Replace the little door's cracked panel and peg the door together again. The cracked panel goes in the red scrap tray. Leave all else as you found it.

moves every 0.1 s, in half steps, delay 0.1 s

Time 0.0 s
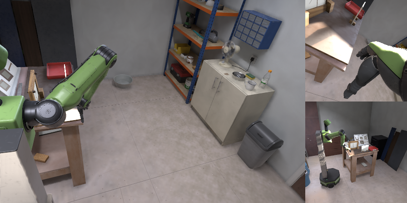C537 R413719491500600500473500596096t515488623i521606624m504606625r487607622e454606468

hold
R500496500
R500488500e500488500
R500474500e498474502
R500462500e498462500
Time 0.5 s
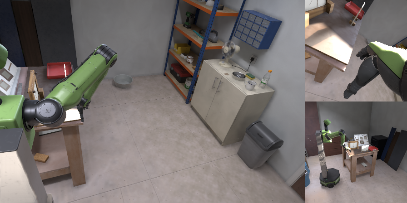C537 R413718491500600500473500596096t515488623i521606624m504606625r487607622e454605468

R500452500e506458496
R500444500e514454491
R500444500e514454491
R500450500e504456498
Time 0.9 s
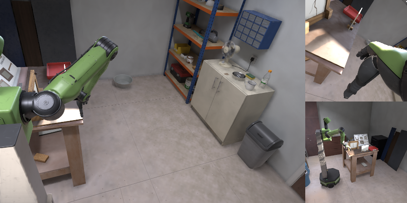C537 R413707492499600501473499596096t515488623i521606624m504606625r487607622e455596467

R500452500e502456500
R500454500e500456500
R500452500e502456498
R500454500e500456500
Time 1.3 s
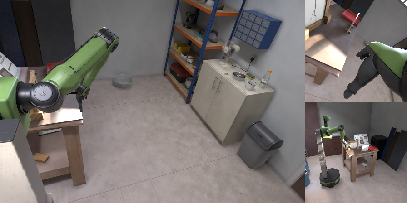C537 R413697492499600501473499596096t515488623i521606624m504606625r487607622e455586467

R500452498e500456500
R500454500e502456500
R500452500e502456498
R500454500e500456500
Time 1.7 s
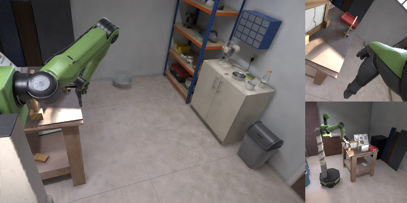C537 R413687492499600501473499596096t515488623i521606624m504606625r487607622e455576467

R500454500e500456500
R500458500e496456502
R500466500e488460509
R500480500e490476507
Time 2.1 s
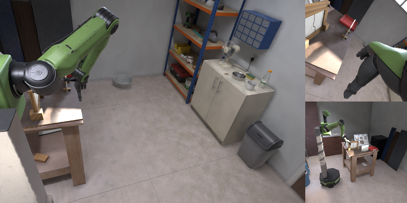C537 R413678491500600500473499596096t515488623i521606624m504606625r487607622e455566467

hold
hold
R507488522508504502500
R518472545518510501500
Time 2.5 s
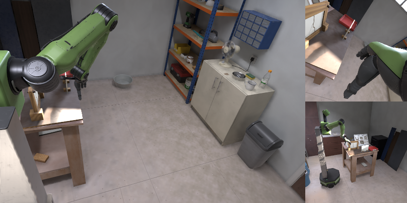C537 R413676492500600500474500597096t515488623i521606624m504606625r487607622e454563468

R538452570528516503500
R557436587536520502500
R577426598540526502500
R593422597542532502500
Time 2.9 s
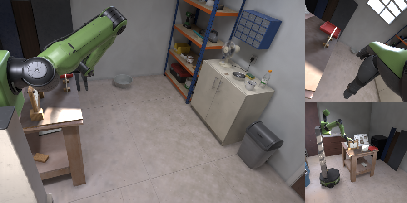C537 R423665509500597523487477596096t515488623i521606624m504606625r487607622e464563461

R607418589542536502500
R614414574540538502500
R621418558538542502500
R628426542536548504500
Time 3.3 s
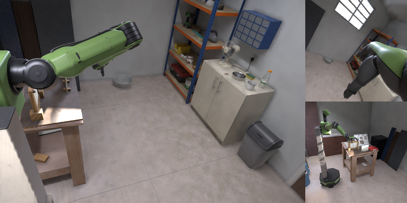C537 R446647529508586550513449585096t515488623i521606624m504606625r487607622e481570447

R625446518533552510500
R612472496527552519500
R577500484519542527500e533608446
R541516482514532531500e518618455
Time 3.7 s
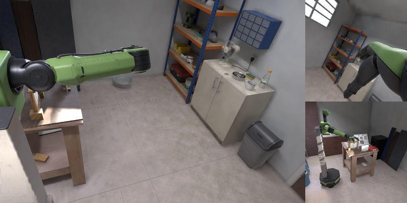C537 R472638532520576562547437562096t515488623i521606624m504606625r487607622e492587433

R523524483512528531500e504608468
R499538480510528540500
R471552475513528551500
R445562473513528561500
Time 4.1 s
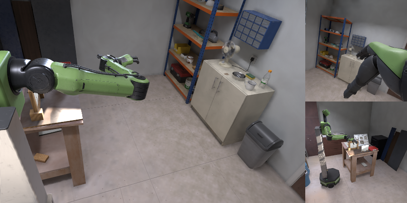C537 R473648527509575565579454542096t515488623i521606624m504606625r487607622e492621424

R421566474511528568500
R395562479510526572500
R373548488506524572500
R358532495504518570500
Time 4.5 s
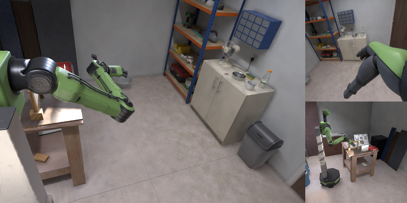C537 R455659523488571570597493524096t515488623i521606624m504606625r487607622e480645424

R348522502501514568500
R344508502501510566500
R344488496499506562500
R349470490497502556500
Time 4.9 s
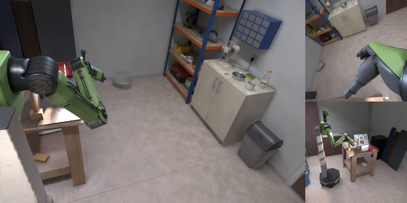C537 R422662523462557573590542514096t515488623i521606624m504606625r487607622e449667431

R359458485496498548500
R379458484498496540500
R409464485498496532500
R443476489499496520500
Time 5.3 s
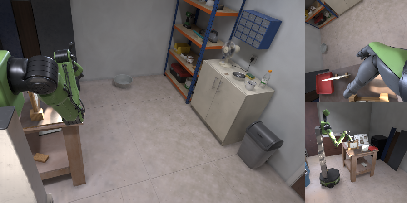C537 R393653519444543571570570513096t515488623i521606624m504606625r487607622e421672437

R474488495
hold
hold
hold
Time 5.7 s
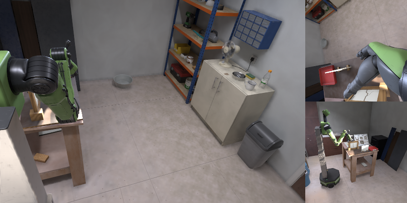C537 R388651518441539570566574514096t515488623i521606624m504606625r487607622e413671438

B500500497
B500500492
R500500498 B500500485
B500500478
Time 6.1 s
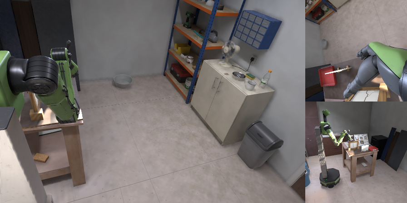C537 R391651518442539572566574513096t515488623i521606624m504606625r487607622e415671437

B500500472
R502500500500502500500 B500500466
B500500461
B500500455
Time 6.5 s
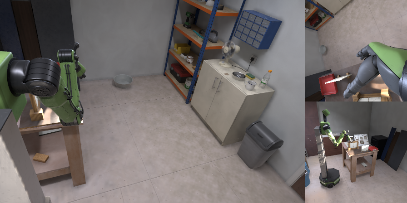C537 R404651516449539576567574507096t515488623i521606624m504606625r487607622e419672435

B500500450
B500500444
B500500440
R500498498 B500500435
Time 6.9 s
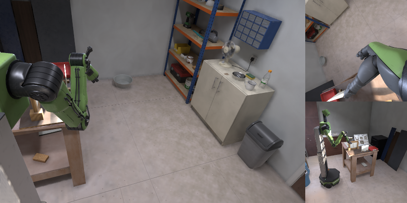C537 R426651511461539583567574496096t515488623i521606624m504606625r487607622e428671428

B500500431
B500500428
R502500500 B500500425
B500500422
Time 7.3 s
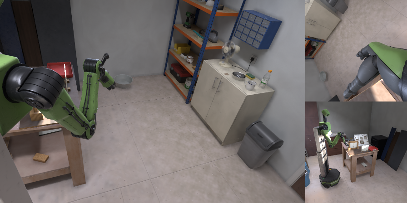C537 R454651497480539590565574482096t515488623i521606624m504606625r487607622e438671417

B500500419
B500500417
B500500415
B500500414
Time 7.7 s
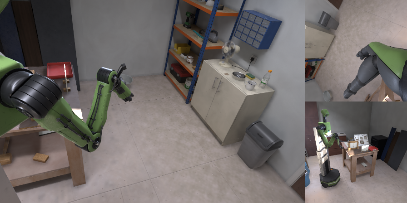C537 R482651475502539592559574467096t515488623i521606624m504606625r487607622e448671401

B500500414
B500500414
B500500415
B500500416
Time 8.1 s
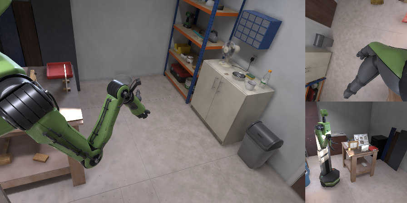C537 R508651441529539587547574451096t515488623i521606624m504606625r487607622e453671377

B500500417
B500500418
B500500421
B500500424
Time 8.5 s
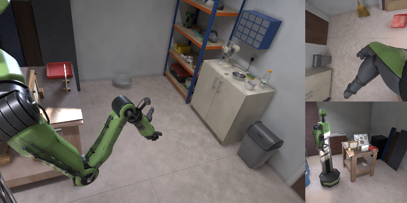C537 R520651411547539579535574443096t515488623i521606624m504606625r487607622e453671363

B500500427
B500500431
B500500436
B500500440
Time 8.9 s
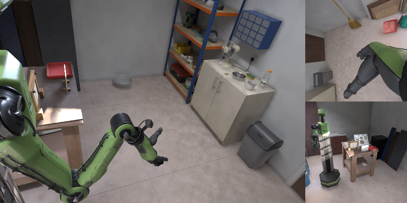C537 R525651380563539567522574436096t515488623i521606624m504606625r487607622e449671347

B500500445
R500500502 B500500450
B500500455
B500500460
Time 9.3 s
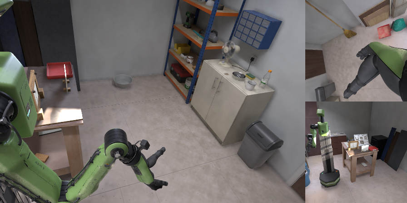C537 R524651357573539557511574434096t515488623i521606624m504606625r487607622e444671336

B500500467
R500500502500500500500 B500500473
B500500479
B500500485
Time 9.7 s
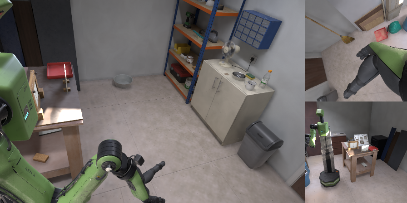C537 R522651343578539549505574433096t515488623i521606624m504606625r487607622e440671329

R500500502 B500500491
B501500498
B503500502
B506500506
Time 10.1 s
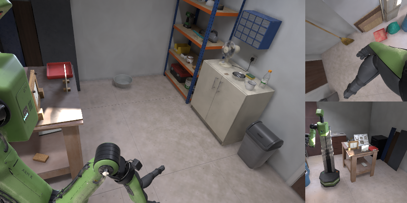C537 R522651340579539548504574433096t515488623i521606624m504606625r487607622e439672327

B510500510
B515500514
B519500516
B523500519
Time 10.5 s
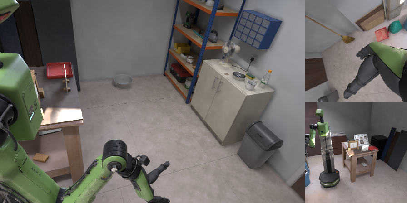C537 R529651346577539551506574433096t515488623i521606624m504606625r487607622e447672331

B527501523
R502500502 B530501526
B534501527
B537501530
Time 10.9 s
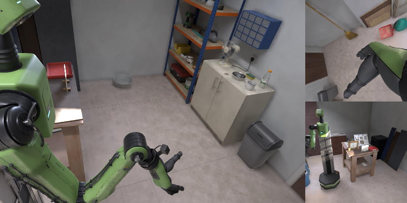C537 R543651359573539556511574434096t515488623i521606624m504606625r487607622e462671338

B541501534
B544502537
B548502540
B551502541
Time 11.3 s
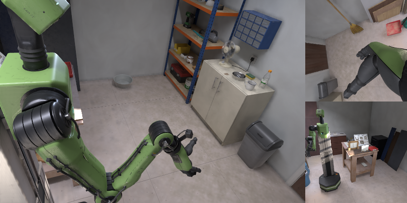C537 R562651381566539564519574436096t515488623i521606624m504606625r487607622e484671351

R500500504 B553502543
B556502546
R500500502500500500500 B559503548
B561503551
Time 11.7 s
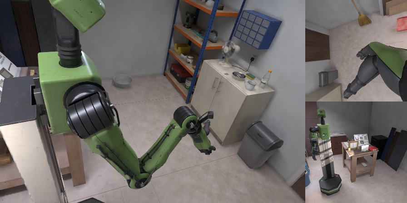C537 R580651406558539572526574438096t515488623i521606624m504606625r487607622e503671364

B564503552
B566503554
R500500504 B568504556
B569504558
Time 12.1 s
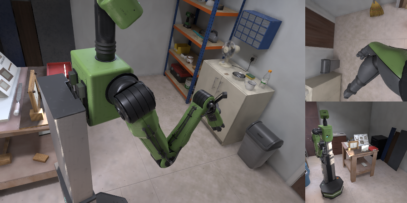C537 R600651444545539580536574443096t515488623i521606624m504606625r487607622e530671390

B571504557
B573504559
B574505560
B574505561
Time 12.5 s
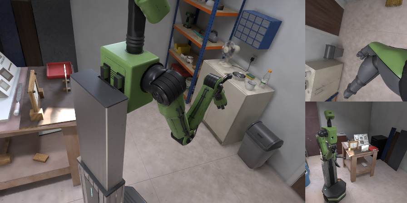C537 R613651489530539587545574451096t515488623i521606624m504606625r487607622e554671423

B575505561
B576505561
B576505561
B576505561
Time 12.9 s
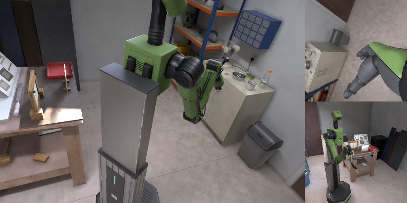C537 R619651539513539591554574460096t515488623i521606624m504606625r487607622e573671462

B576505561
B576505562
B575505561
B575505560
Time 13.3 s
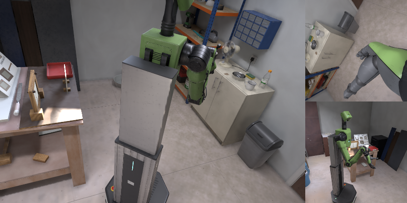C537 R615651589495539592560574471096t515488623i521606624m504606625r487607622e585671505

B574505559
B572504558
B571504556
B570504556
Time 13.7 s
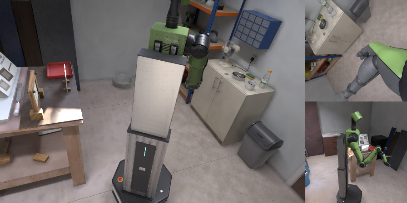C537 R602651636479539589564574483096t515488623i521606624m504606625r487607622e588671547

B568504555
B566504552
B563503549
R498498496 B561503547
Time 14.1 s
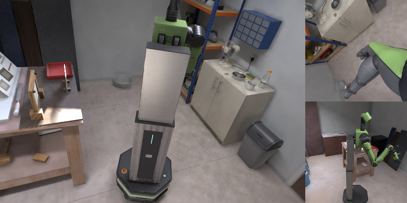C537 R582651676464539584567574494096t515488623i521606624m504606625r487607622e584671587

B559503546
B557503544
B554502541
B551502539
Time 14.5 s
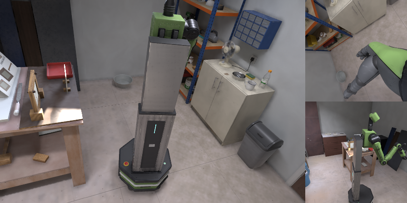C537 R560651707452539578567574504096t515488623i521606624m504606625r487607622e574671621

B547502537
B544502534
B541501530
B538501528
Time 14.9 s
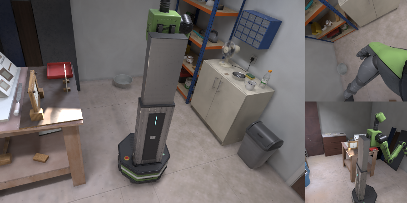C537 R539651730443539572566574512096t515488623i521606624m504606625r487607622e563671646

B534501526
B531501523
B527500519
B523500516
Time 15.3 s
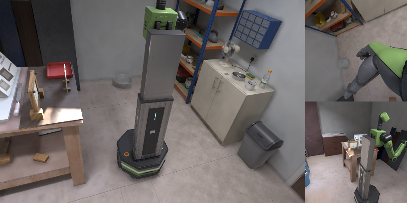C537 R523651745437539567565574517096t515488623i521606624m504606625r487607622e553671664

R504498496 B519500514
B516500512
B512500509
R500500500 B507500507
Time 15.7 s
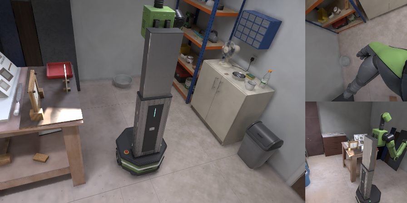C537 R515651752435539565564574520096t515488623i521606624m504606625r487607622e548671674

B503500505
B503500507
B506500513
R498500500 B512500522
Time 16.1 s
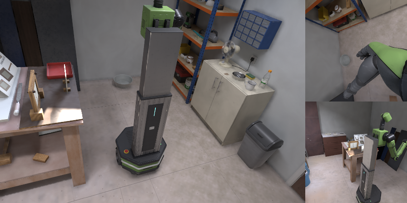C537 R511650753433539563563574521096t515488623i521606624m504606625r487607622e545671677

B518500531
B524501540
R494502504 B528501548
B533501554
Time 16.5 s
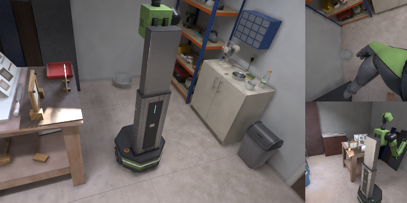C537 R492651760427539556561574528096t515488623i521606624m504606625r487607622e536671685

B537502561
B540502569
B543503573
B545503577
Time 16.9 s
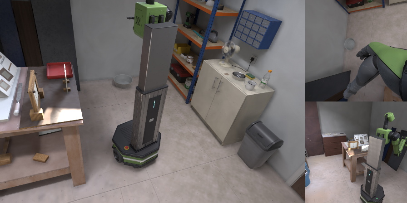C537 R456651766417539541554574539096t515488623i521606624m504606625r487607622e514671701

B546503579
R496500498 B547503580
B547504581
B546504580
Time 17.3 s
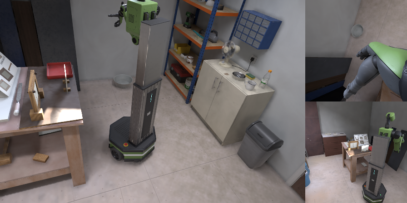C537 R410651765410539520544575550096t515488623i521606624m504606625r487607622e483671715

B544503575
B541503570
B538503566
B535503560
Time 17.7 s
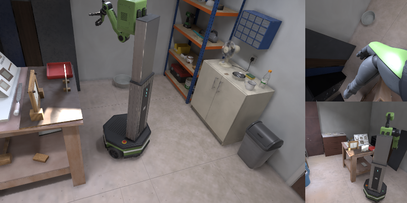C537 R368651753408539499531574559096t515488623i521606624m504606625r487607622e449671721

B531502551
R502498498 B526502543
R504498500 B521501534
B515501525
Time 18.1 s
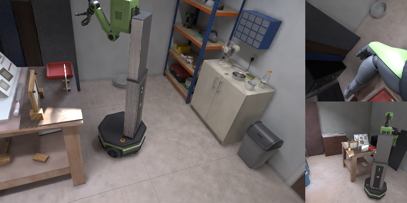C537 R341651740409539485522574563096t515488623i521606624m504606625r487607622e426671720

R506498500 B509501516
R506498500 B504501509
B501501507
B499501513
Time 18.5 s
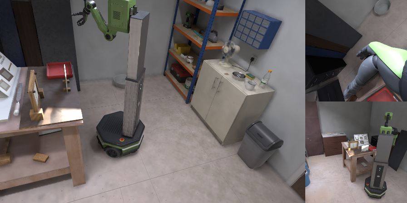C537 R336651736410539482520574564096t515488623i521606624m504606625r487607622e418671720

B499501522
B500501530
B500501536
B500501542
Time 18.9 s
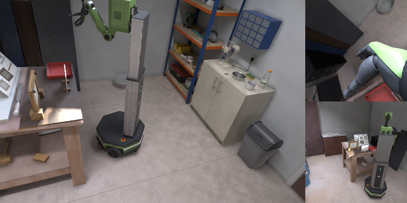C537 R331651728411539476515574565096t515488623i521606624m504606625r487607622e415671717

R500500498 B500501549
B500501555
B499501561
B499501566
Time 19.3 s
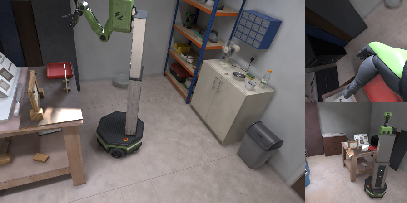C537 R321651704417539461503574567096t515488623i521606624m504606625r487607622e404671708

B500501571
R500500498 B500501574
B499501577
B499501580
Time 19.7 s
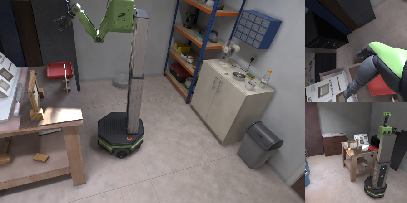C537 R313651672428539443489574566096t515488623i521606624m504606625r487607622e394671694

B499501583
B499501583
B499501584
B499501583
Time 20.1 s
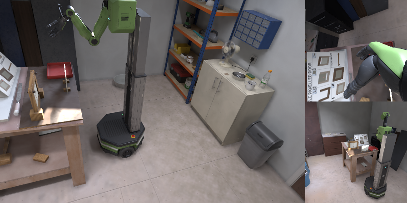C537 R314651640442539429475574562096t515488623i521606624m504606625r487607622e389671681

B499501583
B499501581
B499501578
B499501574
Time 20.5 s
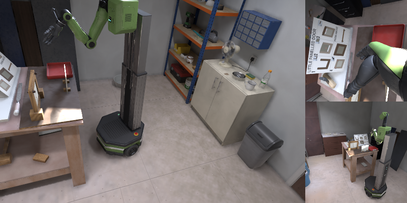C537 R322651605461539417460574554096t515488623i521606624m504606625r487607622e385671663

B499501570
B499501566
B499502561
B499502555
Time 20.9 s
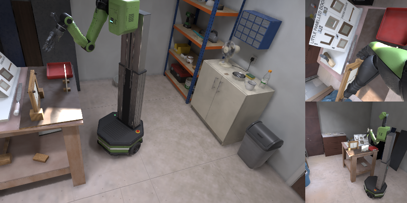C537 R338651575481539410449574543096t515488623i521606624m504606625r487607622e386671644

B499502548
B499502541
R500498502 B499502534
B499502527
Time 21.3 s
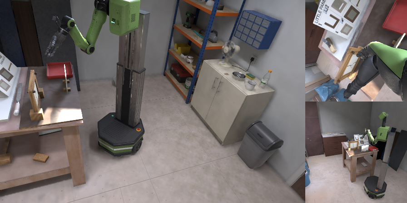C537 R348651561492539408444574537096t515488623i521606624m504606625r487607622e388671636

B500502520
R500500500 B500502512
R498500500
hold
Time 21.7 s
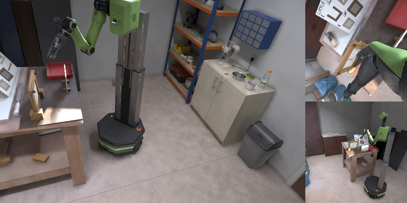C537 R353651556496539408442574534096t515488623i521606624m504606625r487607622e389671632

R500500502
hold
hold
hold
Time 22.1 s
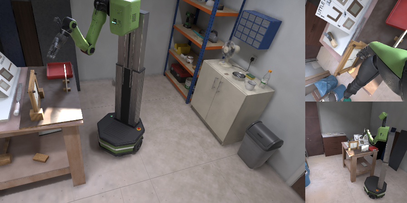C537 R353651556496539408442574534096t515488623i521606624m504606625r487607622e389671632

hold
hold
B500500500
Ri499500500m500490500r500497501
Ri497500500m500466493r500476499
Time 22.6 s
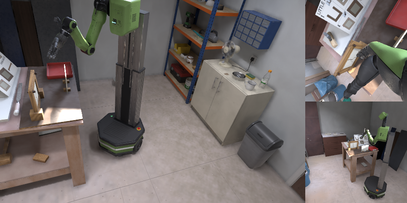C537 R353651556496539408442574534096t515488623i521606624m504606625r487607622e389671632

Ri495500500m501445471r501442481
Ri495500500m502451457r502440455
Rm502474462r503462450
Rm501492480
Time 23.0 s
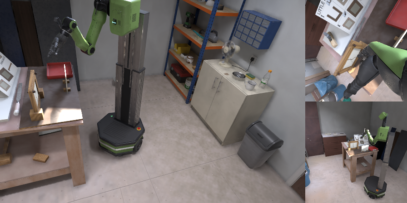C537 R353651556496539408442574534075t515488623i516605624m505551598r488550602e389671632

Rm500498493r501500485
Rm500500495r500501494
Rm500500496
hold
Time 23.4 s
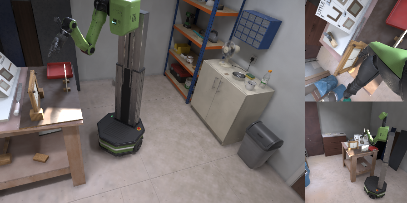C537 R353651556496539408442574534072t515488623i515605624m506543577r490540567e389671632

hold
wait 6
R495516480500502494500t500505502i500489502
R490534456499506488500t500512501i500482498
R484554429499508482500i500484496
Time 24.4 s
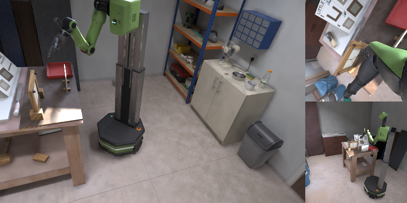C537 R352653553496539408445576535066t515490624i515599625m506543575r490540566e390671630

R483570411497510478500t500511499i500488488
R485580399495514476500t500510494i501489485
R487586395495516476500t500512487i501489488
R485586395495516476500t500511484i501490494
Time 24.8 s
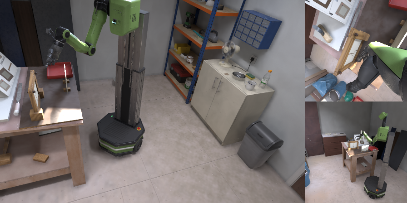C537 R350666536495538408459583537043t515504623i515580613m506543575r490540566e392669624

R479582399495518480500t501511488i501492499
R479574411495518482500t501512494
R480562425495516486500t500502499i501497499m500500499
R483544447497514490500t501509497i502490496m500500497r500500498
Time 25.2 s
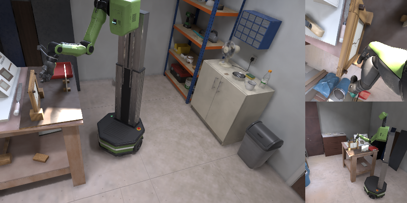C537 R346684515489536408477590538022t516519607i517570608m506543575r490540566e391661612

R486528469498510492500t500501499i499500500m501500500r500500499
R493514486t500502499i499502501m500500501r500500501
R498504496t500500501i499505502r500500501
hold
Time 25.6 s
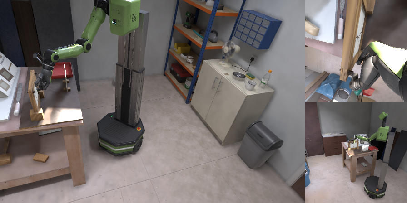C537 R343691506485536408485591538016t517524606i517567607m507543574r490540565e389655605

hold
hold
R498502496
R497504490
R497504482
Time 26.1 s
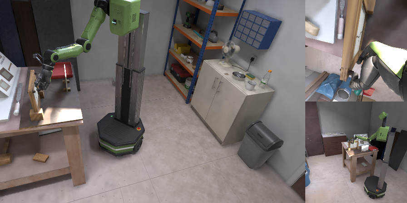C537 R343691506485536408485591538016t517525607i517569608m506543574r490540566e388653604

R497506476
R497506474
R497508478
R499508484
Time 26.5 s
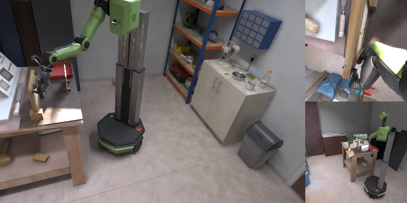C537 R342692501485535408485592537016t517525607i517569608m506543574r490540566e387649601

R499504490500500500500
R500502496
hold
R500500500
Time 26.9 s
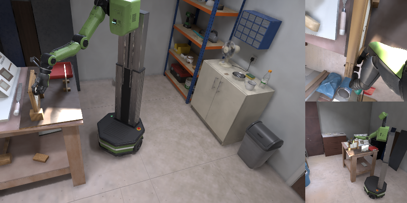C537 R342693499485535408485592537016t517525607i517569608m506543574r490540566e386646598

hold
hold
Rt501505500i501495500
hold
Ri501495500
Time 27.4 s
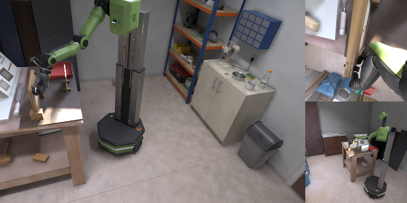C537 R342693499485535408485592537013t517527607i518566608m506543574r490540566e386645598

Rt500502500i500495500
Ri500495500
Rt500502500i500495500
Rt500503500i500495500
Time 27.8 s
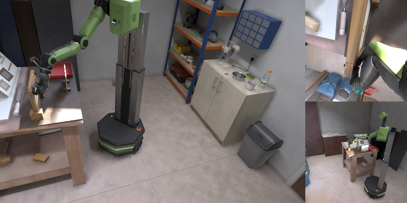C537 R342693499485535408485592537007t517530607i518561608m506543574r490540566e386645598

Rt500504500i500495500
Ri500495500
Rt500501499i500498499
Rt501503497i501497497m500500497r500500497
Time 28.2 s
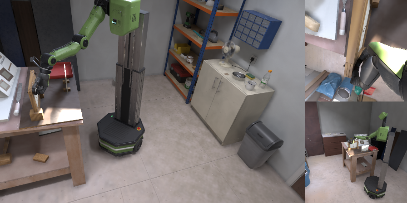C537 R342693499485535408485592537003t517532607i518557609m506543574r490540566e386646598

Rt501504497i501496496
R504500500t501505497i501495497m500500497r500500497
R508502502498500498500t500504499m500500497r500500497
R514502505i501494498m500500497
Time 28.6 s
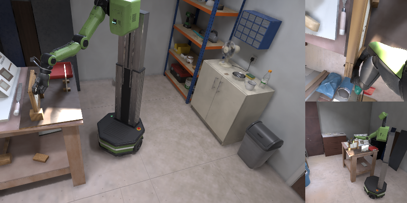C537 R342693499485535408485592537002t518534606i519557607m506543571r490540563e386646598

R522504509496500498500t500502499i501496499m500500497r500500497
R529504511494500498500t500503498i501495498m500500497r500501497
R533502510494500498500t500502499i501496498m500500497
R532492508498496498500t500503498m500501498
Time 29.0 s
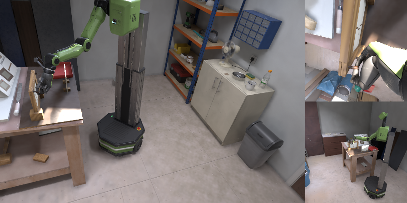C537 R347694501485532406487593534002t518533606i519557608m506544567r490541559e390651601

R530474506502488502500t500501499i500497498r500501500
R516454507510478509500m500500501
R495438510519466519500i500496498r500500501
R465430514525458527500m500500502
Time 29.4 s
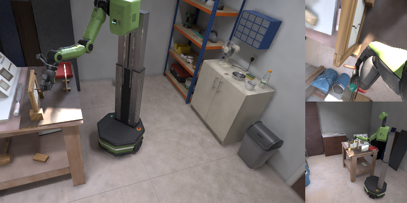C537 R352685503498538408475589538002t518533606i518557608m506544566r490542559e392654603

R435436521528454533500t500502499m500500501
R407456529526456539500t500501499
R388482540522460541500
R382506550518466539500r500500501
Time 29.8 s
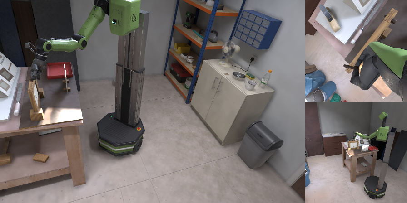C537 R337676508512555417444573540002t518533606i518557608m506544567r490542559e383648601

R385524558516472539500
R391538570516476537500
R400550577516478535500t500502499
R412558583516480533500i501495497m500500499r500500499
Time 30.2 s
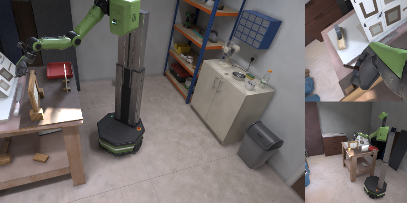C537 R313683522512568427419549533002t518533606i518557608m506544567r490542560e371647608

R424566588516482531500t500503499i501494497r500500498
R437572593517482527500m500501498r500501498
R447580599519484525500t500504498m500501498r500501498
R457586600519484523500m500501498r500501498
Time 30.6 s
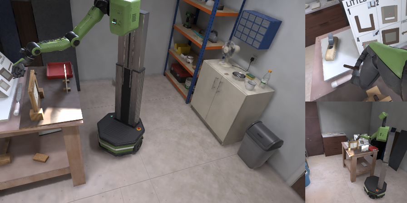C537 R297698541505578438406526525002t518533607i518557608m506544566r490542558e365653621

R469588600517484521500m500500498
R481588597517484519500
R491592599519484515500
R499588596519484513500
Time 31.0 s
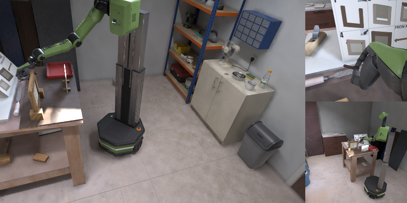C537 R291718562500586450401508515002t518534606i518557608m506545563r490543557e364660636

R504578588515486511500
R506566574512488507500
R503556556508492506500t500502499i501496498
R502546532504494504500i501495498m500500501
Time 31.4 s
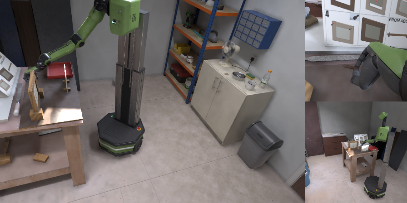C537 R291734580498591459400500505002t518534606i518557608m506545563r490543557e366665647

R501538514t500501499i501496498m500500502r500499501
R502526502502498498500m500500503r500499502
R502518500r500499503
R500510502500500500500m500499502
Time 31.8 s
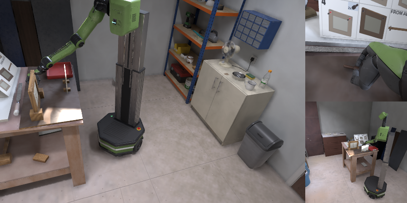C537 R291742583499592460400500502002t518533607i519557608m506544566r490542559e366664645

R500506502
hold
R500500500
hold
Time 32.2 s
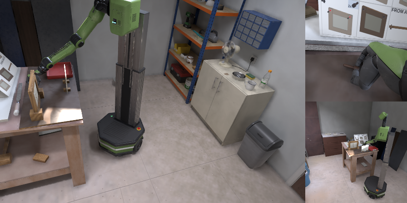C537 R291743584499592460400500502002t518533606i519557608m506544567r490542560e366664644

hold
Rt500501500i500498499
Rt501500500i500499500
Rt500498500i500501500
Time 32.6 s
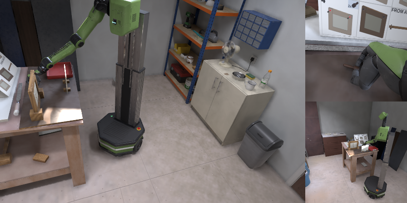C537 R291743584499592460400500502002t518533607i519557608m506543567r490542560e366664645

Rt500497501i500503500
Rt500496500i500504499
Rt499492499i499510499m500500502r500500502
Rt499491500i499509499m500500504r500499504
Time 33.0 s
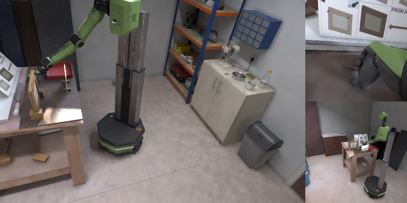C537 R291743584499592460400500502008t518529607i519561608m506543567r490542560e366664645

Rt499496500i499507500m500500505r500499505
Rt499500500m500500504
Rm500500503r500500502
R500494498r500500501
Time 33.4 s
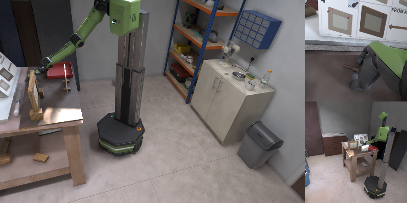C537 R291743584499592460400500502017t517524606i517569608m506543573r490541565e366664645

R498484498500502500500
R502470498498506498500m500500501
R514458495492514494500
R527448489485524489500
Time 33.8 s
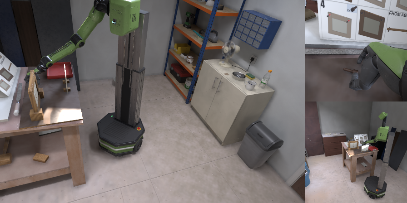C537 R291738583499591459400501506017t517524606i517569608m506543574r490541565e366665647

R541438480479536481500
R555426471475546475500
R568416466473554471500
R574404462470556469500
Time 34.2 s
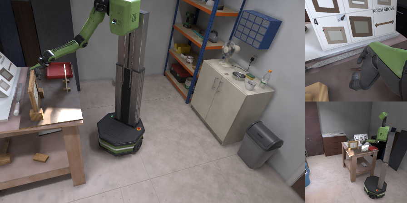C537 R303721578497582443410522537017t517524606i517569608m506543574r490541566e371669656

R574396460471558471500
R566398455472558469500
R557412443472558467500
R545430434474554467500
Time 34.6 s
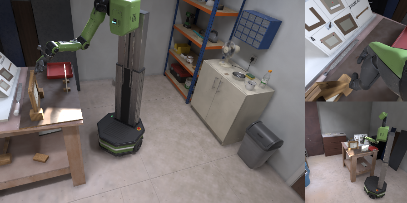C537 R315701570487572431436547561017t517524606i517569608m506543574r490541566e374670652

R536450430476548469500
R527470435481538475500
R513490445487526483500
R504504460493514488500
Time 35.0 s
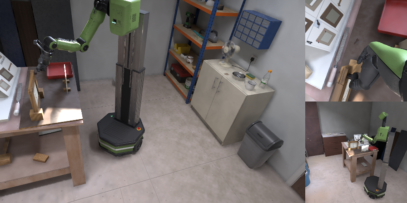C537 R322692556478564426469567567017t517524606i517569608m506543574r490541566e376667636

R501512472496504494500
R497512480
R499510486
R500506492
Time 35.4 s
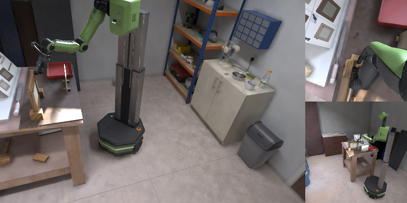C537 R321694550478563425474570567017t517524606i517569608m506543574r490541566e377665629

R502502496500500500500
hold
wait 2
Rt501505500i500495500
hold
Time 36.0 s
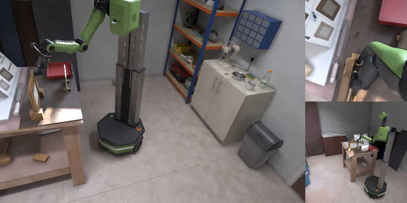C537 R322694550478563425474570566017t517524606i517569608m506543574r490541566e377665628

Ri500495500
Rt500502500i500495500
Ri501495500
Rt500502500i501495500
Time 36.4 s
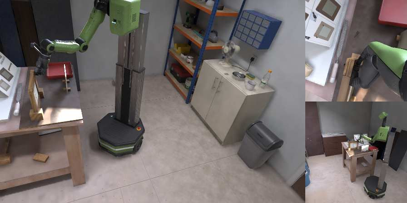C537 R322694550478563425474570566009t518529606i518564608m506543574r490541566e377665628

Rt500503500i501495500
Rt500504500i500495500
Rt500504500i500495500
Rt500500499i500499499
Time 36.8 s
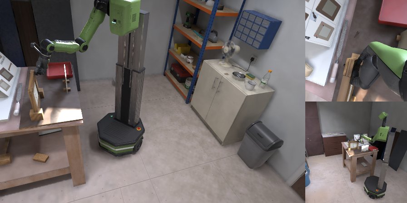C537 R322694550478563425474570566004t517532607i519558608m506543574r490541566e377665628

R500500500t501502497i501497497m500500498r500500498
Rt501504497i501496497m500500497r500500497
R502500502t501505498i501495498m500500497
R506500506t500504499m500500497r500500497
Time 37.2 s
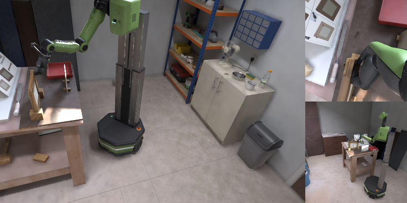C537 R321694550478563425474570566002t518533606i519557607m506543573r490541564e377665628

R514500507498500500500m500500497r500500497
R520498509m500500497
R527498511498500498500m500500497r500501497
R531498510496500498500
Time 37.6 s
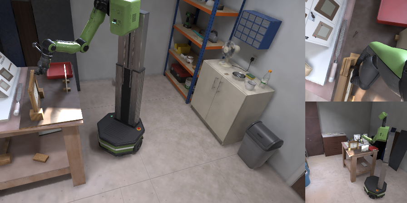C537 R324694551478562425474571566002t518533606i519557608m506543569r490541560e379667630

R529502519498496500500m500500497r500501497
R524506529502492504500
R510514546507482510500m500500497r500501498
R493524562513472519500
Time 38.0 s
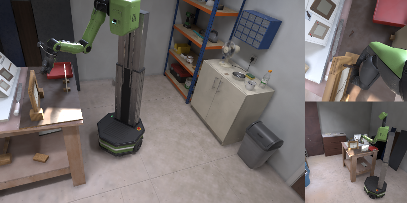C537 R330695555480562424472571565002t518533606i519557608m507543565r490542557e382670636

R470536574521462527500
R446548577528452533500m500501499
R428556572532448534500
R413564565534450532500
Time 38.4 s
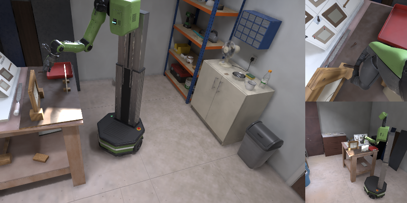C537 R324702570488569429442553562002t518533606i519557608m507544563r490543556e379673652

R405564561532456530500
R403562563529460529500
R405562565527464527500
R409560565525466523500
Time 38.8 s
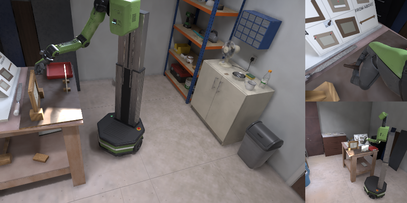C537 R305717584493582444414524546002t518533606i519557608m507544563r490543556e371669662

R417558564523470521500
R427556566521476517500
R445552557515482511500
R464546542510488507500
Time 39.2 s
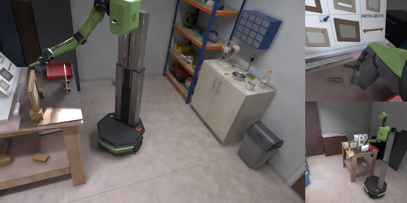C537 R287730598491590457404503527002t518533606i519557608m507544563r490543556e365665664

R481538527504492504500
R491532512
R496524502500500498500
R502518500500500498500
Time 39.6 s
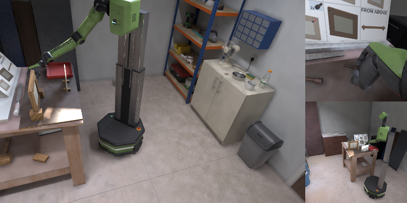C537 R282740604491592461402499520002t518533606i519557608m507544563r490543556e363664658

R502510500
R502504502
hold
hold
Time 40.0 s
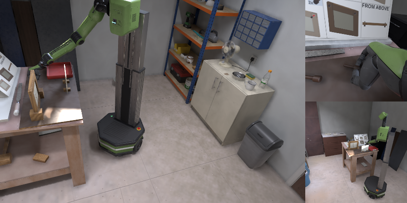C537 R282742604492592461402500520002t518533606i519557608m507544563r490543556e363664658

hold
Rt500501499i501497498
Rt499500500i500499500
Rt500498500i500501500
Rt500497501i499503500
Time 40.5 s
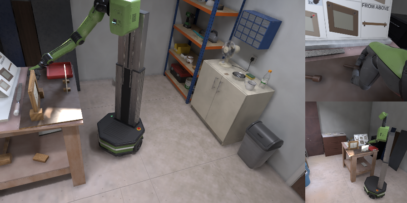C537 R283742604492592461402500520003t517533607i519558608m507544563r490543556e363664658

Rt500496500i499504499
Rt500492499i499510499m500499503r500499502
Rt500494500m500500506r500499505
Ri499506500m500499507r500497506
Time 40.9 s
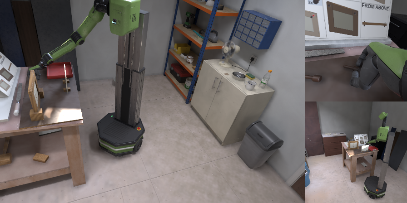C537 R283742604492592461402500520010t518528607i518563608m507544564r490542556e363664658

Rm500500506r500498506
Rm500500505r500499505
R500494498t499500499
R498484498m500500502
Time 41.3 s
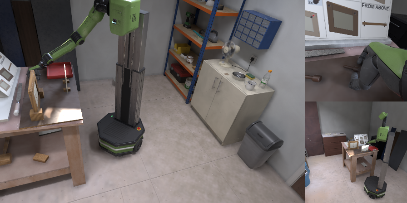C537 R283742605492592461402500520017t518524607i517569608m507543572r490540564e363664658

R499466488500500502500
R501448472500496504500r500500501
R503434448500492506500
R508424425500490506500
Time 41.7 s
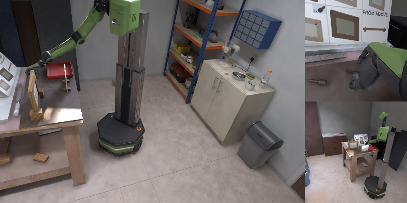C537 R282734600490591461402498518017t517525606i517569608m507543574r490540566e363664661

R513414407498488504500
R517408401498486506500
R521404399498486504500
R525400397496486502500
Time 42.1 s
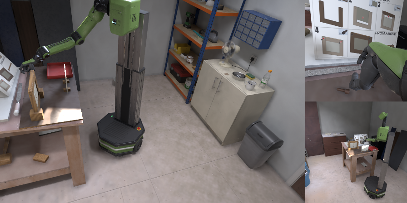C537 R285717583490591459401494510017t517525606i517569608m507543574r490540566e363663656

R529398396496486502500
R537400402498484500500
R545406404500484500500
R555414403500480498500
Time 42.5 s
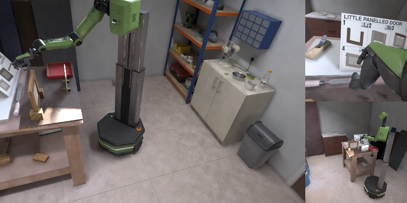C537 R291695562493590457400493500017t517525606i517569608m507543574r490540566e363661643

R567432400502478496500
R581456402502474494500
R593480407504472494500
R598496415502472494500
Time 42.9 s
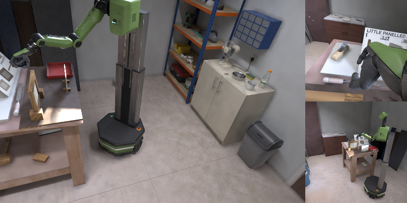C537 R306681541503590457401495483017t517525606i517569608m507543574r490540566e367658627

R589504429502474494500
R569508448500480496500
R545506470500488498500
R519502487
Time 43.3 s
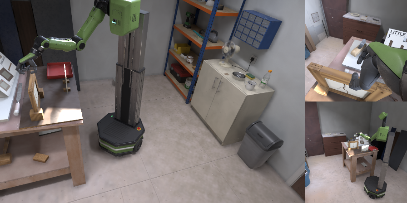C537 R324681527514591460406499466017t517525606i517569608m507543574r490540566e376658617

R506500496
hold
R502500500500500500500
hold
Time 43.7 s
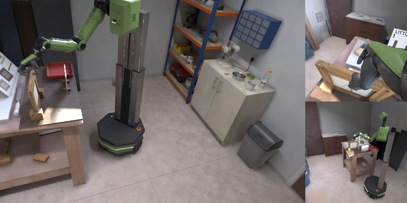C537 R327681525516591461407500463017t517525606i517569608m507543574r490540566e377658616

hold
Rt501500501i500501502m500500501
Rt501495509i500509511m499501512
Rt501482517i501522517m498514535
Rt501471516i504531513m499537547
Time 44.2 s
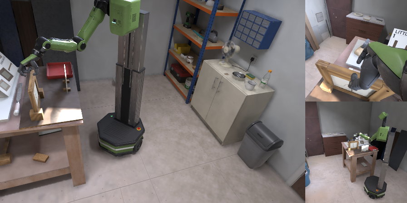C537 R327681525516591461407500463022t518522612i517575616m506543581r490540566e377658616

Rt498470508i505523506m501557537
Rt498482501i506511500m502543517
Rt497491499i504505499m501528502
Ri502503499m500512499
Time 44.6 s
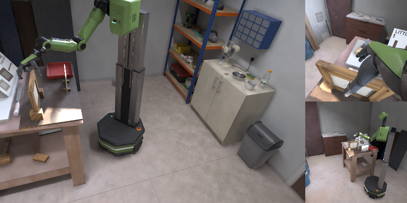C537 R327681525516591461407500463095t516490624i523601626m506597627r490540566e377658616

hold
R500502500t500510501i500492500m500490499
R500508498t500515502i500486501
R500516498i500487500m500489499
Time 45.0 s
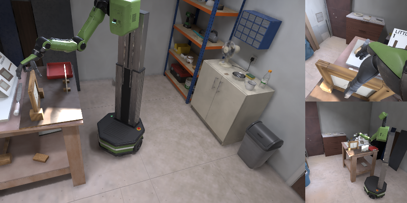C537 R327681525515591461407500463092t515492623i524599625m506600625r490540566e377658616

R500522500i500488500m500488500
R500526502t500504500i500488500m500487501
R502528502498500500500t500500498i500487500m500488500
R504524502t500501498i500488500m500488500
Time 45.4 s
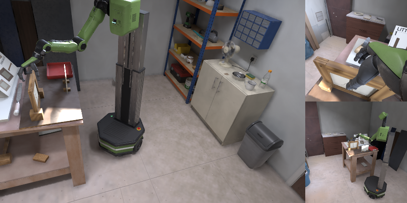C537 R327687525516590460407500463062t515505625i524581625m506582625r490540566e378659617

R502518502t500508499i500495500m500493500
R500510500t500511500i500495500m500495500
Rt500512500m500496500
Rt500502500i500499500m500499500
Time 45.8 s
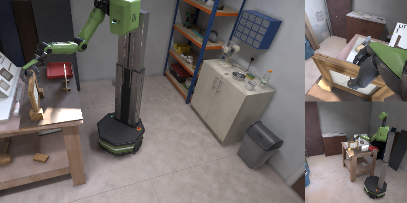C537 R327690525516590460407500463046t515513624i524573625m506575625r490540566e378660618

Rt500506499i500496499m500495499r500500499
Rt500503500i501500500m500499500r500501500
Rt500505500i500501500
Rt500505500i500499500m500498500
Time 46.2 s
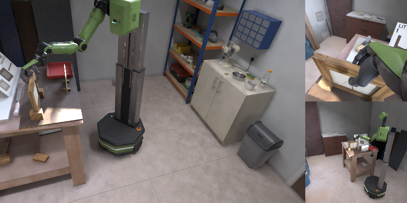C537 R327690525516590460407500463038t515519624i524572625m506572625r490541566e378660618

Rt500503500i500497500m500497500
Rt500504500i500496500m500496500r500499500
Rt500504500i500496500m500496500
Rt500504500i500496500m500496500
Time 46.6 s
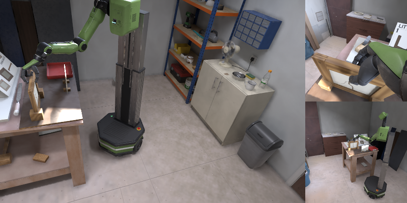C537 R327690525516590460407500463030t515523624i524569625m506568625r490540566e378660618

Rt500504500i500496500m500496500
Rt500504500i500496500m500496500
Rt500504500i500496500m500496500
Rt500504500i500496500m500496500
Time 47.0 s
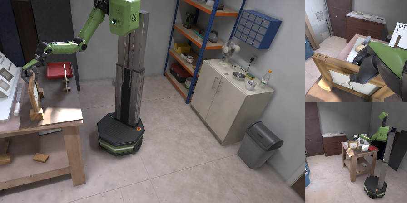C537 R327690525516590460407500463019t515528624i524563625m506563625r490540566e378660618

Rt500504500i500496500m500495500
R502500500t500501500i500499500m500499500
Rt501512497i499496499m500496498r500501499
Rt502522492i498491496m500491495r500500497
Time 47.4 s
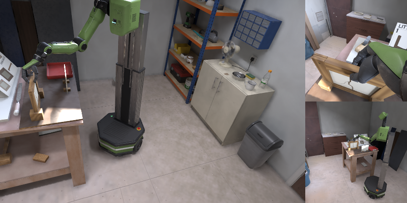C537 R327690525516590460407500463018t515529625i524561625m506561626r490540566e378660618

Rt503528489i498487495m499487494
Ri498487495m499487494r500500497
R500496500t502526490i498486495m499486494r500500497
R500488498r500500497
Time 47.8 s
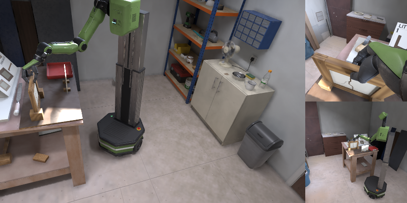C537 R327690525516590460407500463014t515532624i524561625m506561625r490540562e378660618

R500478498r500500497
R500472498
R500464500502500500500t503527489r500501497
R502458500
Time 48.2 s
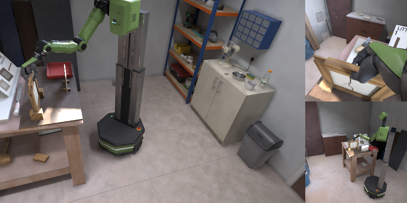C537 R327685525516590460407500463014t515531624i524561625m506561625r490540559e378659617

R510456495
R523458489500498496500r500501499
R541468480500496492500
R563488475499494488500
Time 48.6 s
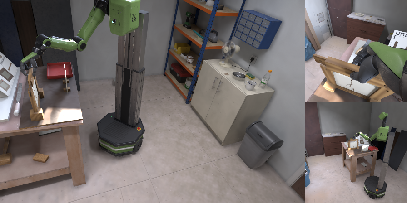C537 R330676524518590461407502462014t515532624i524561625m506561625r490542557e377657615

R581516476499492488500i497486495m500486493r500501499
R591542479499488490500
R589566487500484492500
R580584496500482496500
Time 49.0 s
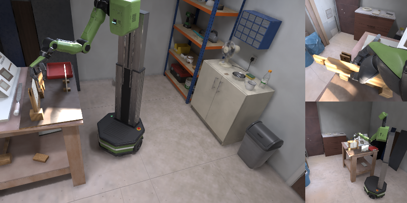C537 R348682519528588462411509455014t515532624i524561625m507561625r490543556e386659612

R566600507500482500500
R553608517500484504500
R533614526500488508500
R511614527499492510500
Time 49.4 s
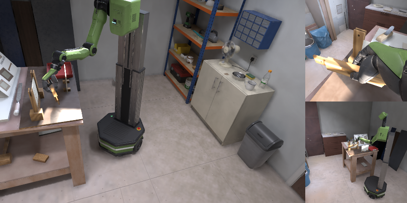C537 R361704521531589466417508445014t515532624i524561625m507561625r490543556e396666618

R495604524497496510500
R487590519496498508500
R483570511496500506500
R484550505
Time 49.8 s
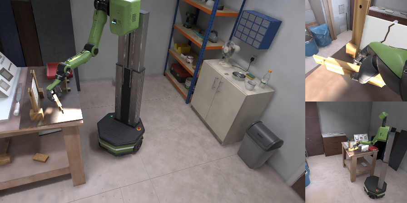C537 R360725526526590466418501442014t515532624i524561625m507561625r490543556e398670623

R490534503498502502500
R496526502
R500520502500500500500
R500514502
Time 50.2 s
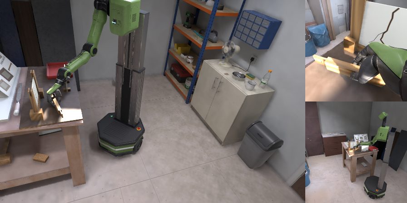C537 R358733526524590464418500443014t515532624i524561625m507561625r490543556e396669622

R500510502
hold
hold
hold
hold
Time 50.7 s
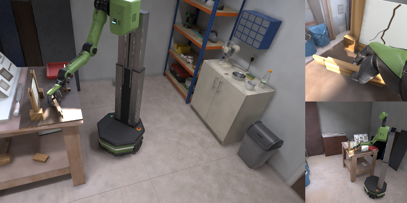C537 R358734526524590464418500443014t515531624i524561625m507561625r490543556e395669622

R500504500t501514496i499493498m499493497
Rt499500500i500499500m500499500
Rt500499500i500502500m500501500
Rt500498500i500503500m500503500
Rt500497500i500504500m500504500
R500500500t500493500i500508500m500509500r500499502
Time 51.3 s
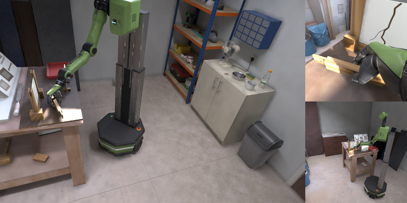C537 R358735526524590465418500443020t515529624i524563625m507563625r490543556e395668622

Rt500490500i500510500m500511500r500499505
Rm500508500r500499505
Rt500496500r500499506
Rm499501500r500499505
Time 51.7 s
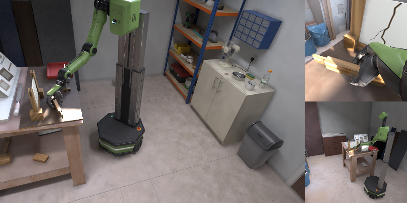C537 R358735527524590465418500443039t515519624i524573625m507574625r490542561e395668622

Rr500499504
hold
R500494500r500500502
R502482498r500500502
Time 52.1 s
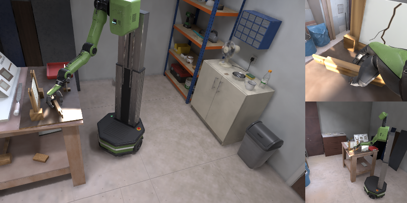C537 R358735527524590465418500443040t515519624i524574625m506575625r490540565e395668622

R504466496502500498500r500500501
R508452494506498496500
R510432492512498491500
R509414490513500489500
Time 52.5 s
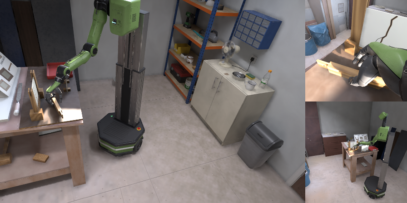C537 R359726526527591468418503443040t515519624i524574625m506575625r490540567e396669622

R501400490513502489500
R488394495512506491500
R464392496504510496500
R440398495498514502500
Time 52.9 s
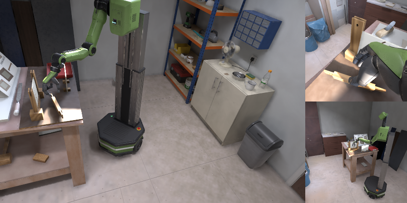C537 R358705525532591474417514446040t515519624i524574625m506575625r490540567e394666618

R416418498492518508500
R400444501489520511500
R400472503489518511500
R414498504491514510500
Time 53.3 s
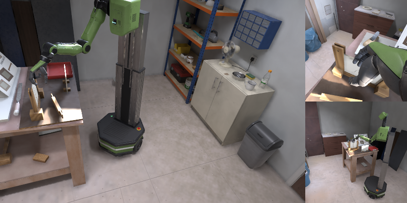C537 R339689524522591465410506457040t515519624i524574625m506575625r490540567e385662616

R438520507494510506500
R466532506496506504500
R486536503
R496536502
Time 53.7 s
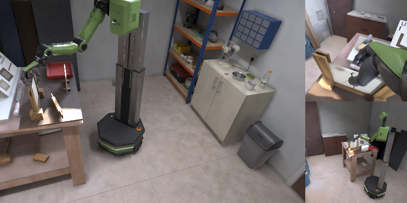C537 R328694524517590460407500463040t515519624i524574625m506575625r490540567e379659617

R498528502498500500500
R500520502
R502512502
hold
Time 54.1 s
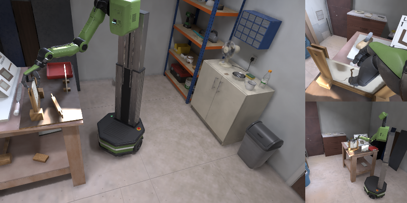C537 R327699525516590459407500463040t515519624i524574625m506575625r490540567e379660618

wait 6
Rr500500499
hold
Rt500505500i500495500m500495500
Rr500500501
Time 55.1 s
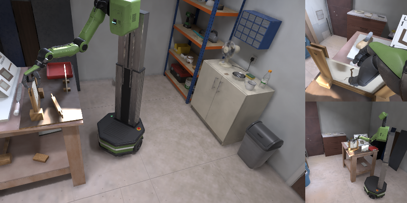C537 R327699525516590459407500463040t515519624i524574625m506574625r490540565e379660618

Rt500505500i500495500m500495500r500500501
Rt500504500i500495500m500495500
Rt500504500i500495500m500495500
Rt500504500i500495500m500495500
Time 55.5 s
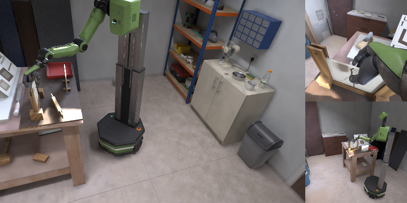C537 R327699525516590459407500463025t515526624i524566625m506567626r490540566e379660618

Rt500505500i500495500m500495500
Rt500505500i500495500m500495500
Rt500505500i500495500m500495500
Rt500505500i500495500m500495500
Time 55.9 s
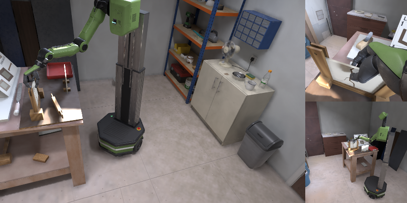C537 R327699525516590459407500463015t515531625i524561625m506561626r490540566e379660618

Rt500505500i500495500m500495500
Rt499505500i500494500m500494500
Rt499505500i500494500m500494500
Rt500505500i499497500m500497500
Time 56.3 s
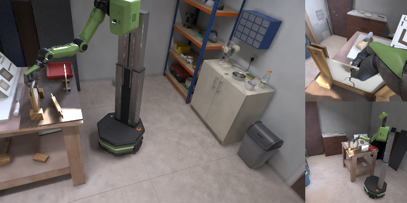C537 R327699525516590459407500463004t515536625i524555626m506555626r490540566e379660618

R500498500t501511496i498495497m500496497r500500499
R500492498t502521491i497491495m500492494r500500497
R498480498t503521490i497490495m499490494
R496462498500500500500t502519492i498490496m499491495r500500497
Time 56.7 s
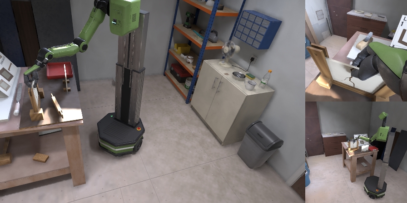C537 R327698525516590459407500463001t515538624i524554625m507554625r490540564e379660618

R496448500r500500497
R498436500502500500500t503520492i498489496m500490495
R500428500t503522490i497488495m499489494r500500497
R500420500502500500500t503525489i497487495m499488494
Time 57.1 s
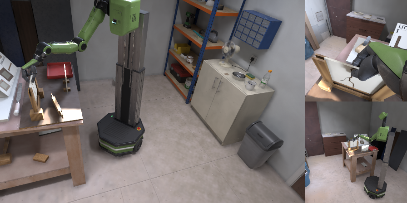C537 R327687525516590460407500463001t515538624i524554625m507554625r490540561e378659617

R502418498t503526488i497487494m499488493r500501497
R502418496502498500500
R502420498r500501498
R502420500
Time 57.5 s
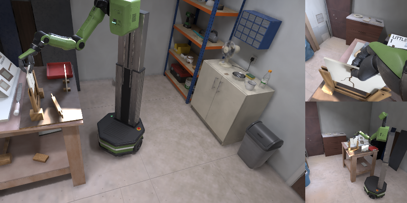C537 R327670524515591461407500463000t516538624i525553625m508553625r490541558e375655614

R500420502502498502500r500501499
R496424504502498504500
R489434513506494508500
R481448527513486517500
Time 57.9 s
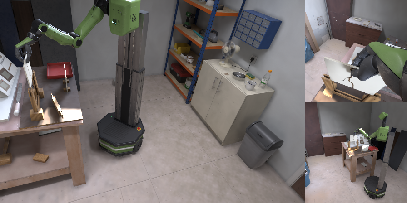C537 R326653525514592463407499462000t516538624i525553625m508553625r490542557e372649609

R472468547521476527500
R463490564530468537500
R458506578538462542500t504526488m497487493r500501499
R457516592544460546500
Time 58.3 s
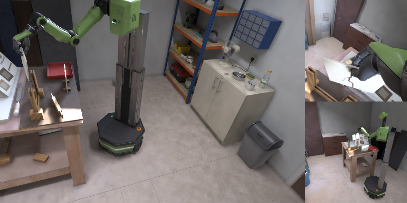C537 R317649540494599485421486440000t516538624i525553625m509554625r490543556e366648614

R461522600546460546500
R467524602550460545500
R475528601554460541500
R483536601556460537500
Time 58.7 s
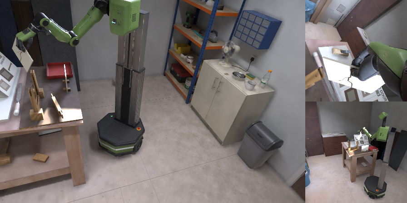C537 R309653559465593510444488418000t516538624i525553625m509554625r490543556e362653626

R493544600558460535500
R501550602558460531500
R511558604559460527500
R521564605563458523500
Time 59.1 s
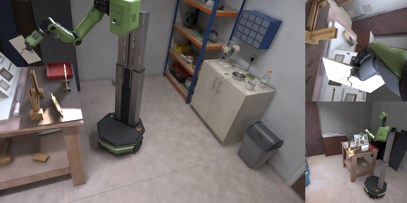C537 R307662582437571530472515405000t516538624i525553625m509554625r490543556e361661645

R533566606563458517500
R541568604563460511500t504527488i496488495m496486492
R545572602564460505500
R547578602564458501500
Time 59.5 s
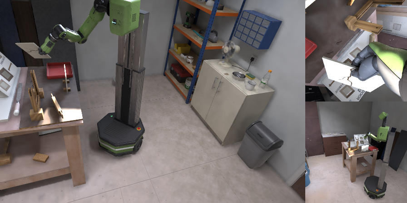C537 R315678607417545534500561421000t516538624i525553625m509554625r490543556e367665674

R545580602564458497500
R543578602564460493500
R541574598566460489500
R535570594565460485500
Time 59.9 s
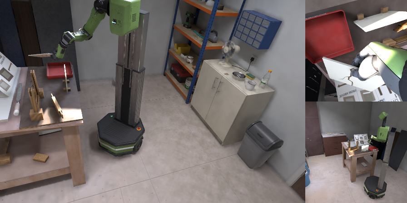C537 R323693627410534527520587455000t516538624i525553625m509554625r490543556e372664689

R528566587561462483500t505527488i496489495m496485492
R524560577555464481500
R517550561547470482500m498486492
R512538547535478486500t505527487i496488495m502491495
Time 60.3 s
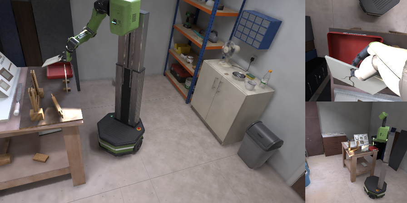C537 R328706644408536516537593504000t517538624i525554625m503552624r490543556e378662701

R508524530522486491500m503493497
R503510512510494495500
Rt503526488i497486494m500489495
hold
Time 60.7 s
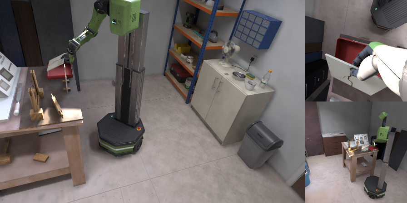C537 R329711650409539513541589521000t518539624i524555626m506553625r490543556e381662703

Rm499488493
hold
hold
R500508500498498500500
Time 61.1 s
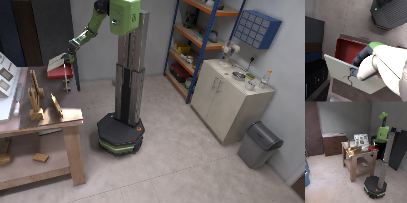C537 R329711649409540513541589520000t518538624i526554625m507553625r490543556e381662703

R498520502498494498500
R496532504498490498500
R494538504498488498500t501526488i495487494
R494538504498490498500
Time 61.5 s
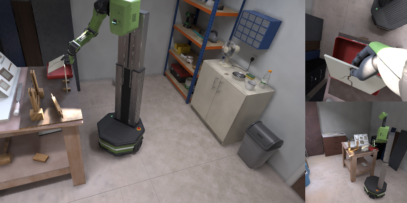C537 R328717650409541506541588522000t518538624i525554625m507553625r490543556e382662704

R498534502498492498500
R502526500498496498500
R502516498498498498500
hold
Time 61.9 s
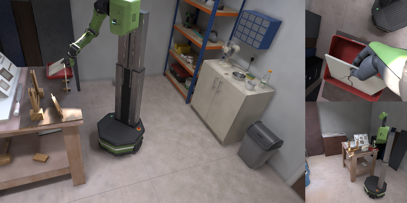C537 R328723650410543503542588522000t518539624i524554625m507553625r490543556e384662704

hold
Rt500526488
hold
R500500500t500520492i498490496m498491496
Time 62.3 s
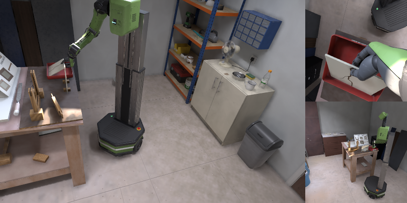C537 R328723650410543502542588522000t517538624i524554625m507553625r490543556e384662704

Rt500507498i499497499m499497499
Rt501499500i500501500m500501500
Rt501498500i500503500m501502500
Rt501497500i500503500m501503500
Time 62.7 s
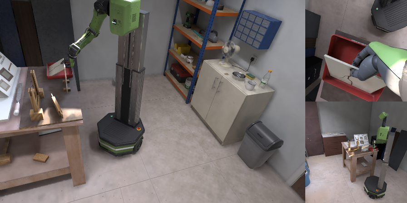C537 R328724650410543502542588522004t518536624i524556625m507555625r490543556e384662704

Rt500497500i500504500m501504500
Rt499489500i500512500m500514499r500498504
Rt498490500m499514499r500497506
Ri500509500m499509500r500498507
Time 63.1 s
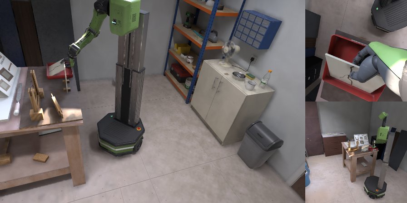C537 R328724650410543502542588522020t517529624i524564626m508564625r490542558e384662704

Rt498497500i499504500r500499506
Rm500499501r500500504
Rr500500503
R502500500502500500500i500499500
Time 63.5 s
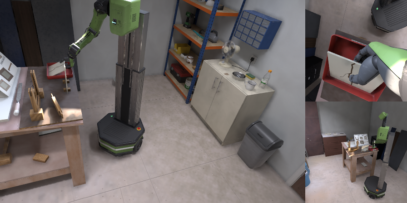C537 R328724650410543502542588522031t515524624i524571626m507570626r490540565e384662704

R500502500508500498500i500498500
R498504498516502493500m499499499
R498506496523504489500
R500508494531502482500
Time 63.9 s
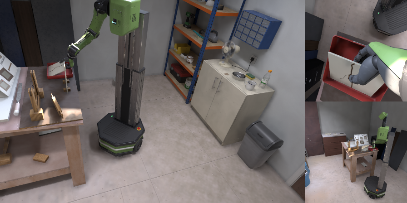C537 R328724650411546507546584528030t515524624i523570626m506569625r490540566e384664702

R500510494535502476500m500501500
R502510492535502472500i500499499
R508506492531500472500
R510504495525500475500
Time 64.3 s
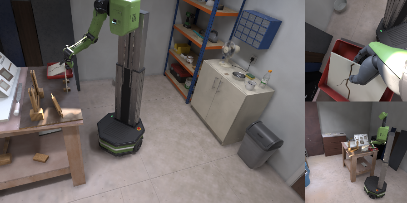C537 R328727649420557520559566547030t515524624i523569625m506569625r490540566e383670688

R514500501517500481500
R516494505511500489500
R520486505504498496500i501499500
R520476503498498502500
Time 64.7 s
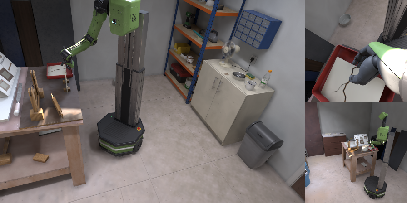C537 R332727650427563527566552554030t515524624i524569625m506570625r490540566e383672681

R516468497492498508500i500500501
R507460486487498513500
R505452474479504519500
R504446466469510526500
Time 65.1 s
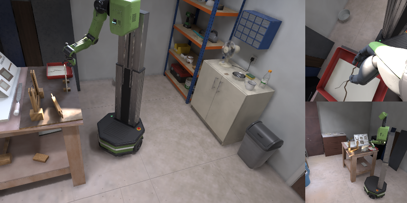C537 R334719647423560521561560551030t515524624i524569626m506570625r490540566e384671686

R510446463457520530500
R514446461450530533500
R516446461446536531500
R514448459443540527500
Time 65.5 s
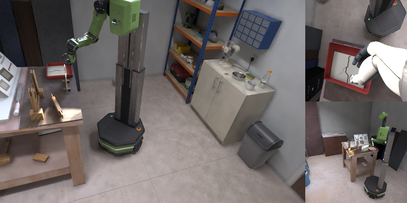C537 R337707639414548518551585516030t515524624i524569626m506570625r490541566e385670690

R514456463443546521500
R516464467443550517500
R519468471442550511500
R519472473444552507500
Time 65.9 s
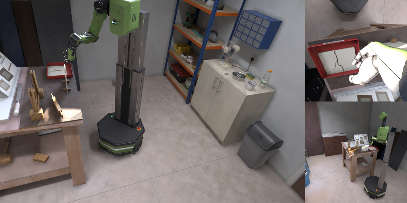C537 R340697632415545528534587464030t515524624i524569626m506570625r490541566e384669692

R519476471444552503500
R516480469444552499500
R516486469446554495500
R516490469446554493500
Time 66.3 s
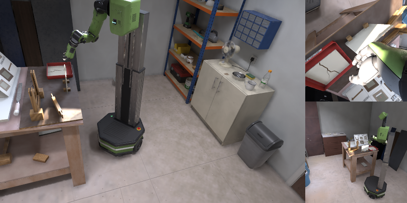C537 R344693626428558538510563423030t515524624i524569626m506570625r490541566e384669693

R514492465445554491500
R514494463445554487500
R512496461445552485500
R510500461447552483500
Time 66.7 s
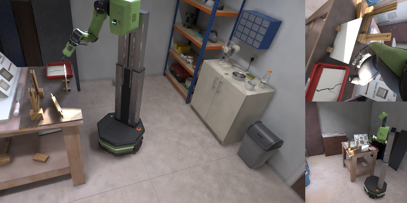C537 R348692618450579535478528406030t515524624i524569626m506570625r490541566e384669692

R510504461447552479500
R510506461445550477500
R508506462447550475500
R504508460447548473500
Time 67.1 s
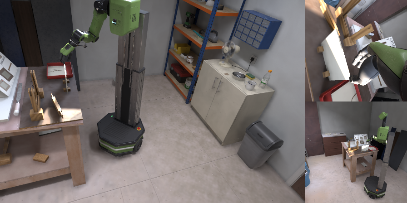C537 R351693609475596514445498416030t515524624i524569626m506570625r490541566e384669693

R502512458446548471500
R502514460448546469500
R502514466452542468500
R503514472456538470500
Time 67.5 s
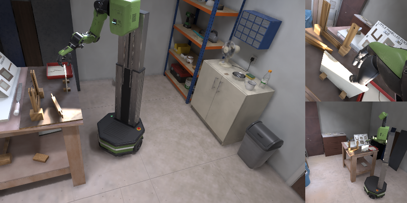C537 R353696599497598482418487444030t515524624i524569626m506570625r490540566e386669694

R501512480465530476500
R499508486475520481500
R498504492486510491500
hold
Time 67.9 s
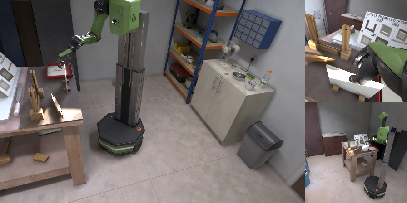C537 R353698594508591458407491464030t515524624i524569626m506570625r490541566e389669695

hold
hold
R502504500
R502512500500500498500
R500522500
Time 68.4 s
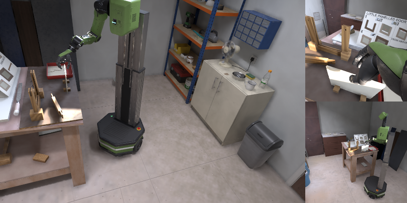C537 R353699594508591458407491464030t515524624i524569626m506570625r490540566e389669696

R498528500
R500528500500498498500
R502528502
R502522502
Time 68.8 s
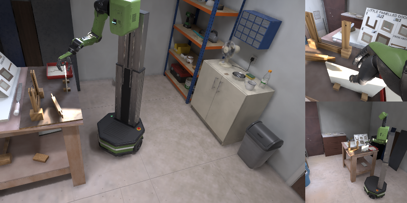C537 R353704594509590458407492463030t515524624i524569626m506570625r490541566e391670696

R500514500
R500506500
hold
R500500500500500500500
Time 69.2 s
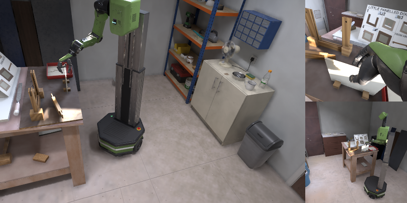C537 R353707594510590458407493463030t515524624i524569626m506570625r490540566e392670696

hold
Rt500504500i500494499m500496500
Rt500505500
Rt500505500i500494500m500495500
Rt500504500i500496500m500495500
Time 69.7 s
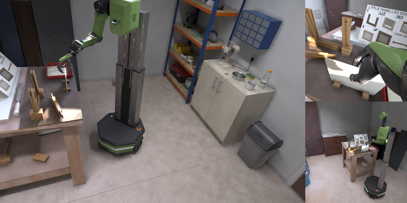C537 R353707594510590458407493463022t515528624i524564625m506566625r490541566e392670696

Rt500504500i500496500m500495500
Rt500504500i500495500m500495500
Rt500504500i500495500m500495500
Rt500504500i500495500m500495500
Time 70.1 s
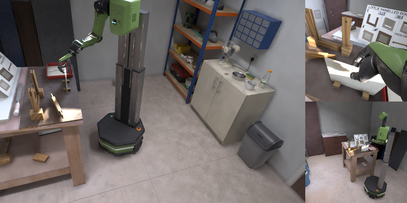C537 R353707594510590458407493463012t515533624i524559625m506560625r490541566e392670696

Rt500504500i500495500m500495500
Rt500504500i500495500m500495500
Ri500498500m500495500
Rt500502499i499498499m500500499
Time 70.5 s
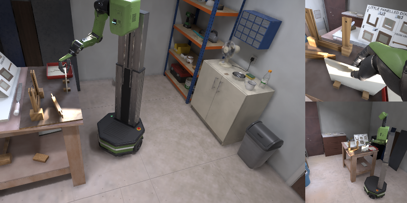C537 R353707594510590458407493463003t515535625i524554626m506554626r490540566e392670696

Rt501512496i498494498m500496498r500500499
Rt502522491i497489495m499492495r500500497
Rt503528487i497485493m499488493
Rr500500497
Ri496486494m500488494r500500497
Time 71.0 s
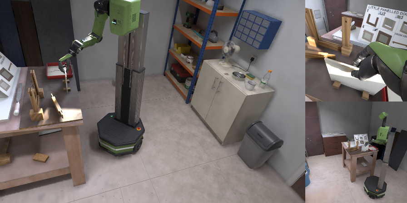C537 R353708594510590458407493463000t515538624i525553625m505553624r490541563e392670696

hold
Rm499489494r500500497
hold
Rt503526488i497485493r500501497
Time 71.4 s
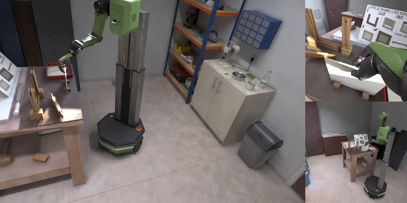C537 R353707594510590458407493463000t515538624i523554626m507554625r490541560e392670696

hold
R502498500
Ri494486494r500501498
hold
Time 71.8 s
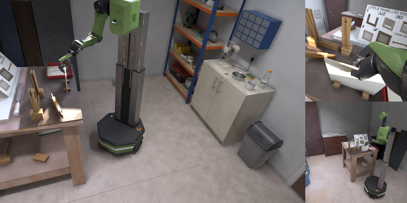C537 R353707594510590458407493463000t516538624i527553625m506553624r490542557e392670696

R502500500
hold
Ri497485493r500497501
hold
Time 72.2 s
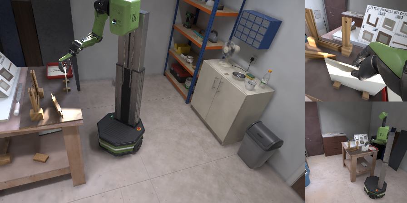C537 R353707594510590458407493463000t515538624i523553626m506553624r490542556e392670696

Rr500497502
Rr500498502
hold
Ri496487494
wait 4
R502492500
R502482500
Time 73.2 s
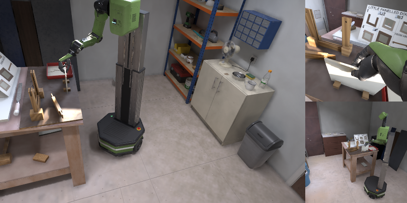C537 R353707594510590458407493463000t515538624i525553625m506553624r490538559e392670696

R500470500500502502500
R498458496498502502500
R495446480498504502500
R488438461498504504500
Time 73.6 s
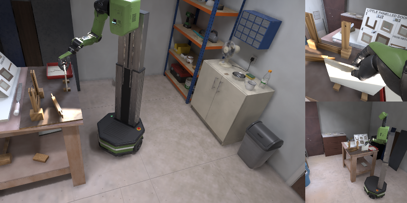C537 R353701594508590458407492464000t515538624i525553625m506554624r490538559e389669696

R481436435498506502500
R476436415498506500500
R473430399498506496500
R473424393500504494500
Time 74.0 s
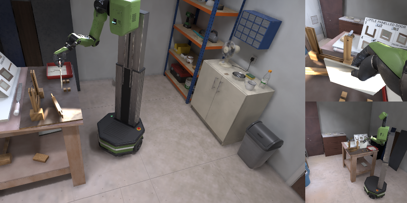C537 R348686579505589456406490469000t515538624i525553625m506554624r490538559e387676670

R474420391500500492500
R476420391500498492500
R475420393502498492500
R473420397502496492500
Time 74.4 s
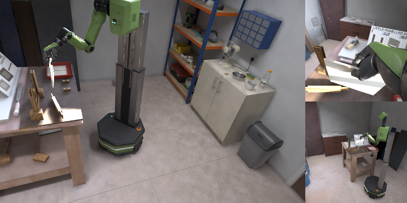C537 R344671558510589456405495469000t515538624i525553625m506554625r490538559e384673644

R465420402502496496500
R455420406502494498500
R450432418502494502500
R451448434502494506500
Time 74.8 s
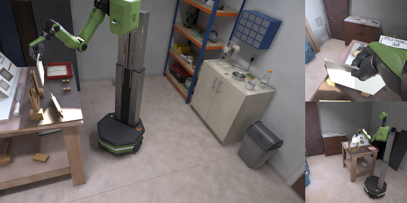C537 R336653533516590459406500465000t515538624i525553625m506554625r490538559e375654613

R458472456500496506500
R469490476498498506500
R482506491
R492512500
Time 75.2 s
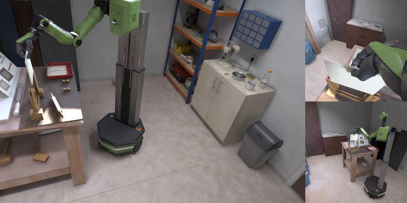C537 R328648525514591460407498462000t515538624i525553625m506554625r490538559e372647608

hold
hold
hold
R500502504496504498500
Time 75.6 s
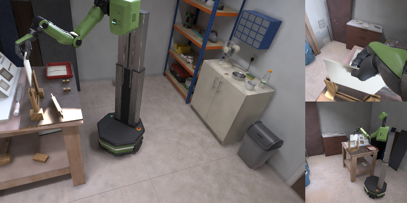C537 R327649525513590459407497463000t515538624i525553625m506554625r490538559e372648609

R498502508492508498500
R498502508
R500502504498502500500
R500502500
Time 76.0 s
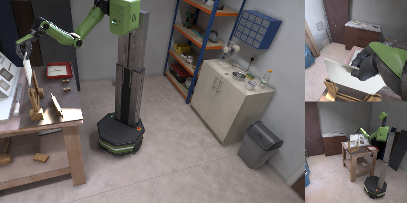C537 R327650526513589456406496466000t515538624i525553625m506554625r490538559e373650610

R500504498
R500506498
R500510498
R500512500
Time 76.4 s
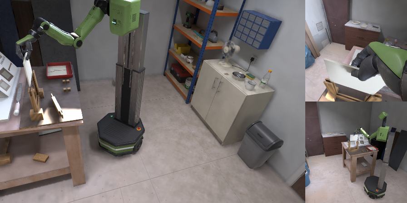C537 R327651526512589456406496466000t515538624i525553625m506554625r490538559e373651611

R500514500
R502512500
R502510502
R502506502
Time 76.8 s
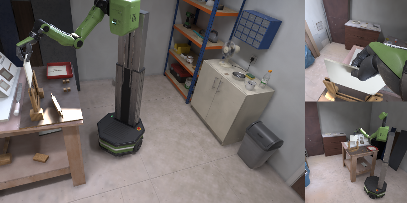C537 R327654526513589456406496466000t515538624i525553625m506554625r490538559e373652612

hold
hold
R500506500
R500516500
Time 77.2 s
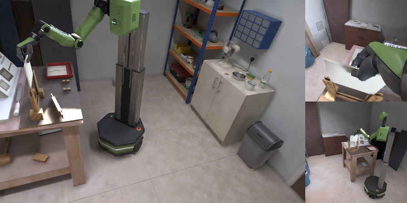C537 R327655526513589456406496466000t515538624i525553625m506554625r490538559e373652612

R498520500
R498518500
R500516500
R502514500
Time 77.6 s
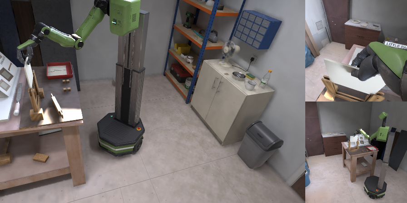C537 R326658526512589456406496466000t515538624i525553625m506554625r490538559e374653613

R504512500498500500500
R504512500
R502512502
R500510502
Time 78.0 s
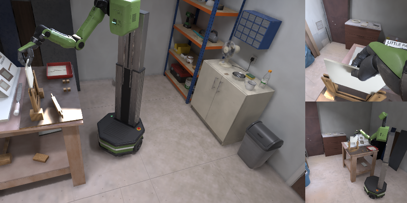C537 R327661526513588455406496466000t515538624i525553625m506554625r490538559e375655614

R500506502
R500502500
hold
hold
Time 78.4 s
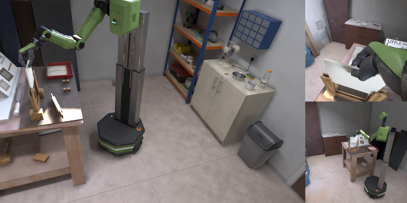C537 R327663526513588455406496466000t515538624i525553625m506554625r490538559e375656615

R500504498
R502512498500500498500
R502522496498502498500
R502530494
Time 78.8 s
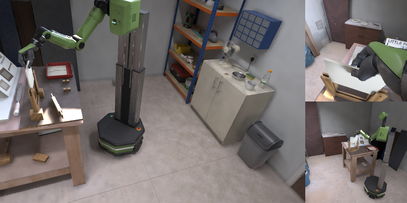C537 R327664526513588455406497466000t515538624i525553625m506554625r490538559e375656615

R502538494498500498500
R502546494
R500552496498500500500
R500556498496500500500
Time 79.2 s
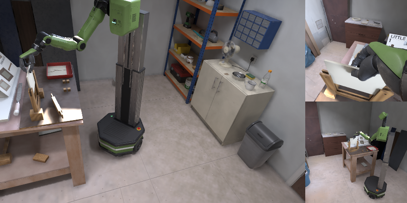C537 R327674524514588454406497467000t515538624i525553625m506554624r490538559e377658617

R500556500
R498556500
R500556500498500498500
R502556502
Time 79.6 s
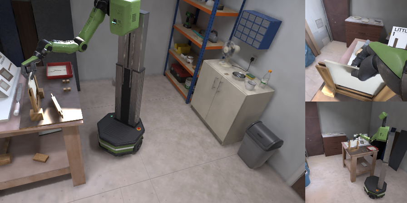C537 R327685524514587453406497466000t515538624i525553625m506553624r490538559e378660619

R502548502496500500500
R502538502
R504530502
R502522502
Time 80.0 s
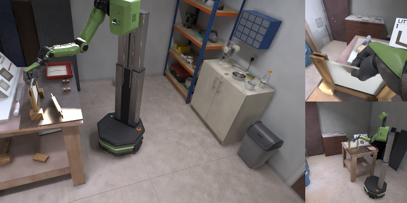C537 R327696524514586451406497467000t515538624i525553625m506553624r490538559e380663621

R500514500
R500506500
hold
hold
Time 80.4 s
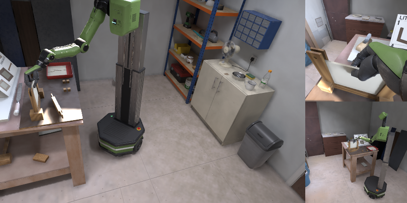C537 R327699525514586451406497466000t515538624i525553625m506553624r490538559e380663621

hold
R500502500t501514495i498493497m500494497
Rt499500500i500499500m500499500
Rt500498500i500501500m500501500
R502500500t500498500i500503500m500503500
R502500500t500497500i500504500m500504500
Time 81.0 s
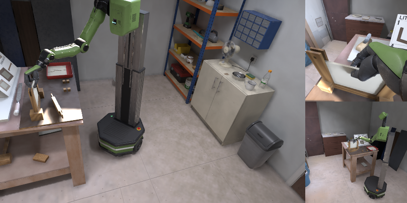C537 R327699525514586451406497467003t515536624i525554626m506554625r490538559e380663621

Rt500493500i500510500m500508500r500500502
Rt500485500i500517500m500516501r500501504
Ri499516500m500515501r500501505
Rt500491500r500500503
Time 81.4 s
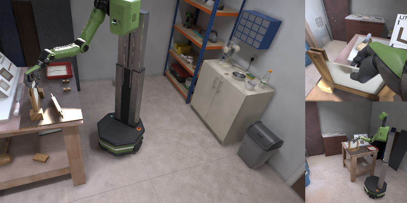C537 R327699525514586451406497467021t515528624i525564626m506564625r490538560e380663621

Ri499504500m500504500r500502504
Rr500502504
Rr500502504
Rr500501503
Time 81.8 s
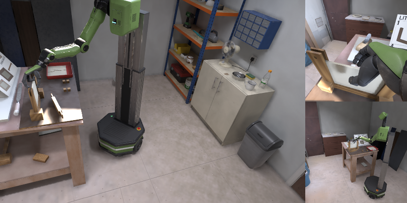C537 R327699525514586451406496466040t515519624i524574626m506574626r490540565e380663621

hold
R500500498
R500494498
R502480498
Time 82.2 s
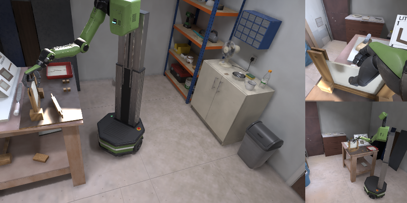C537 R327698525514586451406497467040t515519624i524575626m506574626r490541567e380663621

R502462498502500500500r500500499
R508456500504500498500
R518458501506500496500
R538474504508500492500r500499499
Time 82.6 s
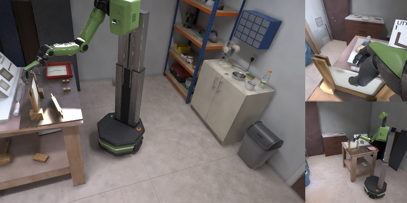C537 R328691525515587453406498467040t515519624i524575626m506574626r490541567e380662620

R560494507509496486500
R578524506509494486500
R588552502507490488500
R588576498504484492500
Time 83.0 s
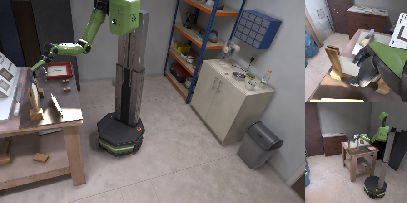C537 R342692526525588459407509464040t515519624i524575626m506574626r490540566e385664620

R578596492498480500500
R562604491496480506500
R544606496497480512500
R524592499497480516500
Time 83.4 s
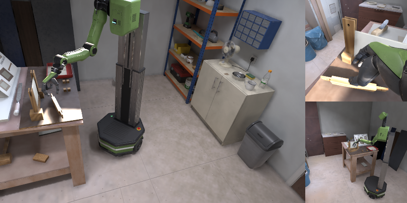C537 R357712525529588462413508451040t515519624i524575626m506574626r490540566e395669623

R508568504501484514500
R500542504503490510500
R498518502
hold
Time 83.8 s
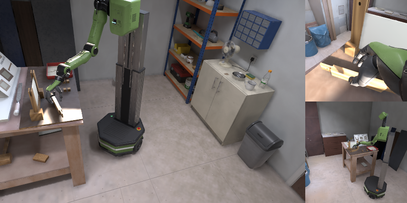C537 R359726526525590465418500442040t515519624i524575626m506574626r490540566e397670624

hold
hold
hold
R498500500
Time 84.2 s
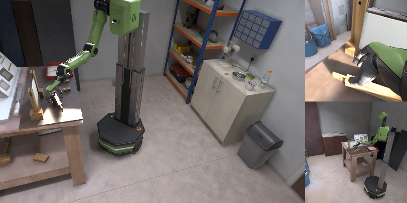C537 R359726526525590465418500442040t515519624i524575626m506574626r490540566e397670624

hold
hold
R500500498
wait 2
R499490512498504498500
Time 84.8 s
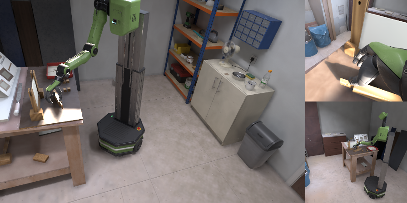C537 R358726526525590465418500442040t515519624i524575626m506574626r490540566e397670623

R497482524496510496500
R488482545494516494500
R479488563494518494500
R474500575494518496500
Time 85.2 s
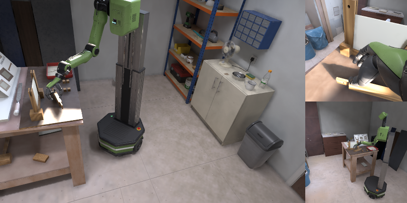C537 R356723533524588460414501450040t515519624i524575626m506574626r490540566e398673629

R472510578494518498500
R475518563496514500500
R482518545498508500500
R491512522498504500500
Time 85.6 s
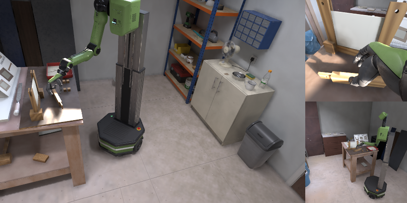C537 R351725547520587454408500460040t515519624i524575626m506574626r490540566e397677644

hold
hold
hold
hold
R500506500
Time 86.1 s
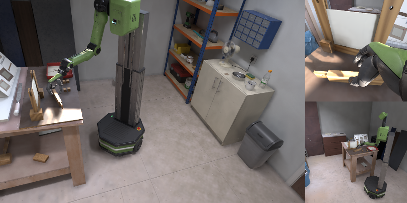C537 R350726549520586454408500461040t515519624i524575626m506574626r490540566e397678647

R500512500
R502518500
R502522498
R500526498
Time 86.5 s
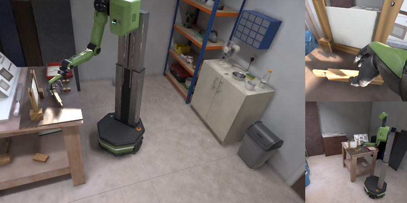C537 R350728549520586454408500461040t515519624i524575626m506574626r490540566e397678647

R500526500
R500520502
R500514502
hold
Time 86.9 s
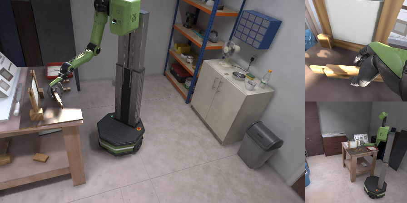C537 R350733549520586453408500461040t515519624i524575626m506574626r490540566e397677645

hold
Rr500501501
R502506500500500500500
R502506502
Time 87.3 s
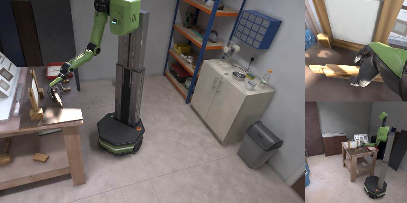C537 R350733549520586453408500460040t515519624i524575626m506574626r490540566e397677645

hold
hold
hold
Rt500505500i500494500m500495500
hold
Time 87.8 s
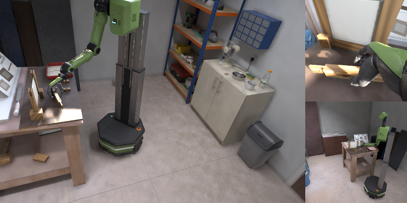C537 R350734549519586453408499460040t515519624i524575626m506574626r490540566e397677645

Rt500505500i500494500m500494500
Rt500504500i500494500m500494500
Rt500504500i500494500m500494500
Rt500504500i500494500m500494500
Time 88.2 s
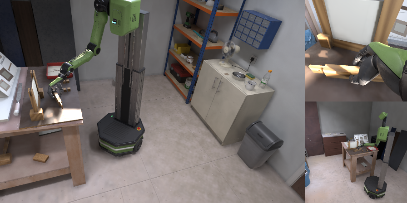C537 R350734549519586453408499460027t515525624i524567626m506567626r490540566e397677646

Rt500499500i500494500m500494500
Rt500499500i500494500m500494500
Ri499493500m500499500
Ri499493500m500500499
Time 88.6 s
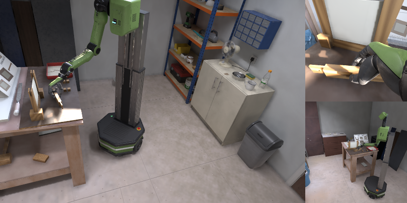C537 R350733549519586453408499460020t515525624i524560626m507561626r490541566e397677646

R504506500t500502500i500496500m500497499
Rt501514497i499493497m499492497r500500499
Rt502524493i497489495m499487495r500500497
Rt503530489i496486493m499485493
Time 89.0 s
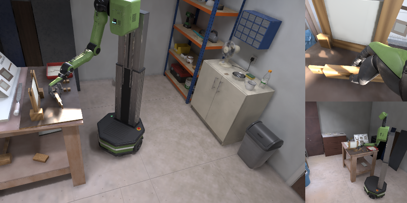C537 R350734549519586453408499460016t515526625i524556626m506559626r490541565e397677645

Rm499486493r500500497
Rt504530489i498485493m499485493r500500497
Rr500497497
Ri498487495m499488495r500496498
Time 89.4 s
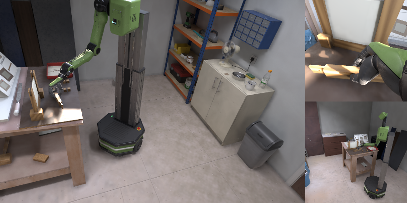C537 R350734549519586453408499460014t514528624i523555625m506559625r490541562e397677645

Rr499495498
Rr499496497
Rr500498496
Rr501500496
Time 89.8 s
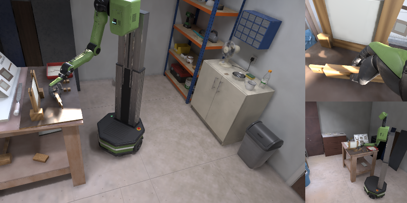C537 R350734549520586453408499460014t515528624i525556626m506559626r489536560e397677645

hold
hold
hold
hold
R500496500
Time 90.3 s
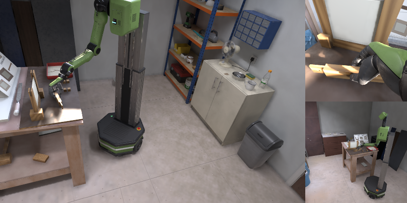C537 R350734549520586453408499460014t515528624i525556626m506559626r490536556e397677645

R500486498
R500466492r500502503
R501450484
R502432468498500498500
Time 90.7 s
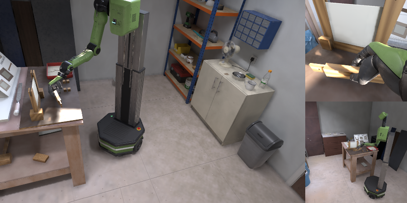C537 R350729548520586454408500460014t515528624i525556626m506559626r490537557e397677646

R502416452496500498500
R499404442496500498500
R497398436498498496500
R495392436498500496500
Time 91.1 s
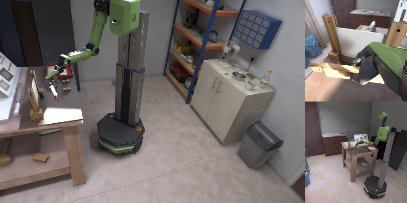C537 R350711537521585451408500460014t515528624i525556626m506559626r490538559e396676639

R491390438496500496500
R483390445
R474392453498504498500
R454406470498508498500
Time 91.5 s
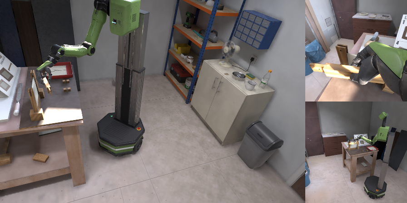C537 R347687525523583450408501460014t515528624i525556626m506559626r490538559e391669625

R435426487500512502500
R426452504500512504500
R429474514500514504500
R447496517500510502500
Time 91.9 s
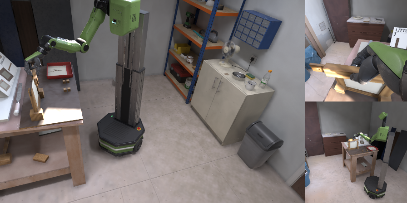C537 R332673523517584448405500470014t515528624i525556626m506559626r490538559e380660617

R467510514500506502500
R484514509
R494514504
R500508502500500500500
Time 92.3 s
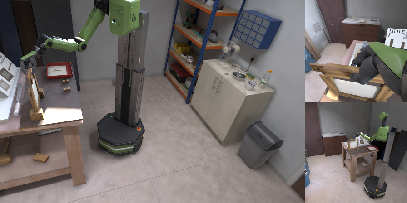C537 R327675524514584447404499473014t515528624i525556626m506559626r490538559e378660619

hold
hold
R500496500
R500490500
R500486498
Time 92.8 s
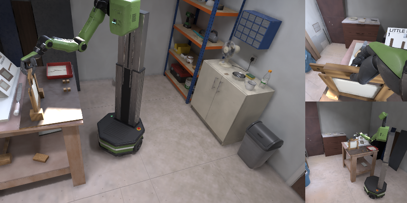C537 R327676525514584447404499473014t515528624i525556626m506559626r490538559e378660619

R502486500
R502486500
R500488500
R500492500
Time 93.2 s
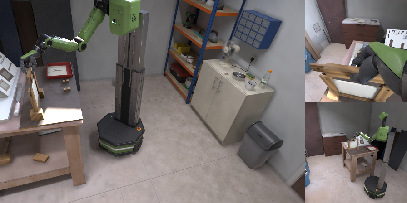C537 R327673525514584447404499473014t515528624i525556626m506559626r490538559e377659618

hold
hold
hold
B500500505
B500500519
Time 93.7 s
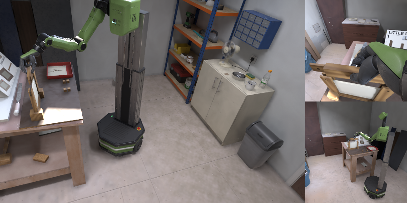C537 R327672525514584447404499473014t515528624i525556626m506559626r490538559e377659618

B500500537
R504498496 B500500550
B500500552
B500500544
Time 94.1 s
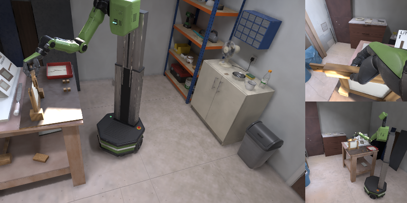C537 R340672513519584449407499464014t515528624i525556626m506559626r490538559e381659610

B500500527
R496498506
R494500506500500500500
hold
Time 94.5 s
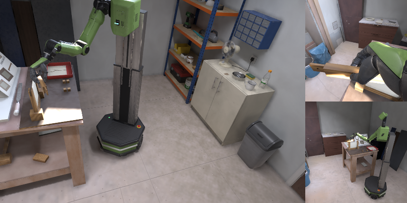C537 R354672502523584451410499456014t515528624i525556626m506559626r490538559e386659604

hold
R504498498
hold
hold
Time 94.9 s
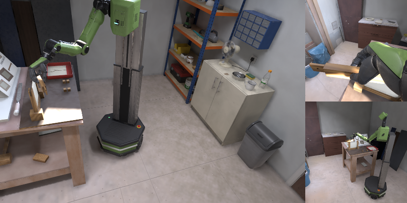C537 R353672503523584451410499456014t515528624i525556626m506559626r490538559e385659604

hold
R490500508500502500500
R481502515502506500500
R469504524504508500500
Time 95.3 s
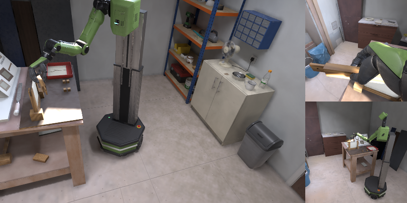C537 R352672504523584451410499457014t515528624i525556626m506559626r490538559e385659604

R459504530504510502500
R452504539504512502500
R450504543504514502500
R450502543504514502500
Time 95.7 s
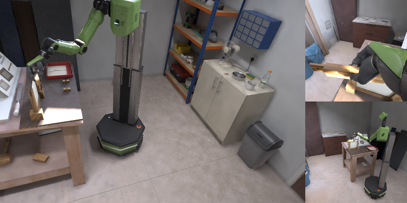C537 R344673510518586452407499463014t515528624i525556626m506559626r490538559e380660608

R452502541504514502500
R454504538506512502500
R456504538504512502500
R464504532502510502500
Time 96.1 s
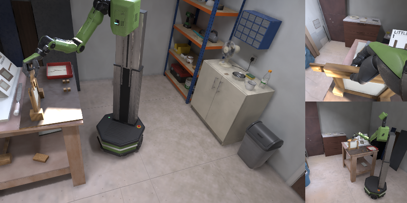C537 R333674518512587453404499473014t515528624i525556626m506559626r490538559e374660614

R473504525502508502500
R485506517
R493506510
R498504504500502500500
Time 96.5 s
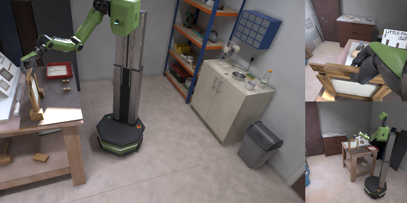C537 R327676524508588454402498479014t515528624i525556626m506559626r490538559e371660618

hold
R500498500
hold
hold
R504502500498500500500
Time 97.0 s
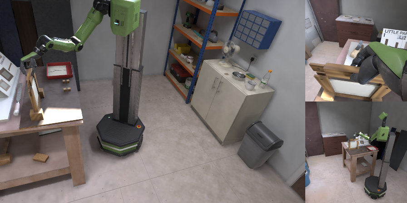C537 R326676524508588453402498480014t515528624i525556626m506559626r490538559e371660618

R504504500
R504506500
R502508500498500500500
R502510500
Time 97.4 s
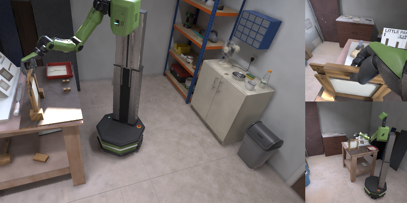C537 R327677524508588452402498479014t515528624i525556626m506559626r490538559e371661618

R500512500
R502514498
R502514500498500500500
R502512500498500500500
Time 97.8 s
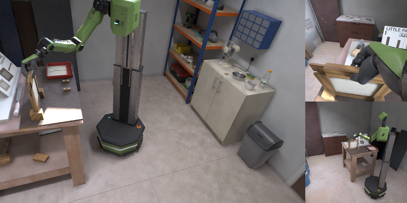C537 R327681524509587452402498479014t515528624i525556626m506559626r490538559e372662620

R502510500
R502506500
hold
hold
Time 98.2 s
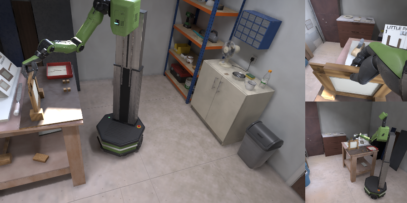C537 R327682524509587451402498479014t515528624i525556626m506559626r490538559e372662620

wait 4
R502500500500500500500
hold
hold
R502506500
R500514498
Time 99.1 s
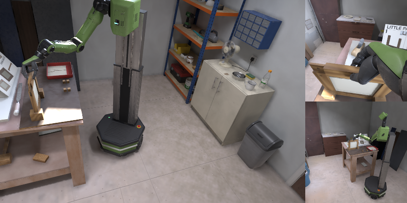C537 R327682524509587451402498479014t515528624i525556626m506559626r490538559e372662620

R500516500498500500500
R500514500
R500512500
R502512498498500498500
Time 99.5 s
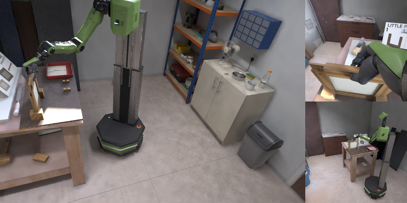C537 R327685524509586450402498479014t515528624i525556626m506559626r490538559e373663621

R502512498
R500510498
R500510498
R500510498498500500500
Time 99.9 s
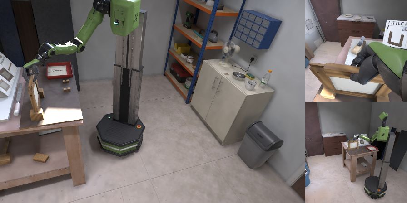C537 R327688524510586450402499479014t515528624i525556626m506559626r490538559e373663621

hold
R500502500
hold
hold
Rt502515496i498493498m500494498
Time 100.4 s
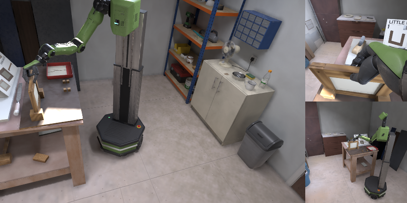C537 R327689524510586449402499479014t515528624i525556626m506559626r490538559e373664622

Rt499500500i500499500m500499500
Rt500499500i500501500m500501500
Rt500498500i500503500m500503500
Rt500497499i500504499m500504499
Rt500494499i500512499m500509499r500500502
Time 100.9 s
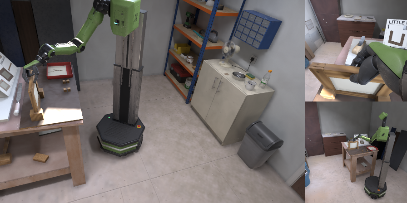C537 R327689524510585449402499479020t514525624i525558626m506561626r490538559e373664622

Rt501489500i499516500m500513500
Rt501494501i499513500m500510500r500502506
Rt500499501
Rt500503500r500502505
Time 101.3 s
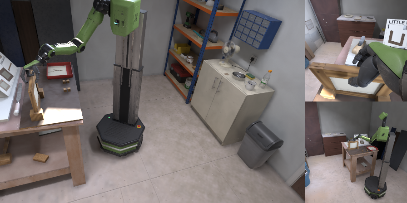C537 R327689524510585449402499479042t515516624i524574626m506574626r490539563e373664622

R500496500502500500500m501501500r500502505
R498484500r500502505
R486474509502502504500r500501502
R469470524503502510500r500500498
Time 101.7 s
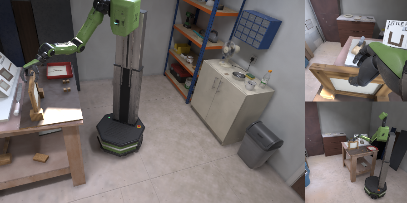C537 R326686525508586450402498480041t515519624i524575625m507575626r490541569e372663622

R446474543501504514500r500499497
R421484562497508520500
R408498581495510520500
R401512593495510520500t499511500
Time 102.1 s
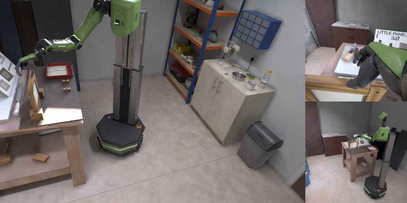C537 R314683534497586449402487483055t516505625i524575625m507575626r490540566e366662629

R401534599495512514500t499522500
R405560603496514506500t495531499
R412586611500516500500t489534498
R416606624506518496500t477536498
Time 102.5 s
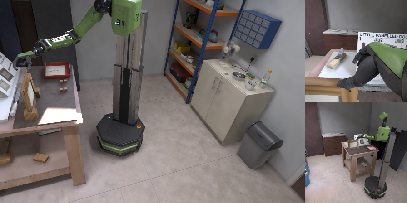C537 R299687552487582444402479493060t543500621i524575625m507575626r490540566e358659647

R417622638512520491500t462538500
R416636653517522489500t444541504
R478514501500500498500t428538515i499510500m500510500 B500500500
R488482455500494502500t409526525
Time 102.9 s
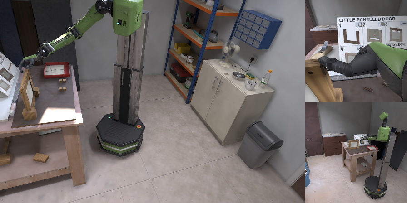C537 R293706575487582445401487505039t570521611i524575625m507575626r490540566e355656662

R486462457t477489503i500508500
R504494498t500475505
Rt507475505
R510490507t503487501
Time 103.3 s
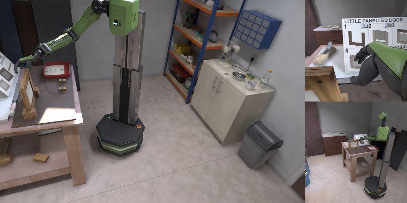C537 R292700564488580441401486501051t512518624i524585626m507584626r490540566e356658659

Rt502494500
R486508501
R490506501
R500500502
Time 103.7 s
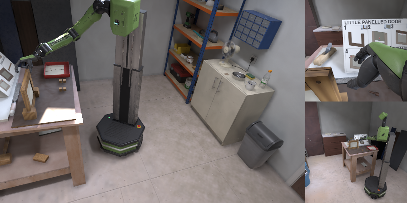C537 R292700564488580442401485501060t515509625i524585626m507585626r490540566e356657659

hold
hold
R493512516502502498500t500503500i500496500m500495500
R484528537502506496500t500511500i500488500m500488500
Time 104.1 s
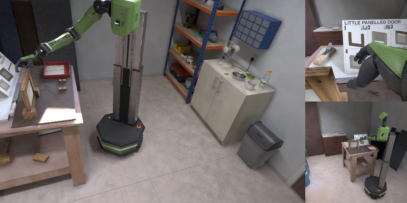C537 R293699565487580442401485501060t515509625i524585626m507584626r490540566e355657659

R475542559504508496500i500488500m500488500
R470550576504510496500t500510500i500489500
R469554592504514494500t500504500m500494500
R467556600504518492500t500504500
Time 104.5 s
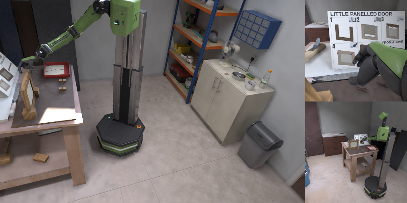C537 R287709579486582445401488508036t515521625i524571626m507572626r490540566e354655665

R463562604506520492500t500502499i500498499m500498499
R465570602506520492500t501511498i499495499m499495498r500500498
R473572592508520492500t500502500i499500500m499500500r500500501
R484570575508520492500i500501500r500500501
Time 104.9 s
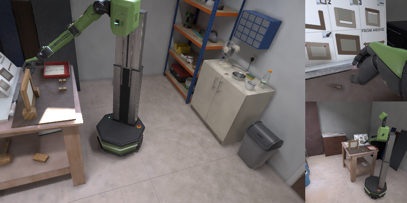C537 R279724601484585450403494521024t516527624i523566625m506567624r490540565e354653671

R493558552508518492500m500502501r500500501
R498542532508514494500
R501524516
hold
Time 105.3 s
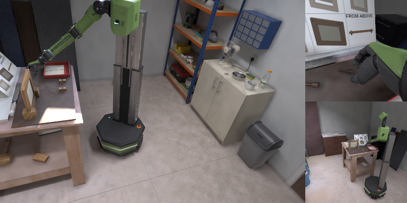C537 R278736612483588456405498532028t515525625i524568625m506568625r490540566e357657668

hold
hold
Rt500499500i500502501
Rt500491501i499511502m500492494
Rt500478501i497524502m499481478
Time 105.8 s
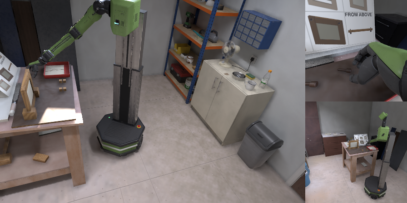C537 R278736612483588456405498532029t515525625i524569625m506568625r490540566e357657668

Rt500470500i495530499m500476460
Rt501476498i493525496m501485460
Rt500483497m501495477
Rm500499491
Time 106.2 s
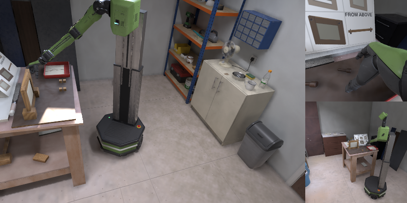C537 R278736612483588457405498532065t516493625i517602625m506543582r490540566e357657668

Rm500500495
hold
hold
R498502498t500506501i499486502
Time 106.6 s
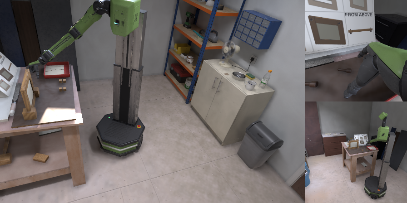C537 R278736612483588457405498532071t515488623i516605623m506543575r490540566e357657668

R496504496t500515501i499481496
R494508492t500515500i499483494
R493510486500500498500t500512495i501487484
R495514484t500511489i501489487
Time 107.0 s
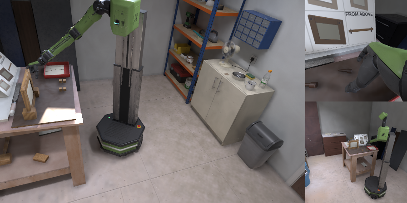C537 R277737611483588456405498532049t515501624i515586621m506544575r490540566e357657665

R495514484t501511484i502490491
R493512486t501510487i501491497
R495512488500500498500t501511492i501495499
R498514492t500505499i500499499
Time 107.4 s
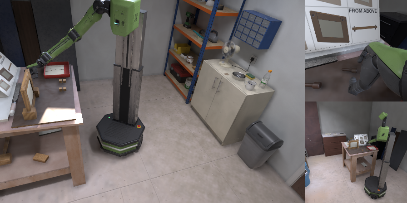C537 R276740608484589456405499532028t516515609i517573608m506544575r490540566e357659658

R500514496t500505498i501493498m500500498r500500498
R500512498t500502500i500498501m500500499r500500499
R502508500500498500500t500502499i500499501m500500501r500500501
R502504500i500501501m500500501r500500501
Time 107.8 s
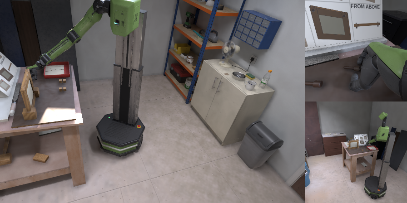C537 R275743607485589456405500532018t516523606i517567607m506543573r490540565e358659653

Rt500505499i501495498m500500499r500500499
Rt500505499i501494498m500500497r500500497
Rt500501501i500502501m500500501r500500501
Rm500500502r500500502
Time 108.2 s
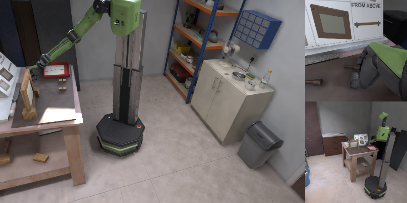C537 R276743606486589456405500531013t517526605i518564606m506543573r490540565e358660652

Rt500497501r500500502
Rt500503501i500495501
Ri500495500
R498496500i500495500
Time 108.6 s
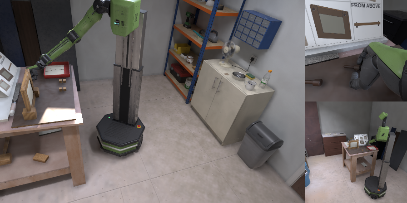C537 R276743607486589456405500531014t518526606i518567608m506543575r490540566e358659652

R498490502500502500500t500503500i501495500
R500478498500504500500i501495500
R507466486498506500500t500502500i501495500
R520458469494512498500t500503500i500495500
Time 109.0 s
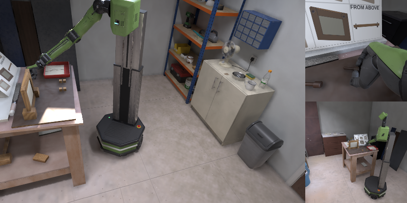C537 R276741606485589457405500533006t518531607i518560608m506543575r490540566e358659655

R537452450490520495500t500503500i500495500
R555450435485530489500t500504500i500495500
R572452426483538485500t500504499i501495499
R586454426481544483500
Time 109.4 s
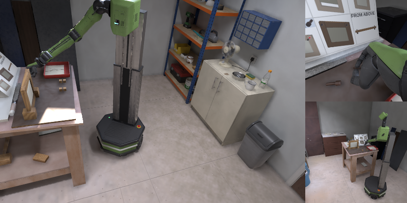C537 R283731597481586453412506546000t518534607i519555608m506543574r490540566e358660660

R594452427479546481500t500503500
R599450431477548479500t500503500
R599450433477548479500t500503500
R591446431475546479500t500504500
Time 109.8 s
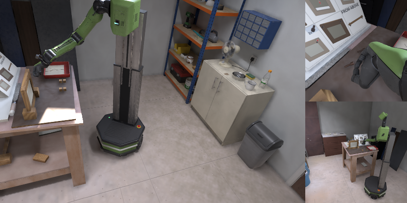C537 R305718580475581446438529573000t518538607i520552608m506543574r490540566e366666652

R580438426473542481500t500505500
R566434423473538483500t500502499i500498499m500500499r500500499
R550434423475532485500t501504497i501494497m500500497r500500497
R533440432479526489500t501505496i501493496
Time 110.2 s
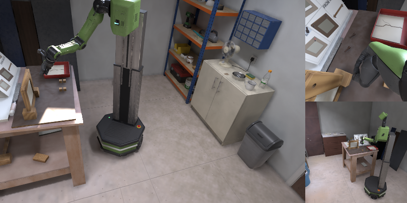C537 R320704565467573440466550580000t517541607i519552608m506543574r490540566e371668639

R515450447486518493500t501505497i501494497m500500497r500500497
R502466466492510494500m500500497r500500497
R491484480498506498500m500500497r500500497
R486494491m500500497r500500497
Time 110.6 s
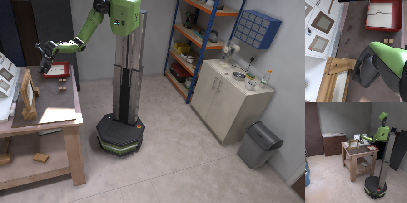C537 R323695556464570438479558578000t518540606i520551607m506543570r490540562e371666630

R486496495m500500497r500501497
R492498496m500500497r500501497
Rm500500497
Rm500500497r500501498
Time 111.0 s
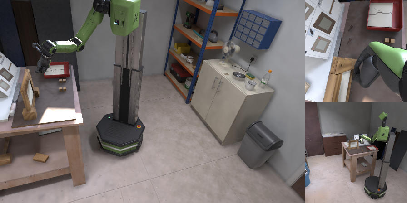C537 R320694554463570439479558579000t518540606i520551607m506544567r490541558e371665628

R500498502m500501498
Rm500501498r500501499
Rm500501499r500501499
hold
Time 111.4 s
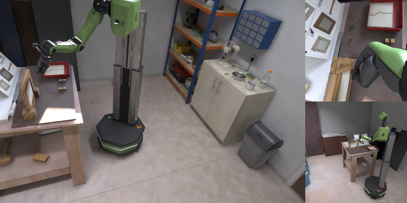C537 R320694555463570439479558579000t518540606i520551607m506545563r490542556e370665628

R495508510502496502500t500503498i500497498r500501500
R483520529506490508500t500496501i499506500m500499505r500499504
R468538550511484511500t500488501i498515500m500501507r500499505
R453556566515476515500t500486501i498517500m500500507r500497508
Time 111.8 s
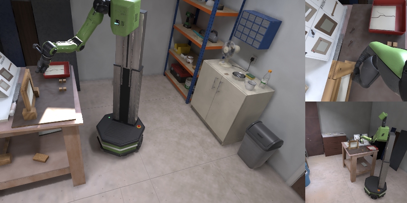C537 R318697558464570439473555579000t517539607i519554607m506544566r490542558e370665632

R440568579519468519500t499488501m500500503r500498507
R430572586523460521500t500494500m500499505
R422572588527456521500t500498499
R418568586529456519500
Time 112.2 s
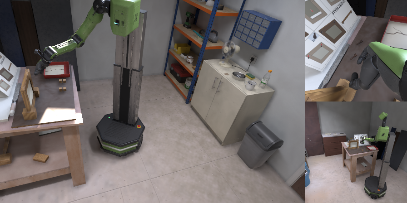C537 R302714578470576442443534575016t517525607i517569607m506544573r490540566e364664652

R416566588529454519500
R415564596529452519500
R421558600529452517500
R435548597527456515500
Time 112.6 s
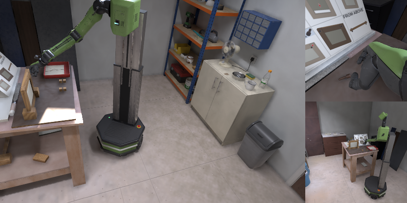C537 R287727595477583449419512558016t517525606i517569607m506544574r490540566e360661661

R452534583523462513500
R467522562516470509500
R480512537510480505500
R491504514
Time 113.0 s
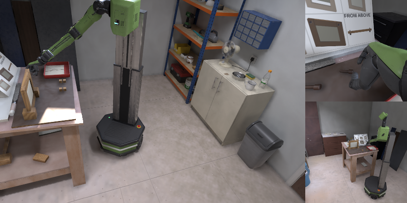C537 R277735611482588457406498535016t517525606i517569607m506544574r490540566e357657667

R498500504
R500498500500500500500
hold
hold
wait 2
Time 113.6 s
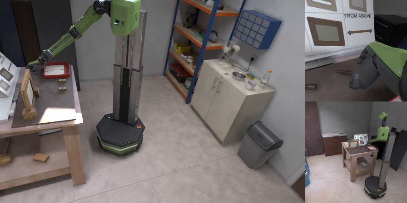C537 R277735612482589457406497533016t517525606i517569607m506544574r490540566e356657668

R498504494
R495508488
R495514484500500498500
R495518482
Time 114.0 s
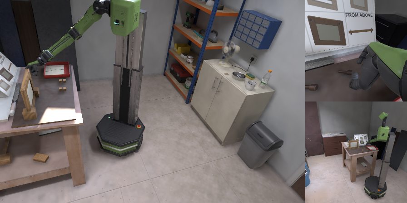C537 R276736611483589457406497533016t517525606i517569607m506544574r490540566e357657665

R495518482498500498500
R495516486498498498500
R500516492
R502514496500500498500
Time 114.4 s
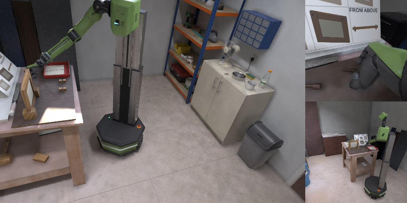C537 R275740607484589456405499532016t517525606i517569607m506544574r490540566e357659658

R502510498
R500508500
hold
hold
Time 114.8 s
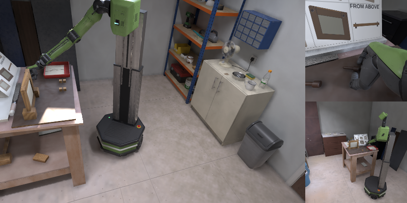C537 R275743607485589456405500532016t517525606i517569607m506544574r490540566e358659654

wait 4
R500500502
hold
hold
hold
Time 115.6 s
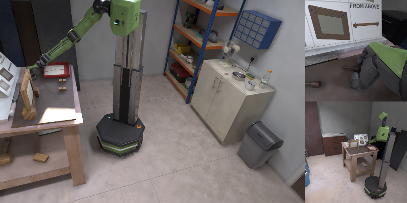C537 R275743607485589456405500532016t517525606i517569607m506544574r490540566e358659654

Rt500505500i500495500
hold
hold
Ri500495500
Rt500501500
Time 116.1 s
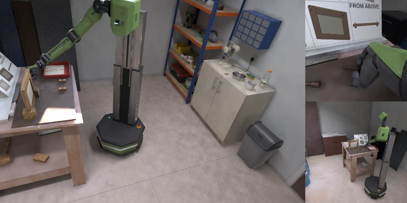C537 R275743607485589456405500532009t517530606i518564607m506544574r490540566e358659654

Rt500502500i500495500
Rt500503500i500495500
Rt500504500i500495500
Ri501495500
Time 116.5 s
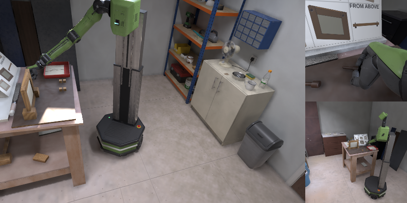C537 R275743607485589456405500532004t517532607i518558608m506544574r490540566e358659654

Rt500500499i500499499
Rt501502498i501497498m500500498r500501498
Rt501505497i501496497m500500497r500500497
Rm500500497r500500497
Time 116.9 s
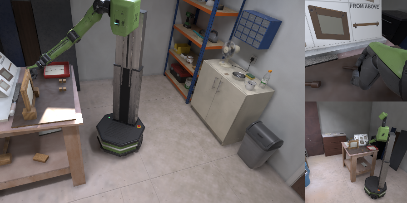C537 R275743607485589456405500532002t518533606i519557608m506544573r490541564e358659654

Rt500505498i501494497m500500497r500500497
Rm500500497r500500497
Rm500500497r500500497
Rm500500497r500500497
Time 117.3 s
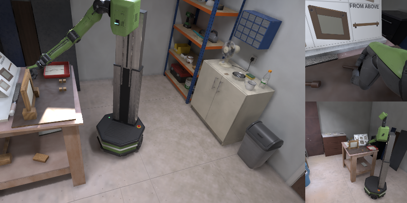C537 R275743607485589456405500532002t518534606i519557608m506544569r490540561e358659654

R500494500
R500488500m500500497r500501497
R502478496500502502500
R505466488496508500500m500500497
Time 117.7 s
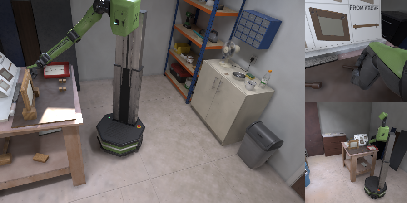C537 R275741607485589456405499533002t518534606i519557608m506544566r490541557e357659655

R517456471492516498500r500501499
R532452454488522495500
R549450439482530491500m500501499r500502499
R565448431477536487500
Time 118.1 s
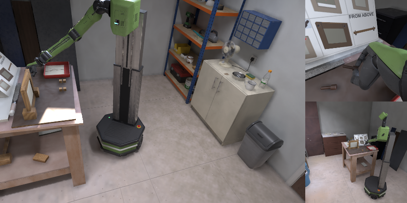C537 R280731600480586452411504545002t518534606i519557608m507544564r490542556e357659661

R580448428475540485500
R589448429477540483500
R593448429477538483500
R595446431477536481500
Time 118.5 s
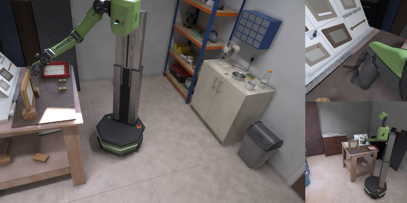C537 R299718583473578444432526568002t518534606i519557608m506545563r490543556e362663658

R593442429475538481500
R588436425475540479500
R578434424477538477500
R564436425479536479500
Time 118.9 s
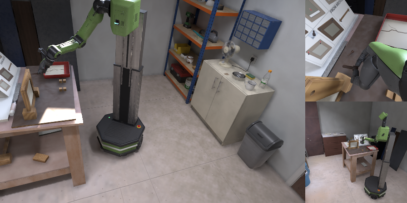C537 R316705570468573439455545577002t518534606i519557608m506545563r490543556e367667650

R543442432483532483500
R519454445487524487500
R500472462494514492500
R489488477498506496500
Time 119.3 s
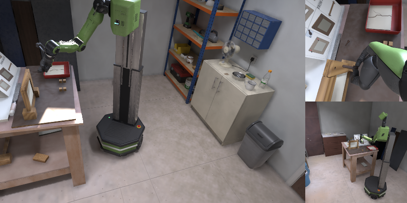C537 R323694557463570439478558579002t518534606i519557608m506545563r490543556e371666631

R485498489
R486502495
R490500499
R496500498500500500500
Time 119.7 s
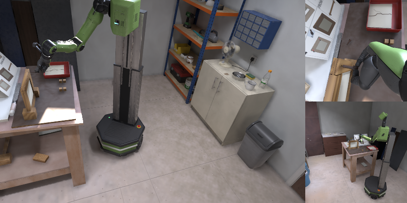C537 R320694555463570439479558579002t518534606i519557608m506545563r490543556e370665629

hold
R500500500
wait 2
R504500500508498496500
R506502500516496491500
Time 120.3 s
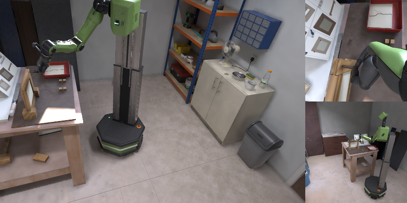C537 R320694555463570439479558579002t518534606i519557608m506545563r490543556e370664629

R504502498512496493500
R498500498
R496500500502500500500
R494500500
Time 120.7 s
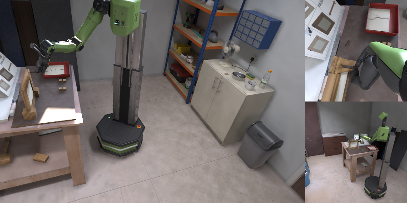C537 R321694555467576444480552583002t518534606i519557608m506545563r490543556e370663625

R494498498
R494496496
R494498496
R496500498
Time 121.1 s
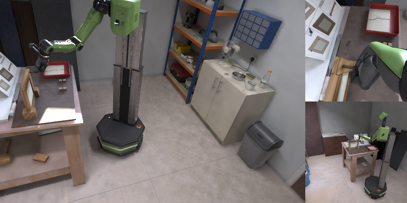C537 R319694555467576444480552583002t518534606i519557608m506545563r490543556e369662624

R498500500
R498500500
hold
hold
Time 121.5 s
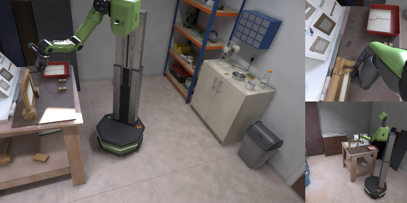C537 R319694554467576444480552583002t517534606i519557608m506545563r490543556e369662624

hold
R498500498
R494500496
R492500496502500500500
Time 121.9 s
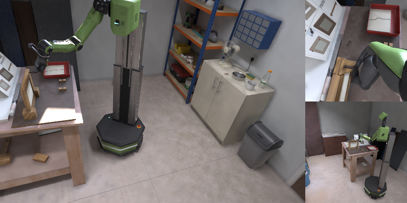C537 R318694554467576444480552583002t517534606i519557608m506545563r490543556e369662624

R490500497
R490500495
R490502495
R492502496
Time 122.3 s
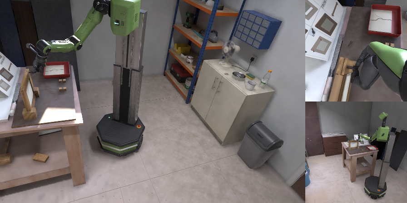C537 R316694553467577445480552583002t517534606i519557608m506545563r490543556e368661622

R492500496
R490500497
R488500497
R490500497
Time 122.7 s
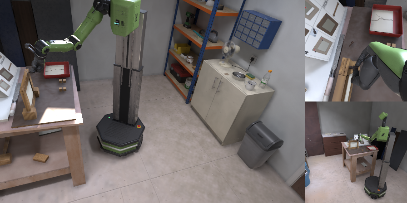C537 R314694553467577445480551583002t517534606i519557607m506545563r490543556e367660621

R492502496
R496502498t501505497i500495498
hold
hold
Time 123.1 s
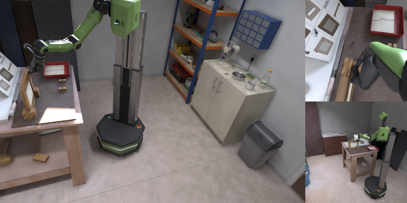C537 R313694552467576445480551583002t517534606i518557608m506545563r490543556e367659621

R498502498
R496502498
R494502496
R494504496
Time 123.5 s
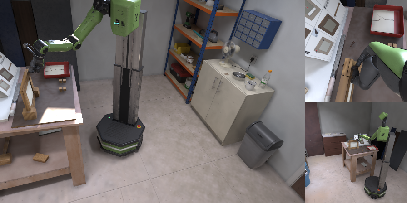C537 R312694552467577445480551583002t517534606i518557608m506545563r490543556e367659620

hold
hold
R498502500
hold
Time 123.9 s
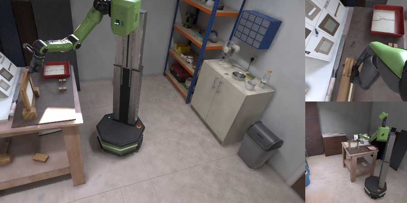C537 R312694552467576445480552583002t517534606i518557608m506545563r490543556e366658620

R498502498
hold
Rt501503499i501497499
Rt500501500i500499500
Rt500499500i500501500
Rt500497501i500502500
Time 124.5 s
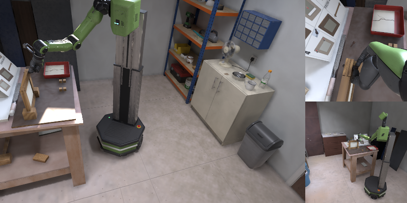C537 R312694552467577445480551583002t517534606i519557608m506545563r490543556e366658620

Rt500496500i500503500
Rt500494500i499507500m500500501r500499501
Rt499491501i498510500m500499505r500498505
R502498500m500500506r500497506
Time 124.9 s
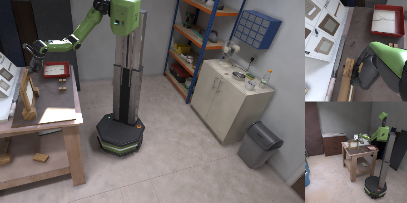C537 R312694552467577445480551583009t517529606i518561608m506545563r490543556e366658620

Rt500496500m500500506r500498507
Rm500500506r500499505
R500498500t500501499m500499505r500500504
R502492506
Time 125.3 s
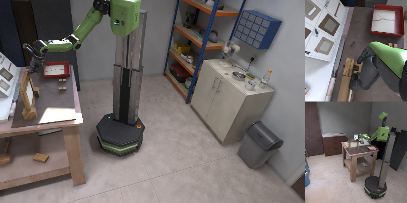C537 R312694552467577445480551583019t517523607i517569608m506544571r490540564e366658620

R507486514502496502500
R509486526508486504500
R508492538512476507500t500501500
R500510546519462511500
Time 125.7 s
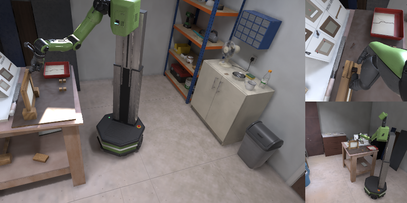C537 R313692555468578446475549584018t517524606i517569608m506544574r490540566e366659623

R489534553523450513500
R471556558525442517500
R453574558523440521500
R435586557519442523500
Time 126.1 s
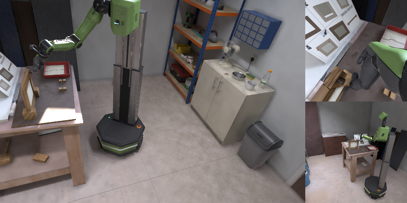C537 R311699566479583449443532576017t517524606i517569608m506544574r490540566e364663638

R427592554517444521500
R429592556515448519500
R435586557513452519500
R443576555511456517500
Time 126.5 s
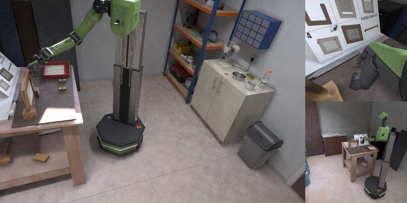C537 R296718578486587453413512548017t517524606i517569608m506544574r490540566e361662652

R453564550511462515500
R468548542511470511500
R480532531508480508500
R491514516
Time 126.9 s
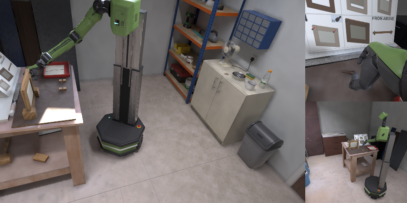C537 R287733588490590458402499521017t517524606i517569608m506544574r490540566e360661656

R496502504500498502500
hold
hold
hold
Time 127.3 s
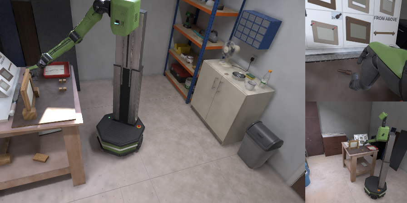C537 R285735590490590459401497517017t517524606i517569608m506544574r490540566e360661656

hold
hold
R500500498
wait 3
R500504496502500500500
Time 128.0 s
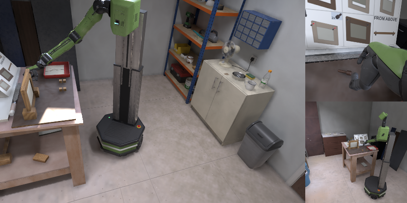C537 R285735590490590459401497517017t517524606i517569608m506544574r490540566e360661656

R497510490
R495514484504500498500
R497518484506500498500
R499520484506498496500
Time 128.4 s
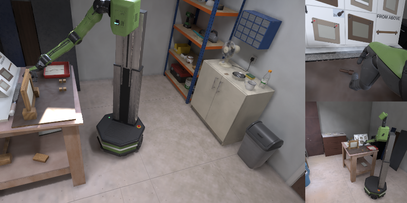C537 R285737588491591461401498516017t517524606i517569608m506544574r490540566e360661651

R501520486
R501516490502498498500
R500514498
R500512500500500498500
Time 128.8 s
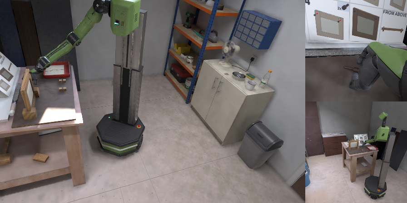C537 R285741585494593463401499515017t517524606i517569608m506544574r490540566e361661643

R500508500
R500504500
hold
hold
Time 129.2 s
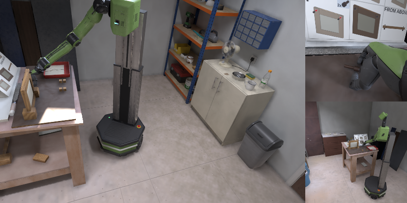C537 R285743585494593463401500515017t517524606i517569608m506544574r490540566e361661641

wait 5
R500500502t501505500i501495500
hold
Ri501495500
Ri500495500
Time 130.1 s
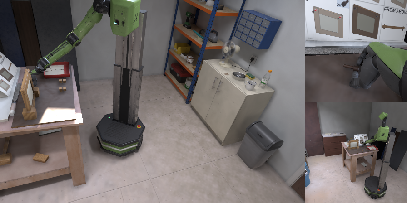C537 R285743586494593463401500515011t517528607i518565608m506544574r490540566e361661641

Rt500501500i500495500
Rt500502500i501495500
Rt500503500i501495500
Rt500504500i501495500
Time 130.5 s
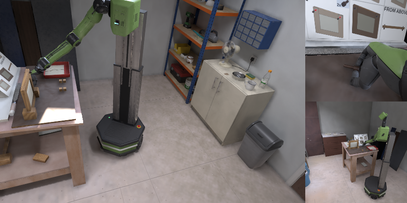C537 R285743586494593463401500515006t517531607i518559608m507544574r490540566e361661641

Rt500504500i500495500
Rt500501499i500498498
Rt501503498i501496497m500500498r500500498
Rt501504497i501495496m500500497r500500497
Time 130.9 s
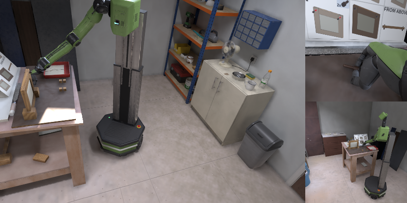C537 R285743586494593463401500515003t517532607i518557608m507544574r490540566e361661641

Rm500500497
Rt500505497i501494497m500500497r500500497
Rt500505498m500500497r500500497
Rm500500497
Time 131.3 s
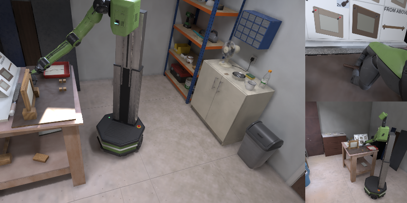C537 R285743586494593463401500515002t518534606i519557608m507544569r490540561e361661641

Rm500500497r500500497
R500494500
R500488500500500502500m500500497r500501497
R500478500
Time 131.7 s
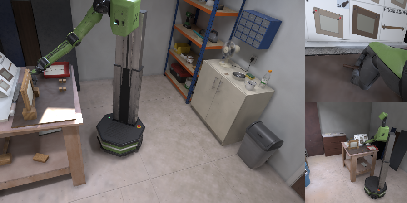C537 R285742586494593463401500515002t518533606i519557608m507544566r490541558e361661642

R504468502498500504500
R518462503494502502500m500501498r500501499
R540460500490502501500
R570466492484502497500
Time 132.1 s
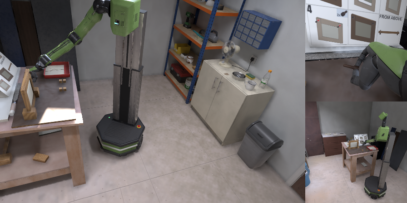C537 R289734586492591459401499516002t518533606i519557608m507545563r490542556e361662654

R595476483479504489500
R611488470475510481500
R618500452473516475500
R615506434472522469500
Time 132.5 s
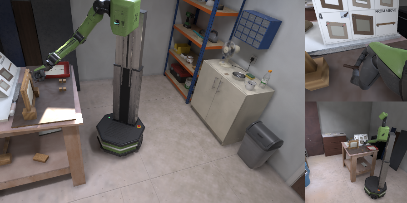C537 R307730581497584446403510521002t518533606i519557608m507545563r490542556e365664664

R606508418472528465500
R593506405472532465500
R583506398474534463500
R574494390476534463500
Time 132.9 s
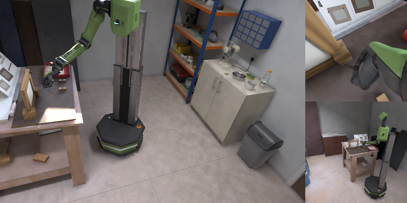C537 R329731563503571430416539536002t518533606i519557608m507545563r490542556e377672656

R564476387478534465500
R550458387480534467500
R542448388482534469500
R530438390482534471500
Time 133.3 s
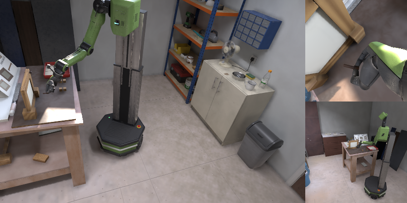C537 R341724538500559419440565547002t518533606i519557608m507545563r490542556e385674636

R517430395485534473500
R507420402485534475500
R501414410487534477500
R496422424491530480500
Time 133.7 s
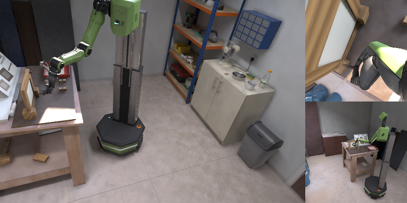C537 R344708516489550414468580550002t518533606i519557608m507545563r490542556e387667614

R489434440493524484500
R484454459497516490500
R481472477500508496500
R481486489
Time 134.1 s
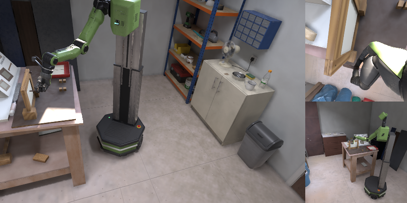C537 R342695504480548415484584551002t518533606i519557608m507545563r490542556e385655599

R486494495502502500500
R492498498
hold
hold
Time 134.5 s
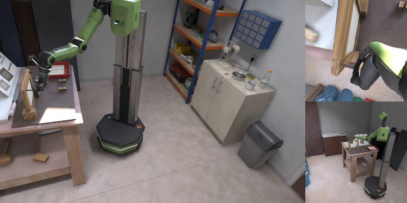C537 R339694503479549415485584552002t518533606i519557608m507545563r490542556e384652596

R500500500
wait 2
R502496496500498500500
R502494494
R502496496502498500500
hold
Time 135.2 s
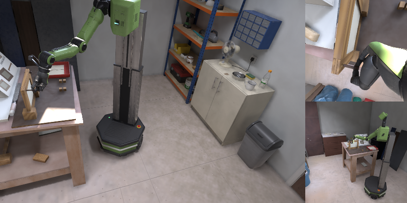C537 R339693503480549415484584552002t518533606i519557608m507545563r490542556e384651596

R498498500
R496500498
R496498498
R496498498
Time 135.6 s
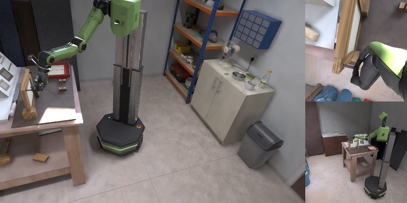C537 R339693502480550416484583553002t518533606i519557608m507545563r490542556e383650595

R494498498
R494500498
R496498498500500500500
hold
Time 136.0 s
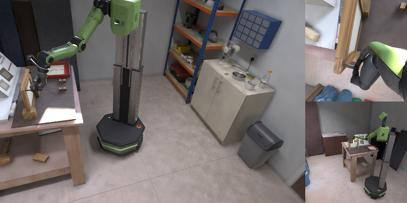C537 R338693502480550416484583553002t518533607i519557608m507545563r490542556e383649595

hold
hold
R502500502
R504500502
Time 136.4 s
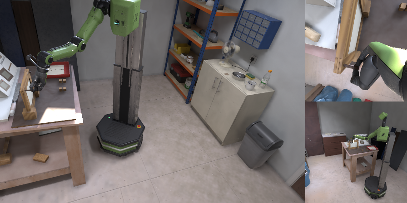C537 R337693502480550416484583553002t518533607i519557608m507545563r490542556e383649594

R506500502
R508500500
R506500500
R506498502
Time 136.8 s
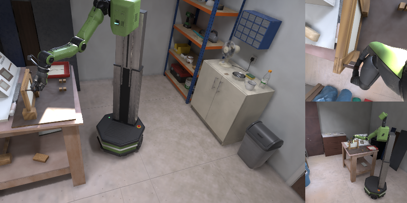C537 R339693502480550416484583553002t518533607i519557608m507545563r490542556e383650595

hold
hold
hold
R502502500
R502504502
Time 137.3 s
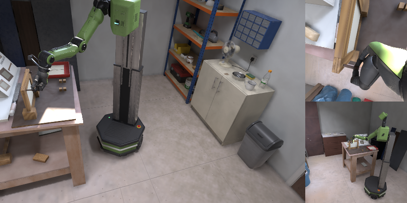C537 R339693502480550416484583553002t518533607i519557608m507545563r490542556e383651595

hold
R500500500
R496500498502500500500
R494500498
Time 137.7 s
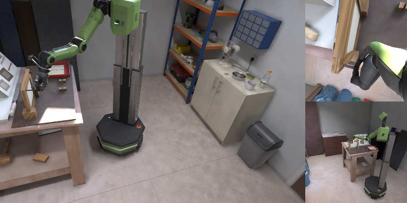C537 R339693503480550416484583553002t518533607i519557608m507545563r490542556e384651596

R494500498
R494500498
R492498498
R492500498
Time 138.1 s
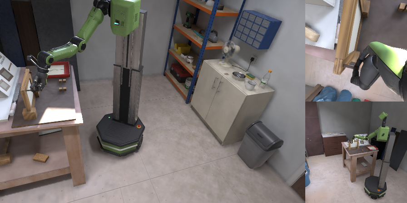C537 R338693502480551416484583554002t518533607i519557608m507545563r490542556e383649595

hold
R498500498500500500500
hold
hold
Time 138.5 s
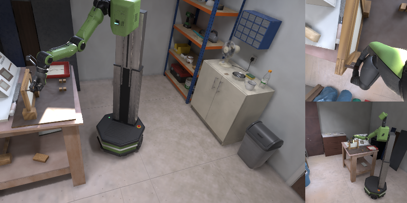C537 R337694502480551416484583554002t518533607i519557608m507545563r490542556e382648594

hold
R498498500
R494498498502500500500
R490500497
R488500495
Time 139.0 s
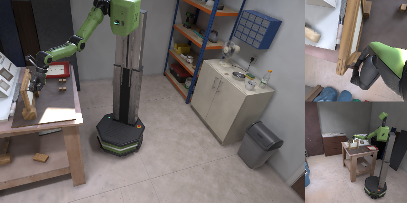C537 R336693502480551417484582554002t518533607i519557608m507545563r490542556e382648593

R488500497
R490498497502500500500
R490500497
R490500497
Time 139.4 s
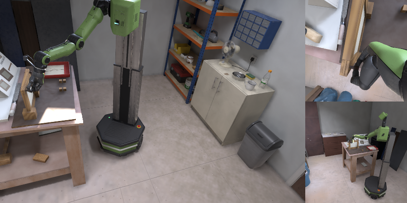C537 R334693501480552417484582555002t518533607i519557608m507545563r490542556e381644591

R490500497
R490502497
R490500497
R494500498
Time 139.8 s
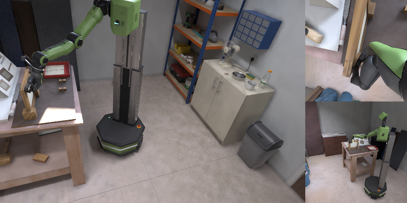C537 R331693500480552417484582555002t518533607i519557608m507545563r490542556e379640589

hold
R500500500500500500500
hold
Rt500505497i501495498r500501499
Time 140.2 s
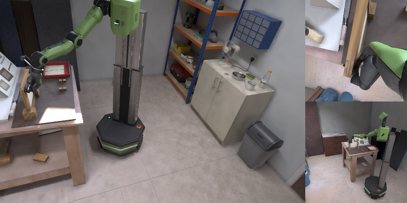C537 R331694500480552417484582555002t518533607i519557608m507545563r490542556e379640589

Rt500502498i500498499r500501500
Rt500499500i500501500r500499500
Rt500498500i500501500r500499501
Rt500496500i500502499
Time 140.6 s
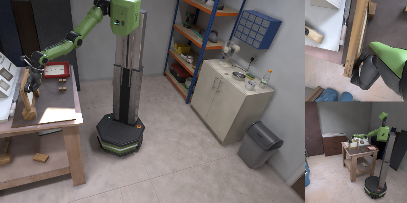C537 R331693500479552417484582555004t518532606i519558608m507545563r490542556e379640589

Rt500496500i500504499
Rt499491500i498511499m500499504r500499503
Rt499492501m500500506r500499505
Rt500495500i499506500m500500506r500499505
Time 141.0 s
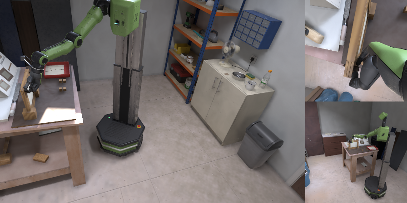C537 R331694500479552417484582556014t517526606i518566607m507544565r490541558e379640589

Rt500499500m500500506r500499506
Rm500499505
R502496504r500500503
R505490510m500500502
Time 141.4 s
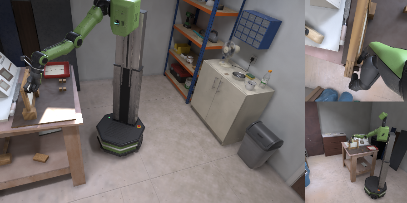C537 R331693500479552417484582555018t517523606i517569607m507543573r490540565e379641589

R511482517500498504500r500500501
R519470521500494506500t500502500
R537456524498486508500
R557442523497480510500
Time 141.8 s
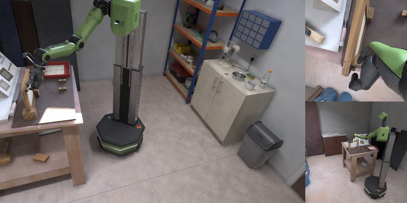C537 R335687504482551416478581554017t517524607i517569607m507544574r490540566e381650596

R572434530495476510500
R578428540493472512500
R581428552493470514500
R581430562493472514500
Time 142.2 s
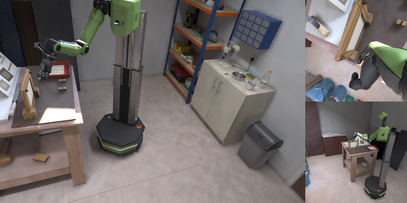C537 R352672513494546411461581544017t517525607i517569607m507544574r490540566e387661606

R580436570493474512500
R576442574493476510500
R561456563494482508500
R544468548494486506500
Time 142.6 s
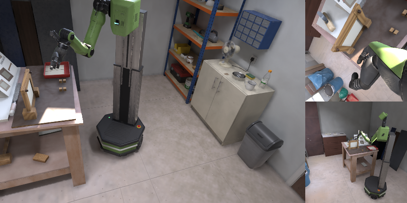C537 R366660527505542409449579534017t517525607i517569607m507544574r490540566e392668614

R525482527496492504500
hold
hold
hold
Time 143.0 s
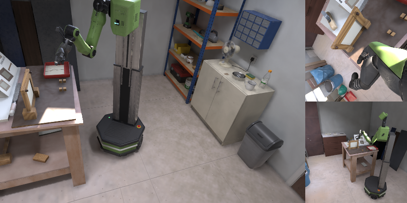C537 R370657532508540409445578529017t517525607i517569607m507544574r490540566e394671618

hold
hold
hold
hold
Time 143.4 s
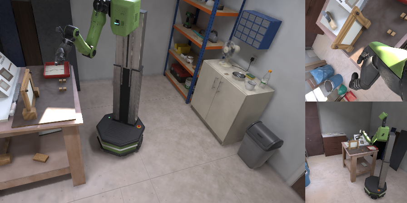C537 R370657532508540409445578529017t517525607i517569607m507544574r490540566e395670617

hold
R502500500
hold
hold
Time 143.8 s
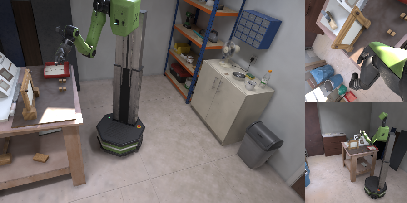C537 R370657532508540409445579529017t517525607i517569607m507544574r490540566e395670617

done
